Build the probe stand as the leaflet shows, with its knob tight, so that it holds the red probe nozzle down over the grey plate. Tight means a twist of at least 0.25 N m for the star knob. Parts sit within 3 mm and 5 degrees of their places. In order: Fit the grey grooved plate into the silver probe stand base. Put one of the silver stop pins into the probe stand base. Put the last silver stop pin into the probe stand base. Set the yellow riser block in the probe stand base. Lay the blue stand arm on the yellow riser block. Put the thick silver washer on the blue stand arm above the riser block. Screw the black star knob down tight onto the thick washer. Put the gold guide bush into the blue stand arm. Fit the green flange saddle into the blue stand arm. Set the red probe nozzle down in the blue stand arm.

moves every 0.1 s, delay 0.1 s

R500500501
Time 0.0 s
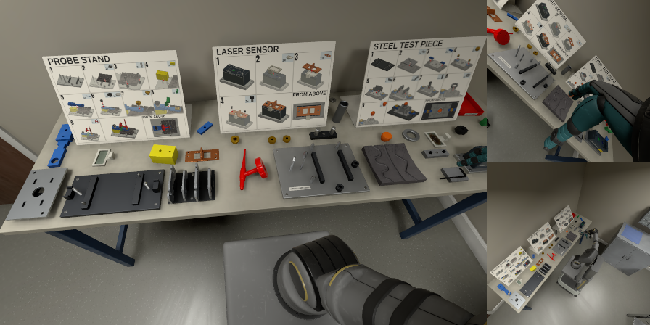C555 R619593305500600500488500599081t513490603i518589604m503590605e558552240

Re498498503
Re496495507
hold
hold
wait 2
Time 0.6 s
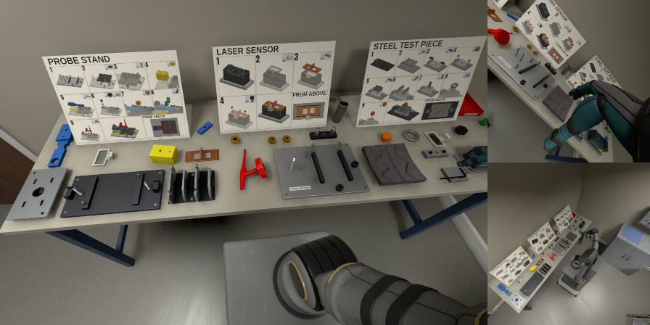C555 R619593305500600500488500599081t513490603i518589604m503590605e557551242

hold
B500505499
B499518498
B498532496
B497538496
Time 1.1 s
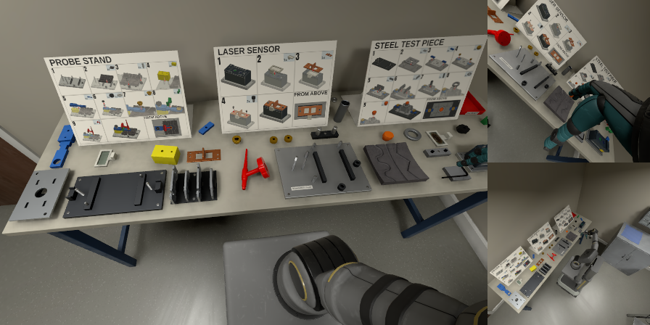C555 R618594305499600500488500599081t513490603i518589604m503590605e556551242

B498531496
B499516498
hold
hold
hold
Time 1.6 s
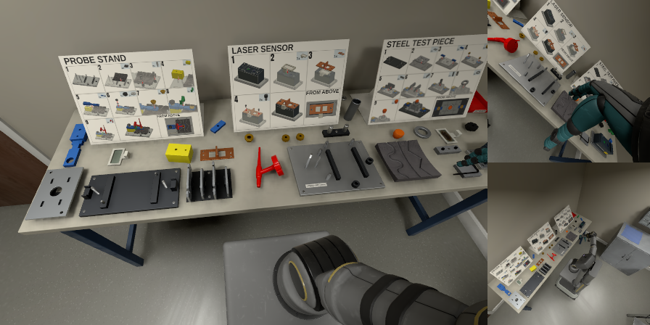C555 R619593305500600500488500599081t513490603i518589604m503590605e556551242

hold
hold
hold
R508497500498504496500t500502501i500498501m500497500
R516493499497509491500t500508501i500492501m500492500
R529487498495516484500t500511501i500489501m500488500
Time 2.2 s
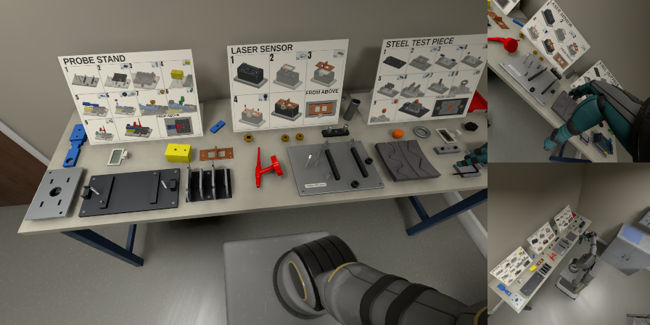C555 R619593305501600499490501599081t513491604i518588605m503588605e556550243

R538482497493521479500t500512500i500488500m500488500
R545477497492524474500t500511500i500489500m500488500
R549473498492526471500t500512500i500489500m500488500
R551469499492525469500t500514500i500488500m500488500
R552466500493524468500t500513500i500489500m500488500
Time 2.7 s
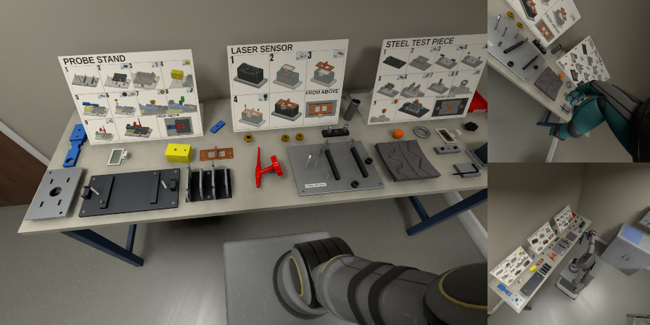C555 R636585303528595487519508598047t513509605i518569606m503569605e549545252

R552463503494521466500t500503500i500498500m500499500
R552461508495519464500t501514497i500491498m500495499
R552459515496515462500t500502500i500496500m500496500
R553460523496511460500i500498500m500499500
R554466535497504460500t501511497i500492498m500495499
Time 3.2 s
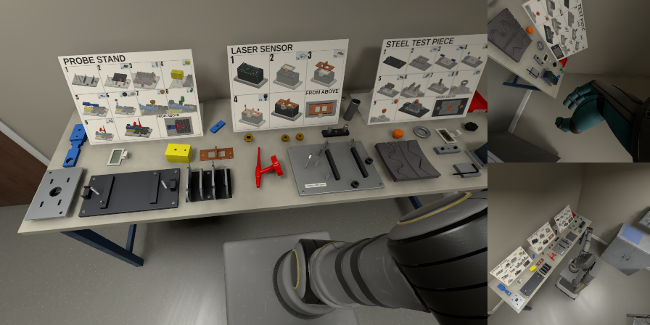C555 R656571305561573469547499588024t513522604i518558605m503559605e547543265

R554474547498498461500t500499500i500500501m500499500
R548488552499492467500t500507498i500495499m500496499
R540503551499488474500t499494502i500504501m500501501
R534514546500486480500
R528525542501484486500
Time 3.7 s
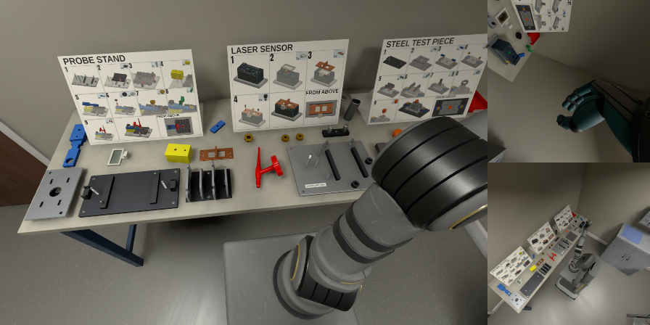C555 R675563322587540472538481591020t513524604i518555605m503557605e554545283

R523533541503482491500
R518541541504480495500
R514552541505477500500e545518489
R510564541507474504500e549523489
R504575537509471509500e550528487
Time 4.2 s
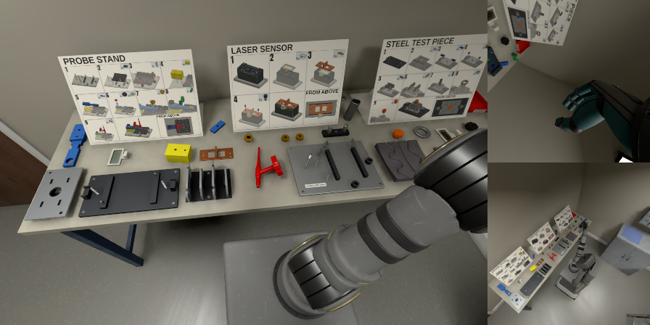C555 R684577338595532494514476596025t512521605i518558605m503558606e570551280

R498583531510470514500
R490585523512470519500
R482585516513470522500
R475582509515471525500
R470577502516472527500
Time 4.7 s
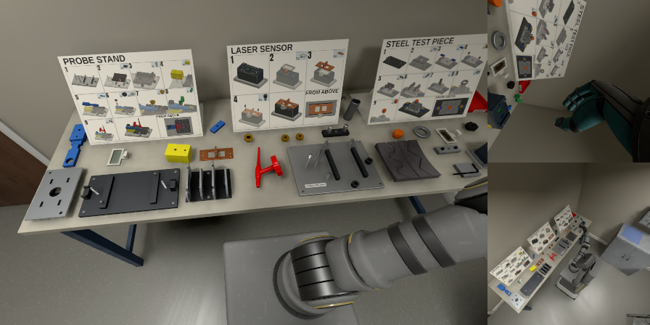C555 R682608350582547534484462591025t512521605i518558605m503558606e587564276

R466568496517474528500
R463560491518475529500
R460551486519476529500
R459544481519477529500
R458536477520478528500
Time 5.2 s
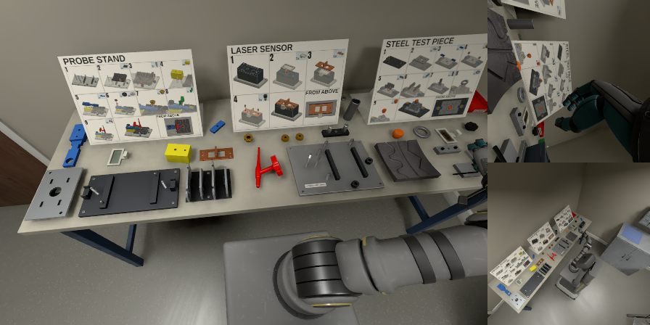C555 R668633349545558568476435572025t512521605i518558605m503558606e598578272

R458529473521478528500
R458522470523479527500
R460517468523479527500e512541479
R464523476521482523500
R470532488517485518500
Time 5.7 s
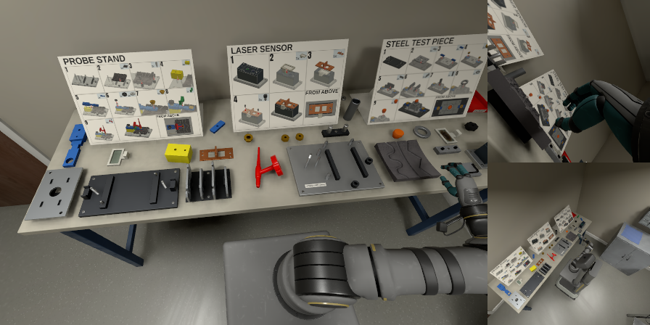C555 R651643339504545589488411545025t512521605i518558605m503558606e603592265

R479536503511490512500
R487533514
R493523515
hold
hold
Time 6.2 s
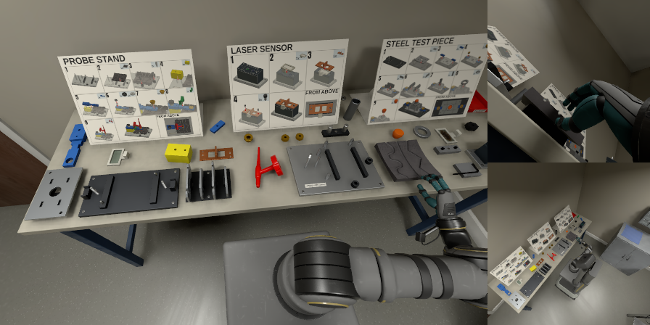C555 R644654340488533594496405532025t512521605i518558605m503558606e605606267

hold
hold
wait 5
R499500509
R499500517501500500500
R498500523
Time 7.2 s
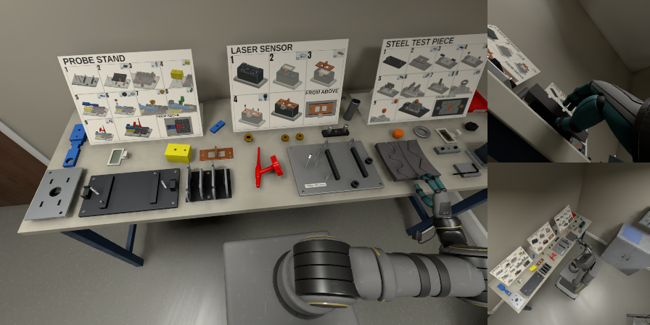C555 R644654341488533594496405533025t512521605i518558605m503558606e605606269

R498500522
R498500516
hold
hold
R499500502t500505500i500497500m500496500
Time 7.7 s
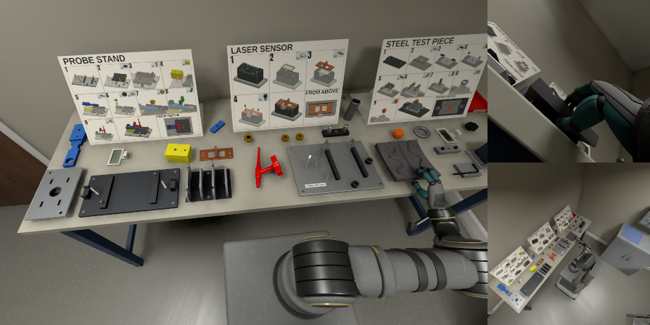C555 R643654348488532594497405532025t512521605i518558605m503558606e605608271

Rt500507500i500495500m500494500
Ri500495500m500494500
Rt500501500i500495500m500494500
Ri500495500m500494500
Ri500495500m500499499
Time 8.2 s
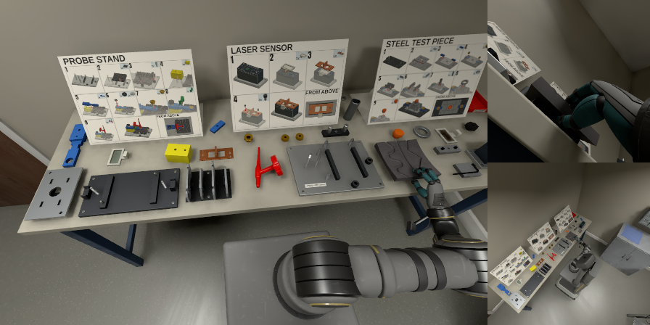C555 R643655348488532594497405532015t512524605i518552605m503552606e605608271

Ri500494500
Rt501506498i500498499m500497499
Rt501513497i499495498m500495499
Rt502519494i499491496m500493498
Rt502520494i499489496
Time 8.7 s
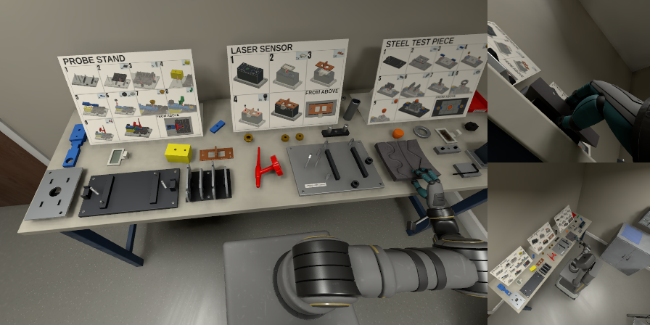C555 R643655348488532594497405531012t512525605i517549605m503549605e605608271

Rm501493497
Rt502518494
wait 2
R500497500503500500500
R500495499507500500500
R500491498512500501500
R500489498517500502500
R500487498519500502500
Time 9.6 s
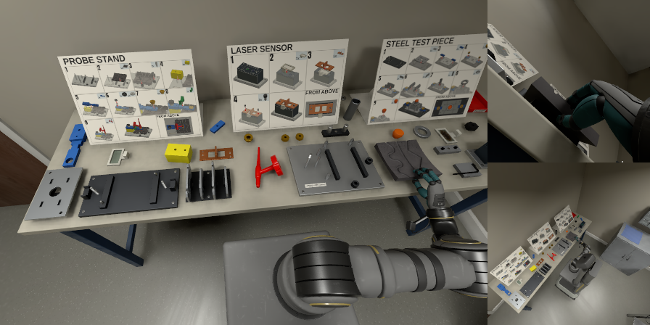C555 R643653347488524596497403524011t513526605i517549606m504550606e605611271

R500487497520500502500
R499489497518501502500
R499491498514501502500t501515495i500488495m500492496
R499494499509500501500
R500496500505500500500
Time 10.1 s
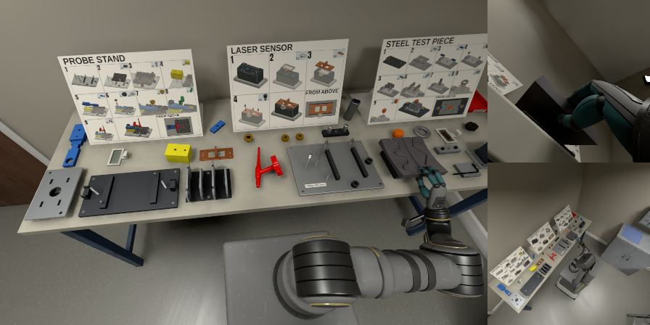C555 R643648346488502599500400502010t513527604i518549606m504550606e604618272

hold
hold
hold
R487500498
R474500494e502482483
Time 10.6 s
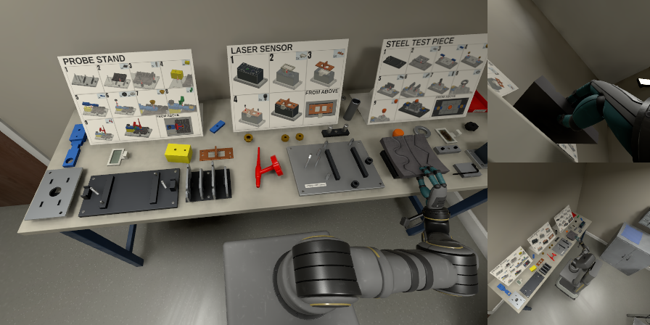C555 R643647346488499599500400499010t513526604i518549605m504550606e604619273

R456500490499500500500
R443500487
R434501485499500500500e501469471
R430501484499500500500
R429501484499500500500e496480469
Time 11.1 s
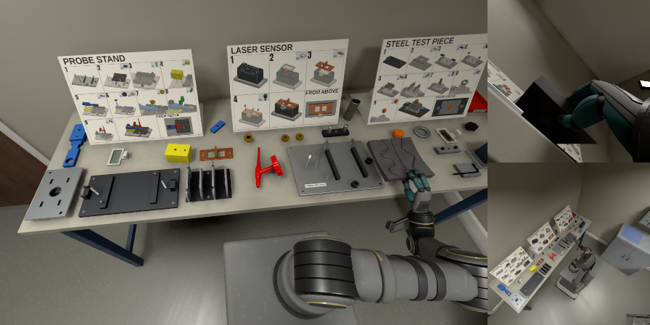C555 R626648342489500599500400500010t513526604i518549605m504550606e605608263

R428501484499500500500
R430501484499500499500m500491496
R434501485498500499500
R450505489495499499500
R467509493492499499500
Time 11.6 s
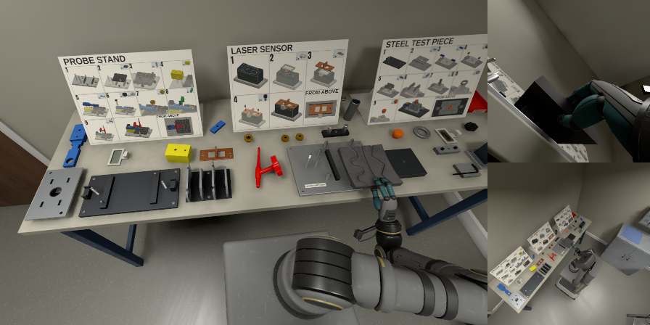C555 R600649336491503600500400503010t513526604i518549605m504549606e604603256

R483510497490499499500
R492509499490499499500
hold
hold
R500501501498500500500
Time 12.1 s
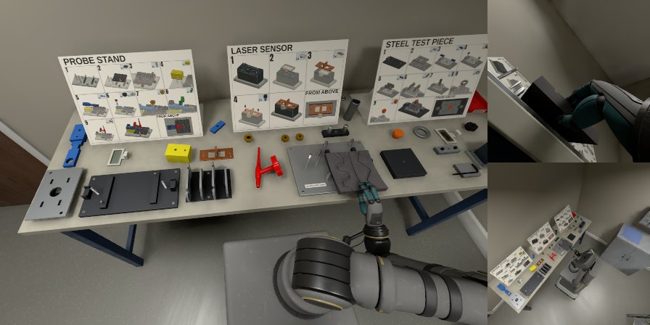C555 R594653334490514599499401514010t512526604i518549605m504549606e603600256

R500500501
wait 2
Rt501512497i499493497m500494497
Rt500504499i500498499m500498499
Rt500499500i500501500m500501500
Ri500501500m500502500
Rt500499500i500502500m500502500
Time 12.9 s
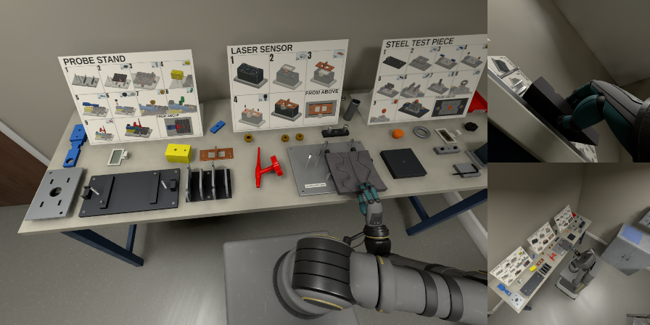C555 R594653334490515598499401515014t512523605i518550605m503550605e603599256

Rt500499500i500503500m500503500
Rt500495499i500507500m500507500
Rt501495499i500507500m500507500
hold
Rt500501500
hold
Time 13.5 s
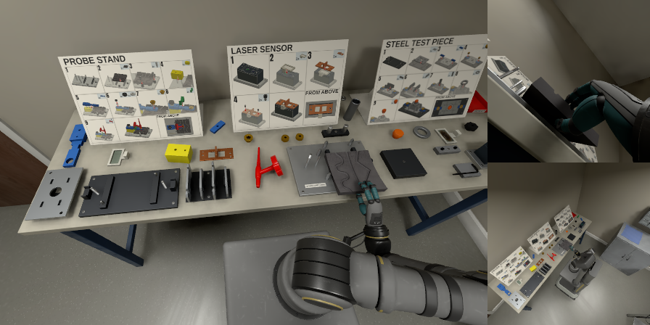C555 R594653334490515598499401515027t513519604i518558605m503558605e603599256

hold
R500500492
R501500484
R502499478e496496487
R503498478499500499500t500497500i499503500m500503500
R502494484497498495500t500491500i499509500m500509500
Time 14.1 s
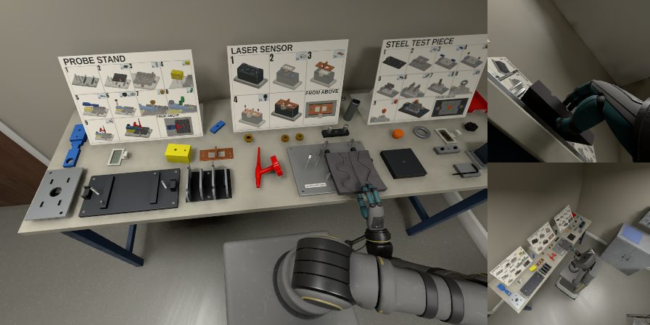C555 R594653329490515598499401515025t512520604i518558605m503558605e602598253

R501489492493497490500t500486500i500514500m500514500
R500482497488494484500t500483500i500517500m500517500
R500475500484492478500t500485500i500515500m500514500
R500470501481490474500i500509500
R499468502479489472500
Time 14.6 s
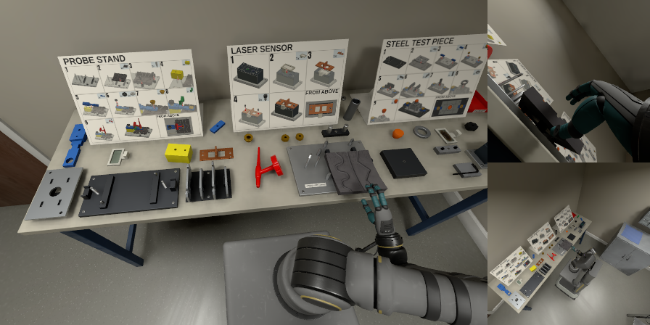C555 R595647326488529595481405526065t512501604i518579605m503578606e597581254

R499467503479488471500
R499467503479486472500
R499466503479484473500
R499466503478483474500
R499467503478482475500
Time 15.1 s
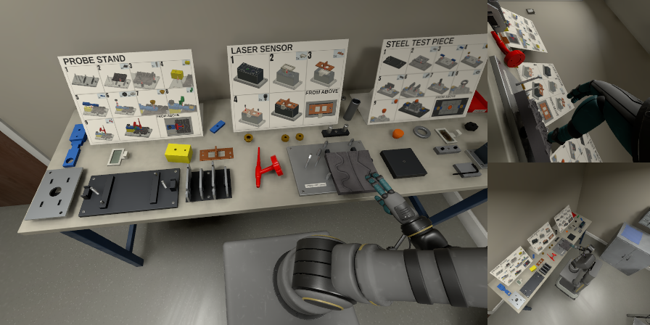C555 R595636326489558581443430543070t512498604i518580605m503580606e580556263

R499468503478481476500
R500475504478479477500
R501483504478478478500
R501496505478477480500
R502507505478475482500
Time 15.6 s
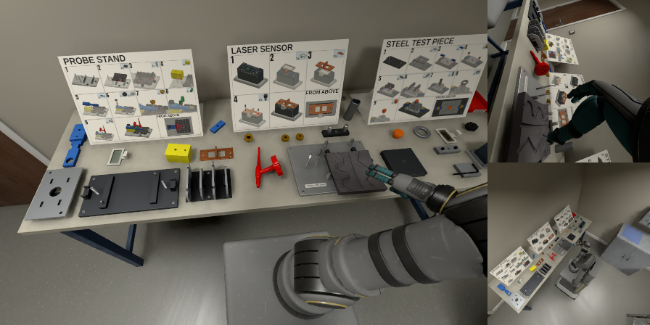C555 R595627326493581558415465539070t512498604i518580605m503580606e565547270

R502517505477474485500
R502523504477472488500e520510514
R501527504476472489500e524513517
R501528504477472490500e524515521
R500528504477472491500e515515534
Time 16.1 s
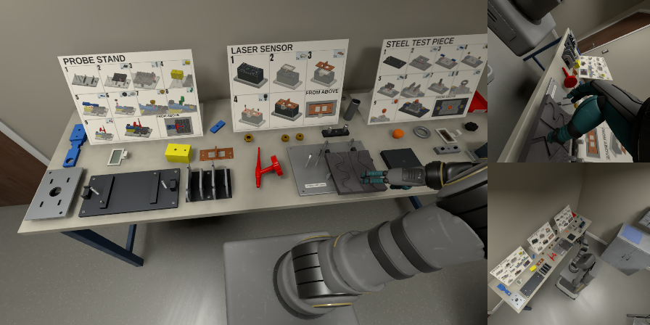C555 R595634327494596528401490512070t512498604i518580605m503580606e571551276

R499527504478474491500e503513549
R499523504481478492500e492511552
R499517503486483494500e488508545
R500509502491489496500e489506530
hold
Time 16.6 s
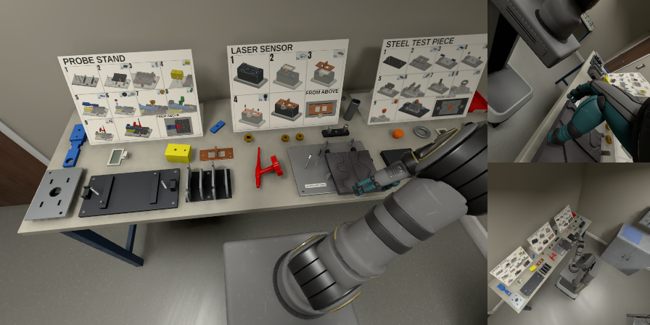C555 R595644327499600502402499482070t512498604i518580605m503580606e570555292

R500501501
hold
hold
hold
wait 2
R500511500
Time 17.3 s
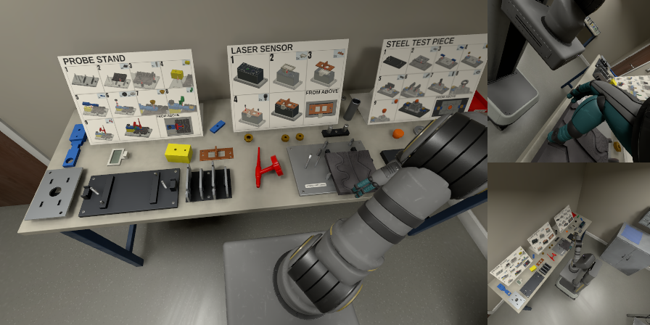C555 R595644327500600499402500479070t512498604i518580605m503580606e569555294

R499521502e503507511
R499523509e502510518
R498518517500499500500e499511522
R497510523e496511522
R495505525501498500500e494510520
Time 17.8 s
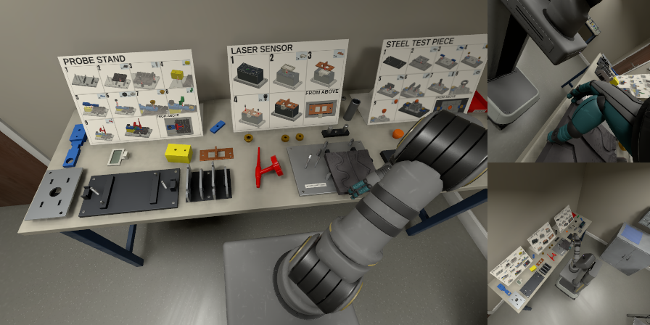C555 R595651330500600499402500478070t513498604i518580605m503580606e570559300

R493502525
R492501524
R493500520
R494500515
R496500510
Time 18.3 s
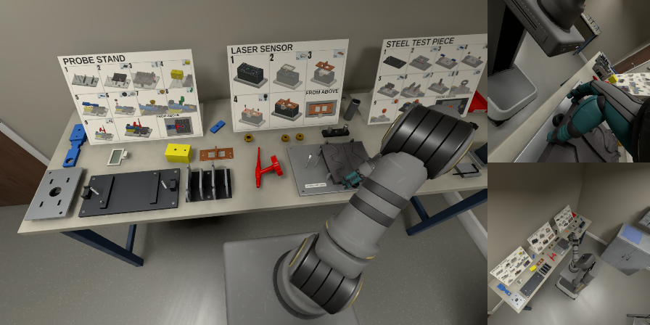C555 R592651339500600500403500477070t513498604i518580605m503580606e568561305

hold
hold
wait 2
R500498498m500501499
R501496495t498501500
R501486494t497501500
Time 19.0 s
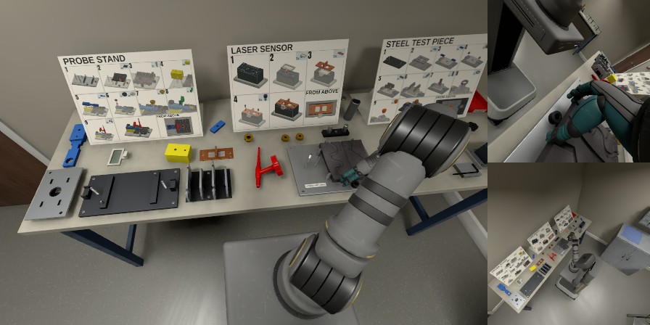C555 R592651340500600500403500477070t514498604i518580605m504580605e568561305

R501476496500501499500t498501500
R500471498505508499500t500500501
R499471500510516498500t501500500
R498473501515523497500
R497473503519528497500m500500501
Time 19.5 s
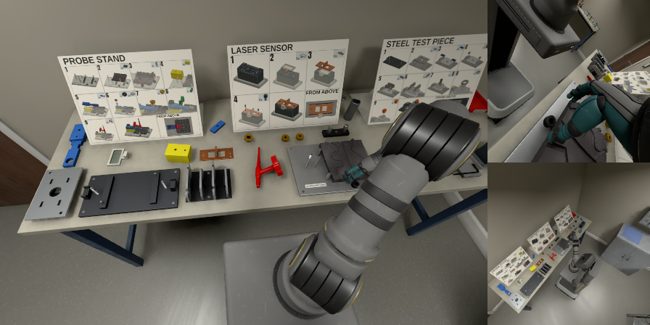C555 R592643339502600506401502486070t512498605i518580605m504581605e564555298

R496471507521530496500
R495469512522530496500
R494467517522530496500
R493465522523530496500
R492462529524530497500
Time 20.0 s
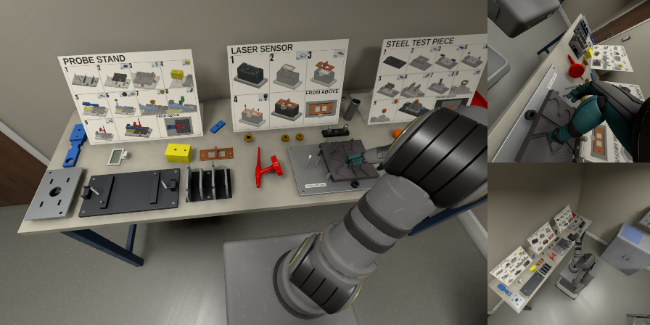C555 R591631343514594530404506526070t513498604i518580605m504581606e554546283

R490460535524530497500
R488458542524530498500
R487456547524530499500
R485456552523530502500
R485457554521531505500
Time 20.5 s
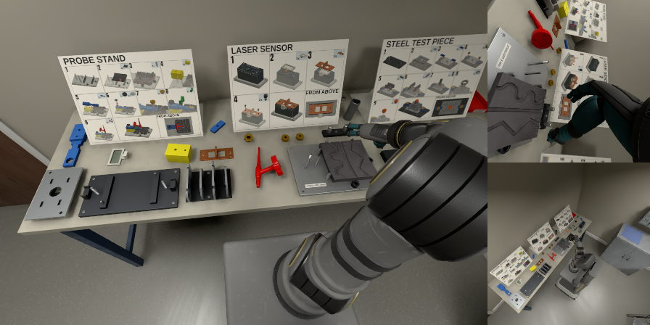C555 R587615359533581549422494562070t513498604i518580605m504581606e543542271

R484461553518532509500
R484466549515532512500
R485474542512532515500
R487482535509532518500
R489491526505531520500
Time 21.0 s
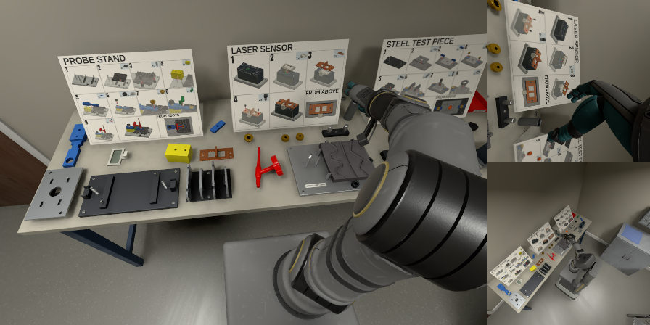C555 R582601377544575549456470585070t513498604i518580605m504581606e540542270

R491498518502531522500
R492505509499530523500
R495510502497530523500
R497516495494529524500
R499520490492529524500
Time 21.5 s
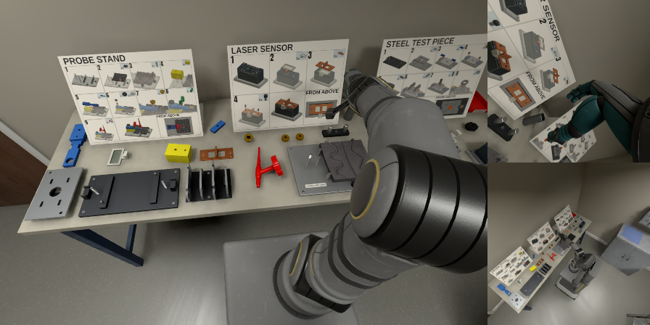C555 R579602382537587532504464593070t513498604i518580605m504581606e541542272

R500525485491528524500
R501528482490527524500
R503530479489526524500
R503530479488525523500
R503526481489520519500
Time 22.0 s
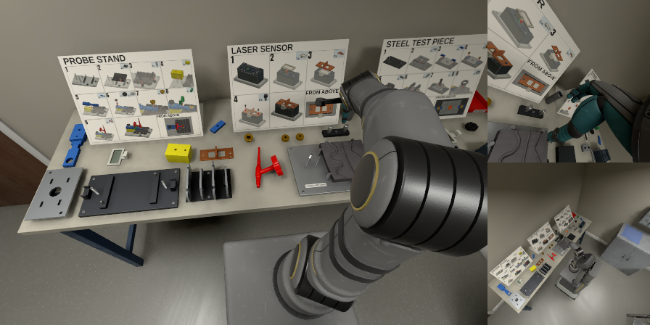C555 R579613375515598511546483587070t513498604i518580605m504581606e542543275

R502520485491516514500
R502512491495510509500
hold
R501503499499502502500
hold
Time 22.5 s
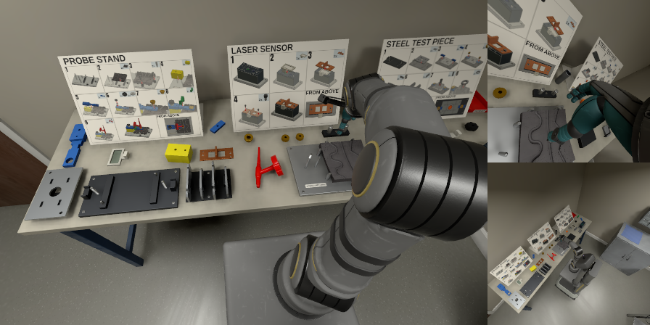C555 R579619369500600501562499578070t513498604i518580605m504581606e543543278

hold
hold
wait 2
R502504509500502500500t500506500i500495500m500495500
R504509520500504500500t500512500i500489500m500490500
R507516536500507500500t500513500i500489500m500489500e515510538
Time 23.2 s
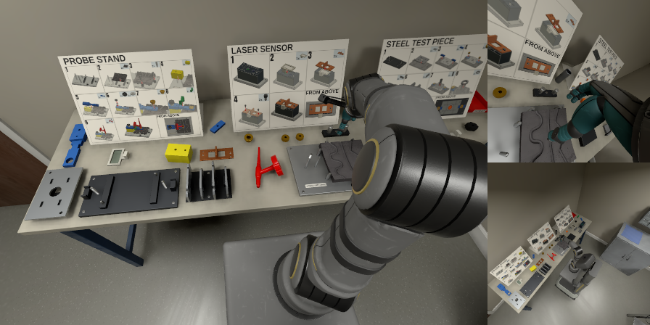C555 R579620371500600500563500577060t513503604i518575605m504577606e543543280

R509522549500510500500t500512500i500489500m500488500
R511529558500512500500t500511500i500488500m500488500
R511535560500513500500t500501500i500499500m500499499
R509543553501513500500t500506499i500496499m500498499
R507548541501512500500t500502500i500496500m500495500
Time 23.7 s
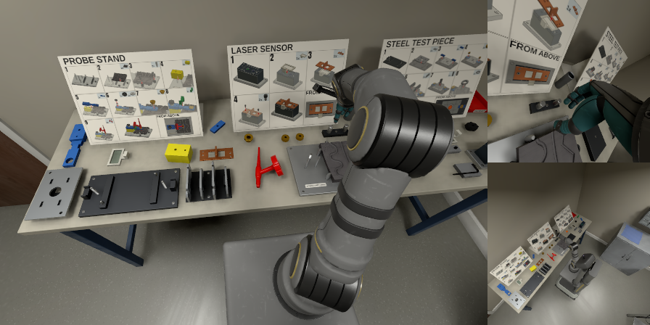C555 R583631391499600499574501567037t513515604i518564605m504565605e550552302

R504545526501510499500t500503500m500495500
R502537515501507499500t500502500m500495500
R501523507t500505499i500497499m500499499
R501512503t500501500i500499500m500498500
Rt500502500i500497500
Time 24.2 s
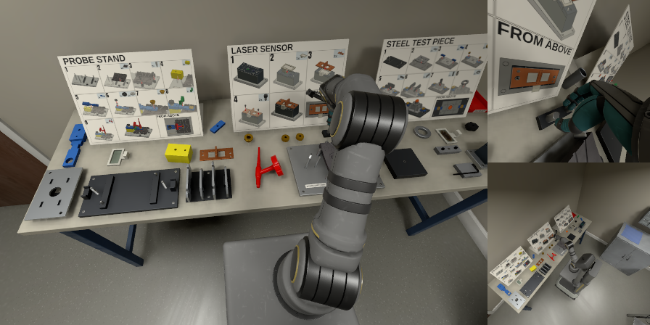C555 R584644398500600500580500560025t513521604i518558605m504559605e549560312

Rt501507499i500494499m500497500
Rt500500501i500501500m499500500
hold
hold
Rt500498500
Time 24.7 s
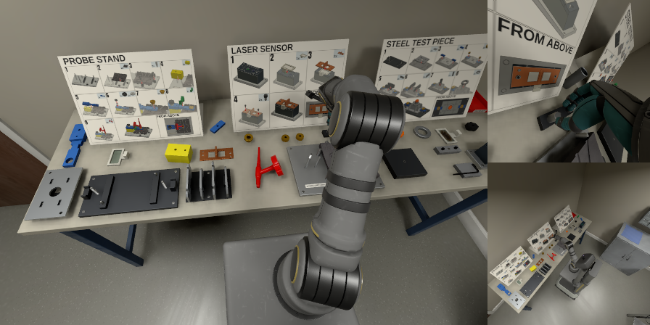C555 R584644398500600500580500560025t513521605i518558605m503559605e549560313

R501504499
R502511499500501500500
R502517499
R501520500
R501517500
hold
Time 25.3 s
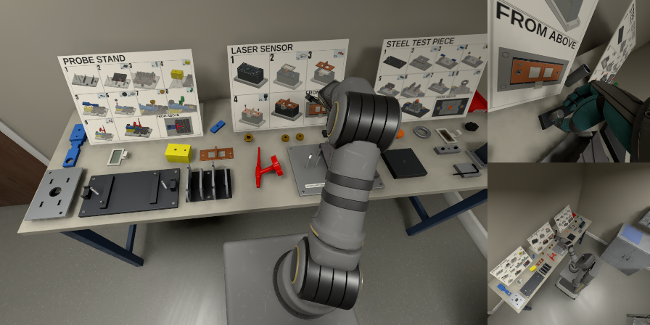C555 R584649398500600500581500559026t513520605i518558605m503559605e549562315

R500505500
hold
Rt500506500i500495500m501495500
hold
Ri500495500m500495500
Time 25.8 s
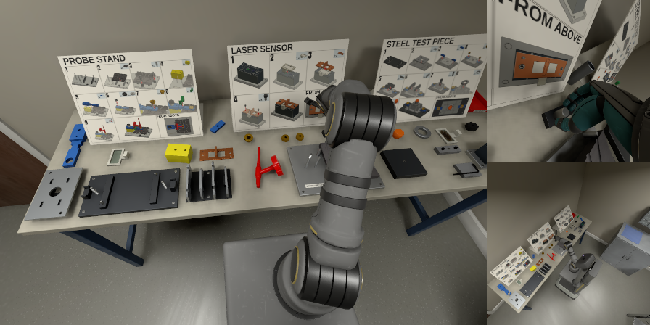C555 R584651398500600500581500559021t513522605i518556605m503556605e549563315

Rt500505500i500495500m500495500
Rt500505500i500495500m500495500
Rt500505500i500495500m500495500
Rt500499500i500499500m500495500
Rt500504499i500497499m500499500
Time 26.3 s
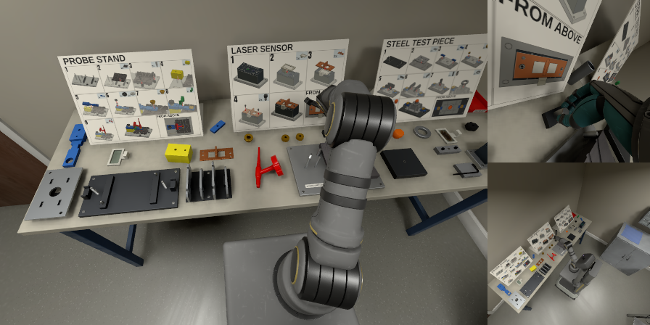C555 R584651398500600500581500559011t513527605i518551606m504550606e549563315

Rt501509497i500494498m500499499
Rt501514495i499492497m500498498
Rt501513496
Ri499491497m500497498
hold
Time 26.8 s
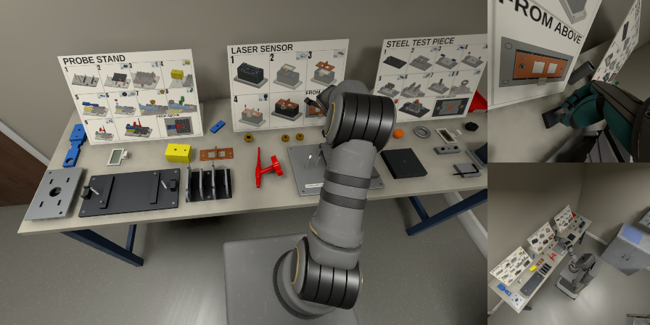C555 R584651398500600500581500559009t513529604i517551606m503549605e549563315

hold
R501486500500501500500t501512496
R501472500500504500500t501513496m500496499
R501451497500513500500i500490497
R502439491500522500500
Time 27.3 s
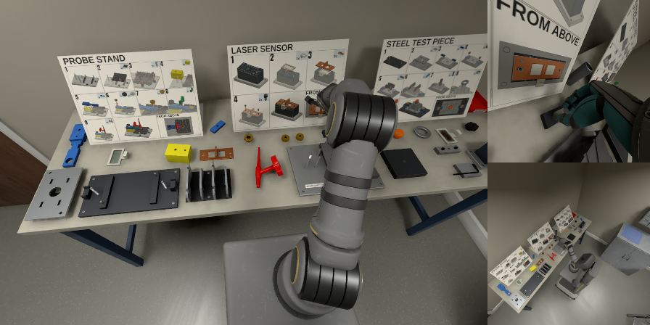C555 R584647398500600500582500558009t512529604i518550606m503549605e548561313

R503437479500531500500
R505445466500536500500
R506459451499539500500
R508474440499541500500
R510486431499541500500e497482473
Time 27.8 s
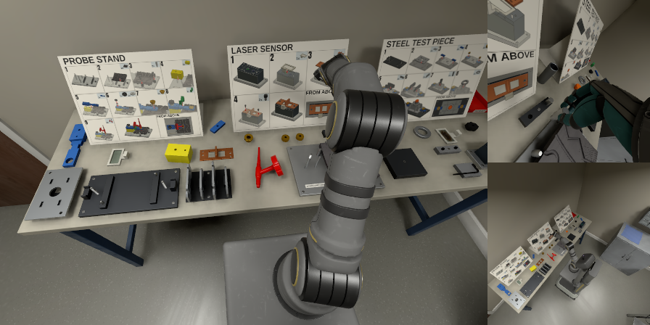C555 R586626387500600500598500520008t512529604i519550606m503549605e544554305

R511493426499542500500
R512498423499542500500
R511501423499542500500
R511508427499541500500
R510517433499541500500
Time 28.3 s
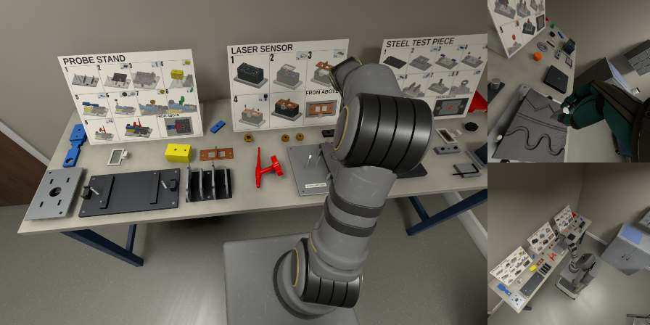C555 R590624359500600501594500466008t512529604i519550606m503549605e544548295

R508532444499541500500
R506544457499539500500
R504548472499533500500
R502544484499525500500
R501530492t503512496i498490496
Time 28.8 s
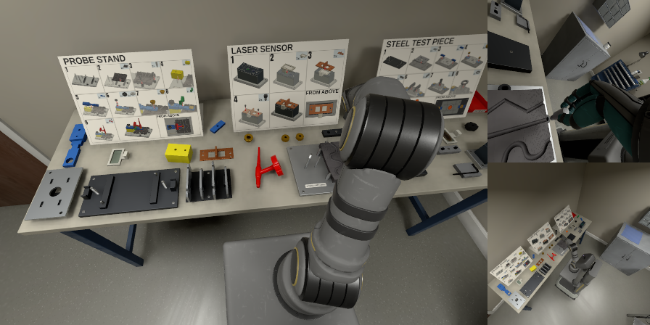C555 R593637341500600500567500425008t512529604i519550606m503549605e546550299

R501517496
R501506499500503500500
hold
R500500500
R500500500
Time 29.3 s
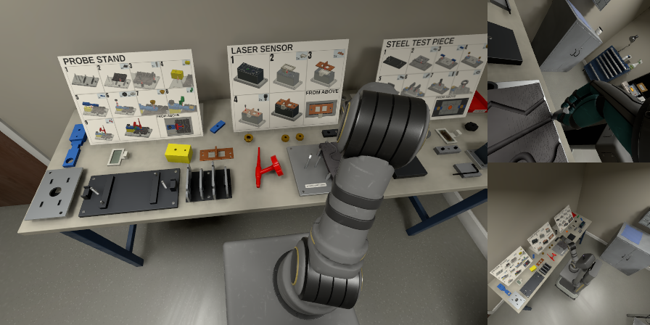C555 R593643340500600500559500419008t513529604i518550606m503548605e547552302

hold
R500502501499500499500
R500504502
R500506502499499498500
R500507502499499497500
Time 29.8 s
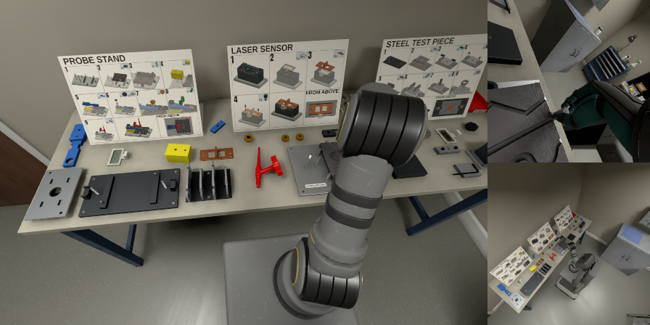C555 R593644340501600499559499419008t514529604i517549605m503549605e547552303

R500508502t500512496m501495498
R501508501i500498499m501499499
R500500500500500500500t500506498i500497499
hold
R500499501
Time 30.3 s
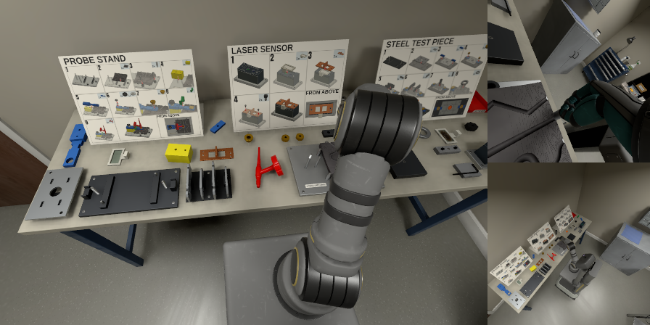C555 R593645340503600499559497420000t514537602i517545604m504546603e547553303

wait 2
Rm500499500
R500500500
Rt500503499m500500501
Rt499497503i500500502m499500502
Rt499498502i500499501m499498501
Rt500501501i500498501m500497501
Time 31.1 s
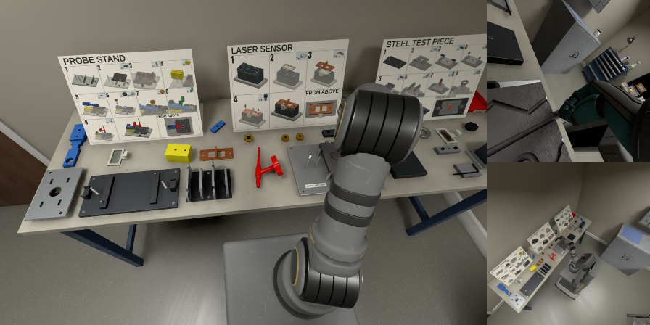C555 R593645340503600499559497420000t513534604i517544605m503545605e547553303

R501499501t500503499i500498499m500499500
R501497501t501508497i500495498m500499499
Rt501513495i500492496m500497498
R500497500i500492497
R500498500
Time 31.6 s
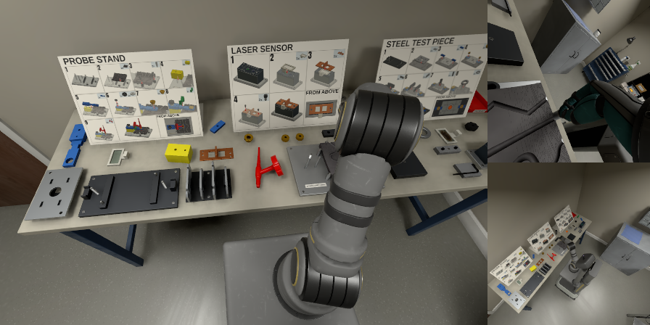C555 R593644340503600499559497420000t512537603i518543605m503542604e547553303

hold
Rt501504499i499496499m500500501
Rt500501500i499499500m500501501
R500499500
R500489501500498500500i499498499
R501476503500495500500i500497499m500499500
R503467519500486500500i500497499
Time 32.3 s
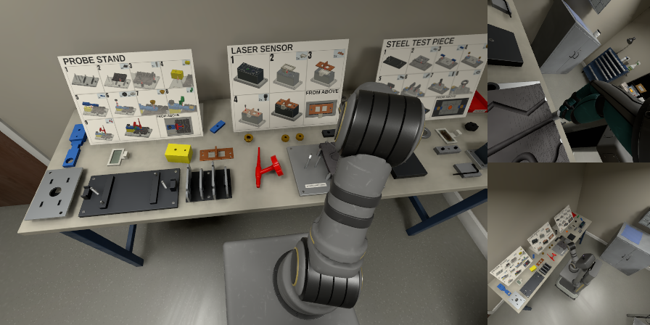C555 R593641340503600499561497421000t512536604i518544606m503543605e546552301

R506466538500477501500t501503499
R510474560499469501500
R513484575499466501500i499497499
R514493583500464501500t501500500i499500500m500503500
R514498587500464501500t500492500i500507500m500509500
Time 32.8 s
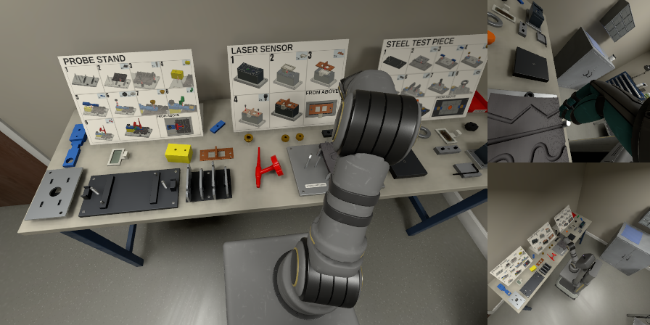C555 R597632361502600499585498447000t512536604i518544606m503543605e546555306

R512500589500463501500t500486500i500511499m500513500
R510501589501463501500t500486500i500515500m500513500
R505511581501464501500i500510500
R501524568502466501500
R499534547501471500500
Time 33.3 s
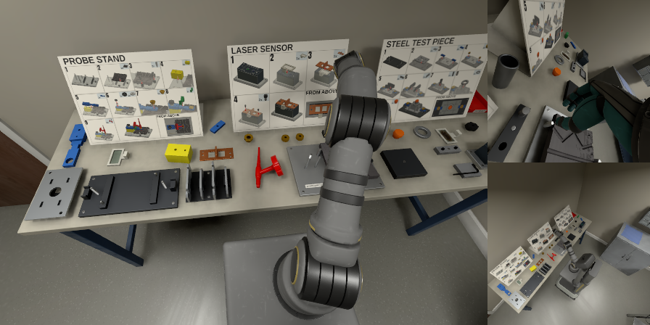C555 R600634393500600499600500492024t512521604i518558605m503558605e550569320

R499537527502479500500
R499529512501487500500
R499519504501493500500
hold
R500503500
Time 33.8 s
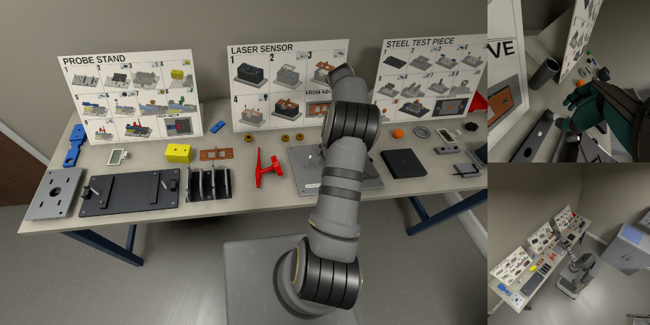C555 R599644400501600499599500511025t512520604i518558605m503558605e551573323

hold
hold
hold
R501507500
R501514499
R501520499500500501500e505506503
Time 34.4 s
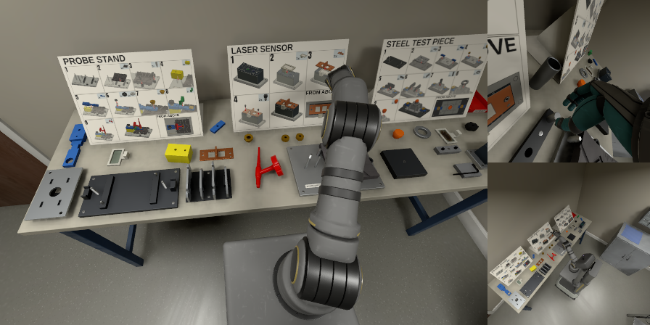C555 R599646400501600500599500511025t512520604i518558605m503558605e552574323

R500520499
R500515499
hold
hold
Rt500503500i500497500m500498500
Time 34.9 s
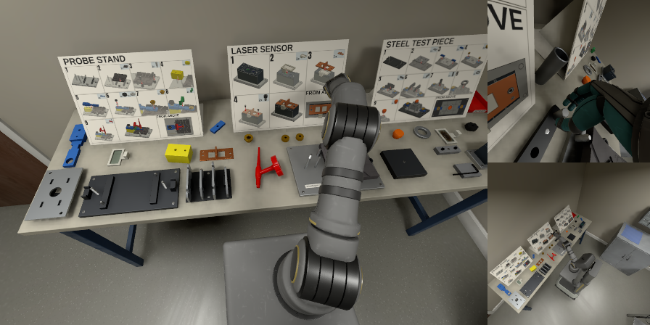C555 R599652399500600500599500511025t512520604i518558605m503558605e553575324

Rt500505500i500495500m500495500
Ri500495500
Rt500504500i500495500m500495500
Rt500504500i500495500m500495500
Rt500504500i500495500m500495500
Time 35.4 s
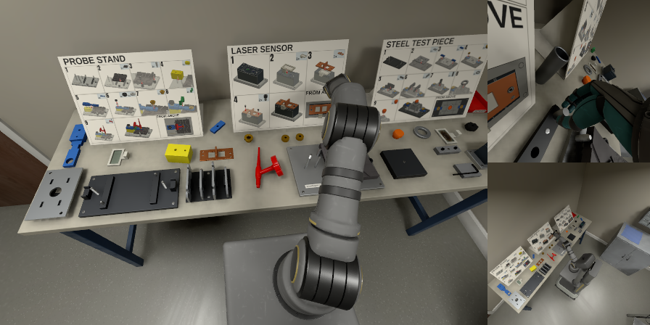C555 R599652399500600500599500511013t513526604i518552605m503552605e553575324

Rt500499500i500494500m500495500
Ri500500499m500495500
Ri500501499m500495500
Rt501506499i499496499m500500499
Rt501512498i499492499m501500499
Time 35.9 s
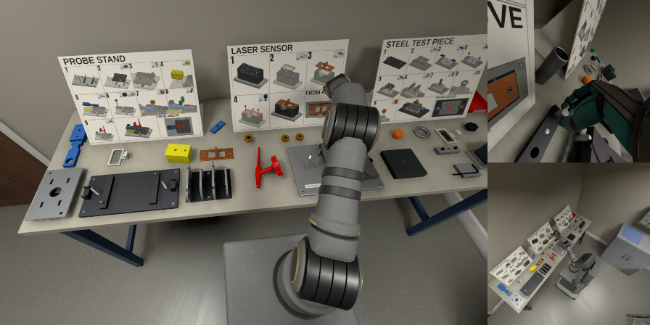C555 R599652399500600500599500511011t513524605i518550605m503547606e553575324

Rt501510498i500493499
Ri500493498m500498499
Rt500509497
hold
Rt501509497i499493497
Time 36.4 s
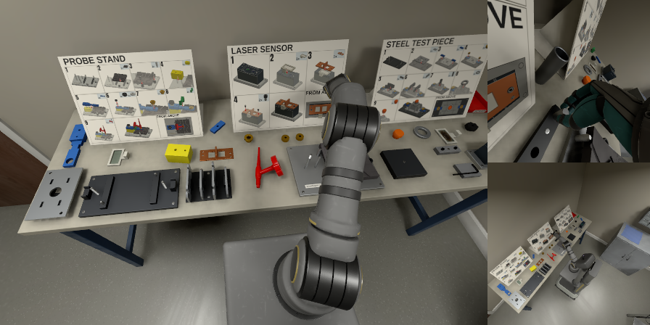C555 R599652399500600500599500511009t512527604i518549606m503548605e553575324

Ri499492497
hold
Rt502510497
R500498500m501497498
R500489500i499492497
R500476500500501500500t502511497
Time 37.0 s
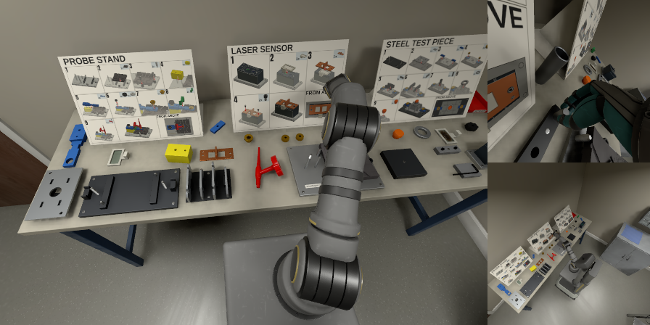C555 R599652399500600500599500511009t512527604i518548606m503548605e553575324

R501458499500504500500m500497499
R502444495500508500500i499491497
R507438482500513500500
R512439466500517500500t502512496
R517453448500519500500i499490496
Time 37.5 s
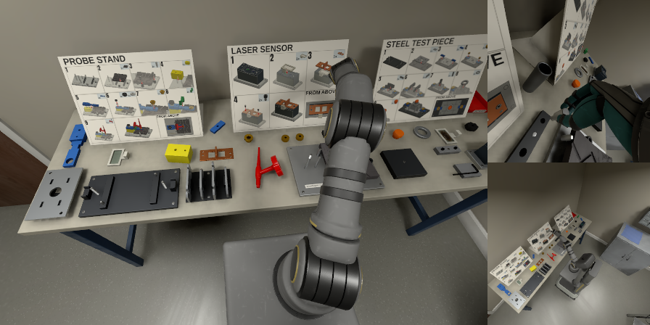C555 R600635397500600500600500503009t513527604i518548606m503548605e552568319

R522470435500520500500
R524492428500521500500
R524511428499521501500
R520533439499521501500
R515547453499519501500e507500497
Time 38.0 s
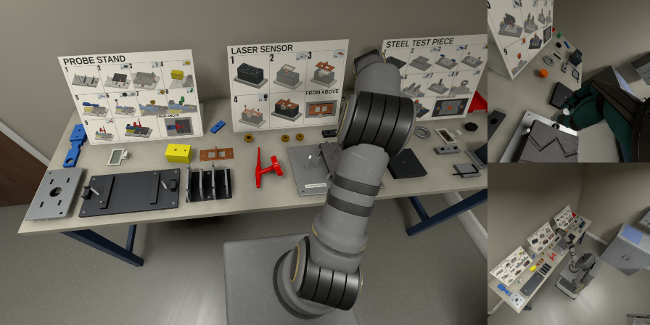C555 R609627373500600501597500477009t513527604i518548606m503548605e551557308

R509549471499515500500
R505542484499510500500
R502527493500506500500
R501515497500503500500
hold
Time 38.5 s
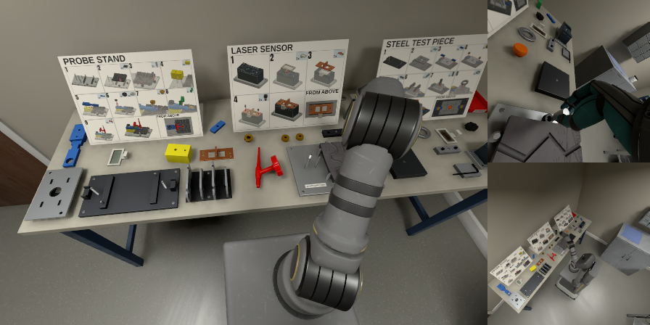C555 R612643363499600500592501461009t513527604i518548606m503548605e553559310

hold
hold
hold
hold
R500501501502500499500
R500503501503500498500
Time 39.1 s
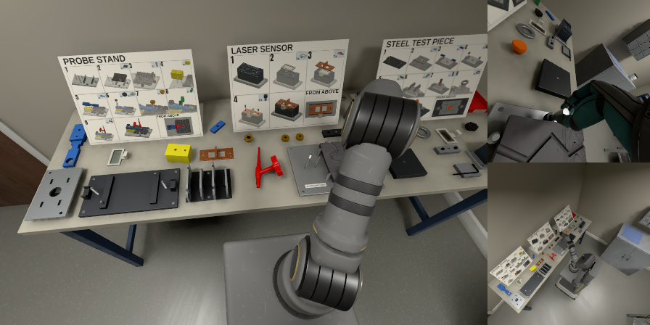C555 R612644363500600500592501460009t513527604i518548606m503548605e553559311

R500505501503500498500
R500507501
R500507500
R500508500
R499508500
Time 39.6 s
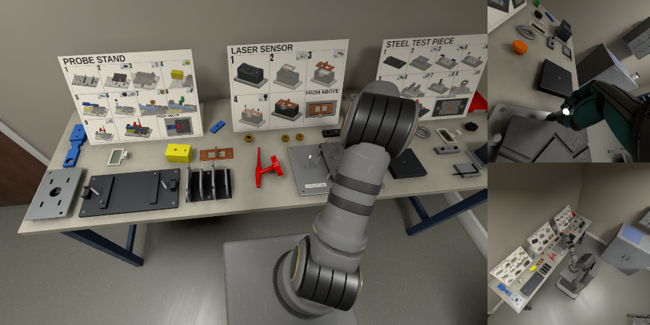C555 R612646363501600503592500460009t513527604i518548606m503548605e553560311

R499508501
hold
hold
R500501500
hold
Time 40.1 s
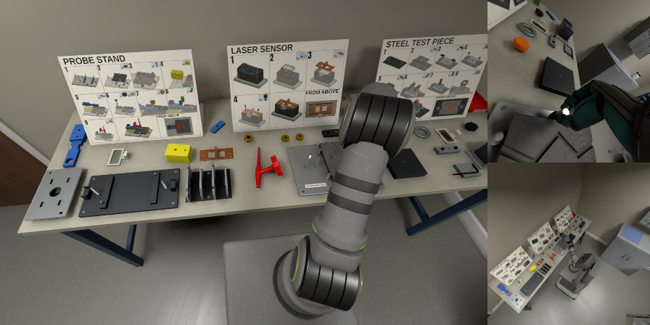C555 R612648364501600503592500460009t513527604i518548606m503548605e553560312

hold
Rt501507499i500494498m500499500
Rt500501500i500499500
Rt500499500i500501500m500501500
Rt500499500i500502500m500502500
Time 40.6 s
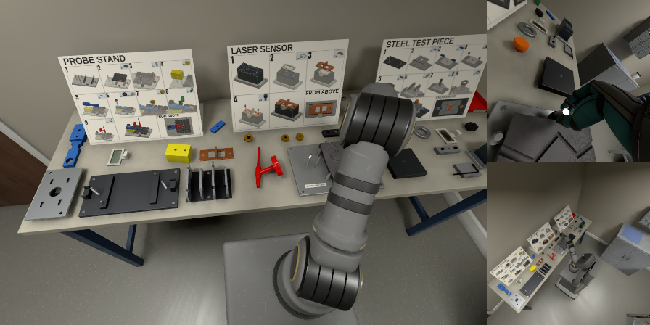C555 R612648363501600503592500460011t512525605i518549606m503548605e553560312

R500501501t500498500i500502500m500503500
Rt500498500i500502500m500503500
Rt500497500i499503500m500503500
Rt500499500
Ri500504500m500503500
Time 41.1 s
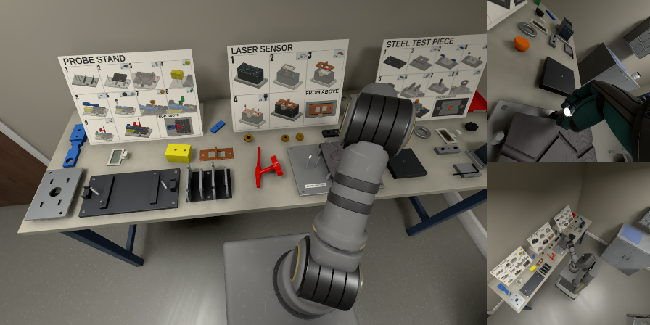C555 R612648364501600503592500460017t512523605i517553606m503553605e553561312

hold
Ri500502500
hold
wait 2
R500491500500499500500
R500481500500498500500
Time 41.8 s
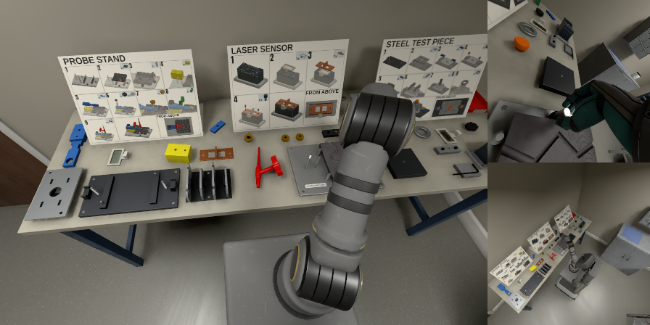C555 R612648364501600503592500460020t512523605i517556606m503555605e553560312

R500468500500494500500
R500460500500490500500
R500461500500489500500
R500467500500490499500
R500479500500493499500
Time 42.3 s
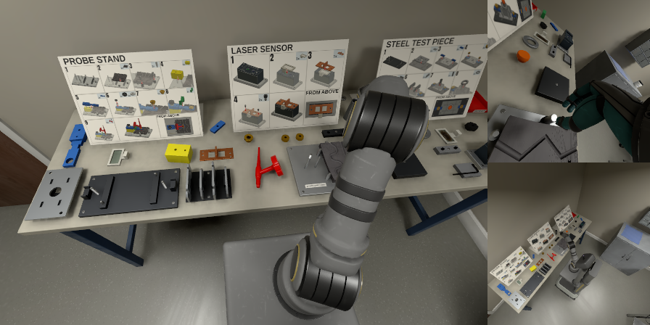C555 R612635364501600503595500470020t512523605i517556606m503555605e551555305

hold
hold
hold
hold
R500499500
B499506500
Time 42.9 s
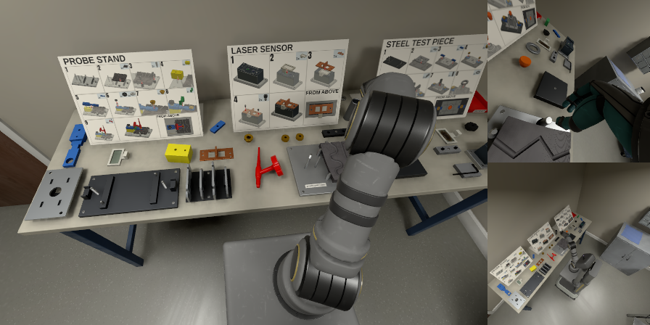C555 R612633363502600503596499474020t512523605i517556606m503555605e551553303

B497516500
B495529499
R497499500500500500500 B494540498
R498499500 B492550498
B491558499
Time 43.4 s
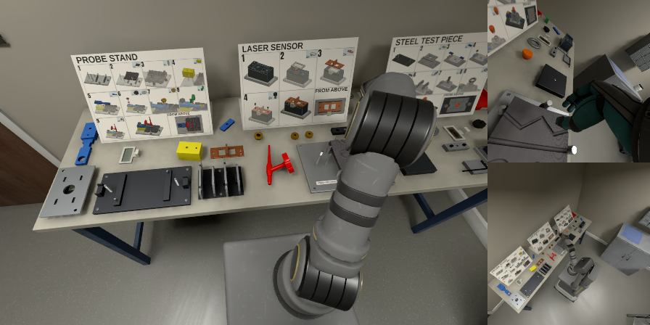C555 R612633363501600503596500474020t512523605i517556606m503555605e550554303

B490564498
B489567498
B489568498
B489567498
B490563498
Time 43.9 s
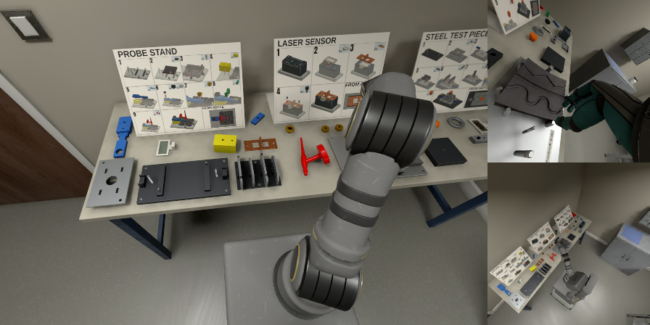C555 R612632364501600503596500474020t512523605i517556606m503555605e551553303

B491557498
B492549499
B494539499
B495528499
B497515499
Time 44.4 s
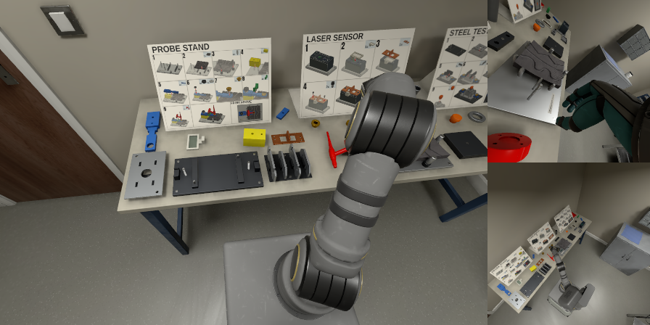C555 R612632364502600503596499474020t512523605i517556606m503555605e552553304

hold
hold
hold
hold
R488500503500494500500t501499500i500502500m500503500
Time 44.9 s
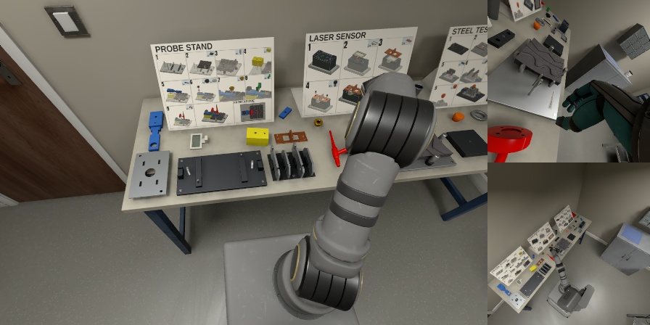C555 R612632363501600503596500474020t512523605i517556606m503555605e551553303

R475500507500488500500t501493500i500507500m500508500
R456499513499479500500t500487500i500512500m500513500
R441499516499471499500t500483500i500516500m500516500
R430499519499466499500t500484500i500516500m500516500
R425500521499463499500
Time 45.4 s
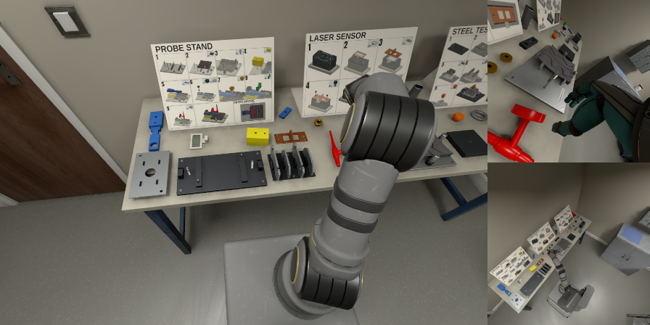C555 R596632368501600503600499500053t513507605i517573606m503572605e546550298

R422500522499462500500i500505499
R422500522499462500500
R422499521499462500500
R422499521499462500500
R421500522499462500500
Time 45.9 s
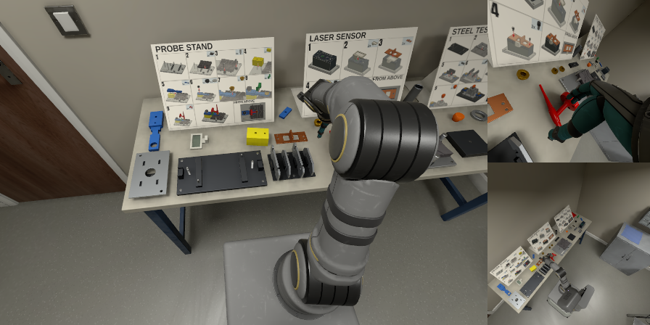C555 R566632376501600502588498548064t513501605i517578605m503578605e540547292

R421500522499461500500
R421500522499461500500
R422500522499462500500
R422501522499462500500
R425504521499462501500
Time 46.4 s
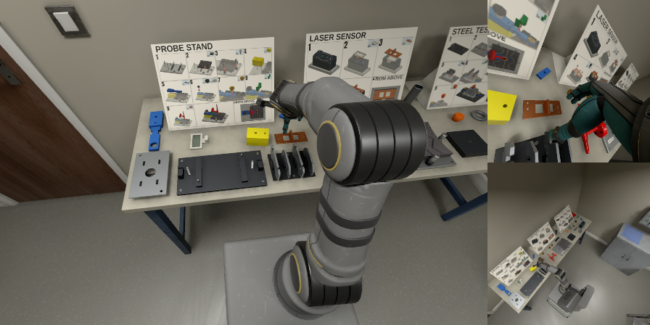C555 R536632384501600501553499585064t513501605i517578605m503578605e537547293

R433514518499462501500
R445525515500465501500
R463533511500471501500
R479534506500478501500
R491525503
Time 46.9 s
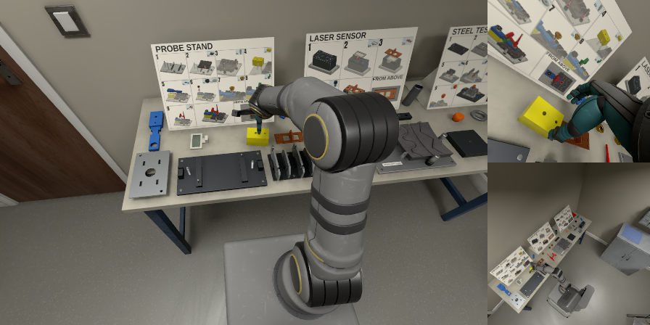C555 R516641389501600500512500599064t513501605i517578605m503578605e535551300

R497515501500493501500
R500506500
hold
hold
hold
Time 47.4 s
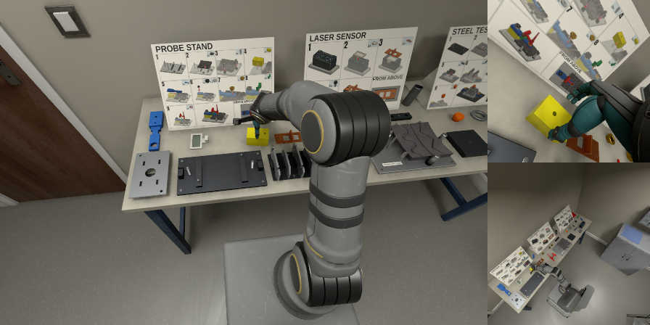C555 R515645389500600500506500600064t513501605i517578605m503578605e535552302

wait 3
R501500501
hold
hold
R501500500
hold
hold
R501508500
R502517499e496505507
R502524499e492507510
R502524500e490508510
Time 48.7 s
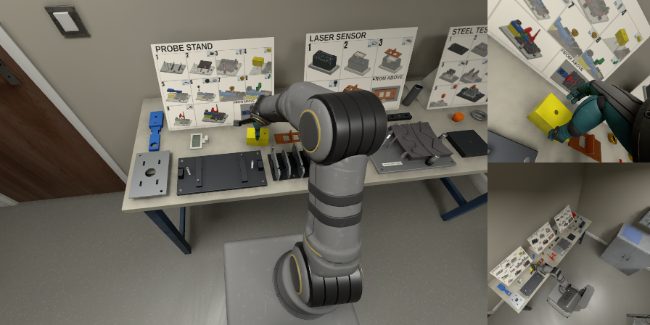C555 R516648389500600500506500600064t513501605i517578605m503578605e534553304

R501518500e491506508
Re494504504
hold
Rt500502500i500497500m500497500
Rt500504500i500494500m500495500
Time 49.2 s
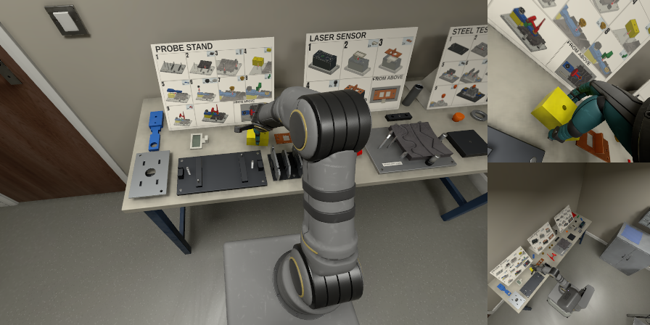C555 R516653389500600500505500600063t513501605i517577605m503577605e532554306

hold
Rt500504500i500494500m500495500
Rt500504500i500494500m500495500
Rm500495500
Rt500503500i501500500m500495500
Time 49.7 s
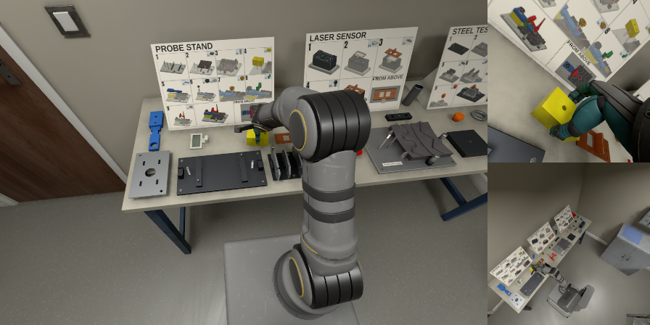C555 R516653389500600500506500600049t513507605i517568605m503570605e532554306

Rt500504500m500495500
Rt500499500i500499500m501500500
Rt500508500i500493500m500498500
Rt501517498i499488499m500494499
Rt501524496i499485498m500492498
Rm500492498
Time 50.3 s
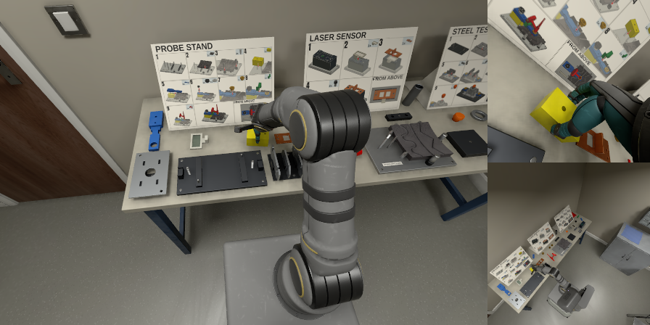C555 R516653389500600500506500600045t513509605i518567605m503567606e532554306

Rt501524496i500483497m500490498
hold
Rt501524495
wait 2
R500486500
R501471500
R505450500501499499500
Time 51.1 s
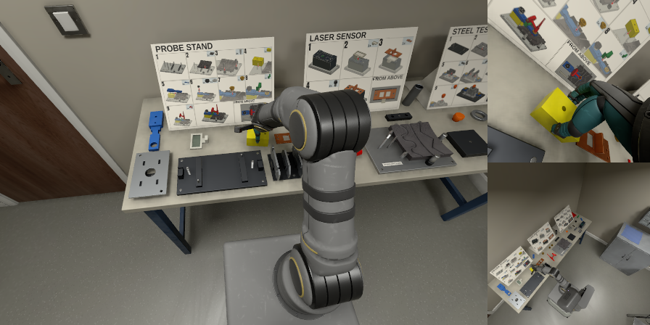C555 R516652389500600500506500600044t513509605i518566605m503567605e534553304

R512435499500498499500
R530432497500497500500
R549440495500496500500
R568458493500495500500
R580475491500495500500
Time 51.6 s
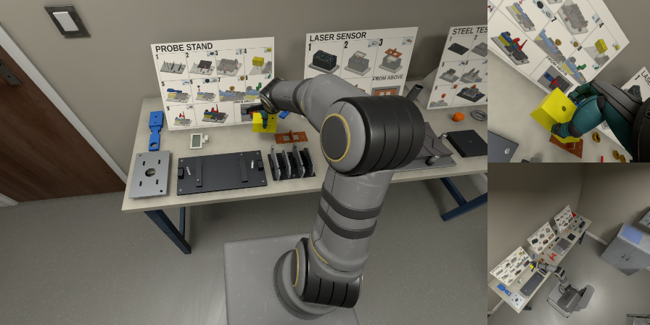C555 R525630388500600500503500600044t513509604i518566605m503567605e543547293

R587488491500496500500
R590495491500496500500e534501488
R592498491500496500500
R592499490500496500500
R593498490500496500500
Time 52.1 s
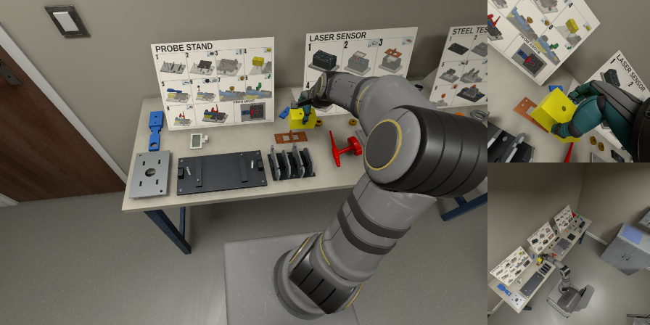C555 R557625385500600500497500600044t513509604i518566605m503567605e556547288

R592499489500496499500
R592499490500496499500
R592500490
R592500490500497500500
R591500490500497500500
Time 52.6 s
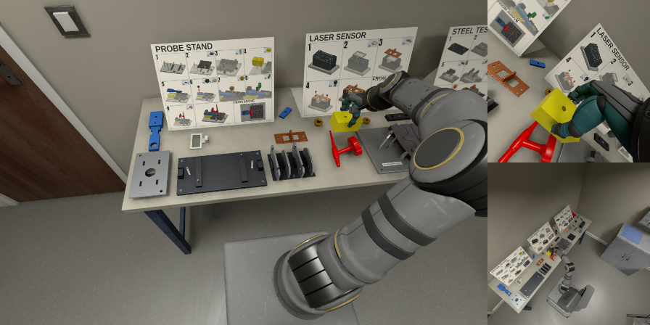C555 R592625382500600500492500600044t513509604i518566605m503567605e573554287

R589500490500496500500
R583501490
R567506492499497499500
R548511494
R527510497
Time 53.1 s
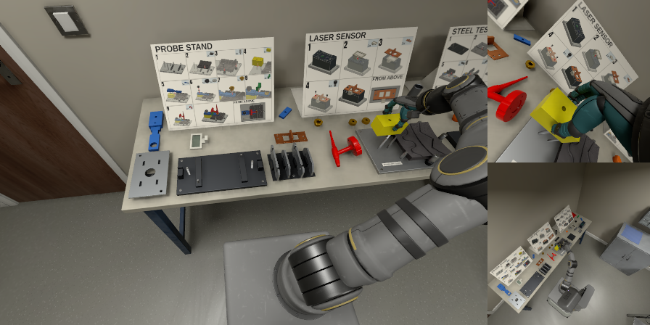C555 R623626379500600500488500599044t513509604i518566605m503567605e586568291

hold
hold
R501500500
hold
hold
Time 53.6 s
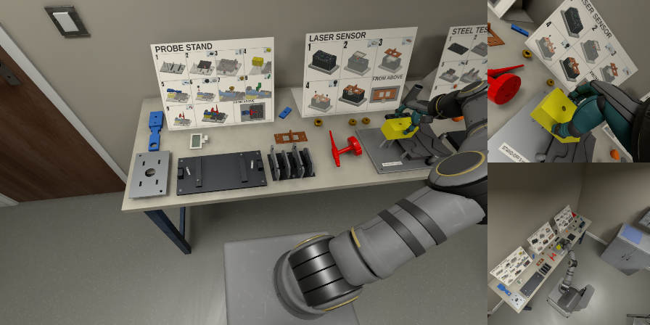C555 R629628378500600499487501599044t513509604i518566605m503567605e588570291

hold
hold
R498499501
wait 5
R499501501501499501500t503525496
R499503501
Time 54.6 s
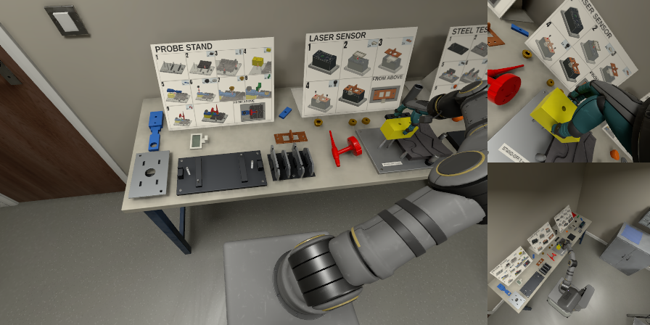C555 R628628378500600499487501599044t513509604i518566605m503567605e588570291

R499505502501500502500
R499506502
R499507502
R499507502
R499508501
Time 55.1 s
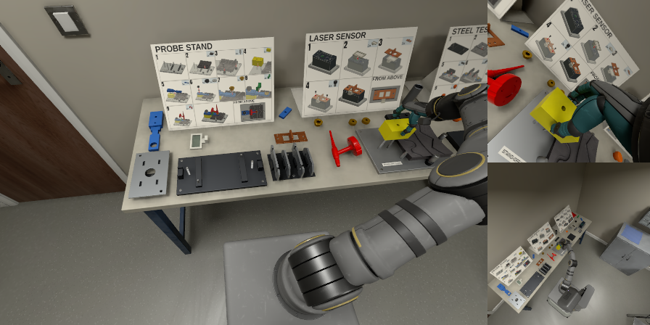C555 R628631379499600500487499599044t514509605i518566605m503566605e589571291

R499507501t501525495m501491498
R499508500
R500507500
R500508500
R500507500
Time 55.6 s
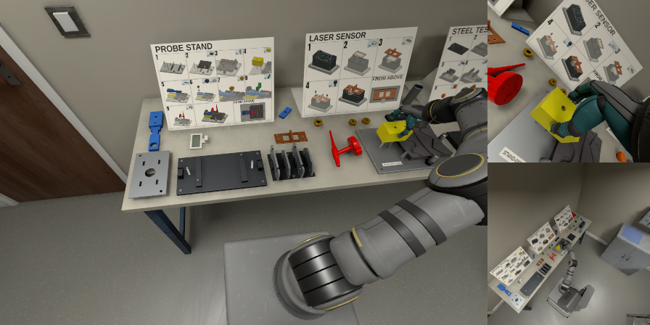C555 R628634379499600500487499599044t514509605i518566605m504566605e589572292

R499506500
R499503500
hold
hold
R500512500
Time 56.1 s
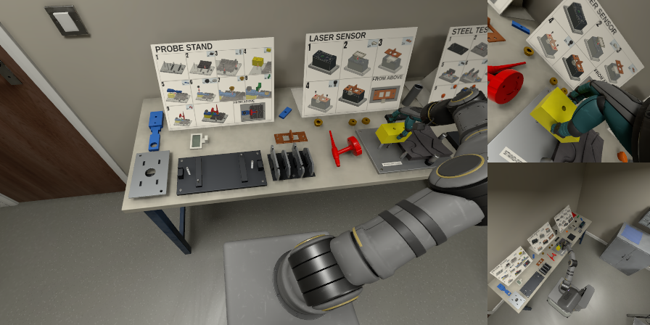C555 R628635379499600501487499599044t514509605i518566605m504566605e590572292

R500521500
R499531500e509513499
R499540501
R499540500
R500538500
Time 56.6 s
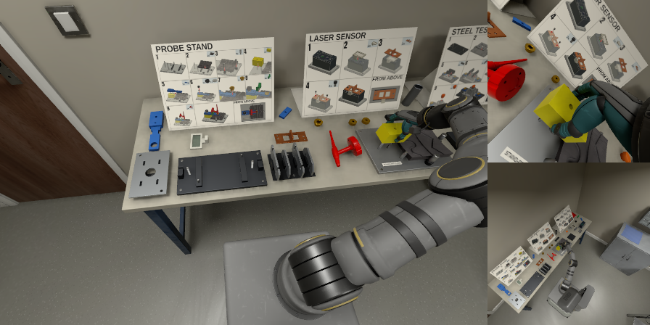C555 R628641380499600501487499599044t513509604i518566605m504566605e592576292

R499529500
hold
R499517502
hold
hold
R499514502
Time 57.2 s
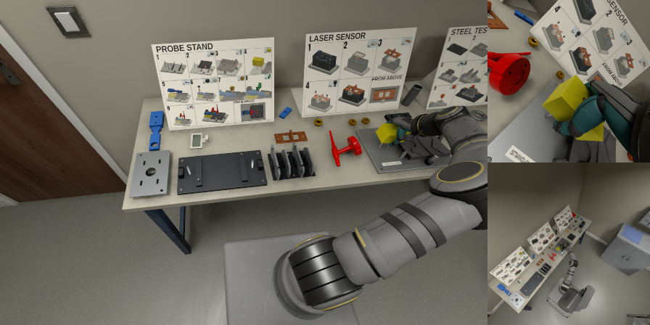C555 R628646380499600501487499599033t513514604i518561604m504558604e593577293

R499511502
R499508502
R499505502
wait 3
R500503502498499498500
R500501501497500496500
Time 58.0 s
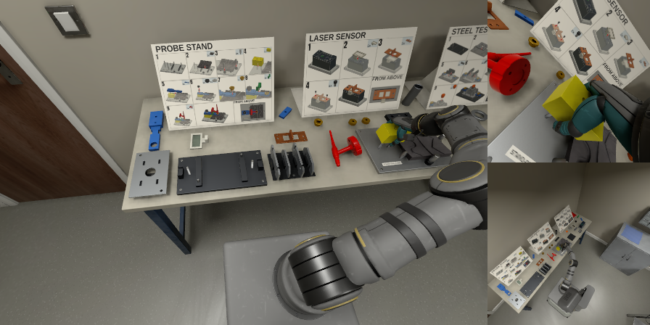C555 R628645379499600501487499599033t513514604i518561604m504558604e592577292

R500499501496500495500
R500498500496500495500
R500498500496500496500
hold
hold
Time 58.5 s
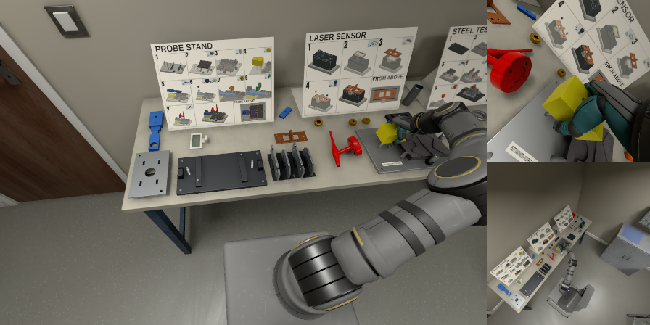C555 R628645379504600496487505599033t513514604i518562605m504559604e590574293

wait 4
R499500500
hold
hold
hold
R500500500
R500502500
R500505500499501500500
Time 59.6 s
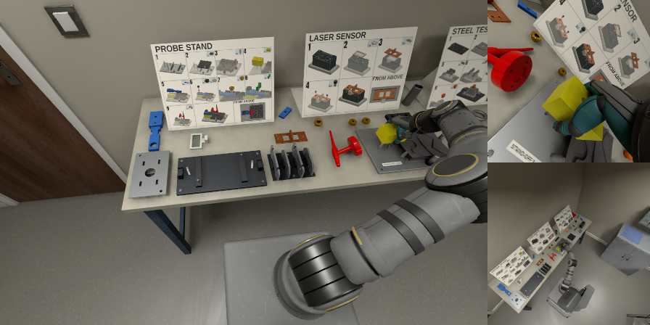C555 R628645378505600495487505599033t513515604i518562605m504559604e590574293

R500507500
R500507500
R500507500
R500507500
R500508500
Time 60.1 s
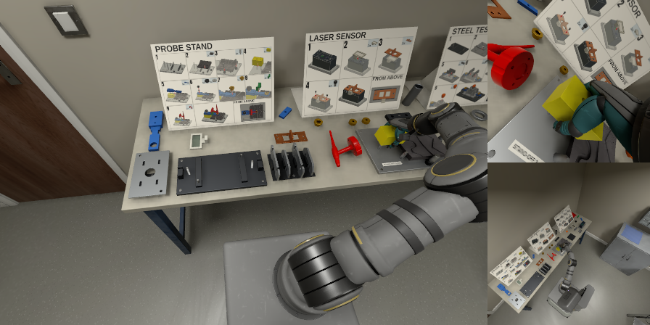C555 R628648378505600494488506599033t513515604i518562605m504559604e590575294

R500508500
R499508501
R499508501
R500508501
R500507500
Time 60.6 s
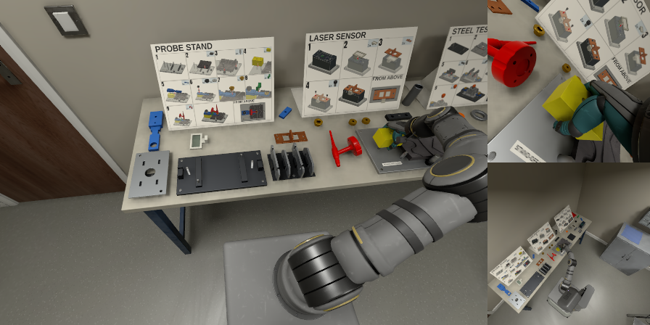C555 R628651378505600494488506599033t513515604i518562605m504559604e591577294

R500507500
R500507500t503519497
R500506500
hold
hold
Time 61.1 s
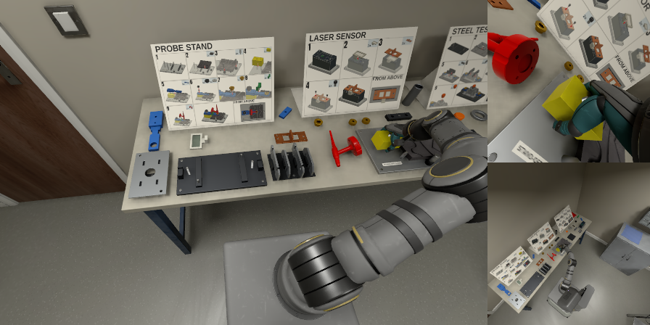C555 R628654378505600494488506599033t513515604i518562605m504559604e592578294

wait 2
Rt501512498i499492499m500499500
Rt500503500i500498500
Rt500499500i500501500m500501500
Rt500499500m500501500
Rt500499500i500501500m500502500
Rt500499500i500501500m500503500
Rt500498500i500501500m500503500
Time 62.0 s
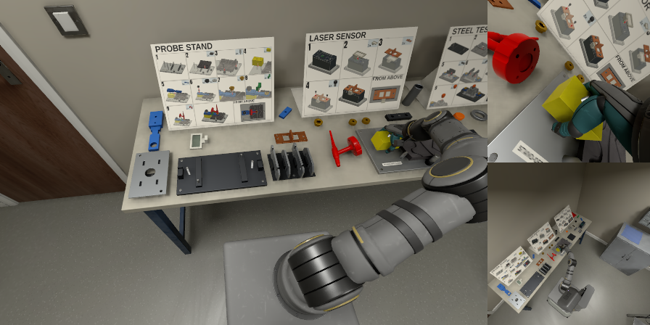C555 R628654378505600494488506599040t513511604i518566605m504562605e592578294

Ri500501500
Rt500497500i500503500m500505500
Ri500504500m500505500
R499500500m500505500
Rt500500501i499502500m500504500
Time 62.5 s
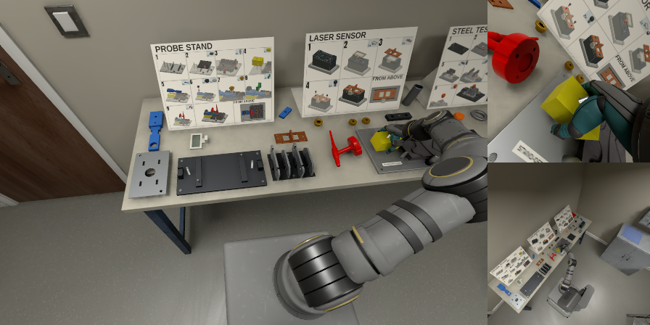C555 R628654378505600494488506599049t513508604i518570605m504568605e592578294

Rt500499501i499502501m499505501
Rt500499500i500501500
Rt500497500i500502500m499505500
Rt500497500i500502500m500503500
Rm500501500
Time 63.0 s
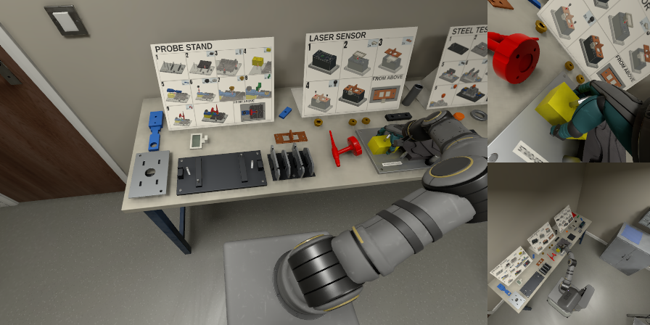C555 R628654378505600494488506599057t513505605i518574605m503575605e592578294

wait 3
R500491501
R500481501
R500471501
R500464500500499500500
R500458500500496500500
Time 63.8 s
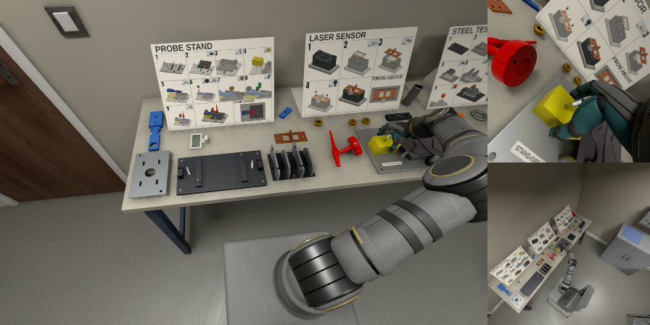C555 R628649379505600494488506599058t513504605i518574605m503575605e590575294

R500454500500494500500t500499500i500501500m500501500
R499458500500494500500
R500465500501495500500
R500478500i500501500
R500488500500498501500
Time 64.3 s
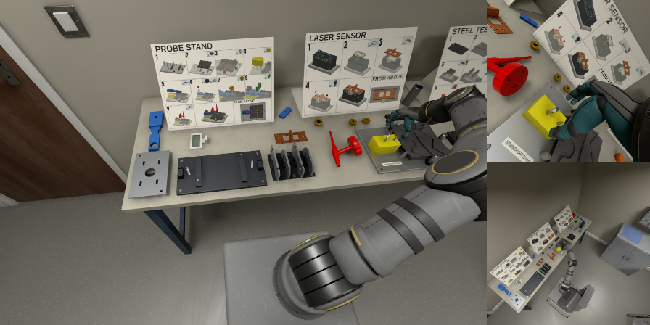C555 R628633378505600495482506598059t513504605i518575605m503576605e588571293

hold
hold
hold
hold
B500501500
B505506500
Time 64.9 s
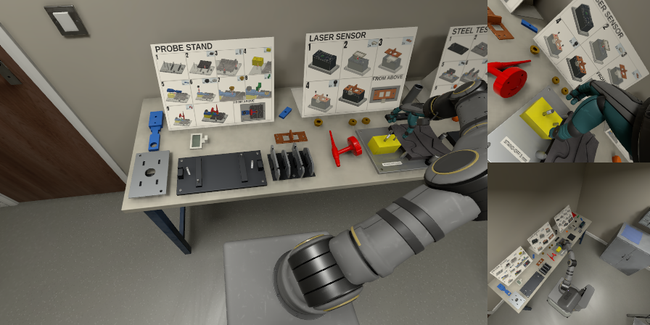C555 R628632378505600495481506598060t513503605i518576605m503576605e588572293

B512516500
R498500502 B522528501
B529538501
B535545501
B538549501
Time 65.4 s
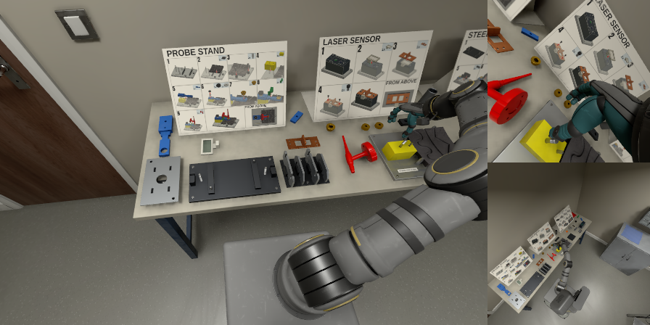C555 R628632379505600495481506598060t513503605i518576605m503576605e588572293

B539551501
B538549501
B534544501
B528536501
B520525500
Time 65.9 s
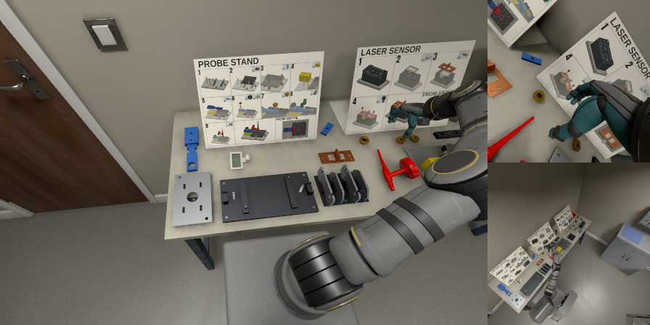C555 R628632378505600495481506598060t513503605i518576605m503576605e589572293

B511514500
hold
hold
hold
hold
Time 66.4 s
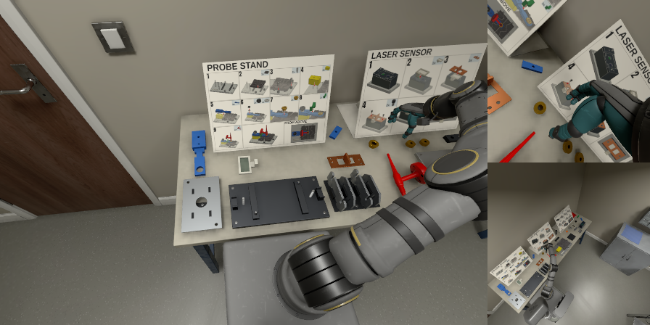C555 R628632378505600495481506598060t513503605i518576605m503576605e588572293

R497500501
R486500501500497500500
R470499501501493500500
R448499502501487500500
R429499502502483499500
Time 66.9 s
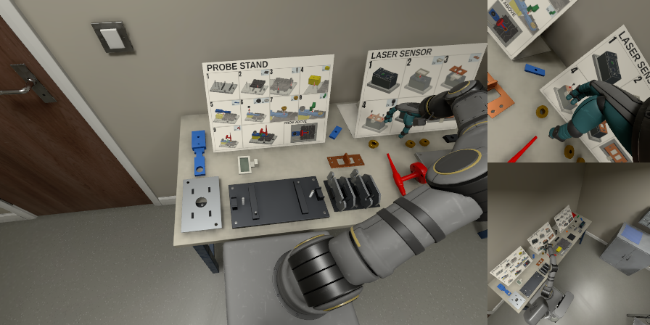C555 R621631379505600496475505597060t513503605i518576605m503576605e587569291

R417500502502480499500
R410500502502479499500
R408500502502478500500
R407500502502478500500
R407499503502478500500
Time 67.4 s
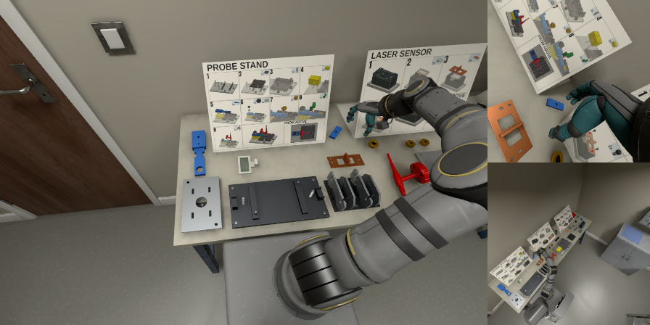C555 R589631380507600501450503587060t513503605i518576605m503576605e579559287

R407499503502478500500
R407499503502478500500
R407500502502478500500
R408500502502478499500
R407500502502478499500e486499517
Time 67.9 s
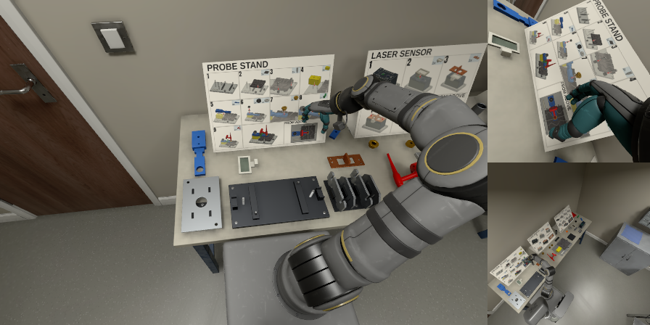C555 R553631380507600506427501569060t513503605i518576605m503576605e572555289

R407499502502478498500
R407499502502478498500
R408499502502478498500
R407499503502478498500
R408499503502478498500
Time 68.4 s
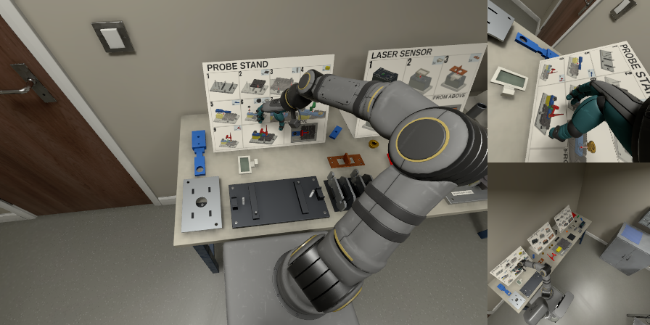C555 R518631381508599510411502545060t513503605i518576605m503576605e564555299

R407499503502478497500
R408500502502478497500
R407500502502478497500
R408505502503477497500
R412512502503477497500
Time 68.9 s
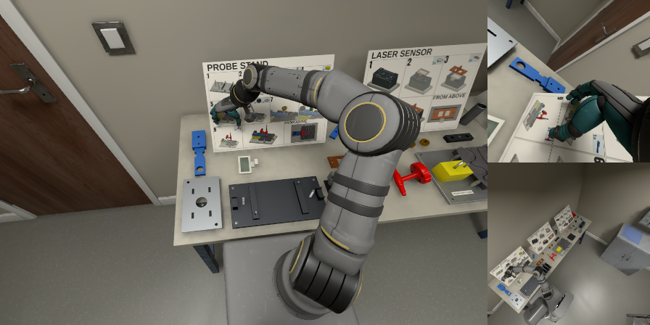C555 R482631382508599515402506517060t513503605i518576605m503576605e550561313

R424530501503477497500
R440546501502478497500
R461552500502482497500
R479548500502487498500
R492532500
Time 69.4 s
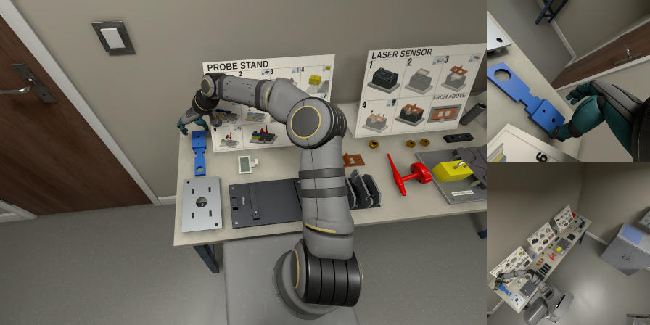C555 R460646382508598519401510490060t513503605i518576605m503576605e535576325

R498517500
hold
hold
R501500500500500500500
hold
R501501501
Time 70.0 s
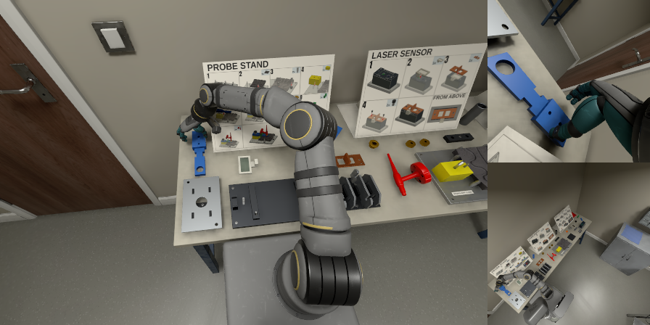C555 R459650382508598520401510488060t513503605i518576605m503576605e535578327

R504508502499499503500
R507517504497499505500
R507524505
R505525506
R503519504
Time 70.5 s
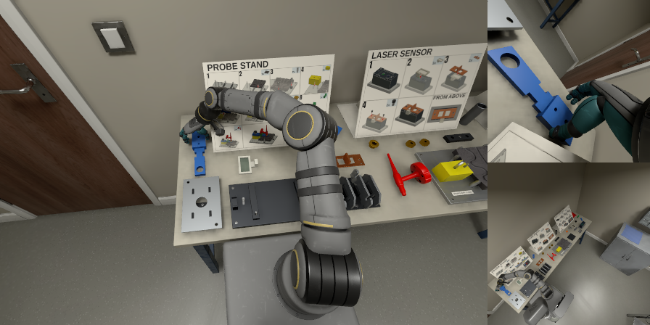C555 R461656384503598518401506487060t513503605i518576605m503576605e537583329

hold
hold
Rt500502500i500498500m500497500
Rt500504500i500495500m500495500
hold
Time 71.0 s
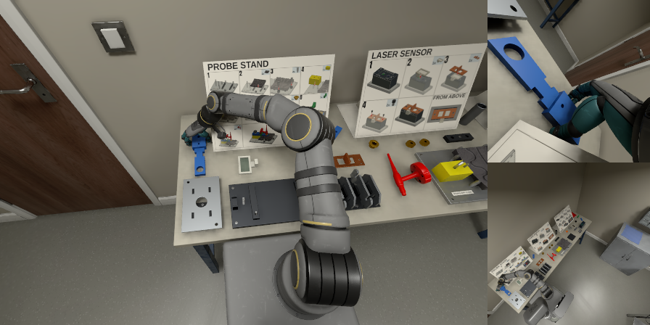C555 R461659384503598518401506487056t513505605i518574605m503573605e536584330

Rt500504500i500495500m500495500
Rt500504500i500495500m500495500
Rt500504500i500495500m500495500
Rt500499500i500495500m501500500
Rt499500500i500499500m500499500
Rt500510499i500494499m500496499
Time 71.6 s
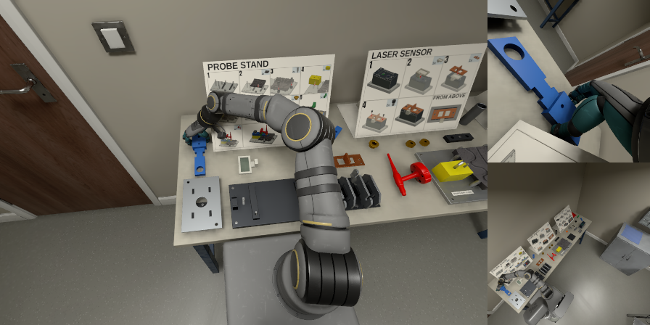C555 R461659384504598518401506487046t513509605i517567605m503568605e536584330

Rt501522497i500488498m500492498
Rt502528495i500484498m500491498
Ri500485498
Rt502527494i500483497m501489498
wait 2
R500489500
R500476500500498500500
R500459500499490500500
R501447498498481499500
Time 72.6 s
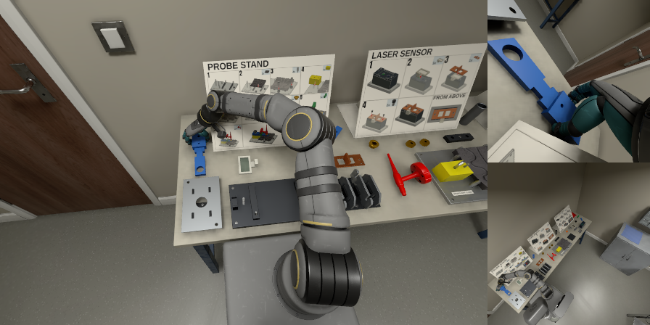C555 R461655384503598518401506486044t513510605i518567605m504568605e537582329

R502443493497472499500
R503445487497467498500
R504453479497464498500
R505461472498462499500
R505471464498461499500
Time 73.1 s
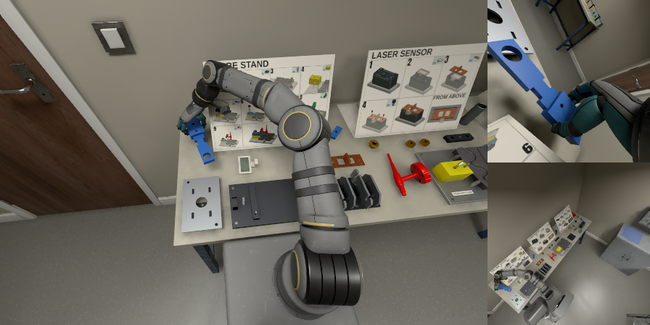C555 R461636380499599516413507451044t513510605i518567605m504568605e533582328

R506479458498461499500
R507487453498461499500
R507492449498461499500
R508496448498462499500e507492497
R507498449498464499500
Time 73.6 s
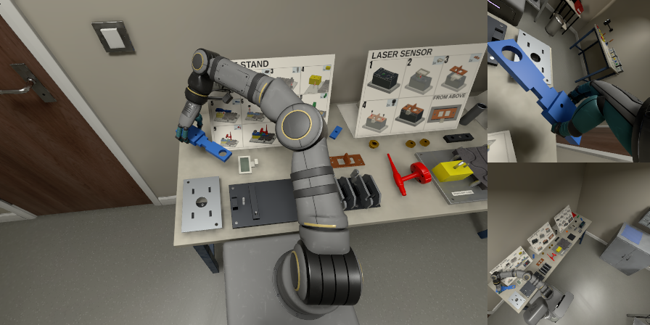C555 R463629364493599512448506415044t513510605i518567605m504568605e533579327

R507499457498469499500
R505499467499476499500
R504499479
hold
R501499495499497500500
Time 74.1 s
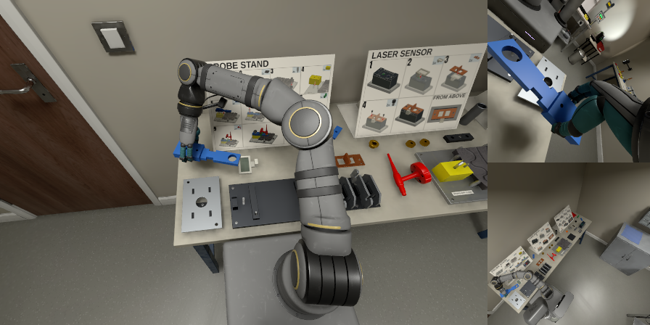C555 R465629350491599508480506402044t513510605i518567605m504568605e535577326

hold
hold
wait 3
R502499500
Rt503527494
hold
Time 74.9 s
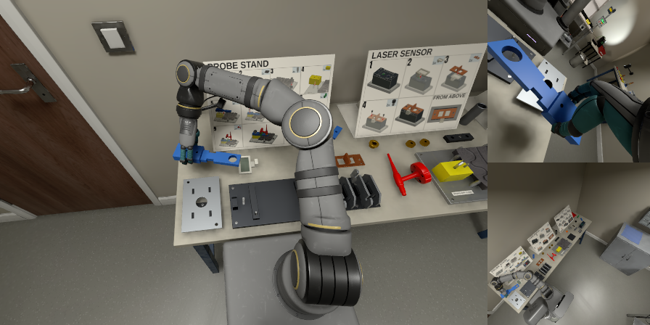C555 R465629349490599507482505402044t513510605i518567605m504568605e535577326

hold
hold
B500499500
B500495500
B499490500
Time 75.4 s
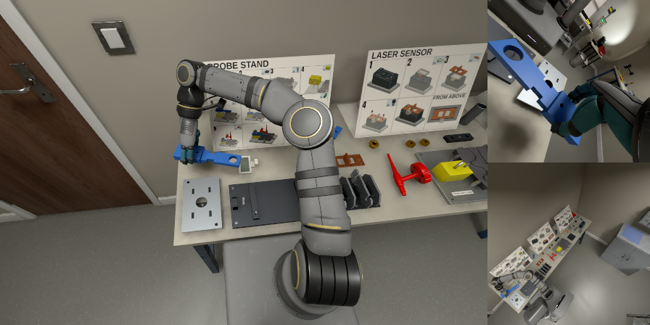C555 R466629349490599507482505402044t514510605i518567605m504567605e535577326

B499484500
B498478500
B498473500
B497468500
B497462500
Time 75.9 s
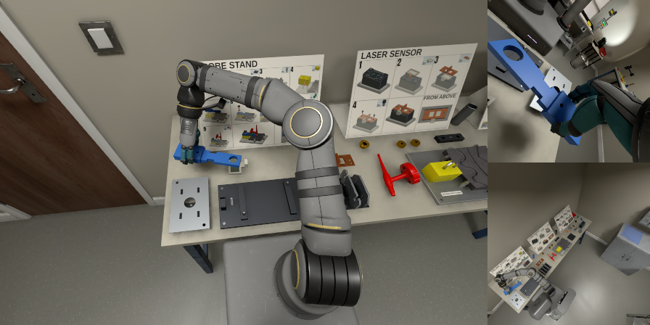C555 R466629349490599507482505402044t514510605i518567605m504567605e535577326

B497457501
B497452501
B496448500
B496444500
B495440500
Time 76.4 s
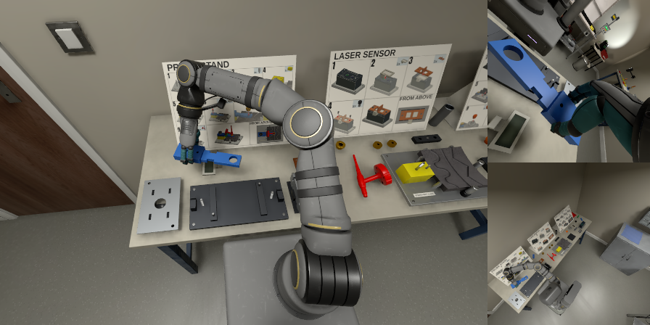C555 R466629349490599507482505402044t514510605i518567605m504567605e535577326

B495436501
B495433501
B495431501
B495428500
B494426500
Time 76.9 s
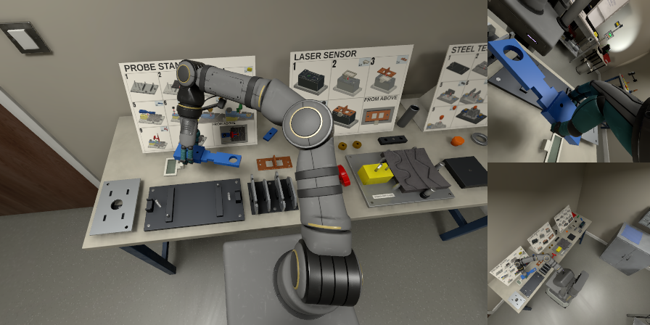C555 R466629349490599507482505402044t514510605i518567605m504567605e535577326

B494424500
B494423501
B494421501
Rt501527494 B494421501
B494421500
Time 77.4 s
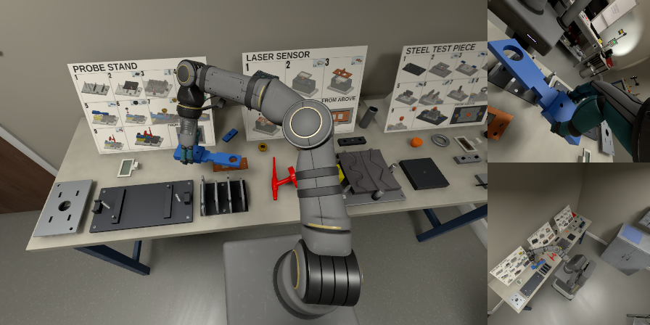C555 R466629349490599507482505402044t514510605i518567605m504567605e535577326

R501499500 B494422500
B494423500
B494424501
B495425501
B495427501
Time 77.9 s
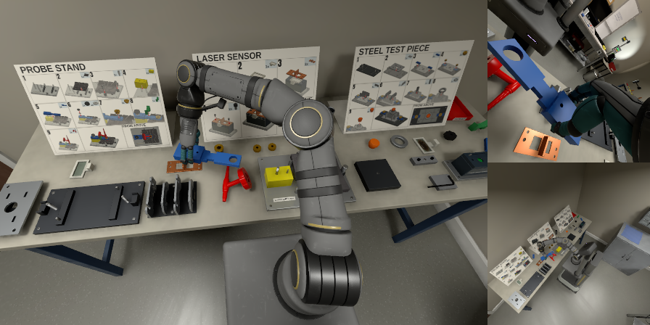C555 R466629349490599507482505402044t514510605i518567605m504567605e535577326

B495430500
B495433500
B495436500
B495439501
B495443501
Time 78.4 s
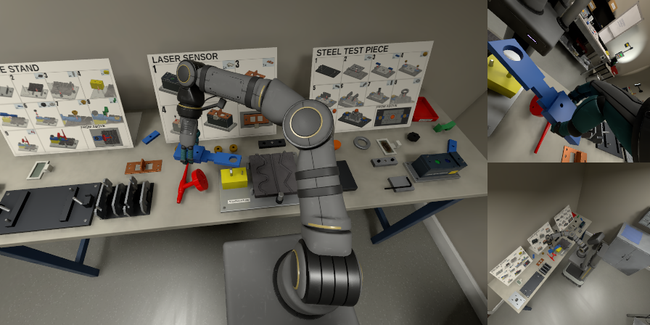C555 R466629349490599507482505402044t514510605i518567605m504567605e534577326

B496448500
B496452500
B497456500
B497461501
B498467500
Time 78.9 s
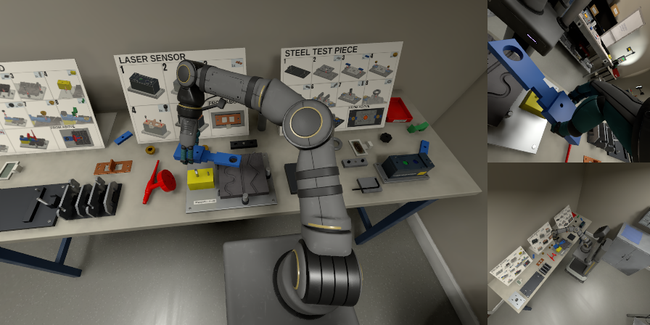C555 R465629349490599507482505402044t514510605i518567605m504567605e534577326

B498472500
B498477500
B498483500
B499489500
B500495500
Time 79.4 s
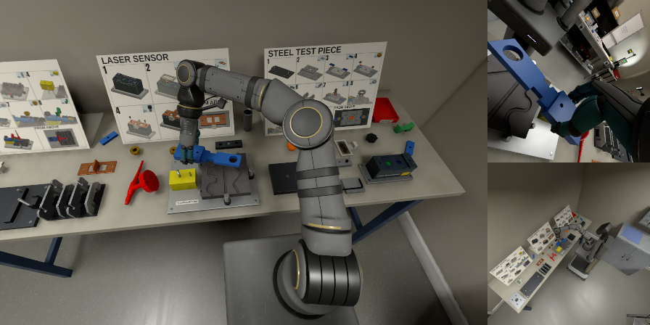C555 R465629349490599507482505402044t514510605i518567605m504567605e534577326

hold
Rt500527494
hold
hold
R495500495500495500500
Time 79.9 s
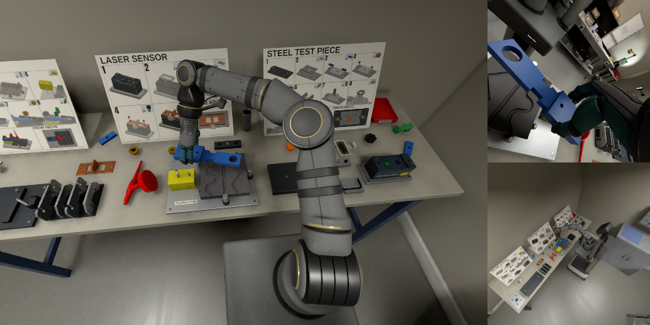C555 R466629349490599507482505402044t513510605i518567605m504567605e535577326

R489502489500490501500
R480504481500483501500
R476507477500479502500
R479510479500479502500
R485513485500482502500
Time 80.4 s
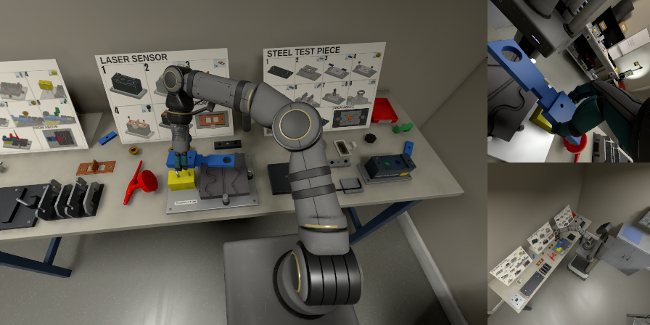C555 R459631343488599504502505400044t513510605i518567605m504567605e528579326

R493511492
hold
R500502499500498500500
hold
hold
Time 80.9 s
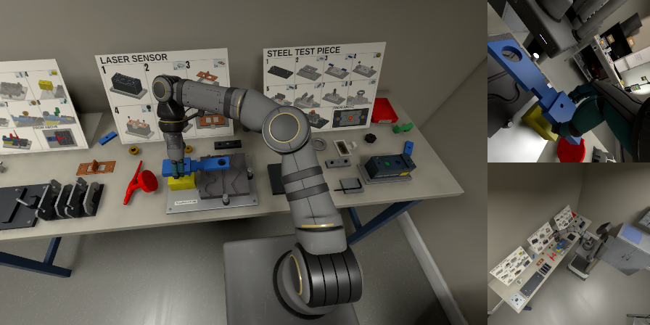C555 R457634341486599503511505401044t513510605i518567605m504567605e525581326

hold
R501501500
R501503500500501498500
R501505500500501497500t503527494i498482497
R500506500500501497500
R500507500
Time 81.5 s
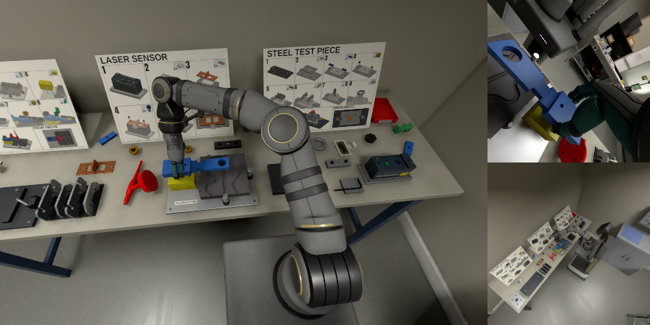C555 R457635341488599503511504401044t513510605i518567605m504567605e524582326

R501507500
R501507501
R502507501
R502507501
R502507501
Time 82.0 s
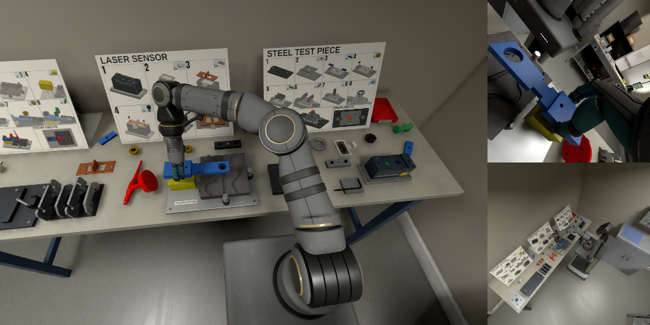C555 R457638341489599503511504401044t514510605i517567605m504567605e524583327

R501507501
R501507500
R501508500t501527494
R501508500
R501509501
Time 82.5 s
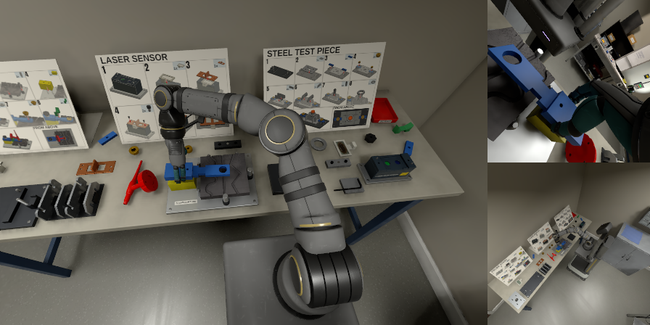C555 R457641341489599503511504401044t514510605i517567605m504567605e524584327

R501499501
hold
hold
hold
hold
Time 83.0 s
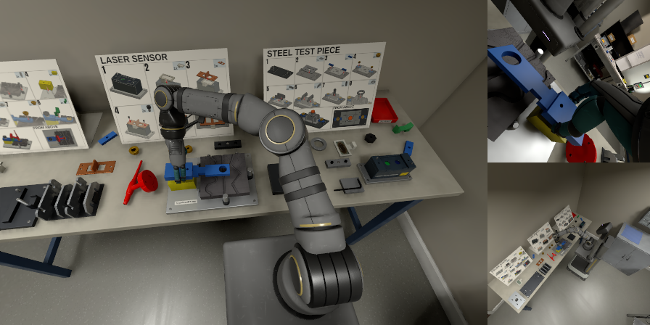C555 R457640341489599503511504401044t513510605i517567605m504567605e524583327

hold
R501499501500500497500
R501498501500500495500
R500497500500500493500
R500497500501499493500
R500497500
hold
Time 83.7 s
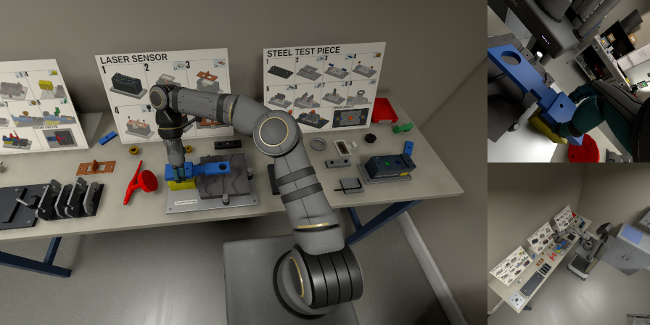C555 R457640341497600504512504401044t513510605i517567606m504567606e520584326

R501498500500500498500
hold
hold
hold
hold
R502501500500500501500
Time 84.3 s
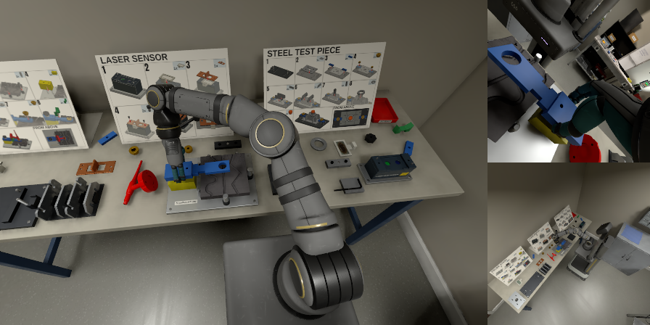C555 R457640341498600504512504401044t512510605i517567606m504567606e519584326

R502504500
R502506500
R501507500499501501500
R501508501
R502508501499501502500
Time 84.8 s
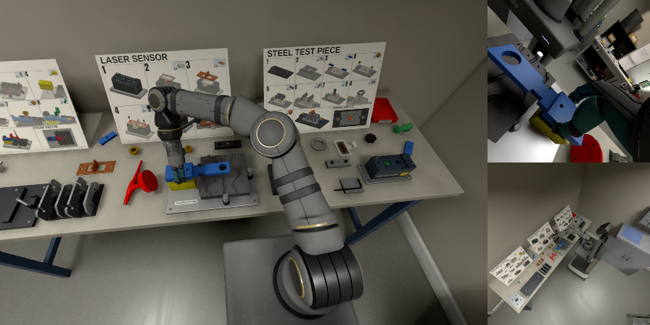C555 R457642341497600503511504401044t512510605i517567605m504567605e520585327

R502507500500500503500
R502507500500500503500
R502505500500500503500
hold
hold
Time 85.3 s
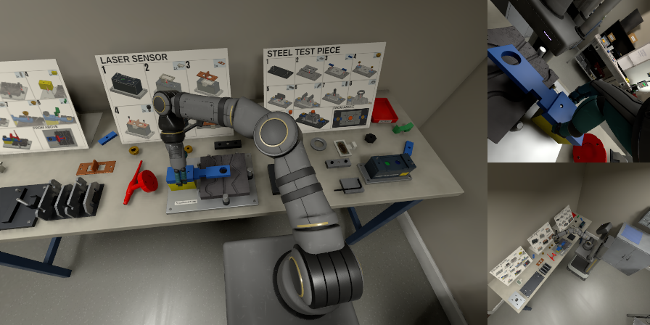C555 R457645341494600503511504401044t512510604i517567605m504567605e522585327

hold
Rt503526495i501484497m499490498
R501501500t501513499i501492499m500495499
Rt500499500i499500500m501500500
Ri499501500m501501500
Rt500499500i499502500m500502500
R501500501t500499500i500502500m500502500
Rt500497500i500503500m500503500
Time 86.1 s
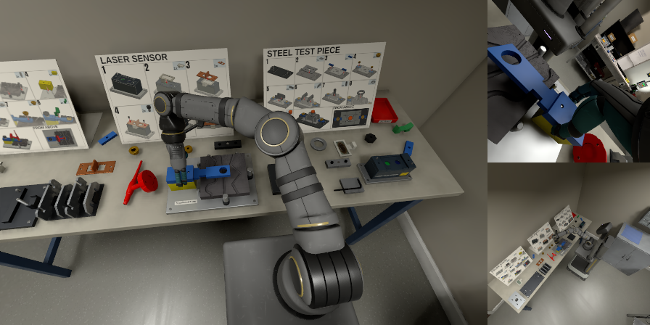C555 R457645341493600503511504401049t512507605i516569606m504570606e522585327

Rt501496500i501505500m500505500
Rt501498500i501503500m500503500
hold
hold
R501490500
R501481500t500501500
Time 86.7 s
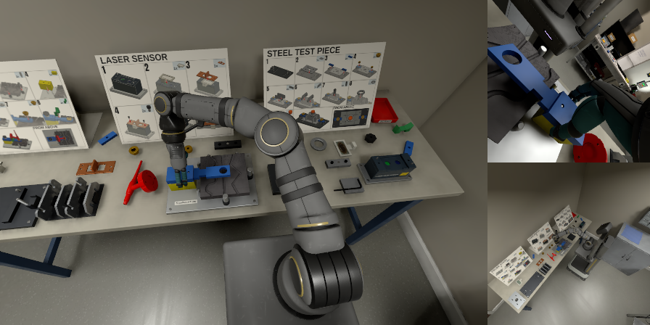C555 R457645341494600503511504401056t513505605i517573606m504573606e522585327

R501474500
R501474500
R501481500
hold
R501495500
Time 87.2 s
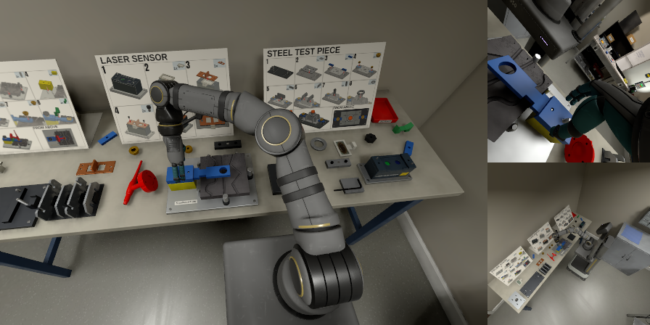C555 R457637341493600503511504401055t513505605i517573606m504573606e522582326

hold
hold
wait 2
Rt500498500i500502500m500495499
Rt500494500i499508500m500481491
Rt500488499i497513499m500470476
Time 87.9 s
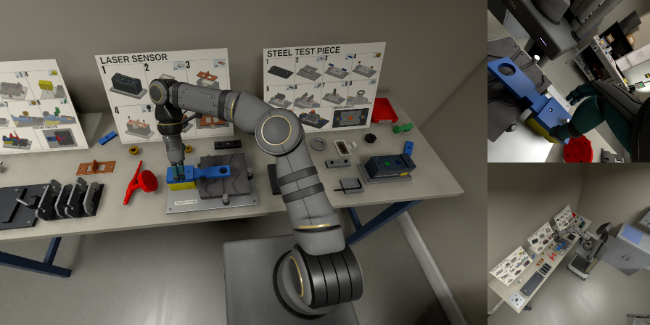C555 R457636341493600503511504401055t513504605i517576606m504566603e522582326

Rt500486499i496513498m501470466
Rm502483468
hold
hold
Rm500499497
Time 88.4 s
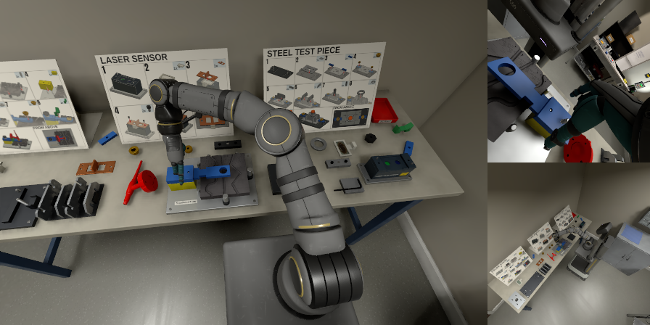C555 R457636341493600503511504401060t513490603i513589604m505537564e522582326

hold
Rm500500499
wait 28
R500490500500505500500t500504501i500496501
R500481500500510499500t500509500i499489498
R500475500499514499500t500512495i499484489
R501474500499514499500t500513489i500486487
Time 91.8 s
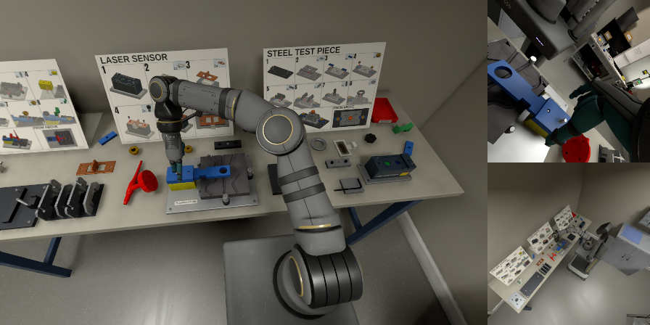C555 R457632341494600503503504400045t513499603i512576602m505537563e523580325

R501481500t500511488i501490490
R501489500500506500500t500511491i500497496
Rt500506496i500497499
R501498500t500503498i500496500
Rt500503499
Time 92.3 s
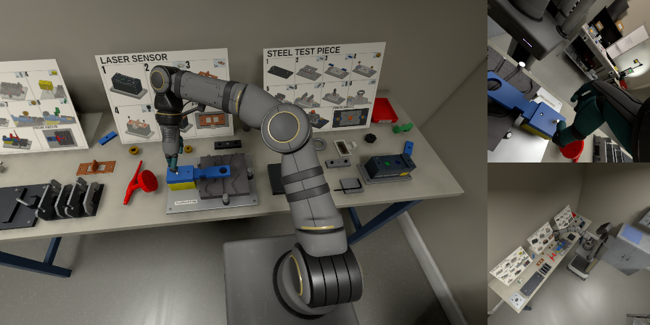C555 R457628341495600503494503400026t513512591i513566592m505537563e525578325

Rt500504499i500497499m500500499
Rt500502500i500499500m501500500 B500501500
Rt500503500i501495499m500500499 B504508500
Rt500499500i500501500m500500501 B512520500
Rt500499500i500501500 B520534500
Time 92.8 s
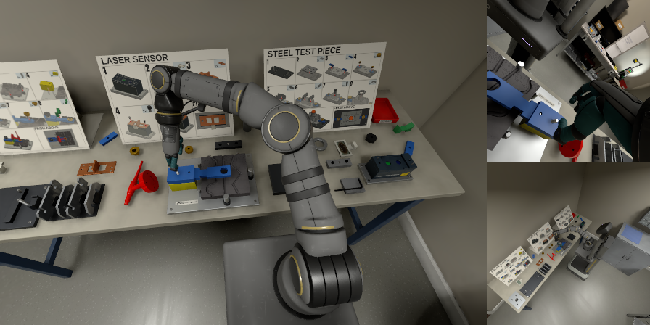C555 R457627341495600504494503400020t513516591i514561591m505537562e523578325

B525544500
B527548500
B526546500
Rm500500499 B522539500
B516527500
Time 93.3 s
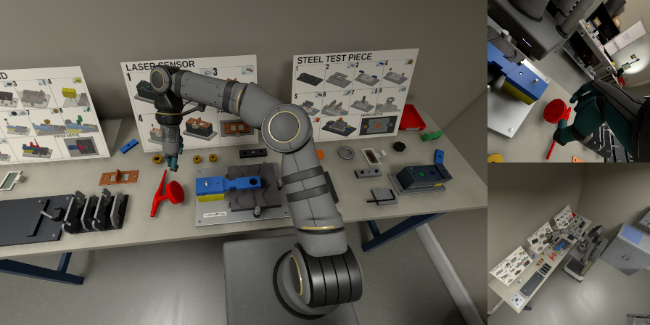C555 R458628341495600503494503400023t513515591i514563591m505537563e525578324

B508513500
hold
hold
hold
hold
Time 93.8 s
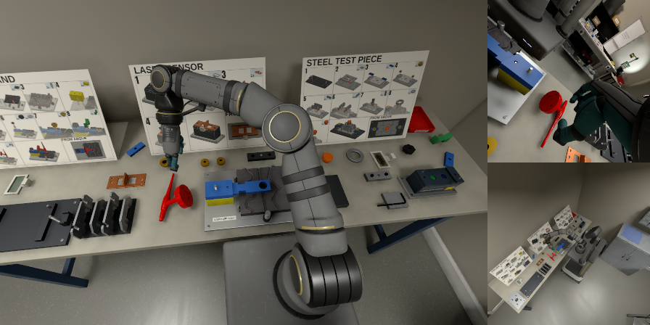C555 R457628341495600503494503400023t513515591i514563591m505537562e525578325

R500500500
hold
hold
R510499504500506500500
R520498508501512499500
R534497513501522498500
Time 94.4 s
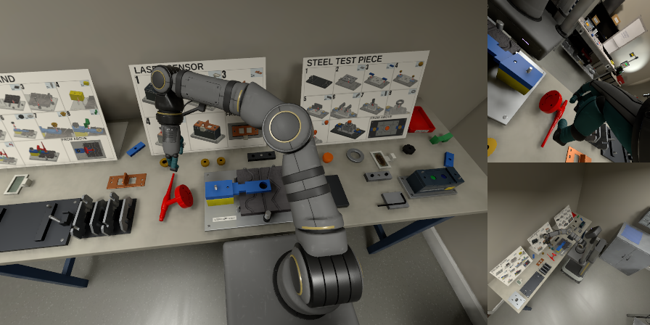C555 R459628342496600504490504401023t513515591i514563591m505537562e527577325

R545496517501529498500
R553496520502535497500
R557496521502537497500
R559496522502538497500
R559497522502538497500
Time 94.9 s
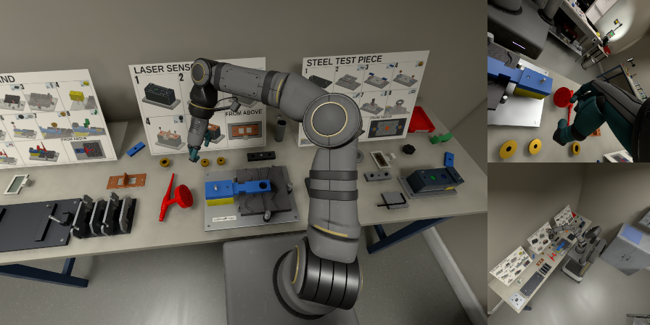C555 R478626349501600507449507414023t513515591i514563591m505537562e546567319

R559497523502539497500
R559497524503539498500
R558498524503539498500
R558498525504538498500
R557499525505538498500
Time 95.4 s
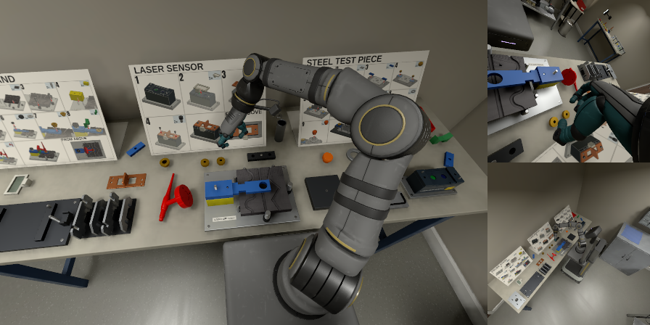C555 R500625359508599509414512451023t513515591i514563591m505537562e559558307

R556499526506538498500
R556500526507538498500
R556500527507538499500
R555500528508538499500
R553500529508538499500
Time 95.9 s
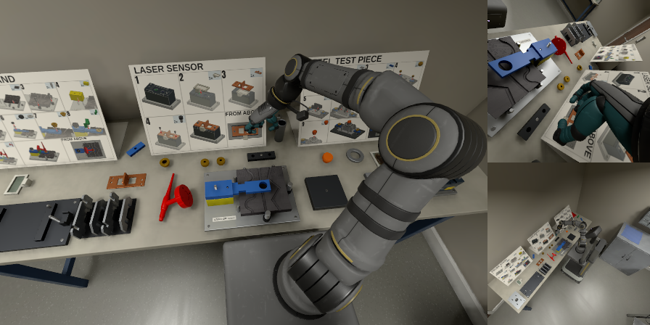C555 R521625369515598511401515500023t513515591i514563591m505537562e562553296

R547501534508539499500
R540502539508538499500
R530503548509538499500
R520505556510538499500
R512506563511537499500
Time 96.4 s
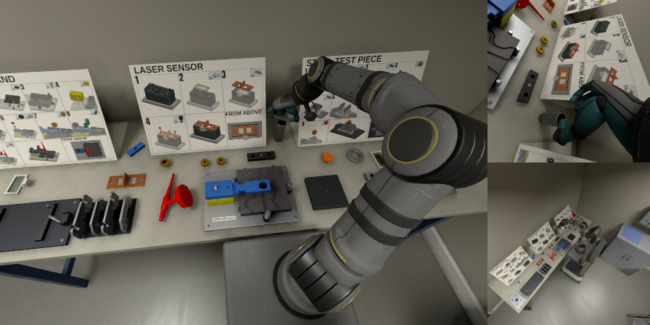C555 R536626385522597512414514550023t513515591i514563591m505537562e561552296

R505508568512537499500
R501511572512537499500
R499518573512535499500
R497529567511530499500
R497541556510522499500
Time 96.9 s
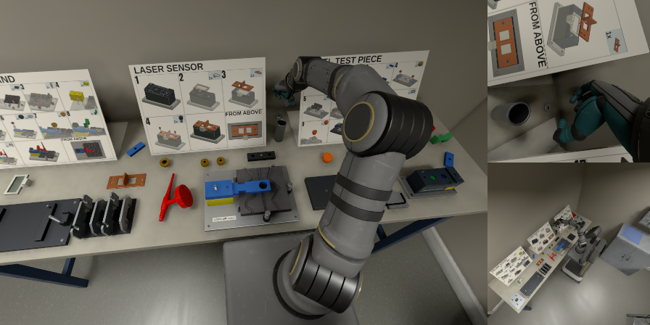C555 R538632411528595512448505585023t513515591i514563591m505537562e550559311

R498551539507514499500
R500557523
R502554511
R502546505
R502531502
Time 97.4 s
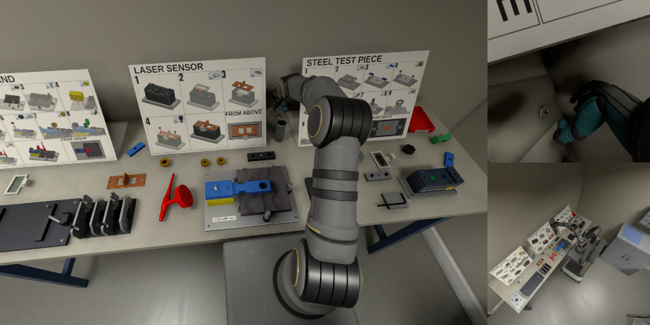C555 R539651421531594514459500591023t513515591i514563591m505537562e544571322

R501517501
hold
hold
hold
hold
R501507502499501503500
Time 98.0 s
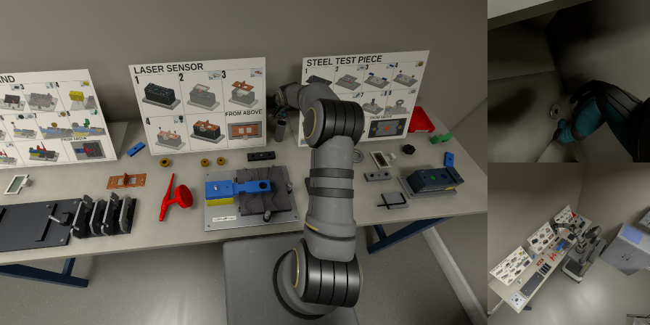C555 R539655421531594514458500591023t513515591i514563591m505537562e544573324

R502514503498503505500
R503520504498503506500
R503522503498502504500
R503516501
hold
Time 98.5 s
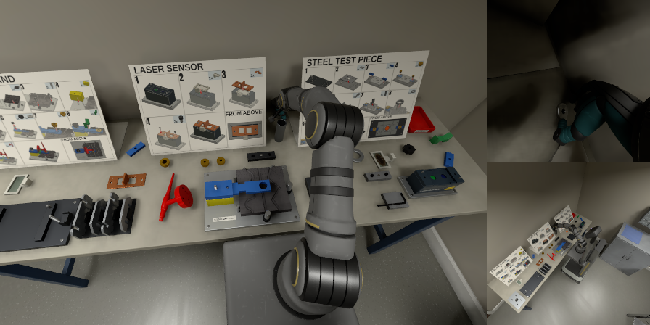C555 R539662422526596511461500592023t513515591i514563591m505537562e546577326

hold
R500501500
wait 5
R501501500
Rt500502500i500498501
Rt501505500i501495501
hold
Rt501504500i501495500
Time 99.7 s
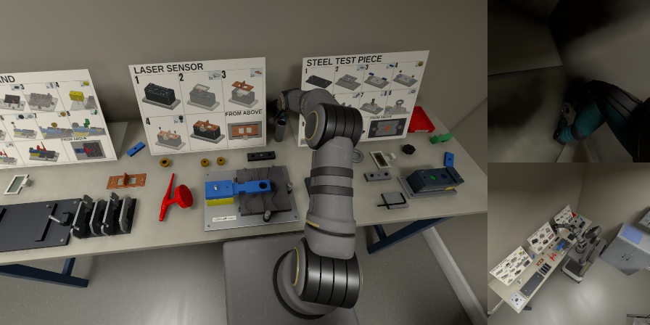C555 R539663422526596511461500592019t514517591i514561592m505537562e546578326

Ri500495500
Rt500502500i500495500
Rt499500500i500500501
Rt500500499i500499499
Rt500502499i500497499m500500497
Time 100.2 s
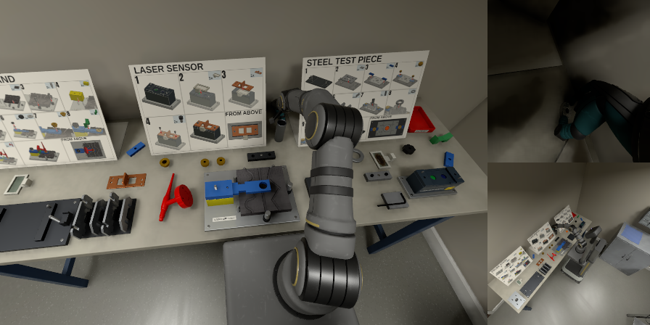C555 R539663422526596511461500592014t514520591i514557592m505537562e546578326

hold
Rt501503499i501496499
Rt501503499m500500497
Ri501496499
R500501500m500500497
Rm500500497
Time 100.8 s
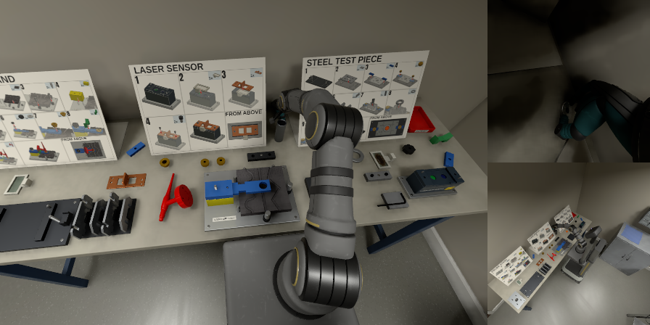C555 R540663422526596511461500592013t514521590i515556591m505537557e546578326

R500499500
R499495500
R498490500
R498483500
R498475499
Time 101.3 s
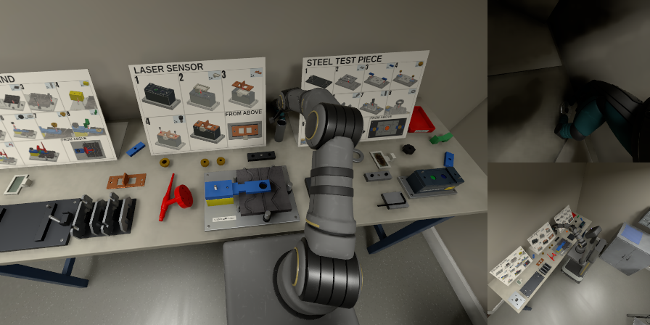C555 R539661422526596511461500592012t515521590i515556591m505537555e546577326

R498463498t499501499i500497499
R497451496m500500501
R496442493500501500500m500500502
R496439486
R497446469500503501500
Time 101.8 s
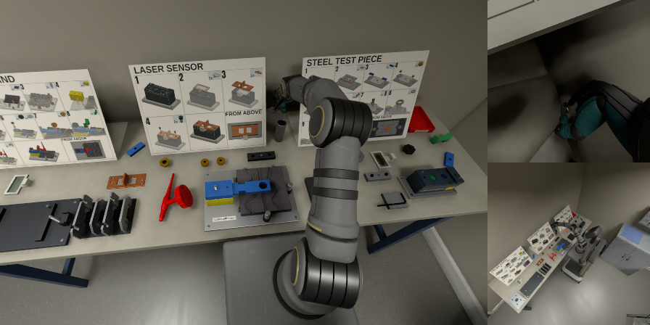C555 R538645421526596511461500592012t514521590i514556591m505537556e546568320

R497456450500506501500
R493468434500510502500
R487476427499516502500
R476485429499523503500i500496499
R466491436498530504500t500503499i501495498m500500499
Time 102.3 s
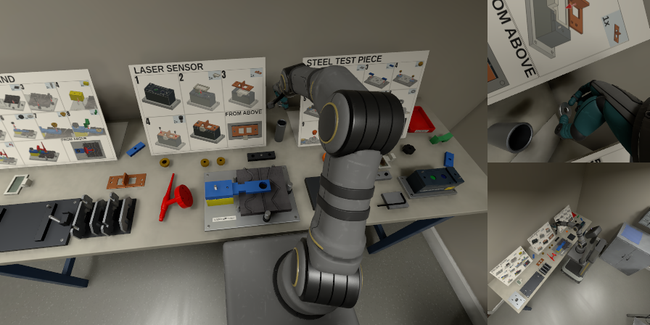C555 R535631401526596509472499596012t514521590i514556591m505537556e539550300

R459495442499535504500
R456496447499538504500m500501498
R455496447500539503500
R454497446500539502500
R452499442500539501500
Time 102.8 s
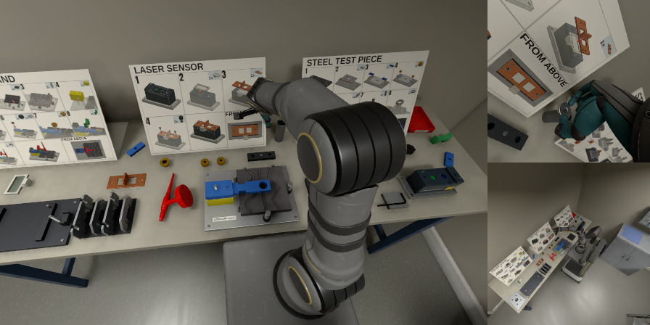C555 R520629378521598496517500599013t514521591i515556591m505538555e530546287

R450500438499539500500
R449502434498538499500
R449503431497538498500
R449504429497537497500
R450505429496537496500
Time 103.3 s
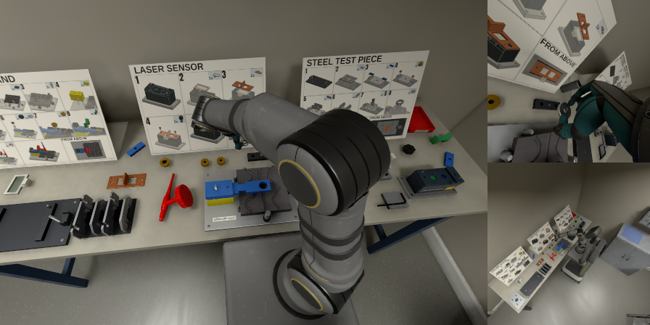C555 R501629354516598486562501578013t514521591i515556591m505538554e523547285

R452510432496535496500
R457515438496533497500
R468522453497527497500
R480526469497520498500
R490522484
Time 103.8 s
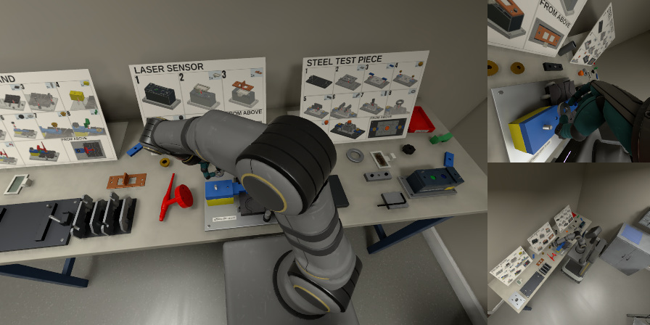C555 R485634330512596476589500545013t514521591i515556591m505538554e512551287

Rt500502499i500496499
Rt500501499i500497499m500499501
hold
Rm500499502
hold
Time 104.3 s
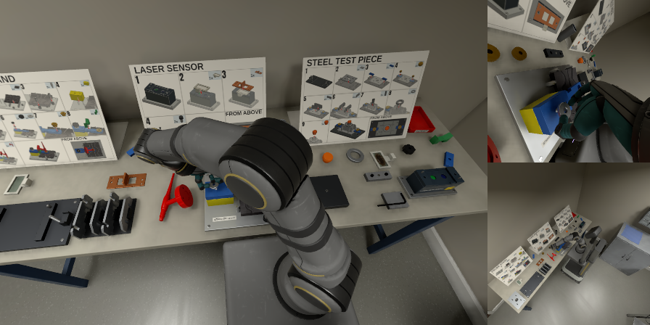C555 R483638327511596474592500539012t514521591i514556592m505537555e510553288

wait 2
R501500500502500500500
R502499499507500501500
R503499498512500502500
R505499498516500503500
R505501498515500503500
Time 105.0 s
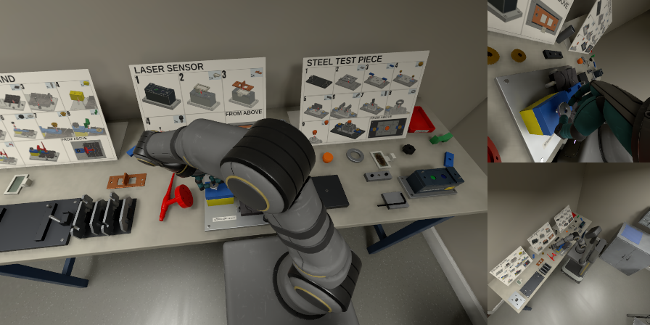C555 R483638327510598481592498539012t514521591i514556591m505537557e512551286

R504503499
R502505500506500502500
R502507500503500501500
R501507500
R501508500
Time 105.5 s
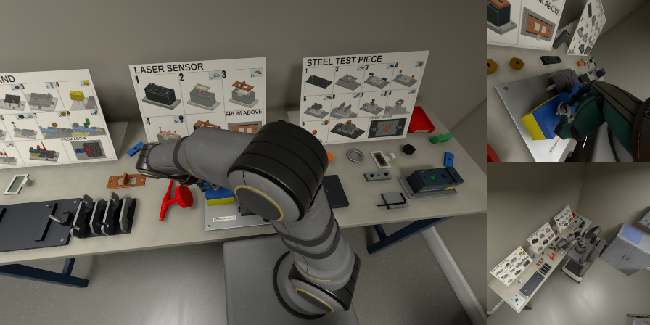C555 R484640327507599493592496538012t514521591i514556591m505537557e513550284

R501508501
R501508501
R501506501
R501504500
hold
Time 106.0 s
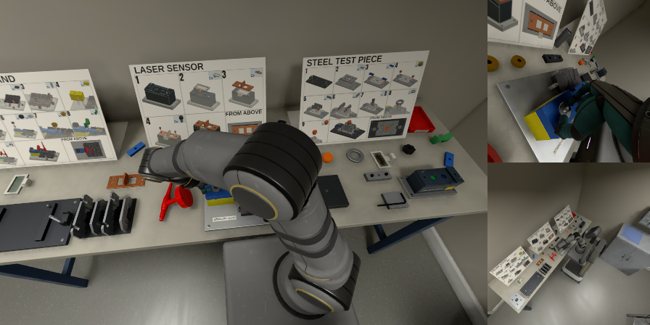C555 R484643327507600493592496539012t514521590i514556591m505537557e512551285

R501499500
hold
hold
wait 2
R501500501
Rt500501500i501498500
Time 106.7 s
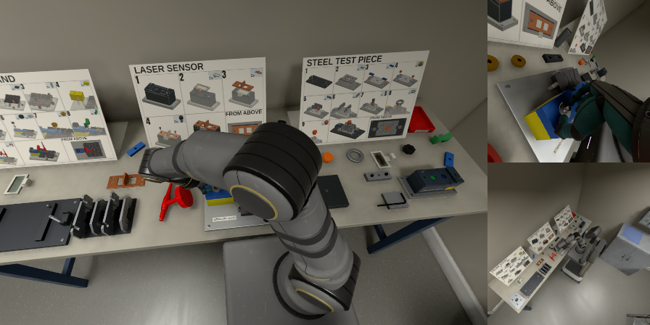C555 R484643327507600493592496539012t515521591i514556591m505537557e512551285

Rt500501500i500499500
Rt500499500i500501500
Rt500498500i500502500
Rt500497500i500503499
Rt499495500i499505500m500500501
Ri499505500m500500503
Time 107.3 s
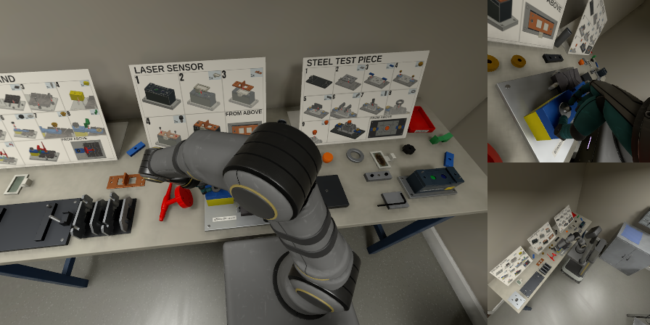C555 R484643327507600493592496539016t514519591i514558591m505537557e512551285

Rm500500504
Rm500500504
Rm500500503
hold
hold
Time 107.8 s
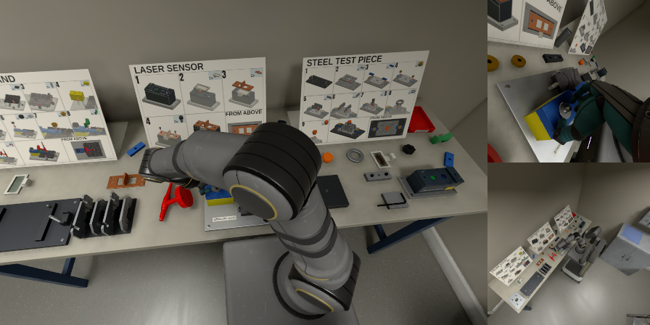C555 R484643327507600493592496539021t514516591i514563591m505536562e512551285

R501490500
R501481500
R501474500
R501474501
R501481501
hold
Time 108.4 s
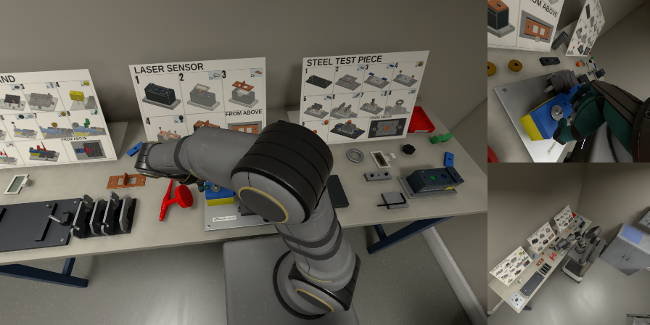C555 R484636327507600493592496539021t514516591i514563591m505536562e515549283

hold
hold
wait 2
Rt500500501i500501502m500500501
Rt500496506i500506508m499501510
Rt501487513i501516513m499508527
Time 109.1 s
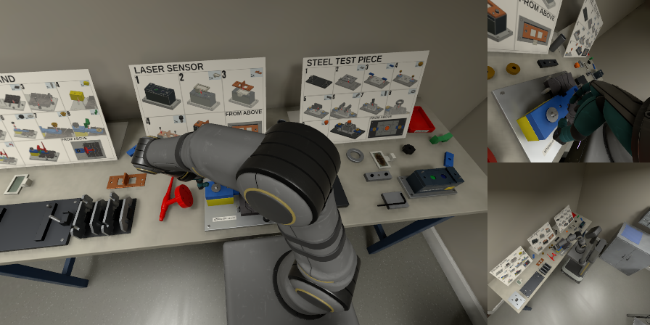C555 R484634327507600493592496539022t514515591i513564593m505536563e515549283

Rt500479512i503521510m498532539
Rt501478506i504516505m499550532
Rt499486501m499545516
Ri502504499m500526502
hold
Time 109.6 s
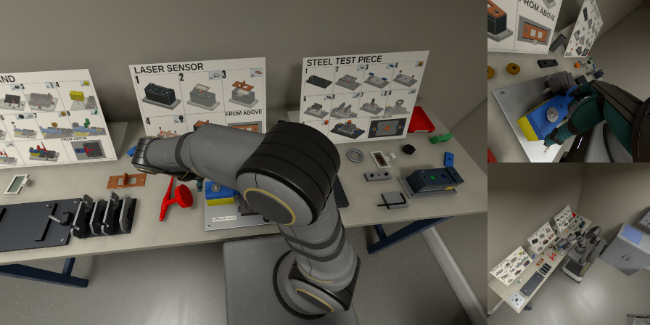C555 R484634327507600493592496539081t514490604i517587605m503584606e515549283

hold
R511495503500501500500t499506501i500492501m500495500
R524491507t499512501i500486501m500489500
R545491513501503500500t499516501i500485501m500488500
R563494518501504501500i500495500m500488500
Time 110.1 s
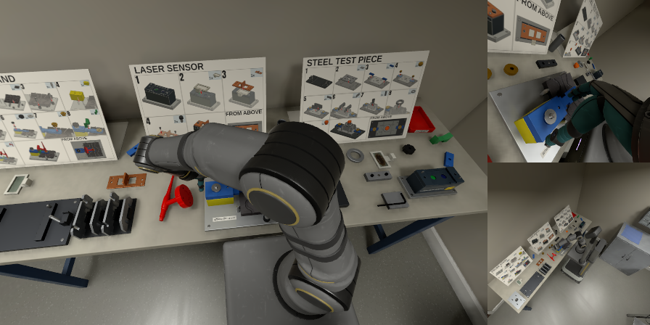C555 R487633328507600493592496538069t513498604i518578605m504581605e519547281

R576497522501505501500t500505500i500496500m500495500
R583499524501505501500t500502500i500499500m500499500
R586500524501505500500t500506500i500496500m500499500
R587500524501505500500t500501500i500499500m500498500
R587500524501505500500t500503500i500498500m500498500
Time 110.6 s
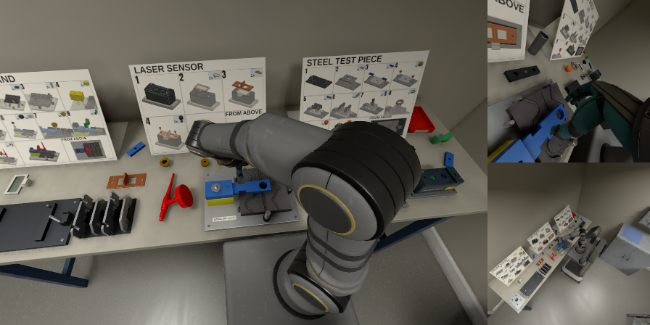C555 R516632337505600494595497532051t512509605i518572605m504574605e533543277

R587500524501505500500t500498500i500501500m500498500
R587500525501506500500i500501500
R588500525501506500500i500501500
R588500525502505500500
R588500525502505500500
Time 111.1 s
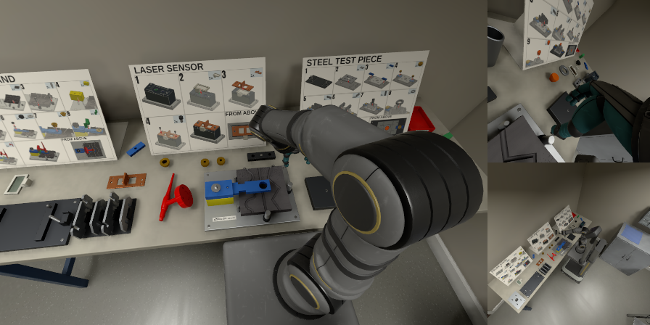C555 R548632346503600495597498525052t512508605i518572605m504572605e538543277

R588499525502505500500
R588499526502505500500
R588499526502505500500
R589499526502505499500
R589499526502505499500
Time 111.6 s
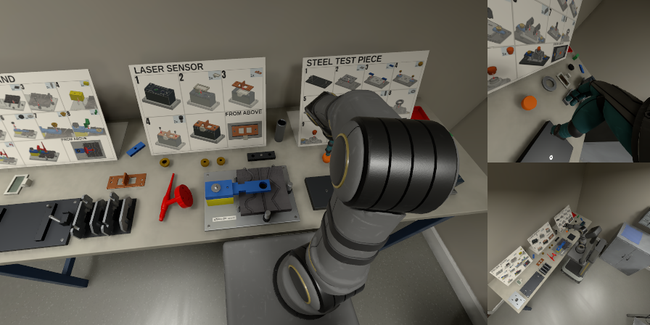C555 R581632356502600496598499518052t512507605i518572605m504572605e538545288

R589499526502505499500
R589499526502505500500
R588500526502505500500
R588500526502505500500
R587502526502505500500
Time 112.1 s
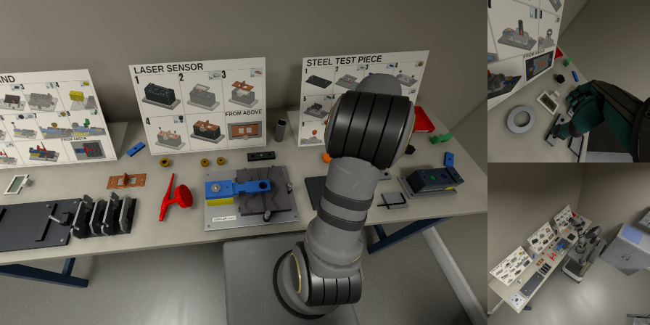C555 R614632366501600497599499511052t512507605i518572605m504572605e547554306

R587505526502505500500
R584512525502505500500
R573529521502505500500
R558545517502505500500
R537550511502504500500
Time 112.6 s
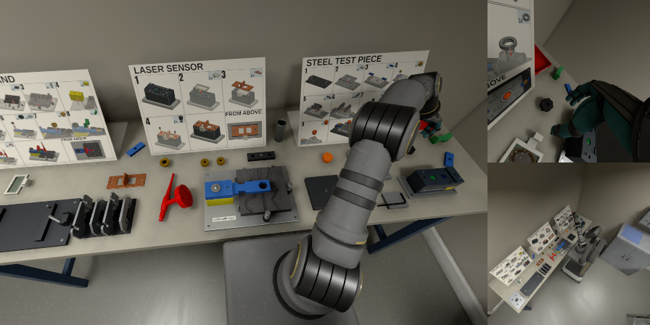C555 R646636375500600498600500504052t512507605i518572605m504572605e567575318

R520546507
R508531504
R502518503501501500500
hold
hold
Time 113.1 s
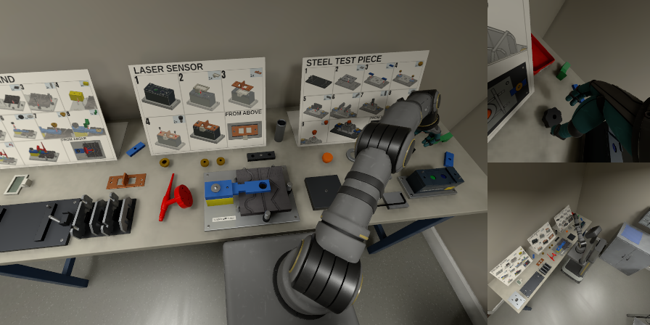C555 R653650377500600500600500501052t512507605i518572605m504572605e572585321

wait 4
R499500500
hold
hold
R499499500
hold
hold
hold
R499507500
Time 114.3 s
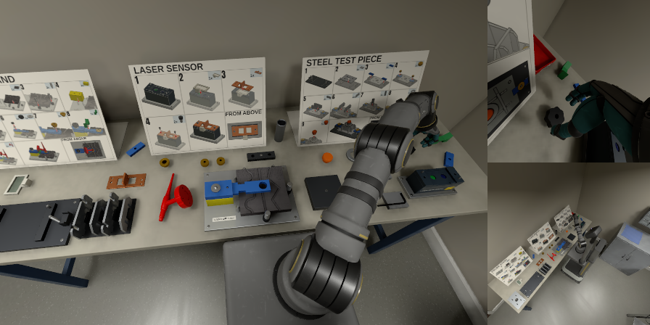C555 R653650377500600500600500500052t512507605i518572605m504572605e572585321

R499515499
R499521499
R499521499
R499515499
hold
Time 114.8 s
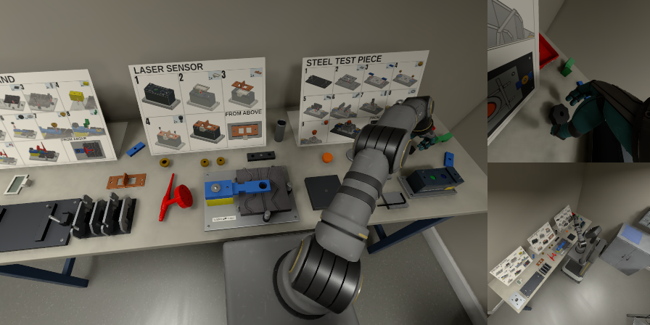C555 R652656377500600500600500500052t512507605i518572605m504572605e572588322

R500503500
Rt500503500i500497500m500497500
Rt500505500i500495500m500495500
Ri500495500m500495500
Rt500504500i500495500m500495500
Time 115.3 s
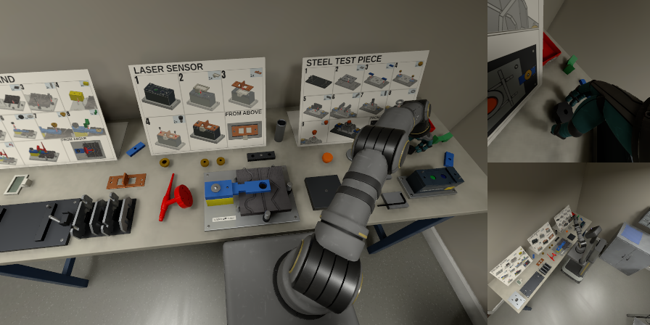C555 R652657377500600500600500500045t512510605i518569605m504568605e572588322

Rt500504500i500495500m500495500
Rt500504500i500495500m500495500
Rt500504500i500495500m500495500
Rt500499500i500498500m500495500
Rt500503500i500498500m500499500
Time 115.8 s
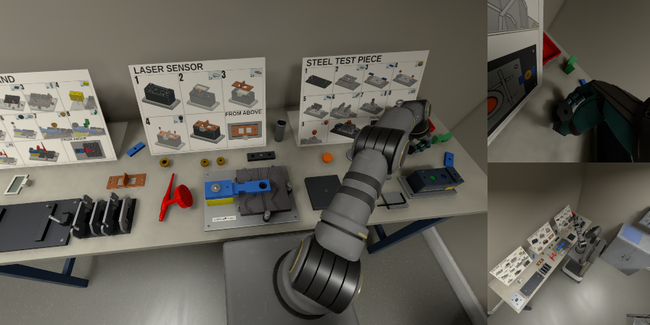C555 R652657377500600500600500500036t513514605i518563605m504562605e572588322

Rt501510498i500495499m500499499
Rt501518496i500491498m500497498
Rt501517496i500490498m500495498
Rt501516497i500488498m500493499
hold
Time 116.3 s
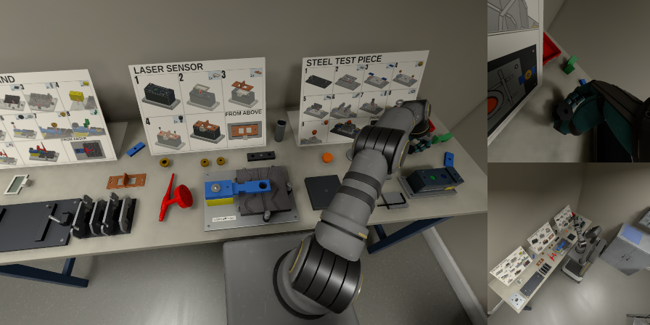C555 R652657377500600500600500500033t513516604i518562605m504562605e572588322

hold
Rm500494498
hold
hold
R499490500500499500500
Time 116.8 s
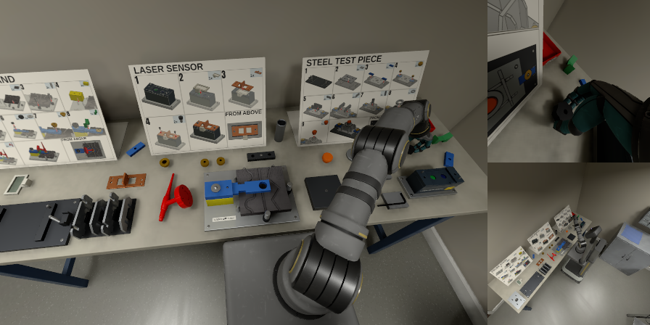C555 R652657377500600500600500500033t513516604i518561606m503560605e572588322

R499479500500498500500
R499463500500494500500
R500451500500491500500
R500443500500488500500
R500442499500487500500
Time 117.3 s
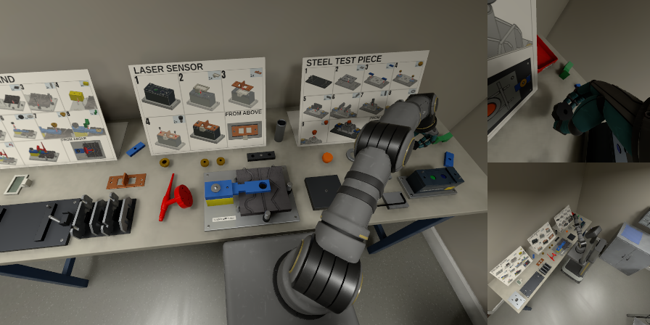C555 R652647377500600500600500507033t513516604i518561606m503560605e571580319

R500449500500489500500
R500461500500491500500
R500476500
hold
hold
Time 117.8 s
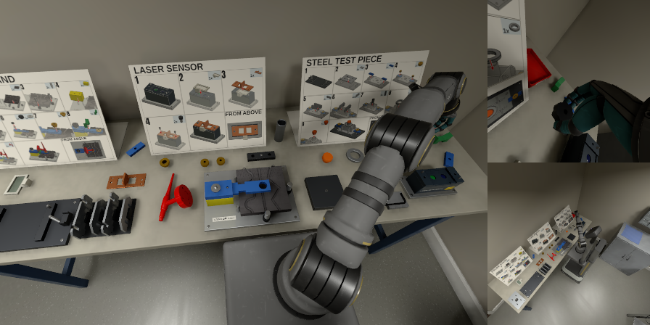C555 R652631377500600500598500519033t513516604i518561606m503560605e571574315

hold
hold
hold
B498502500
B492508500
B484517500
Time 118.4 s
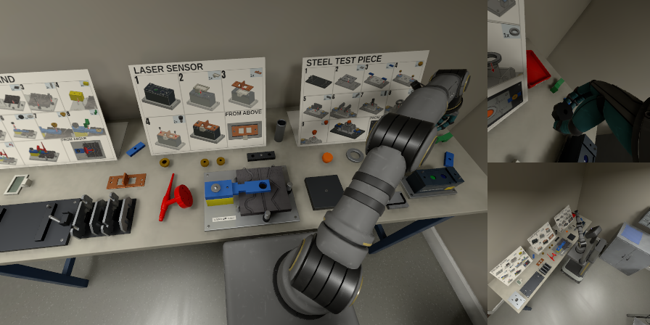C555 R652630377500600500598500519033t513516604i518561606m503560605e570574314

B475526500
B467534499
B461541499
B456545499
B453548499
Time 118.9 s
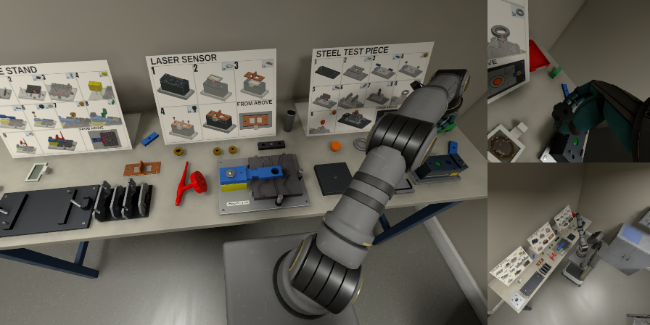C555 R652630377500600500598500519033t513516604i518561606m503560605e569574312

B452549499
B454548500
B457545500
B461540499
B467534499
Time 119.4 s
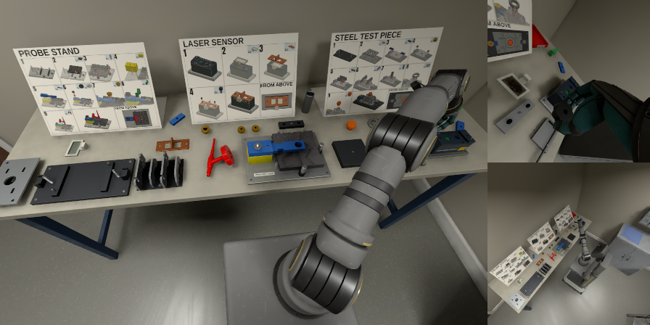C555 R652630377500600500598500519033t513516604i518561606m503560605e570574313

R501500501 B475526500
B483517500
B492508500
hold
hold
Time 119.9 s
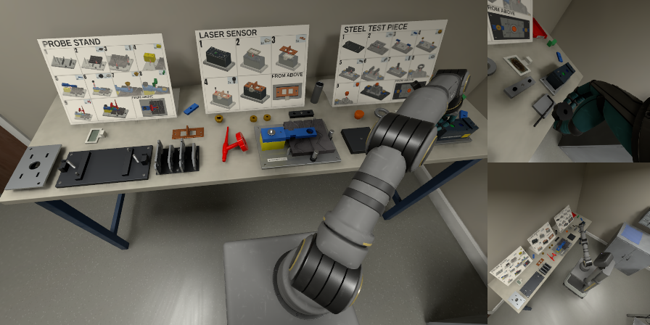C555 R652629377500600500598500519033t513516604i518561606m503560605e571574315

hold
hold
R487499500500496500500
R473500502500491500500t502517496i498489497
R452499503500484500500
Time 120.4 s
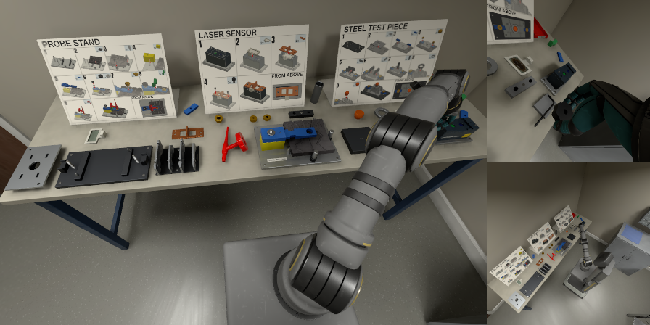C555 R650630377500600500597500522033t513516604i518561606m503560605e569571314

R435499503500479500500
R423499503500475501500
R416500503500473501500
R414500504500472501500
R413500504501471501500
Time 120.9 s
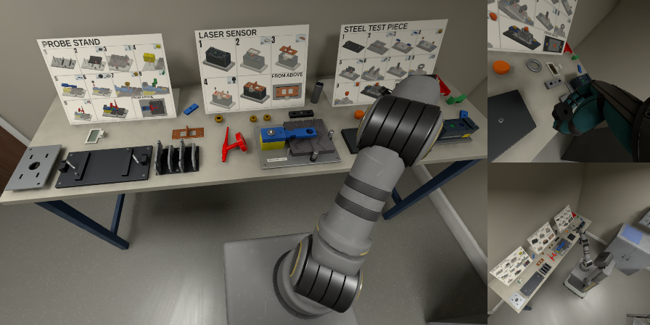C555 R623630378500600501586499551033t513516604i517561605m503560605e556556305

R413500504501471501500
R414500504500471501500
R414500504500471501500t500517497m501495499
R413499504500471501500
R413499504500471500500
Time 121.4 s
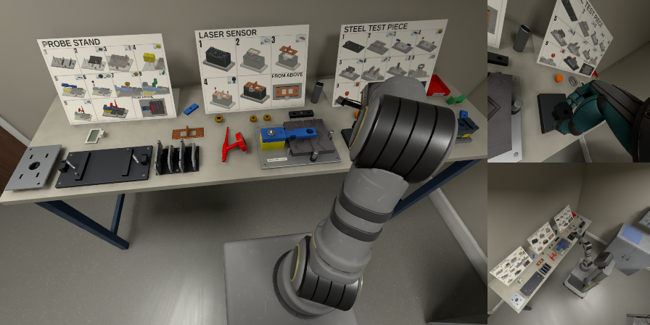C555 R590630380499600502560499580033t513515605i517561605m503560605e547547293

R413499504501471500500
R413500504500471500500
R414500505501472501500
R414500505500472501500
R415500504501472501500
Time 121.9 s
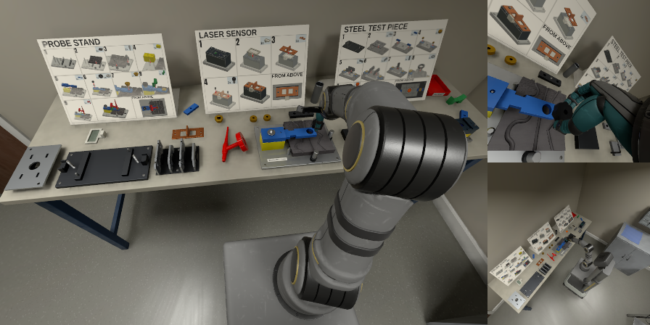C555 R557630381499600502527498596033t513516605i517561605m504561605e543545287

R416500504501472500500
R421501503501473500500
R438506503500478500500
R457510502500483501500
R476510502500489501500t499517496
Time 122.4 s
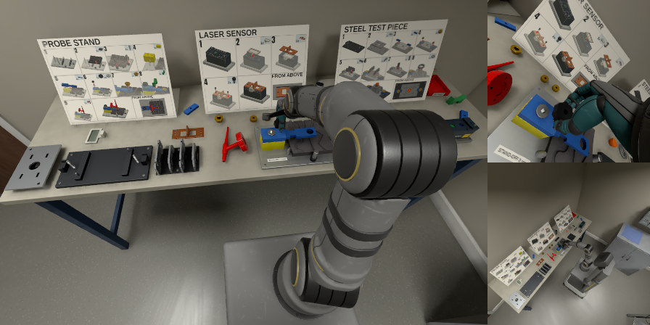C555 R529631382499600502494497600033t513516605i517561605m504561605e541545288

R489507501
hold
hold
hold
hold
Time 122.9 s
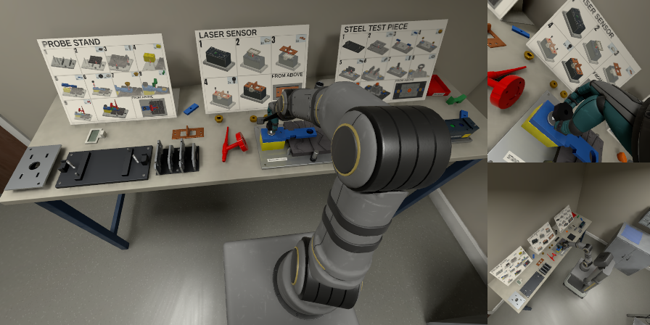C555 R526633382498600503489497599033t511516604i517561605m504561605e541545289

hold
Rt502517496i500489498
R500502501500500497500
R500504502499500494500
R500506502
R501507502
R501507501500501498500
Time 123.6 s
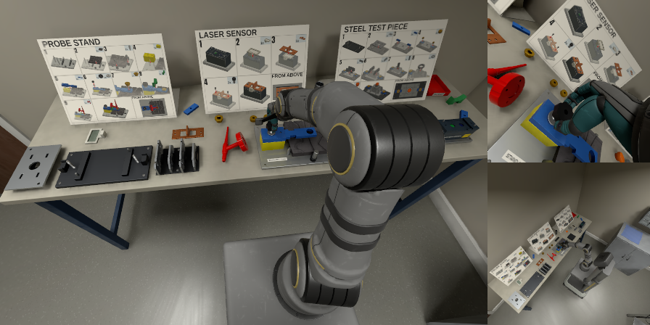C555 R526634382502600502489498599033t511516604i517561605m504561606e539546290

R501507501
R500499501500500500500
hold
hold
hold
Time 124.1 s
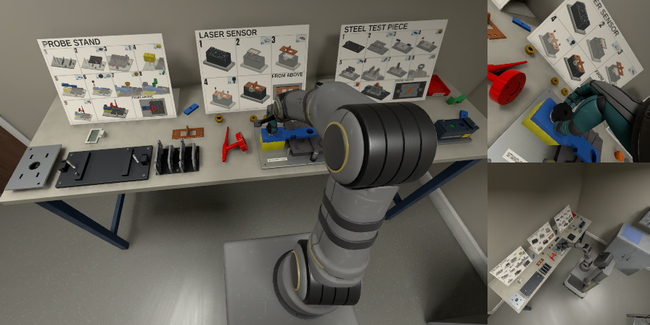C555 R526635382503600501489499599033t512515604i517560605m504560605e539546290

hold
Rt502518496i500491497
R501498500
R501495500
R501493500
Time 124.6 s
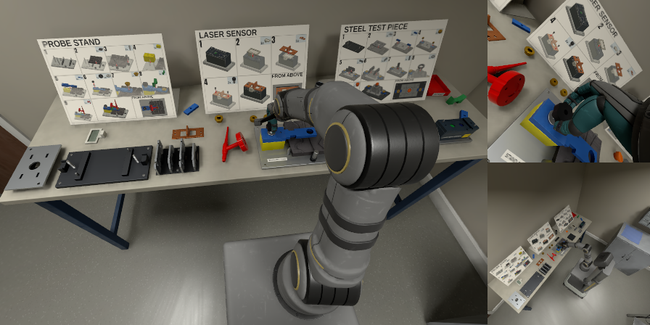C555 R526634383503600502489498599033t512515604i517561605m504560606e539546290

hold
R500496500500500499500
hold
hold
hold
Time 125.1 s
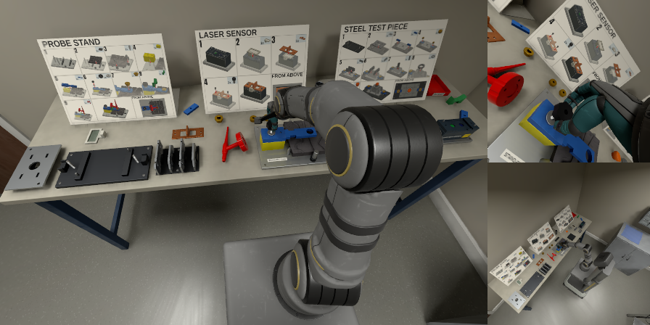C555 R526632382504600502489498599033t512515604i517561605m504561606e539546289

hold
R501501501
R501503501501500499500
R501506501502500498500
R501507500
R500508500501500498500
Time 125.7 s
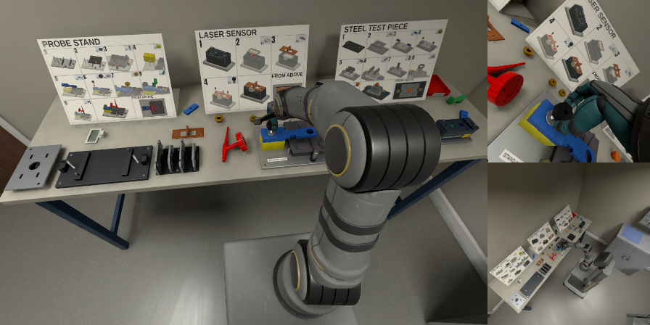C555 R526633383505600503489497599033t512515604i517561605m504561606e538546290

R500508500
R500508500
R501499500500500500500t503517497i500490498m500494498
hold
hold
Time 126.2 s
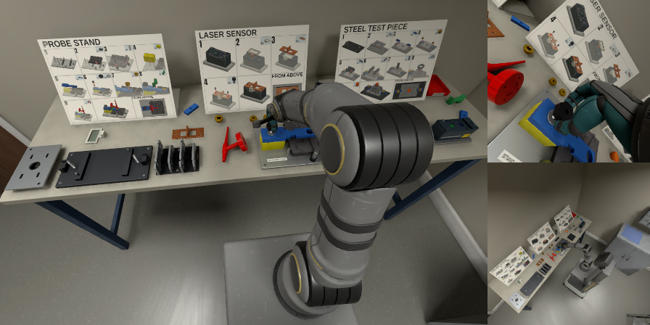C555 R526634383506600504489496599033t512516604i518561605m504561605e538546290

hold
hold
hold
R500498500
R500497500
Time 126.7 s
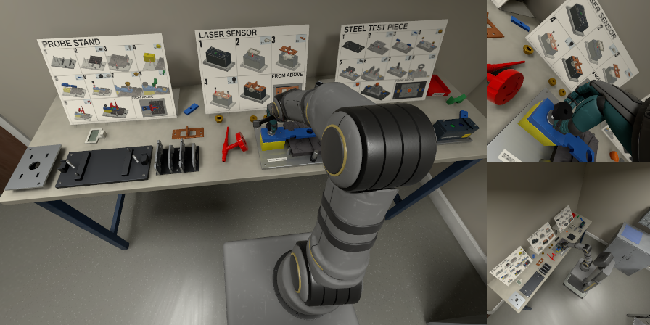C555 R526634383506600504489497599033t514516604i518562605m504560605e538546289

hold
R501497501t500517497
hold
hold
hold
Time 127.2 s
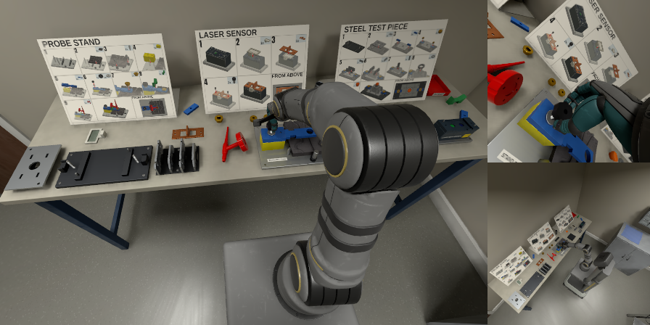C555 R527633383506600504489497599033t513516605i518562605m504560605e538546289

R500500500
hold
R501501499498500502500
R501501499496500505500
R501503499496500505500
R501505500
R500507500498500502500
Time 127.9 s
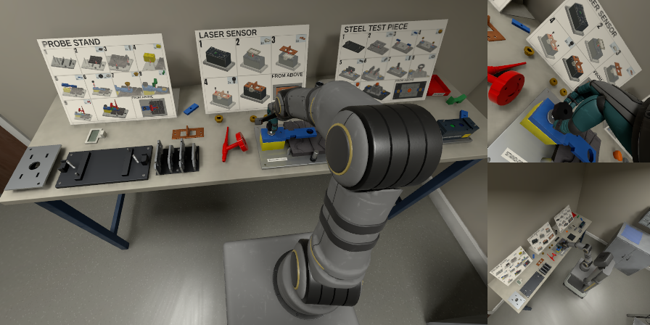C555 R526634382502600501489500599033t513516605i518562605m504560605e540546290

R500507500
R500505500
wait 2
Rt500520495i499487498m500493498
R501502500500502500500t501526492i499483496m500491497
R500502500500512500500t501527492
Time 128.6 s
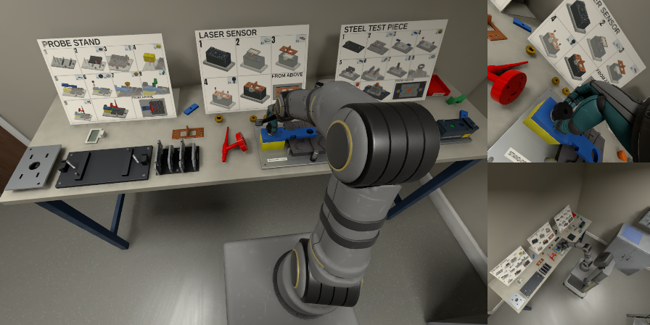C555 R526636382501600500489500599032t513516605i517561605m503560605e540546291

R500502500499524500500t501528491i500481495m501489496
R500502500500533500500
R501502501500542500500t503527492
R501502501501554499500
R501502502501565499500
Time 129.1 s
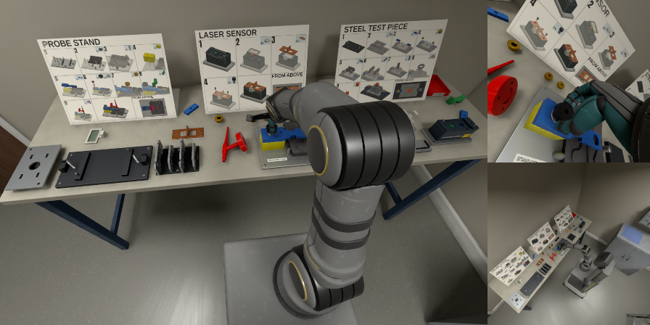C555 R526636382500600499524501597032t510517604i519561605m504561605e531547291

R501501502501573498500t506527492
R501501501502570498500t504519496i499488497m500492498
R500501499501551499500t501505500i500498500m500499500
R500501499501530501500t499500500i500501500m500501500
R503502499499513503500t500500499i500502500m500502500
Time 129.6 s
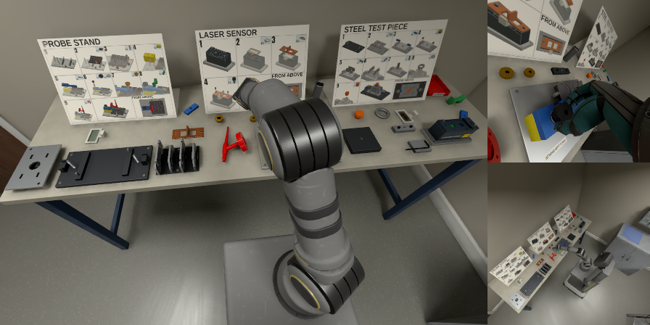C555 R527636382500600500587500549034t510515605i519561605m504561605e519554299

R506503503498503505500t500499500i500502500m500502500
R508504512496494507500t501498500i500502500m500502500
R510504521496487507500t501494500i500507500m500507500
R512504526496483508500t503493500i499508500m500508500
R514504526496481507500t505496500
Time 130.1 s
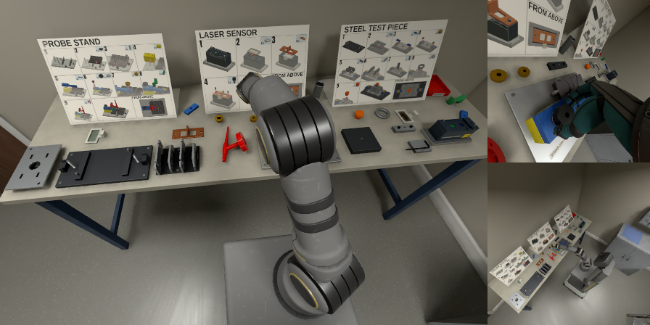C555 R528637385493600495587508549049t508505604i519567605m504567605e522555303

R517503522497480505500t506502500m499503500
R520502515499479502500t503506500
R521501507500479501500t499509500
R519501499500479500500t495509500
R515501491500479500500t491508500
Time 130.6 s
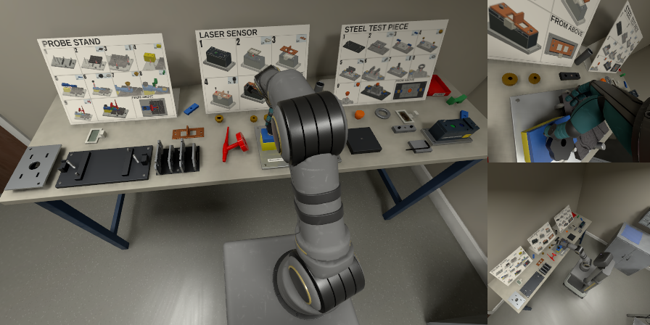C555 R533638392490599490570514570055t525503604i518571605m503571605e528555304

R509501485500478500500t487506501
R501502482500478500500t484500501
R491503482500478499500t485493501
R482503485500478499500t488488500
R477501491500479499500t494486500
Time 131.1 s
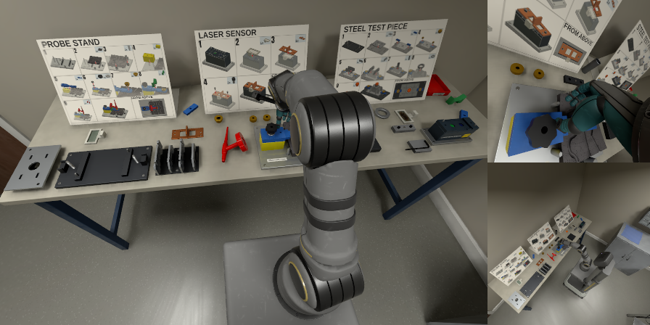C555 R534638387493599487549515586041t509518604i518571605m503571605e531551299

R474500497500479500500t499487500
R474499504501479500500t504490500
R476500511501479500500t507494500
R480500517500479500500t510499501
R486499521500479501500t511503501
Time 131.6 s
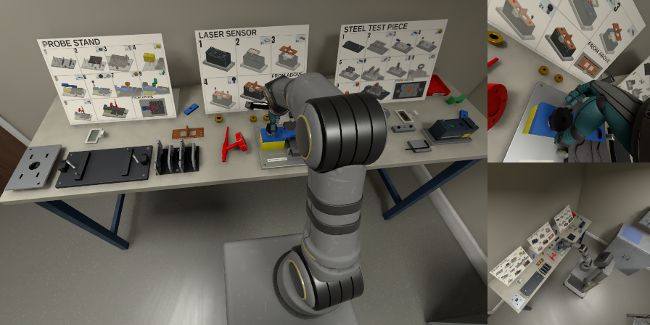C555 R526638387497599486524514596060t504499603i518571605m503571605e533551300

R493499524500479501500t510507501
R502499522501480501500t505510501
R508499518501479500500t499510500
R513499511501479500500t496510500
R516500504500479500500t494509500
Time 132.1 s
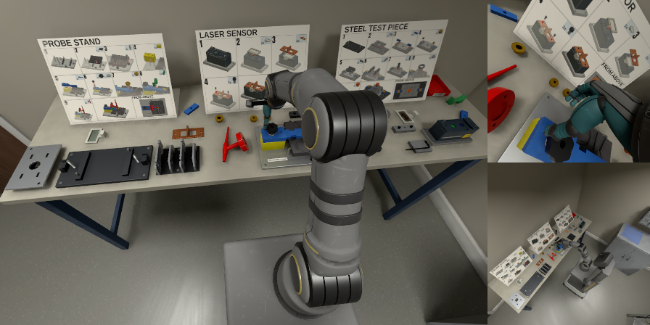C555 R524638394500599486498514599055t524503604i518571605m503571605e538553305

R517501495500479500500t490506501
R514501488500479500500t488500501
R508502481500478500500t488494501
R500503477500478500500t487488500
R491502476500478500500t492485500
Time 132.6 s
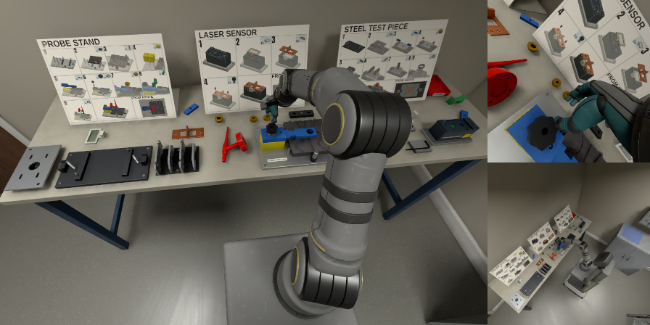C555 R528638391504599486471515595038t511520604i518571605m503571605e546553304

R484501479500479501500t498484500
R478500484500479501500t503488500
R475500490500479501500t507492501
R474500496500479500500t510498501
R475499503500480500500t512502502
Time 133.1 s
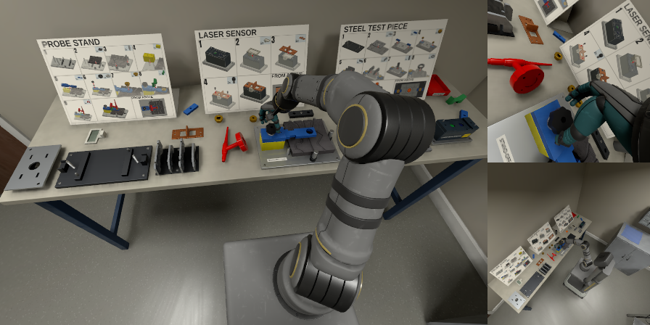C555 R522639385508599488446514583061t503498603i518571605m503571605e548553303

R478500510500480500500t511508501
R484500516500480500500t505511501
R493500517500479500500t500513500
R502500516501479500500t496512500
R510500512501479500500t492510500
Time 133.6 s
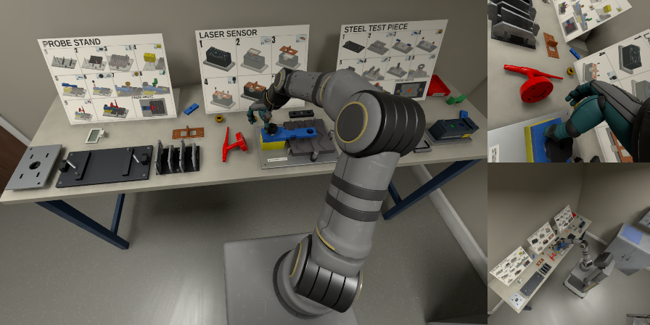C555 R516638388511599490426515566055t524504604i518571605m503571605e551558309

R515501508501479500500t489506500
R519502500500478500500t488500501
R520503493500478501500t488494501
R517503484500478501500t491489501
R513503478500479501500t496485501
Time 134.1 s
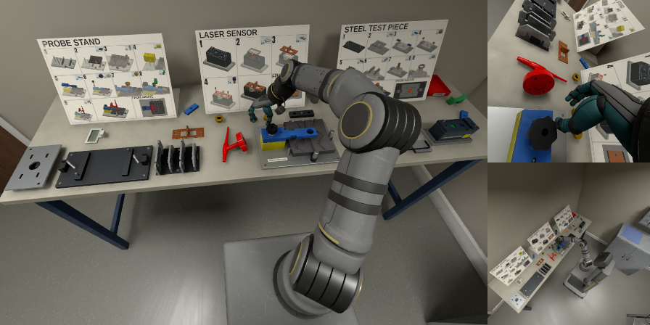C555 R520638389513599494411515544039t509520604i518571605m503571605e557562312

R505501474500479500500t501485500
R498500473499480500500t505488500
R490499475499480500500t509493500
R484499478499479500500t511498501
R480499484500479500500t511503501
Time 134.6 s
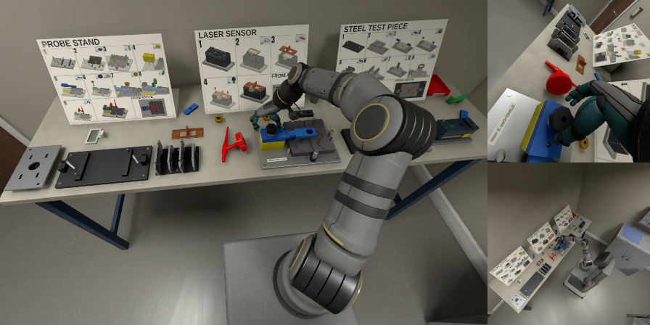C555 R521639381514599497403514518060t506498603i518571605m503571605e559561310

R477499491500479500500t509507501
R478500499500479500500t503510500
R483500506500479500500t498511500
R489501511500479500500t496510500
R497501514500479500500t491509500
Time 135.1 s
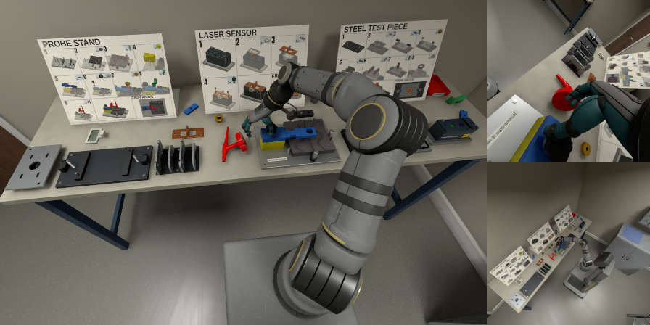C555 R514638379514599501401514492055t525504604i518571605m503571605e557564315

R505502515500479500500t488505501
R513502513500478500500t487500501
R520502507500478500500t488495501
R524502501500479501500t491490500
R525500494499479503500t495487500
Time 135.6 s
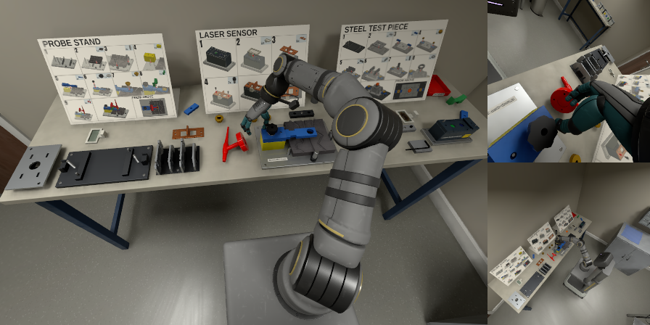C555 R516638383513599505407514465041t509518604i518571605m503571605e557571320

R524498490497481505500t501491500i500496500m500496500
R523496493495487508500t505494501
R521495498495493508500t510499501
R517495502495497508500t510506501m501500500
R512496503496499506500t508516499i500494499m500498499
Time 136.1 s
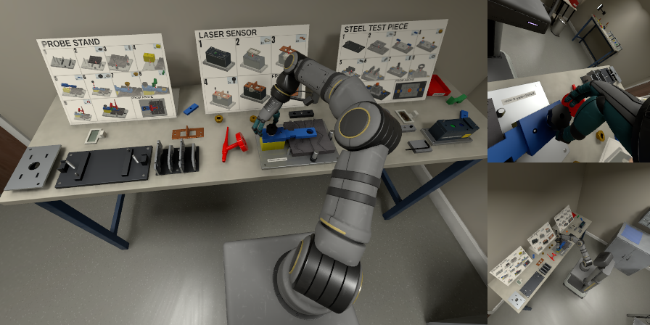C555 R524638381505600502415505447049t507506604i518568605m503568605e560575322

R507498503t505525497i499486498m500493499
Rt504526494i499484497m500491498
Rt502497501i500503501m500500501
Rt502500500i500499500m500501501
Rt502511498i500492499m500498500
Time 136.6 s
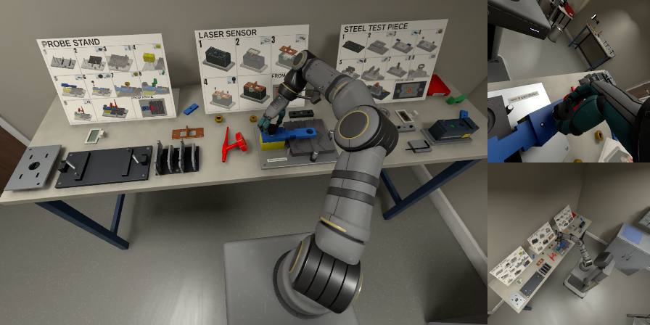C555 R526637382500600500415500447036t512515604i518564605m503564605e561578323

Rt503523494i500485497m500493498
Rt503528492i500483496m500492498
Rt503526492
R500499499t503527492i499482495m500492498
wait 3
R500499500500523500500
R499499500500546500500e521469469
R499499499501566500500
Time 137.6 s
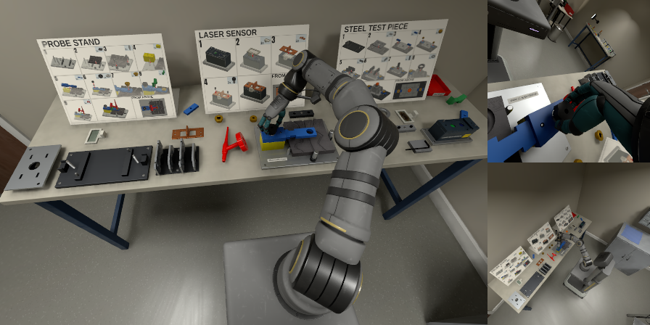C555 R526637382501600500411500455032t511517604i518562605m503561605e563574319

R499499499501575500500
R499499499500578501500
R499499499500579501500
R500500500500579501500t506528491i499484496m501494499
R500500500500577500500
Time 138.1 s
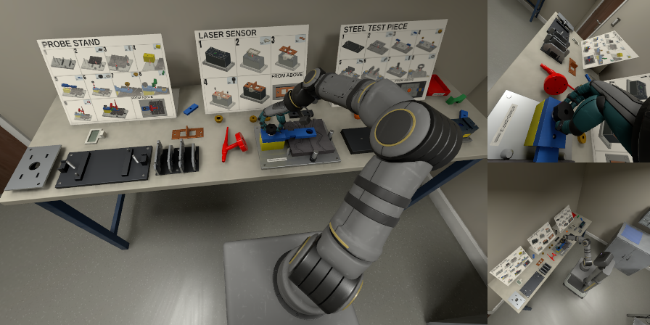C555 R526637382501600499413501548032t509517604i518561605m503561605e561555301

R500500500501567500500
R500499500501555500500
R500499500502545500500
R500499501501541500500t510527491i498483495m500492497
R499499501501540500500
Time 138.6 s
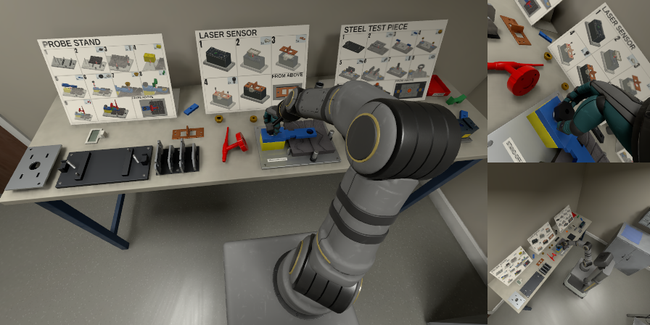C555 R526637382500600499474501597031t507518604i519561605m504563605e542547292

R499499501500540500500t512527491m499491497
R500499501501540499500
R500500500500500500500t514527492
hold
Rt516526492i498482495m500489498
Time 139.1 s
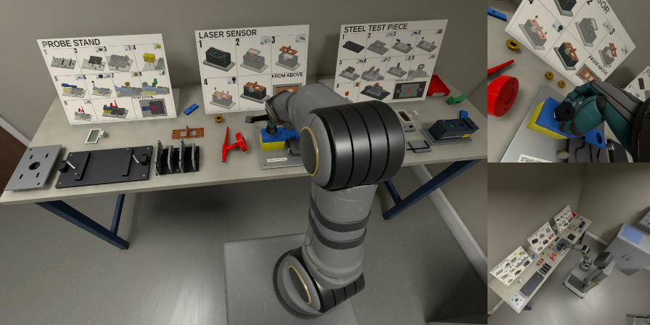C555 R526637381499600499513501599032t506519603i519562605m503564605e534546291

hold
hold
R499500501499499499500
R499500500499506500500
R499500500499511499500
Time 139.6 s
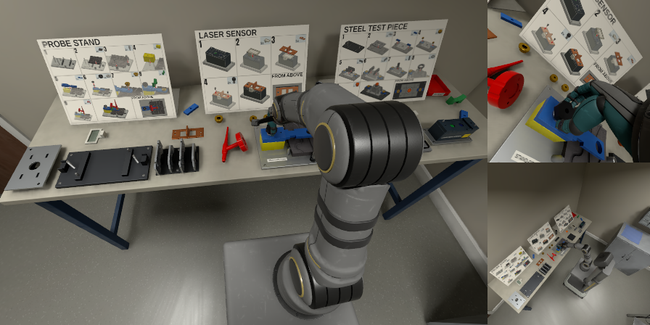C555 R526637381499600499500501600032t510518604i519562605m503563605e536546291

R499500500500511499500
Rt513527491i498481495m500491498
hold
hold
R501500500499501500500
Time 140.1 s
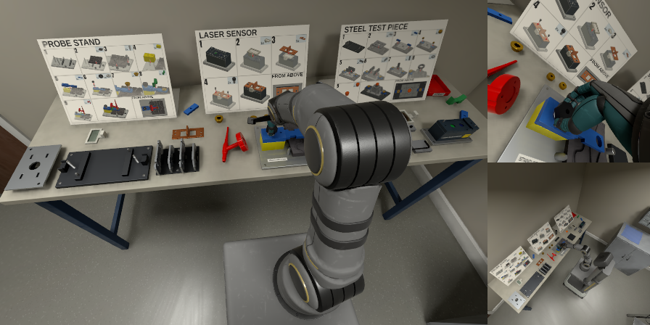C555 R526637381499600500510500599031t514519604i519562605m503564605e533546291

hold
Rt507526491m500490497
hold
R501501500499501499500
R501501500499506499500
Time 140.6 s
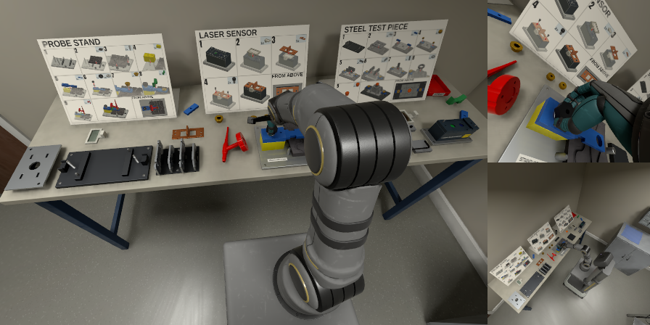C555 R526637381498600499511501599031t514519604i519562605m503563605e533546291

R501501500499511499500
R501500500499511499500
Rt506526491
hold
hold
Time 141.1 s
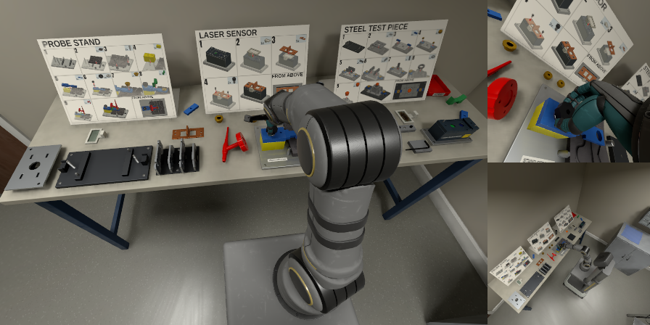C555 R526637381498600499520501598031t512519604i519562605m503564605e531547291

hold
hold
R501500500500500500500
hold
hold
hold
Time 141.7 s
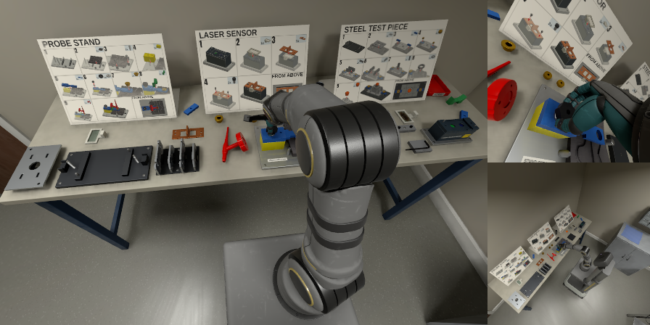C555 R525637382498600500520501598031t512519604i519562605m503564605e531547290

R501500500500500500500
hold
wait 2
Rt508524492i498483495m501489497
Rt504512497i499492498m500495499
Rt500499500i501500500m499500500
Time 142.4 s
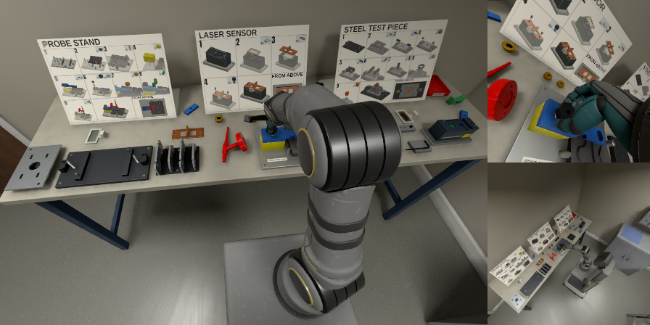C555 R525637382497600500519500598032t512519604i518562605m504564605e531547290

Ri500501500m500501500
Rt501499500i500501500m500501500
Rt501498500i499502500m500502500
Rt501497500i500503500m500503500
Rt501491500i499508500m500507500
Rt500493500m500505500
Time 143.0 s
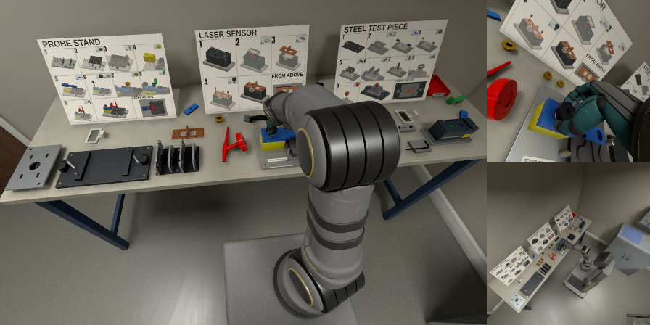C555 R525637381498600500520501598039t512515604i519566605m503568605e531547291

Rt500495500i499503500m500501500
Ri500499500m500498500
hold
Ri500499500
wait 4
R501499500499501499500t501500500
R501499501499502498500
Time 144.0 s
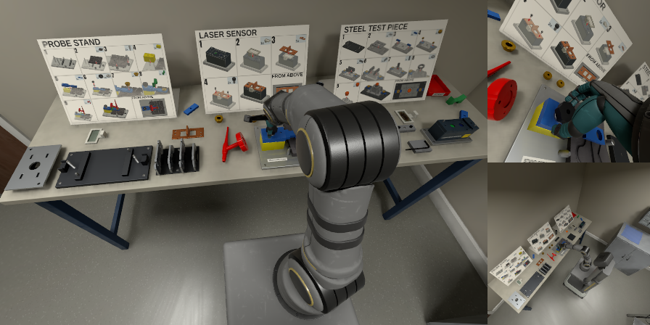C555 R525637381498600500520501598049t512509604i518570605m503570606e531547291

hold
hold
hold
hold
R500498500
R498490502500498500500
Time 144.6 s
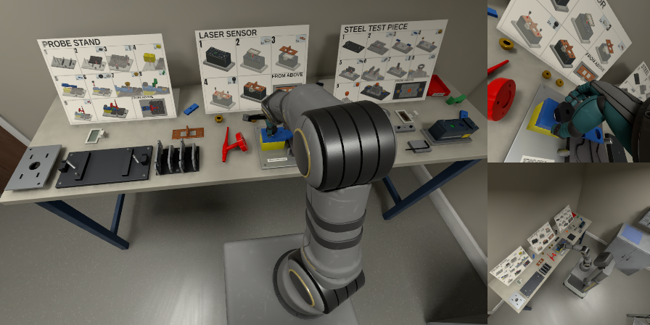C555 R526637382500600499521501598049t513509604i518570605m503570606e530547291

R493482507500494500500
R477483519500488500500
R459489531500481500500
R443496542500476500500
R435500547500473500500t500502500i500498500m500497500
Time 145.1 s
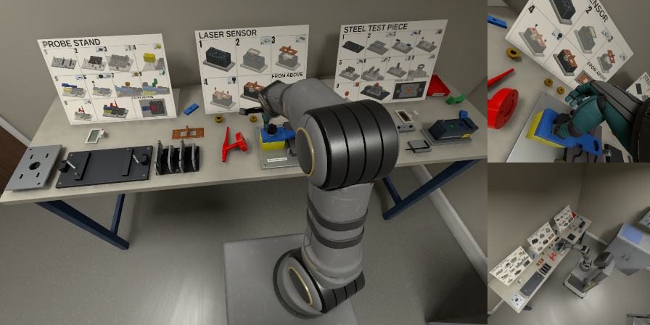C555 R518632387500600499509501600049t513509604i518570605m503570606e530549295

R432501549500472501500t500507500i500496500
R431502550500471501500t500502500i500498500
R432508549501470501500
R435517547501469501500
R446533540501470501500
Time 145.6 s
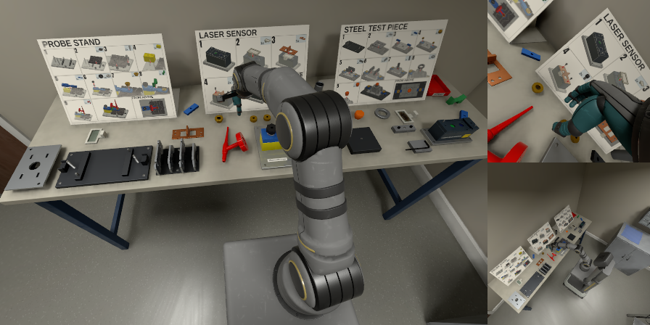C555 R492634406501600498471502596043t513512604i518567605m503567606e527563315

R460547531501472501500
R476550519501478501500
R488543510501484501500
R495529504
hold
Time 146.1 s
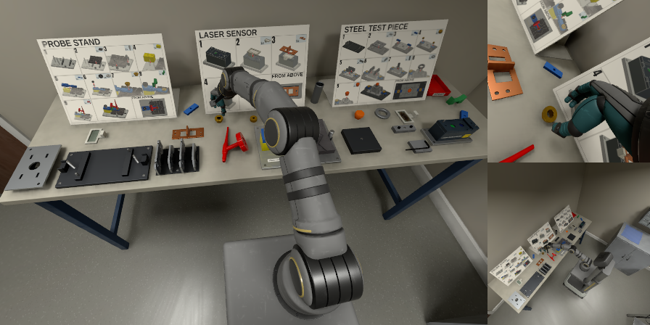C555 R479649415501600499443502582043t513511604i518567605m503567606e527582327

hold
hold
hold
hold
R499505499500499501500
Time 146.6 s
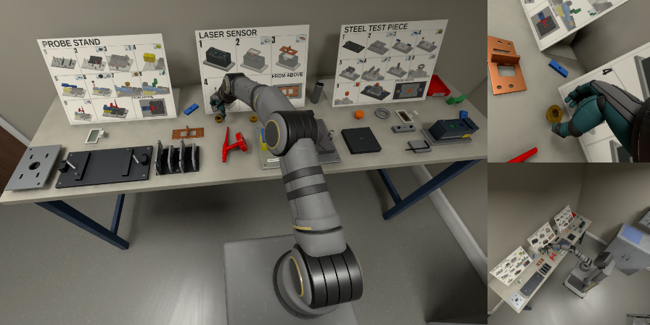C555 R478652415501600499441501581043t513511604i518567605m503567606e527583327

R498511498500498501500
R498516497
R499516498
R500511499
hold
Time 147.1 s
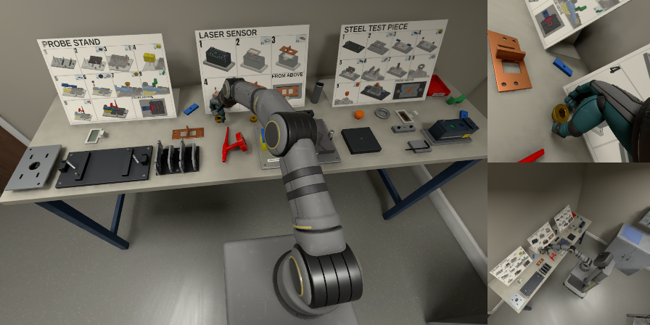C555 R477657415500600499440501580043t513511604i518567605m503567606e527585328

hold
Rt500503500i500497500m500497500
Rt500505500i500495500m500494500
Ri500495500
Rt500504500i500495500m500494500
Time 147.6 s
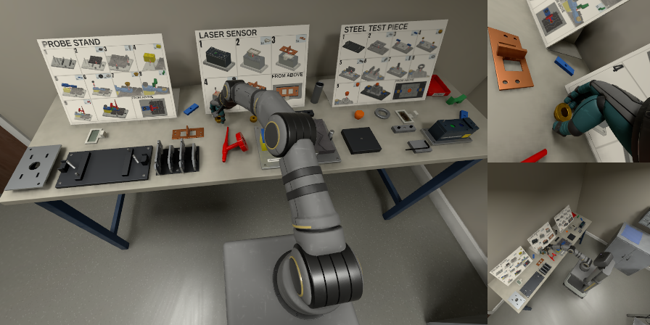C555 R477657415500600499440501580035t513515604i518563605m503563606e527585328

Rt500504500i500495500m500494500
Ri500495500m500494500
Rt500501500i500495500m500494500
Rt500503499i500498499m500499499
Rt500509499i500496499m500499499
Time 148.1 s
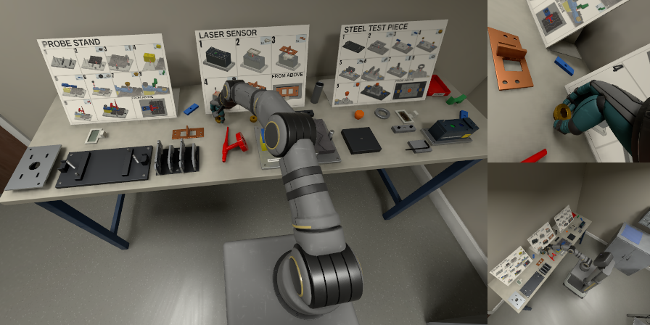C555 R477657415500600499440501580029t513516604i518558605m503557606e527585328

Rt501514497i499494498m500498498
hold
Rt501513497i499492498m500495498
Rt501512498
Ri500491498
hold
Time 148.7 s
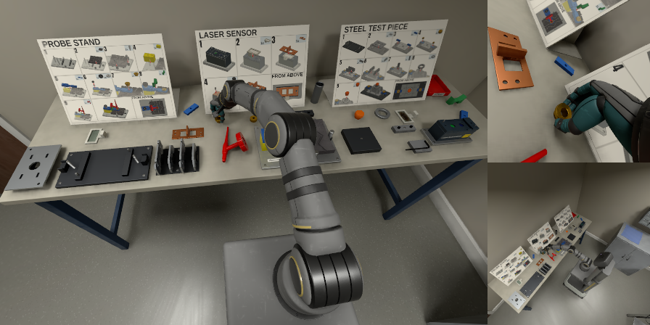C555 R477657415500600499440501580027t513518604i517559605m503558605e527585328

hold
R500487500
R501474500
R504453499501502500500
R509439497500503500500
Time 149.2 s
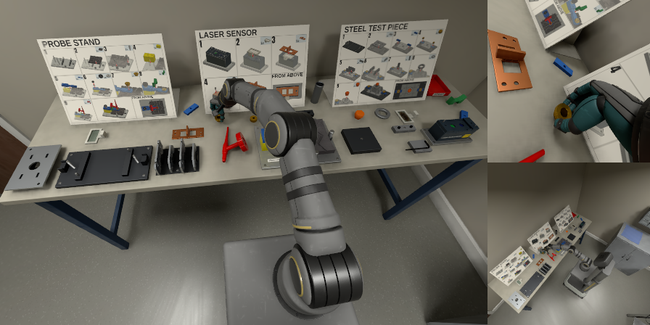C555 R477653414500600499440501580027t513518604i518559605m503557605e527582327

R524434492500505500500
R541440486500506500500
R559456479500506500500
R571473475499506500500
R578487472499506500500
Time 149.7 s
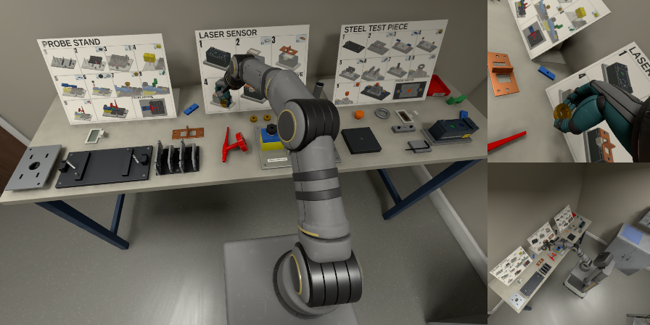C555 R490632411500600500445500584027t513518604i518559605m503557605e536565318

R581495471499506500500
R582498470499506500500
R583500470499506500500
R582500470499506500500
R582501471499506500500
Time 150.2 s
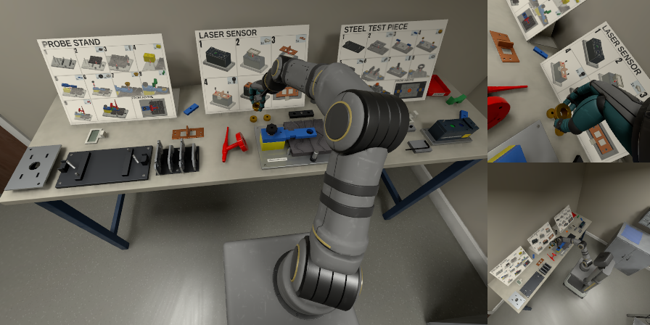C555 R520630400500600500452500588027t513518604i518559605m503557605e550555305

R582501471499505500500t500513497m501496499
R581502471499505499500
R577507473500505499500
R569515475500506500500
R550523482500505500500
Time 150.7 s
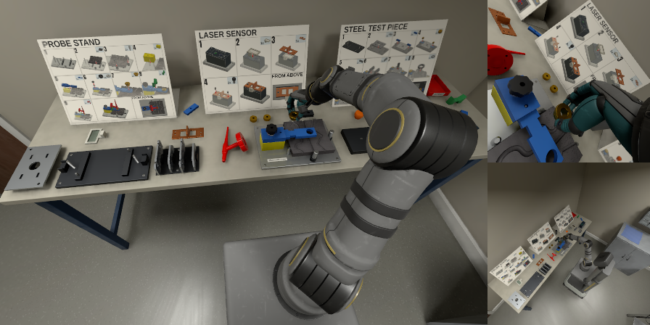C555 R551631390500600500458500591027t512518604i518559605m504558605e560552296

R531526489499504500500
R514521495
hold
hold
hold
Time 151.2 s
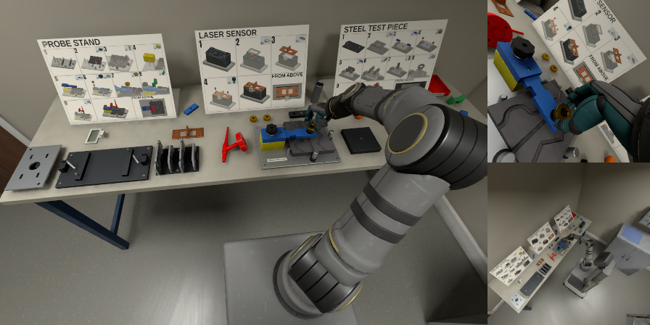C555 R561639386500600499462501593027t512518604i518559605m504558605e564553296

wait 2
R500501501
R500503501
R499505501499500501500
R499507501
R498507501
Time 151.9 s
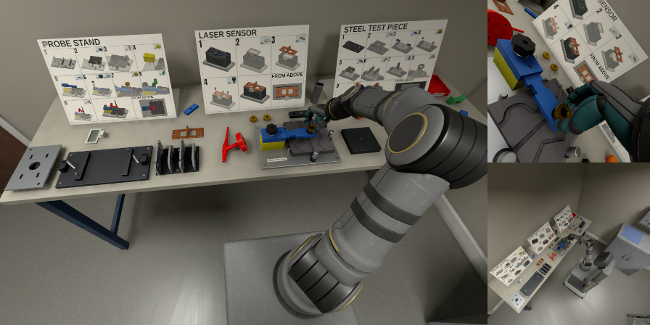C555 R561640386500600499462501593027t512518604i518559605m504558605e564554297

R499508501
R500508500
R500508500
R500506500
hold
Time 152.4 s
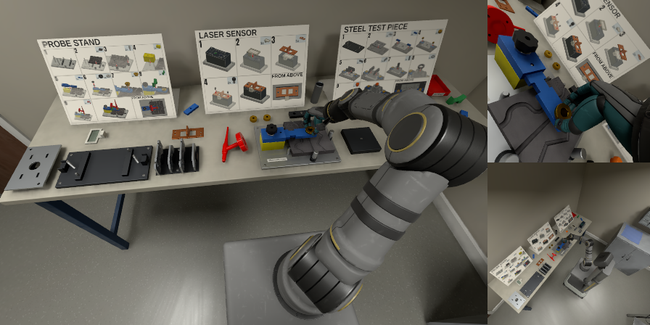C555 R561643386499600498462501593027t512518604i518558605m504557605e565555298

R500500500
Rt502513497
hold
hold
hold
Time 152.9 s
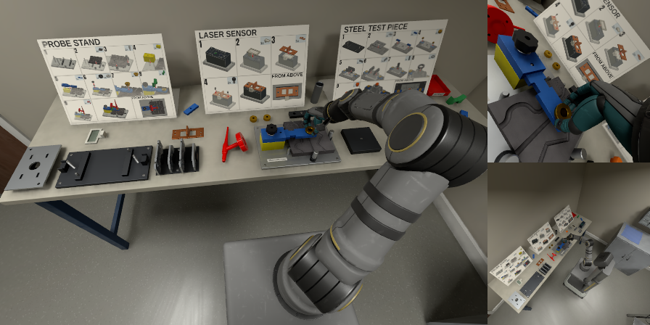C555 R561643386499600498462501593027t513518604i518558605m504557605e565555298

hold
Rt501510498i500494499m500497500
Rt500503500i500498500m500499500
Rt500499500i500501500m500501500
Rt500499500i500501500
Rt500499500i500502500m500502500
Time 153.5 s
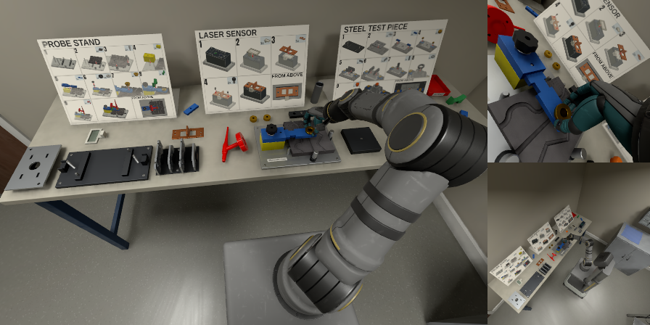C555 R561643386499600498462501593030t513516605i518559605m503558605e565555298

Rt500498500i500503500m500503500
Rt500495500i500506500m500507500
Rm500507500
Rt500497500
Rt500499500
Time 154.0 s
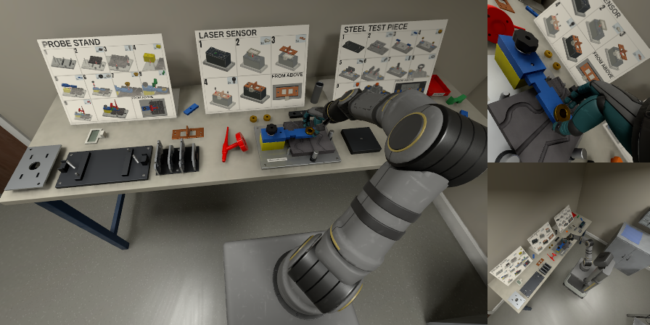C555 R561643386499600498462501593041t513512605i518566605m503566605e565555298

Ri500501500
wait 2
R500488500500503500500
R500477500500506500500
R500469500500508500500
R500469500500509500500
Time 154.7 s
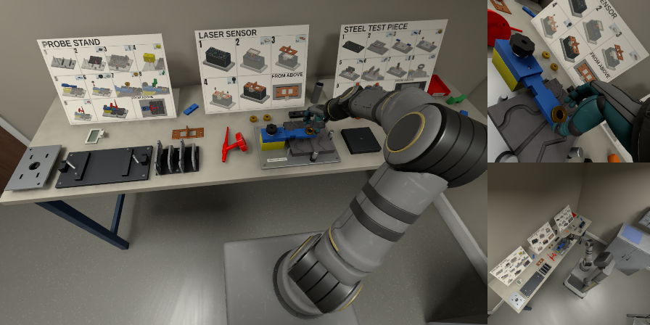C555 R561638386499600498467501594042t513511605i518566605m503567605e562553296

R500477501500507500500
hold
hold
hold
hold
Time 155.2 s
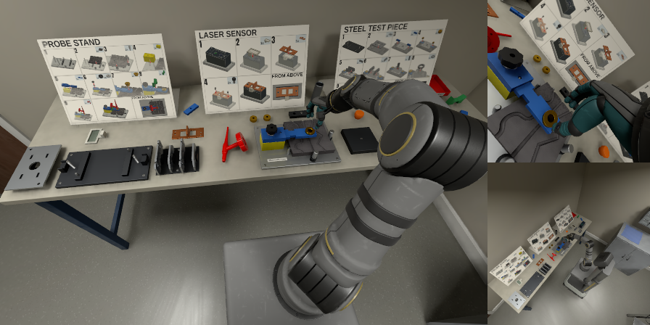C555 R561632386499600498472501596042t513511605i518566605m503567605e559550294

R500500500
hold
B502495500
B505488500
B508478499
B511469499
B515460499
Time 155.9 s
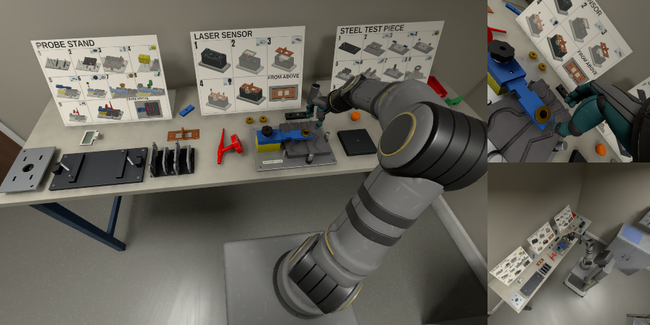C555 R561632386499600498472501596042t513511605i518566605m503567605e560550294

B518453499
B520447499
B522441499
B524436498
B525433498
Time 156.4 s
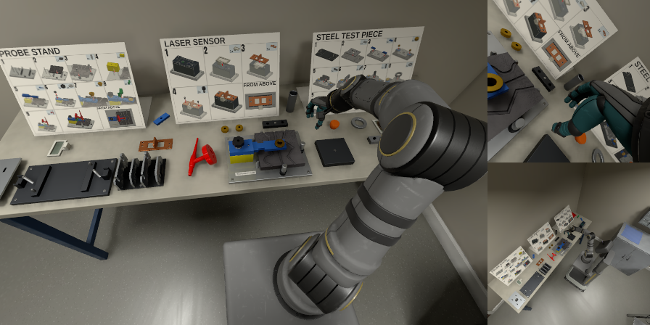C555 R561632386499600498472501596042t513511605i518566605m503567605e559550294

B526432498
B526432499
B525433499
B524435499
B523439498
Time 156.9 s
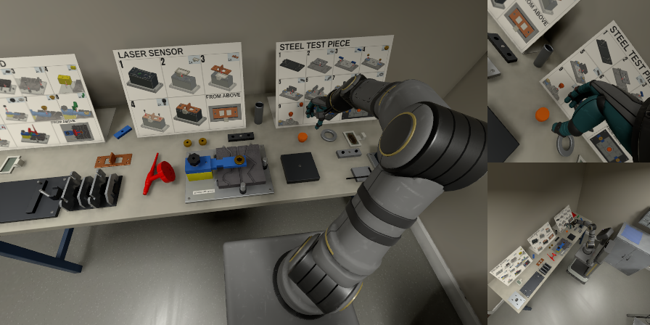C555 R561632386499600498472501596042t513511605i518566605m503567605e559550294

B522444498
B519450499
B516457499
B513465499
B510473499
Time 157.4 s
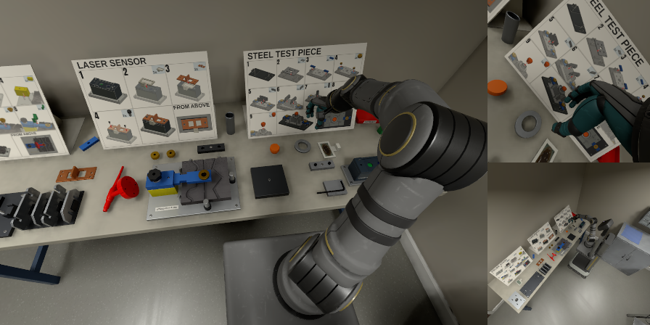C555 R561632386499600498472501596042t513511605i518566605m503567605e558550293

B507483500
B503492500
hold
hold
hold
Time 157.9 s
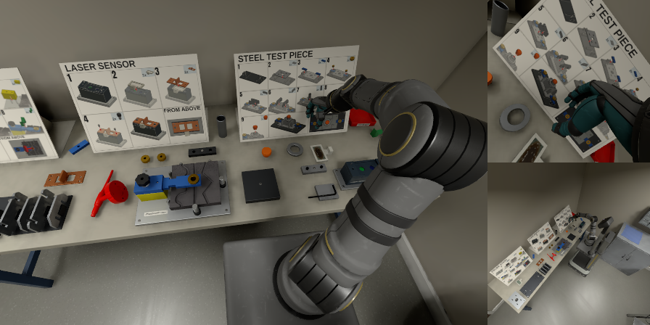C555 R561632386499600498472501596042t513511605i518566605m503567605e559550294

hold
R511500502500506500500t500498500i500502500m500502500
R523500504500512500500t500493500i500508500m500508500
R540500507500522500500t500487500i500513500m500513500
R554500509500529499500t500487500i500514500m500514500
R563500510500535499500m500509500
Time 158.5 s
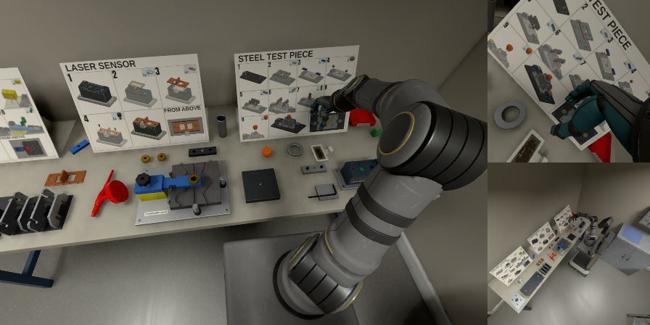C555 R568632388499600498486502599061t513503605i518576606m503576606e559551295

R568499511500537499500
R570499512501538499500
R571499512501539499500
R571499512500539498500
R571499512500539498500
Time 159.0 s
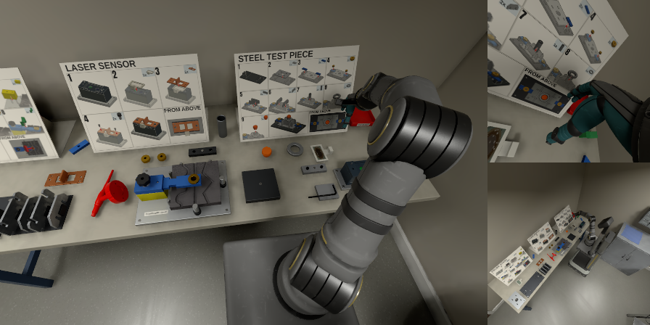C555 R594632392498600499534502594074t513496605i518583605m503583606e558555303

R571499512500539498500
R571500512501539498500
R569504511501539498500
R564509511500539498500
R554521509500538498500
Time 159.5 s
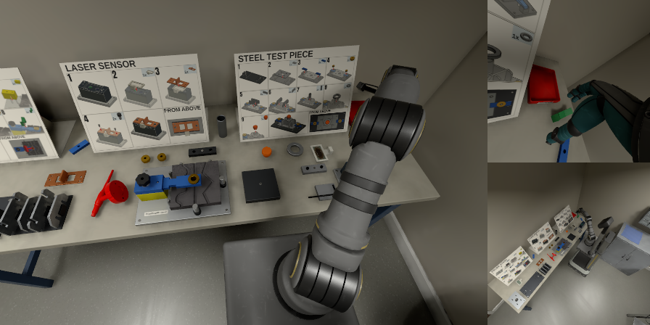C555 R621633397498600499576502565074t513496605i518583605m503583606e560569317

R542533508500536498500
R527539505501530498500
R515538503501523498500
R506527501501514499500
R502516500
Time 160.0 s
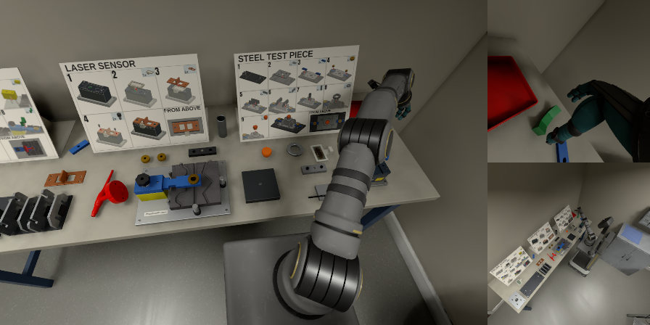C555 R634644399500600500596500529074t513496605i518583605m503583606e564589326

hold
hold
hold
hold
R500509500499500500500
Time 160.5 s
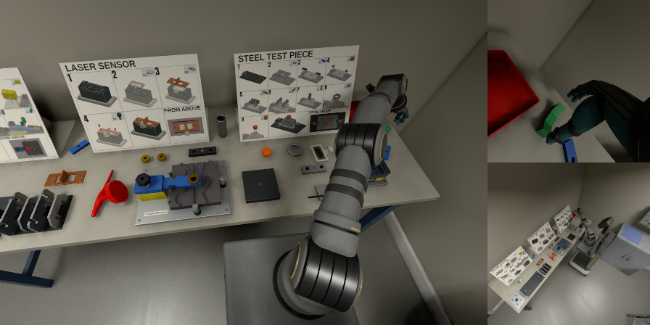C555 R635647399500600500597500525074t513496605i518583605m503583606e564590326

R499517499
R499524499
R499525499
R499519499
R500511500
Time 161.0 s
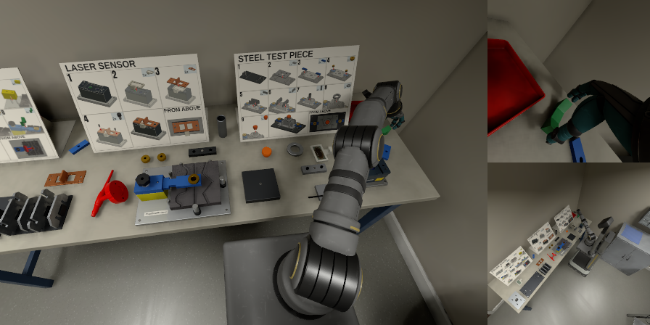C555 R634655399500600499597500525074t513496605i518583605m503583606e564593327

hold
Rt500502500i500497500m500498500
Rt500504500i500495500m500496500
Rm500496500
Rt500504500i500496500m500495500
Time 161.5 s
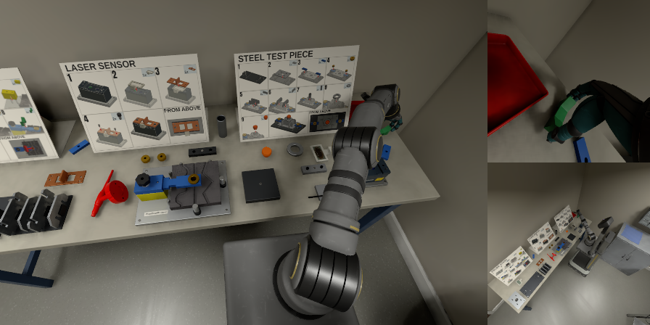C555 R634656399500600499597500525067t513500605i518578605m503579605e564594327

Rt500504500i500495500m500495500
Rm500495500
Rt500503500i500495500m500495500
Rt500499500i500501500m500495500
Rt500504500i500498500m500499499
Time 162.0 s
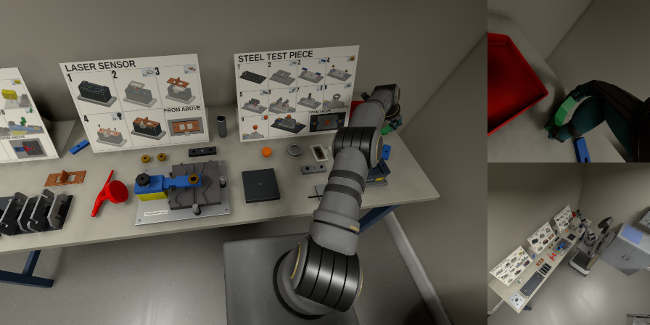C555 R634656399500600499597500525060t513501605i518574605m503573606e564594327

Rt500511500i500495500m500499499
Rt500516500i499491500m500497500
Rt500514500m500496500
Rt501514500i500490500m500494500
hold
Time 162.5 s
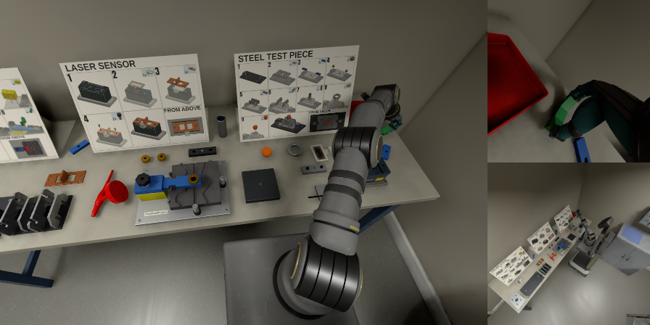C555 R634656399500600499597500525057t513504605i518573605m503574605e564594327

hold
R500486500
R499471500500498500500
R495449499500494500500
R488434496500490500500
R470432490500486500500
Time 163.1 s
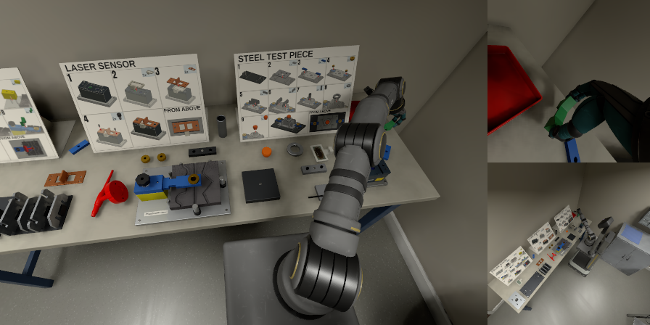C555 R633644398500600500596500529057t513504605i518573605m503574605e563586325

R451440484500483500500
R432460477500482500500
R421477473499481501500
R415491470499482501500
R413497470499482501500
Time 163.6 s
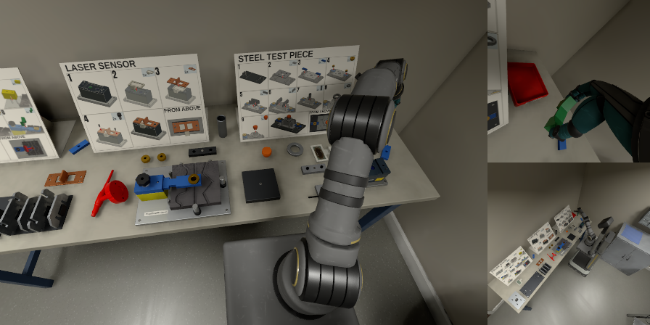C555 R610628391501600500586499550057t513504605i518573605m503574605e547560312

R411500470499482501500
R411501470499482501500
R411501470499482501500
R412501470499482501500
R412501469499482501500
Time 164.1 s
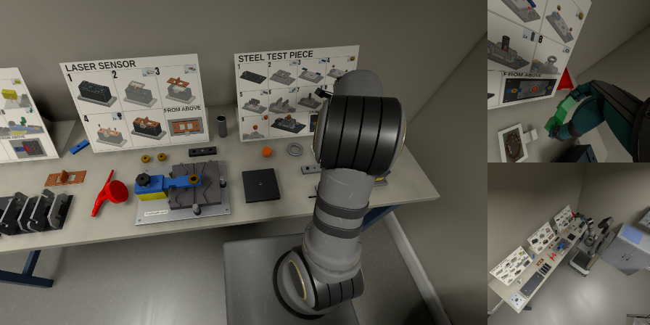C555 R577628379501600500572499569057t513504605i518573605m503574605e536547292

R412501470499483501500
R412501470499483501500
R412500470499483500500
R413500470499482500500
R413499470500482500500
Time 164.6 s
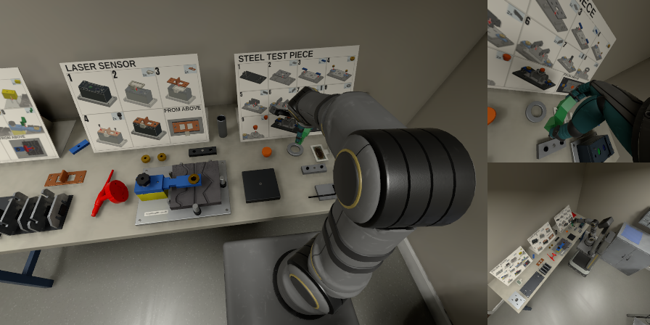C555 R543628367501600500554500584057t513504605i518573605m503574605e539543276

R413500471500482500500
R413500471500483501500
R413500471499483501500
R412499471499483501500
R412499471499482500500
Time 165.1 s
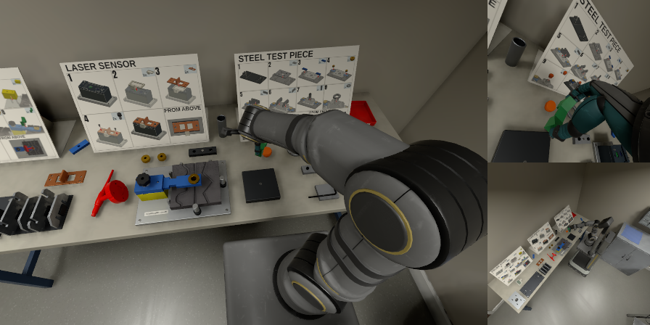C555 R510628356500600500534500594057t513504605i518573605m503574605e539542272

R412499471500482500500
R413500470500482501500
R413500470500482501500
R413500470499482501500
R414501470499482501500
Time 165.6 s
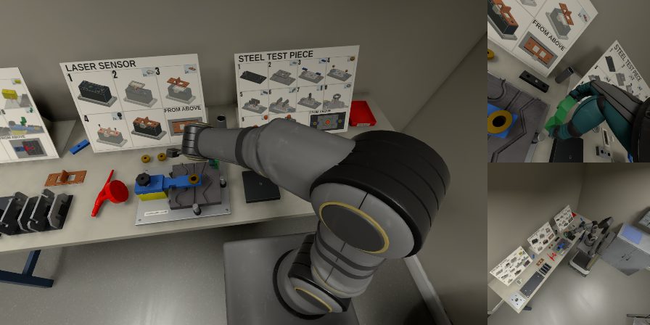C555 R477628345501600500510500599057t513504605i518573605m503574605e530543276

R417507471499482501500
R425514474500483501500
R445523481500486501500
R466528488500489501500
R485523495
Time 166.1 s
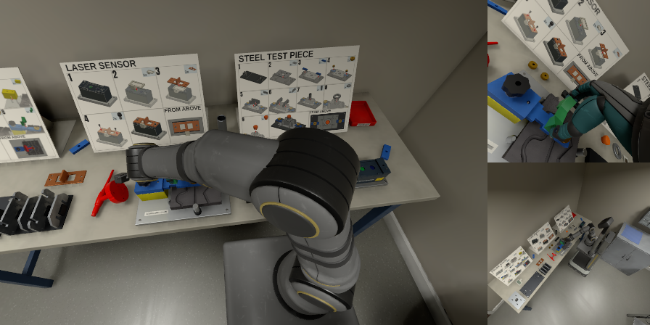C555 R450634335501600500490501599057t513504605i518573605m503574605e517547279

hold
R499505500
hold
hold
hold
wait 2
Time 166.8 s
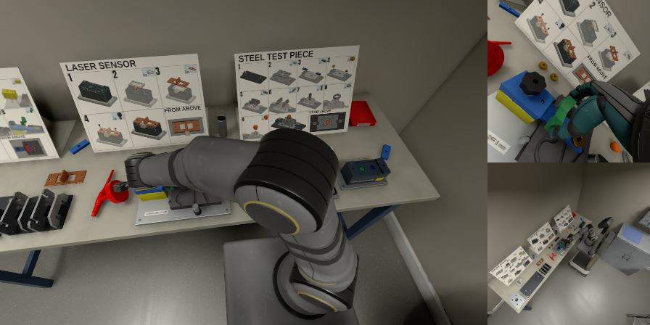C555 R449637334500600500487501599057t513504605i518573605m503574605e515548280

R502499502
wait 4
R501501500
R502503500
R502505500500500501500
R503506501
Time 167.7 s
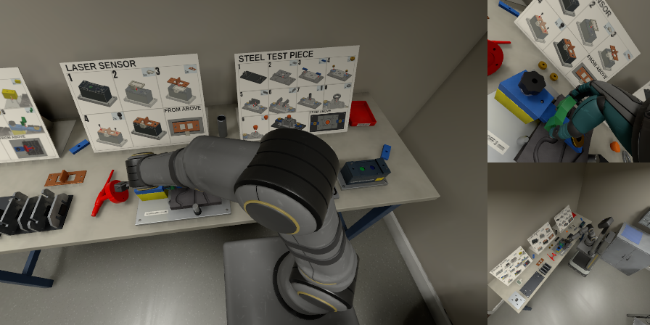C555 R449638335500600500487500599057t513504605i518573605m503574605e515548280

R503507500
R503508500500500501500
R502508500
R501507501
R501506501
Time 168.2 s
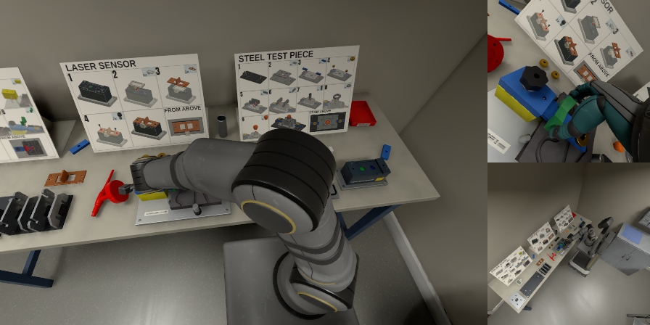C555 R450641335499600500487500599057t513504605i518573605m503574605e514549280

R501505501
hold
R501501500
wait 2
Rt500509500i499494500m500497500
Rt500502500i500499500m500499500
Rt500499500i500501500m500501500
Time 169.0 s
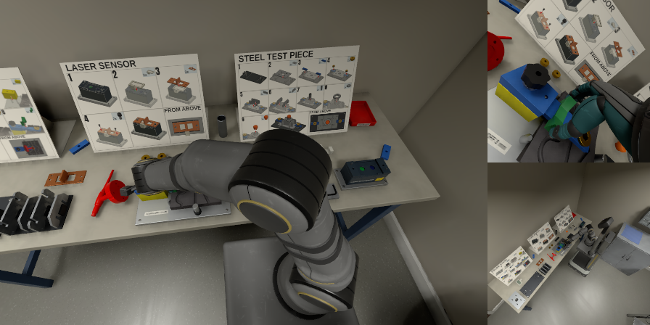C555 R450642335499600500487500599061t513502605i518575605m503575605e513549281

Rt500499500i500501500m500502500
Rt500498500i500502500m500502500
Rt500498500i500503500m500503500
Rt500496500i500504500m500504500
Rt500498500i500504500m500504500
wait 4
R501490501
R501481501499498500500
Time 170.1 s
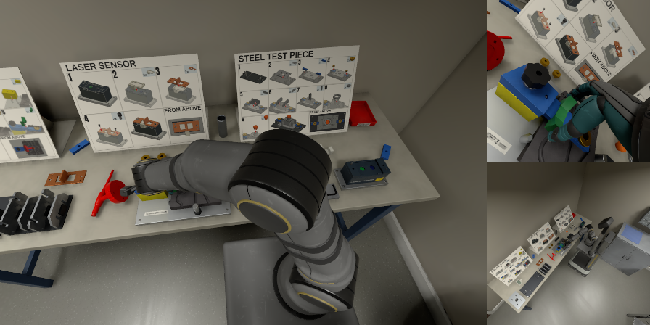C555 R450642335499600500487500599069t513498605i518580605m503580605e514549281

R501476501499492500500
R501478501498484499500
R501481501497478499500
R500483501497475498500
R501485502497478499500
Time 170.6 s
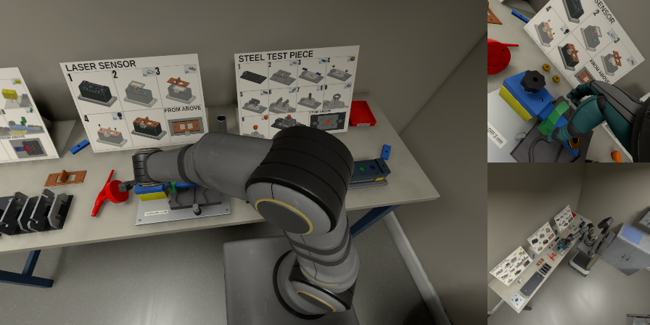C555 R450635335500600497471503596069t513498605i518580605m503580605e520546280

R500489502498483499500
R501492502499489500500
R500496501
hold
hold
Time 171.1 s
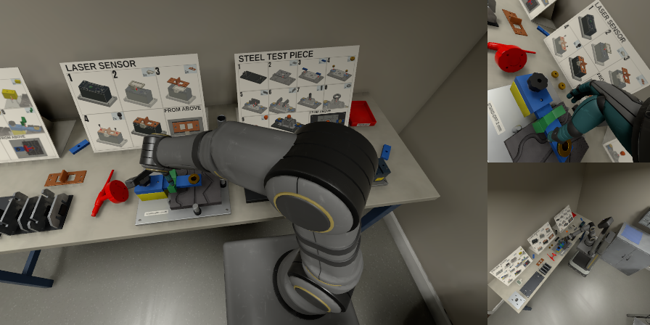C555 R450631335502600496454505589069t513498605i518580605m503580605e523545280

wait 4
R501500500
R501500499
hold
R501500500
hold
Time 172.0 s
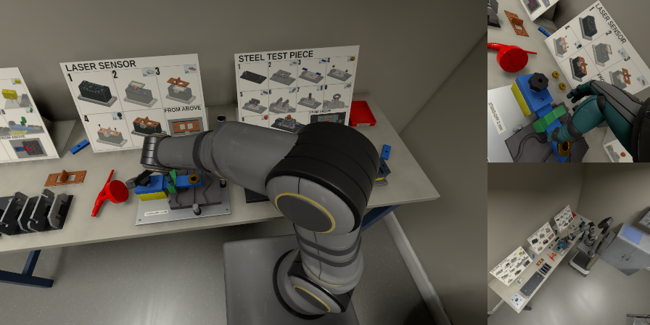C555 R449631334502600495454505588069t513498605i518580605m503580605e523545280

hold
B501502500
B502510500
B504522501
B506535502
B507546502
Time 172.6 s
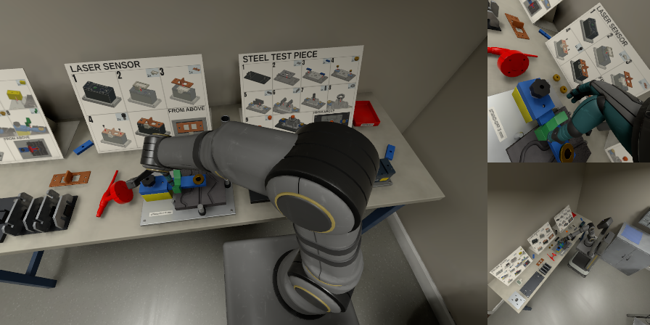C555 R449631335502600496453505588069t513498605i518580605m503580605e522546280

B509554502
B510561502
B511566502
B511568502
B512568503
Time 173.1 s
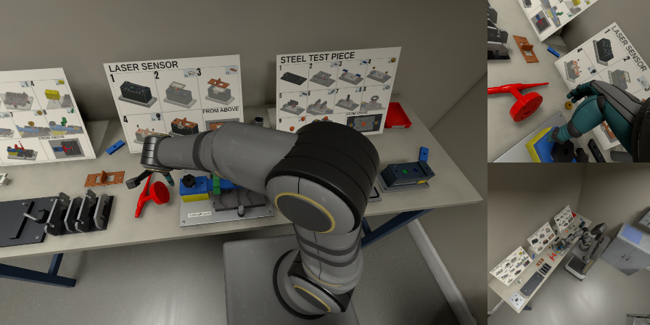C555 R450631335502600495453505588069t513498605i518580605m503580605e523545280

B511566503
B510562502
B509555501
B508546501
R502499501499500500500 B506535502
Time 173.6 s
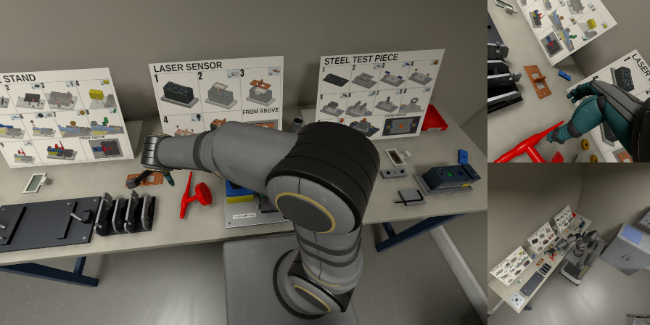C555 R450632335502600495454505588069t513498605i518580605m503580605e524545280

B504523501
B502511500
hold
hold
hold
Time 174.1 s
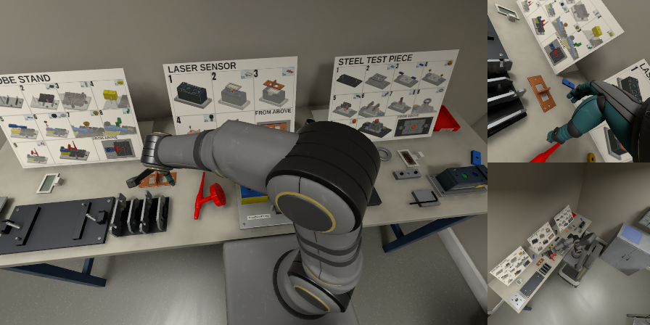C555 R450631335502600495454506588069t513498605i518580605m503580605e523545280

hold
R503500500499494500500t500504500i500496500m500496500
R507499500497487500500t500510500i500490500m500490500
R511499499495477501500t500511500i500489500m500488500
R514499499494470501500t500511500i500489500m500488500
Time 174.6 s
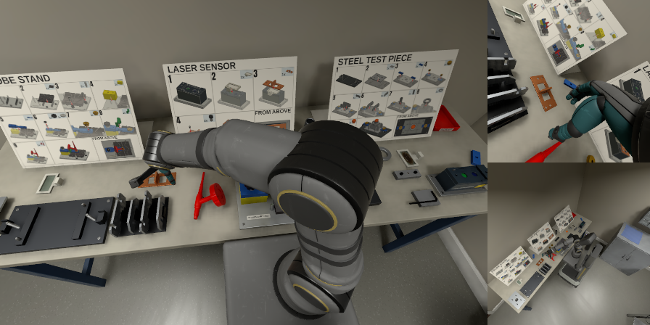C555 R451631334503600492445508583053t513506605i518571605m503572606e524545280

R516499499494464501500t500501500i500497500m500499500
R517498499494462501500t500504500i500497500m500499500
R516498499493460502500t500501500i500498500m500497500
R516498498493460503500t500504500i500495500m500495500
R516498498492459504500t500504500m500495500
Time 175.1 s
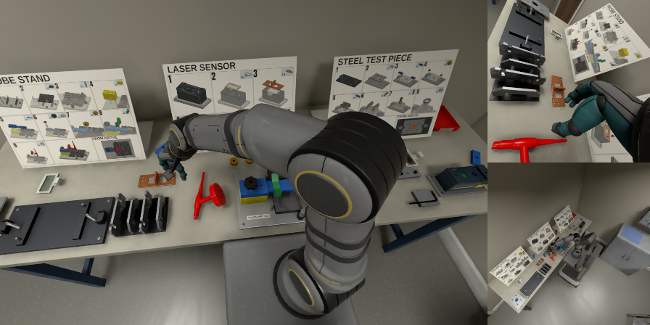C555 R457631333508599486413514547040t513512605i518565606m503565606e529545284

R516497497492459504500t500501500i500499500m500499500
R516498497491459505500t500506499i500496499m500497499
R516498497490460505500t500502500i499500500m500499500
R517499498490460505500t500504500i500497500m500498500
R517499498490461505500t500499500i500501500m500501500
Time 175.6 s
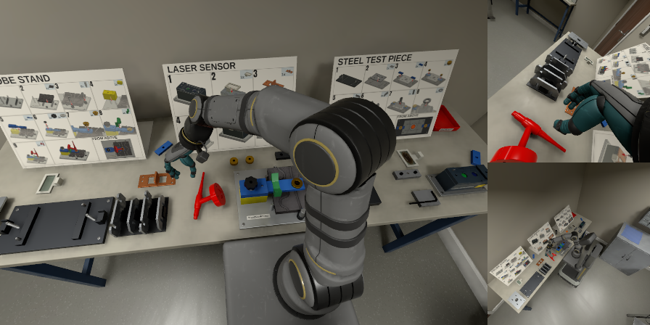C555 R463631331512597480401511494032t513517604i518562605m503562605e530548293

R517500498490461505500t500499500i500501500
R516501498489461506500
R515503498488461506500
R513506498488461507500
R511509499488462507500
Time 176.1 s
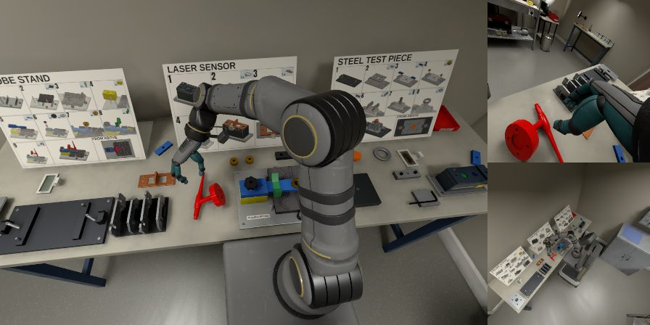C555 R469631330516595473417499445034t513516604i518562605m503563605e529556307

R509513499488462508500
R506517500487463508500
R503521500487463509500
R502523501486463509500
R501524501486463510500
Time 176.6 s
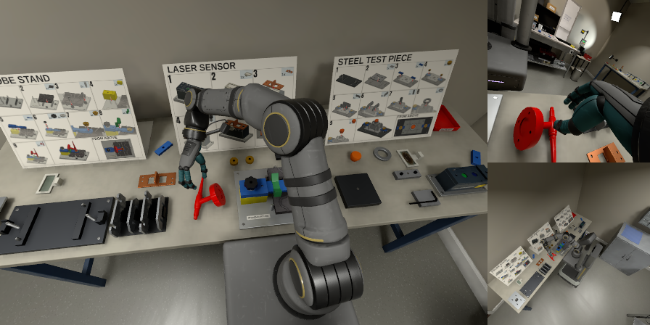C555 R471638330521592467455479413034t513516604i518562605m503563605e523570319

R500524500486464510500
R500524500487466509500
R500520500489471507500
R501516499492477506500e483532505
Re492520504
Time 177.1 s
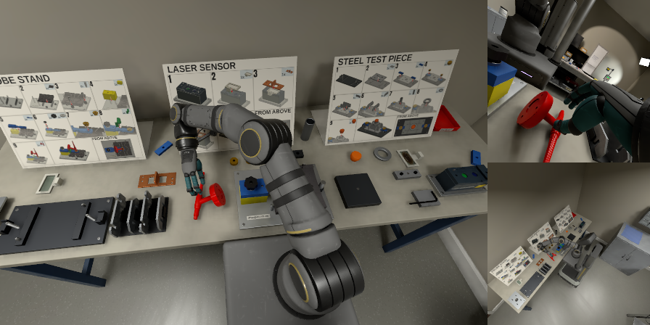C555 R471646330526589462497461408034t513516604i518562605m503563605e513588324

hold
hold
R501500501500499500500
hold
hold
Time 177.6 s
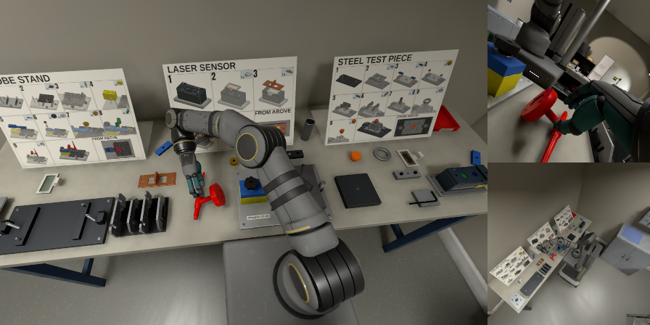C555 R471647330527588462504460409034t513516604i518562605m503563605e512591325

hold
R504507495
R507516491
R510522488
R509524489
R507517492
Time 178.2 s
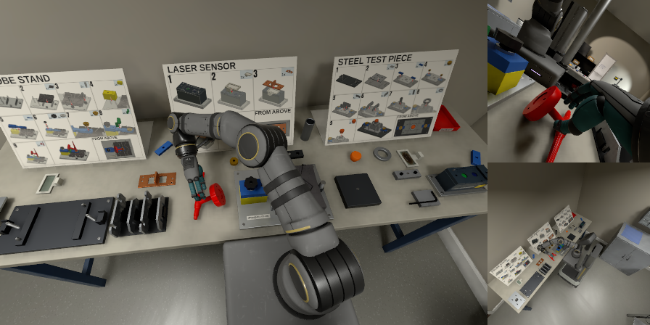C555 R473652327527588462504460409034t513516604i518562605m503563605e514590326

hold
R503504498500499500500
Rt500503500i500497500m500497500
R501500500t500505500i500495500m500495500
Ri500495500
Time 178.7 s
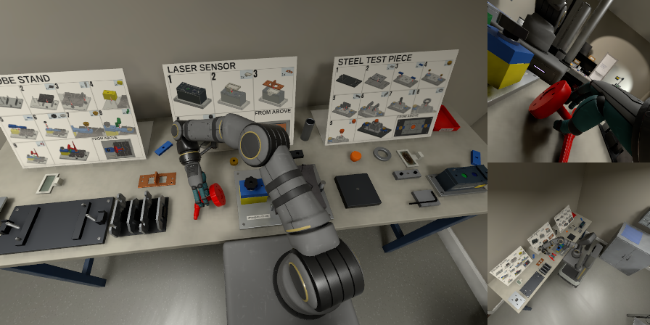C555 R474656326528588462504459409031t513517604i518561605m503561605e514591326

Rt500504500i500495500m500495500
Rt500504500i500495500m500495500
Rt500504500i500495500m500495500
Rt500504500i500495500m500495500
Rt500504500i500495500m500495500
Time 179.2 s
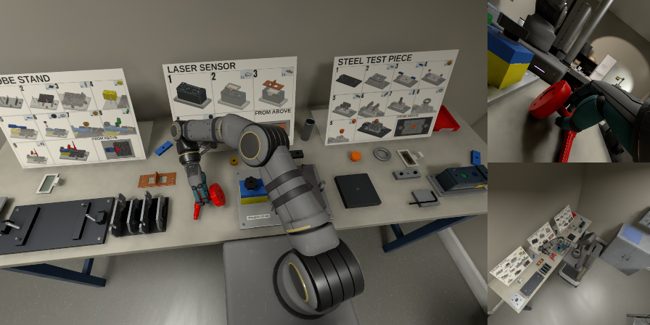C555 R474656326528588462504459409017t513523605i518553605m503554605e514591326

Rt500504500i500494500m500495500
Ri500499500m500495500
Rt500505498i500496498m500499499
Rt501512496i500492497m500497498
Rt501517494i499489496m500496497
hold
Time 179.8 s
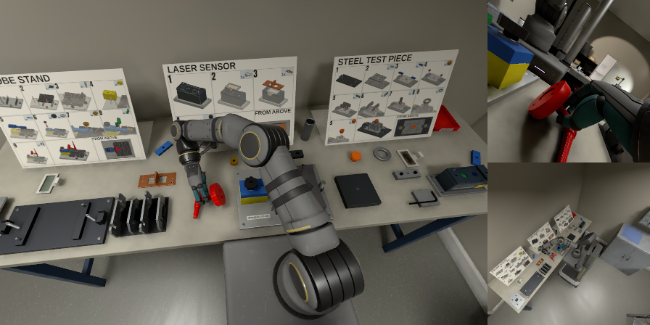C555 R474656326528588462504459409010t513527604i518549605m503550605e514591326

Ri499489496m501495498
hold
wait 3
R500499500
hold
hold
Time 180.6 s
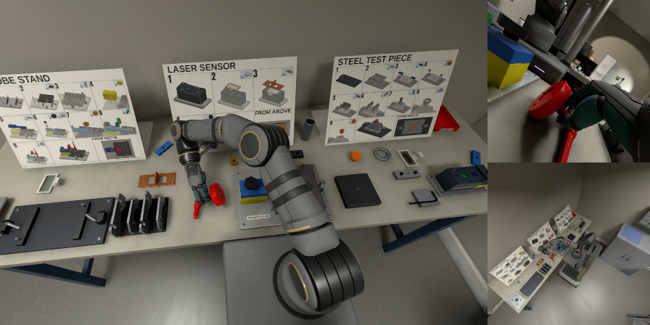C555 R474656326528588462504459409010t513527604i517549605m504550605e514591326

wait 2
R501487500500501500500
R501474500500504499500
R501457501500512494500
R501446501499520489500
R501437502499528485500
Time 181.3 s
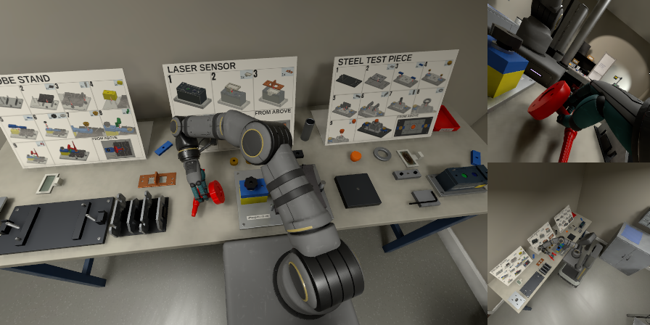C555 R474648326528588461498460408010t513527604i517549605m504550605e517585325

R501432501499532483500
R503431502499534481500
R505433502499534480500
R511441502499534479500
R518450503499533479500
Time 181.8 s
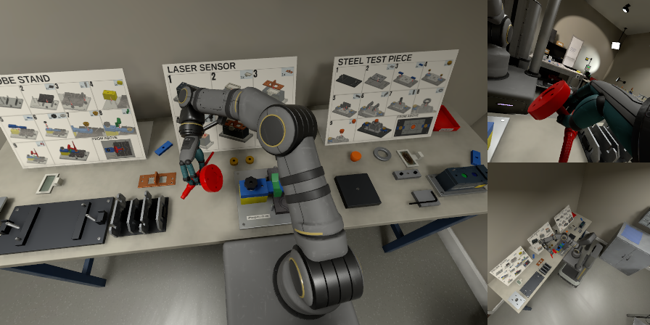C555 R475622326528581449452466419010t513527604i517549605m504550605e526569320

R526462504500532478500
R534472505499532477500t503516495
R540482506499531475500
R545489506499531474500
R548493506499530474500
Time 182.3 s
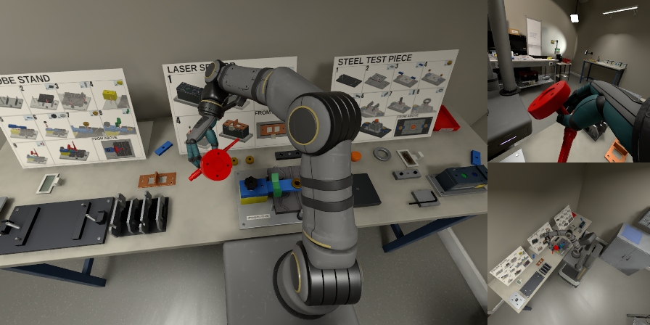C555 R485609328527573437415487448010t513527604i517549605m504550605e536557309

R550496507499529473500
R551497507499528472500
R552498507499527471500
R552497507499526470500
R552497507499525470500
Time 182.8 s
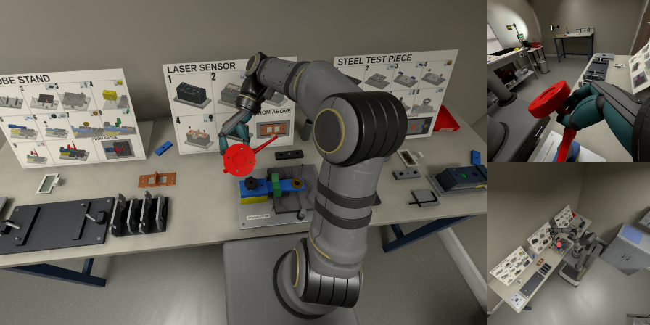C555 R504608330525562426403521484010t514527604i517549605m504550605e541550299

R551498507499524469500
R551499506498523468500
R548502506498522468500
R545506506498522467500
R540515506498521467500
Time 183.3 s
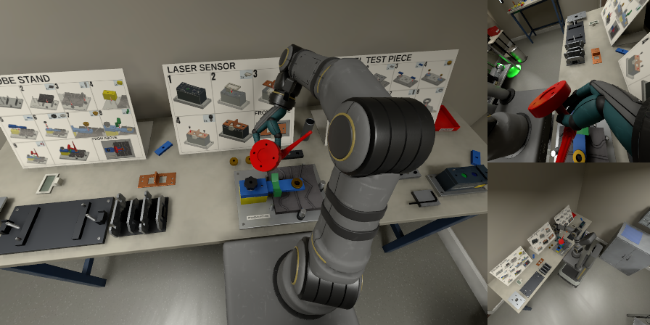C555 R523607332524551417420558513010t514527604i517549605m504550605e542548295

R534523505498520466500
R526535504498519466500
R518543502498517468500
R510543501499514473500
R505537501499510479500
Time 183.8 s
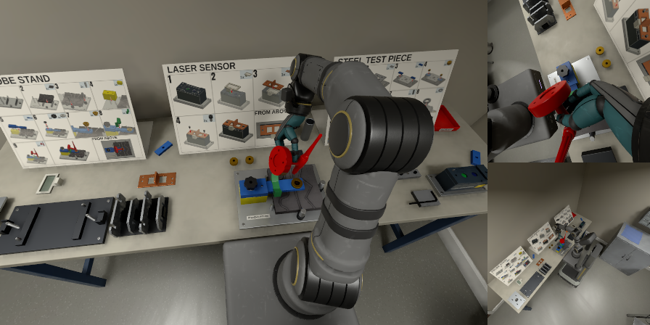C555 R534618333521538410458586527010t514527604i517550605m504550605e542549298

R502524501500506486500
R501513500
hold
hold
hold
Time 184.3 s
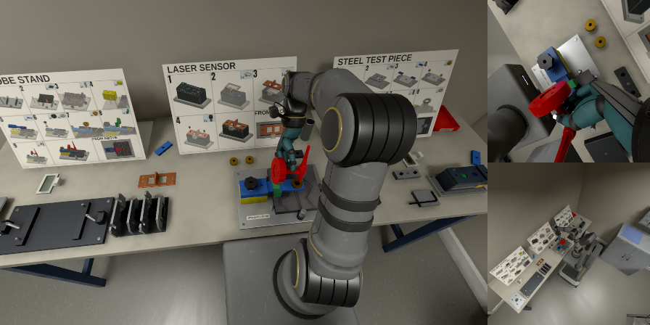C555 R535626333520535408474592529010t514527604i517550605m504550605e541550300

hold
R501501501500500502500t500516495
R501503501499500505500
R502505502499500507500
R502507501499500506500
R501508501499500504500
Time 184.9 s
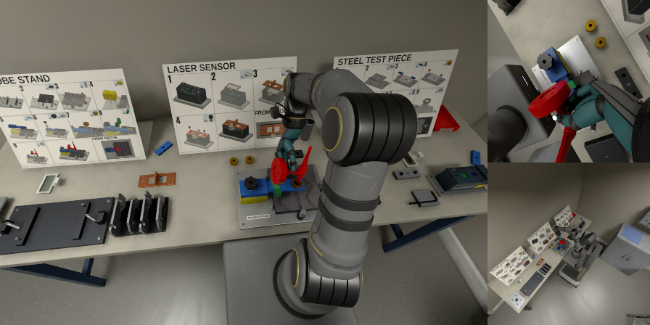C555 R535627334518535408470591529010t513527604i517550605m504550605e542551301

R501508500
R500508500
R501507500500500501500
R500508500
R501508501
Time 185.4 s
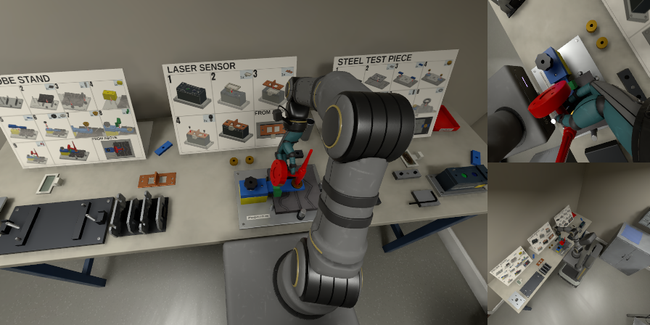C555 R535630334517535408467590528010t513527604i517550605m504550605e542552303

R500508500
R500507500
R500507500
R500507500
R501508500
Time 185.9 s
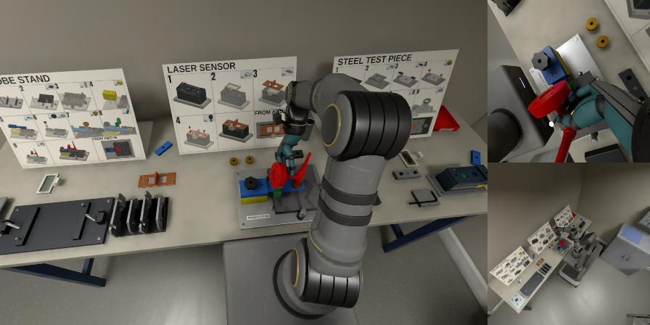C555 R535633334517535408467590528010t513527604i517550605m504550605e543553304

R501508500
R501508500
R500508501
R500507501
R500505501
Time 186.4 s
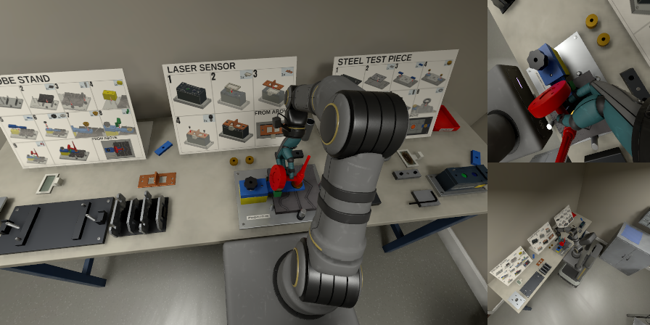C555 R535636334517535408467590528010t513527604i517550605m504550605e543554305

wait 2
Rt501515494i500490496
Rt500507498i500495499m500498500
Rt499500500i499500500m500501500
Rt500499500i499501500
Rt500499500i500502500m500502500
Rt500499500i500503500m500503500
Rt500498500i500504500m500504500
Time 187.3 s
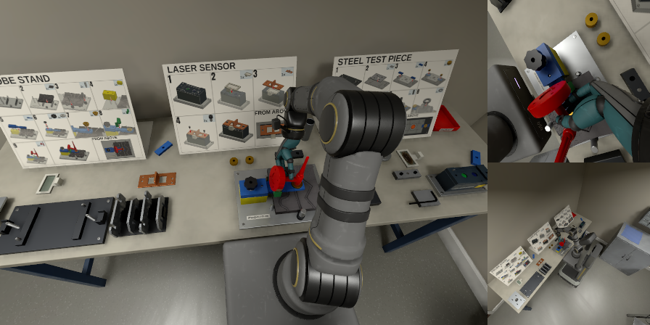C555 R535637334517535408467590528014t514524605i517551606m504551605e543554306

Rt500491500i500509500m500509500
Rt499492499m500508500
Rt499496500
Rm500505501
Rm499505501
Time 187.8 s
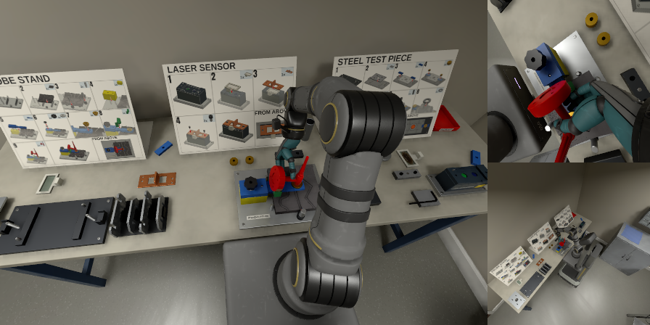C555 R535637334517535408467590528029t513517605i517561606m504558605e543554306

Rm499506501
R499498506m499506501
R498495516m499507501
R496490526
R496486534501500500500t500501500m501500500
R501481533506500501500t500495500i500506500m501503500
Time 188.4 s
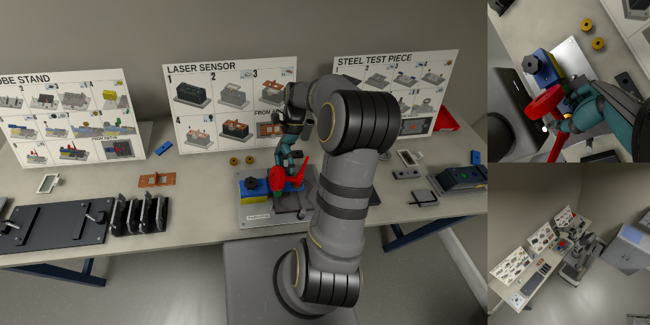C555 R534635340517535408467590528032t513517605i517561606m503564606e543556309

R511475528514500503500t500489500i500511500m500508500
R521469522523500504500t500484500i500516500m500513500
R529464519529500505500t500482500i500517500m500516500
R532462517533500506500t500482499i500517499m500517500
R533462516533500506500t500487498i500512498m500513499
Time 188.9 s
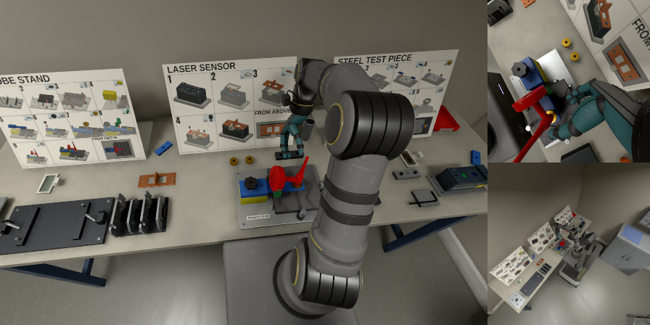C555 R541624350514560421462577552073t513496605i517583606m503582606e544551301

R529466513530500505500
R524473510523500504500
R516482507516500502500
hold
hold
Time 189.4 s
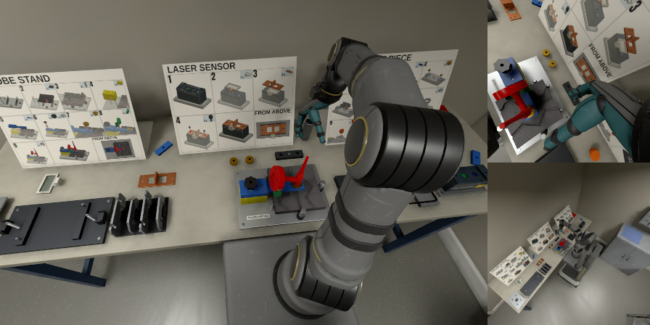C555 R549615355511581443459556572081t513489603i517589604m503589605e545546289

hold
hold
hold
hold
hold
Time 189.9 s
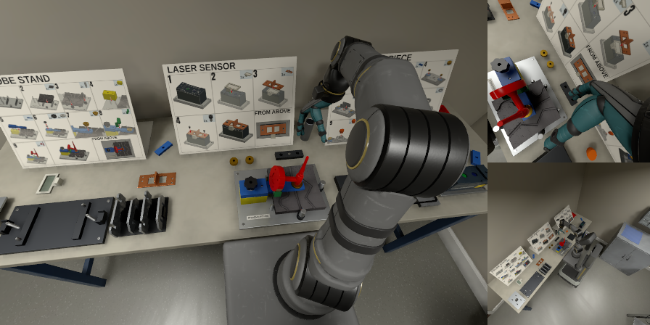C555 R550615355511582444459555572081t513489603i517589604m503589605e545545288

hold
hold
hold
hold
hold
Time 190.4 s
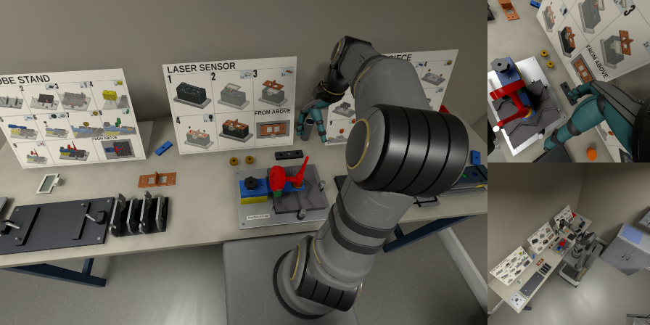C555 R550615355511582444459555572081t513489603i517589604m503589605e545545288

done
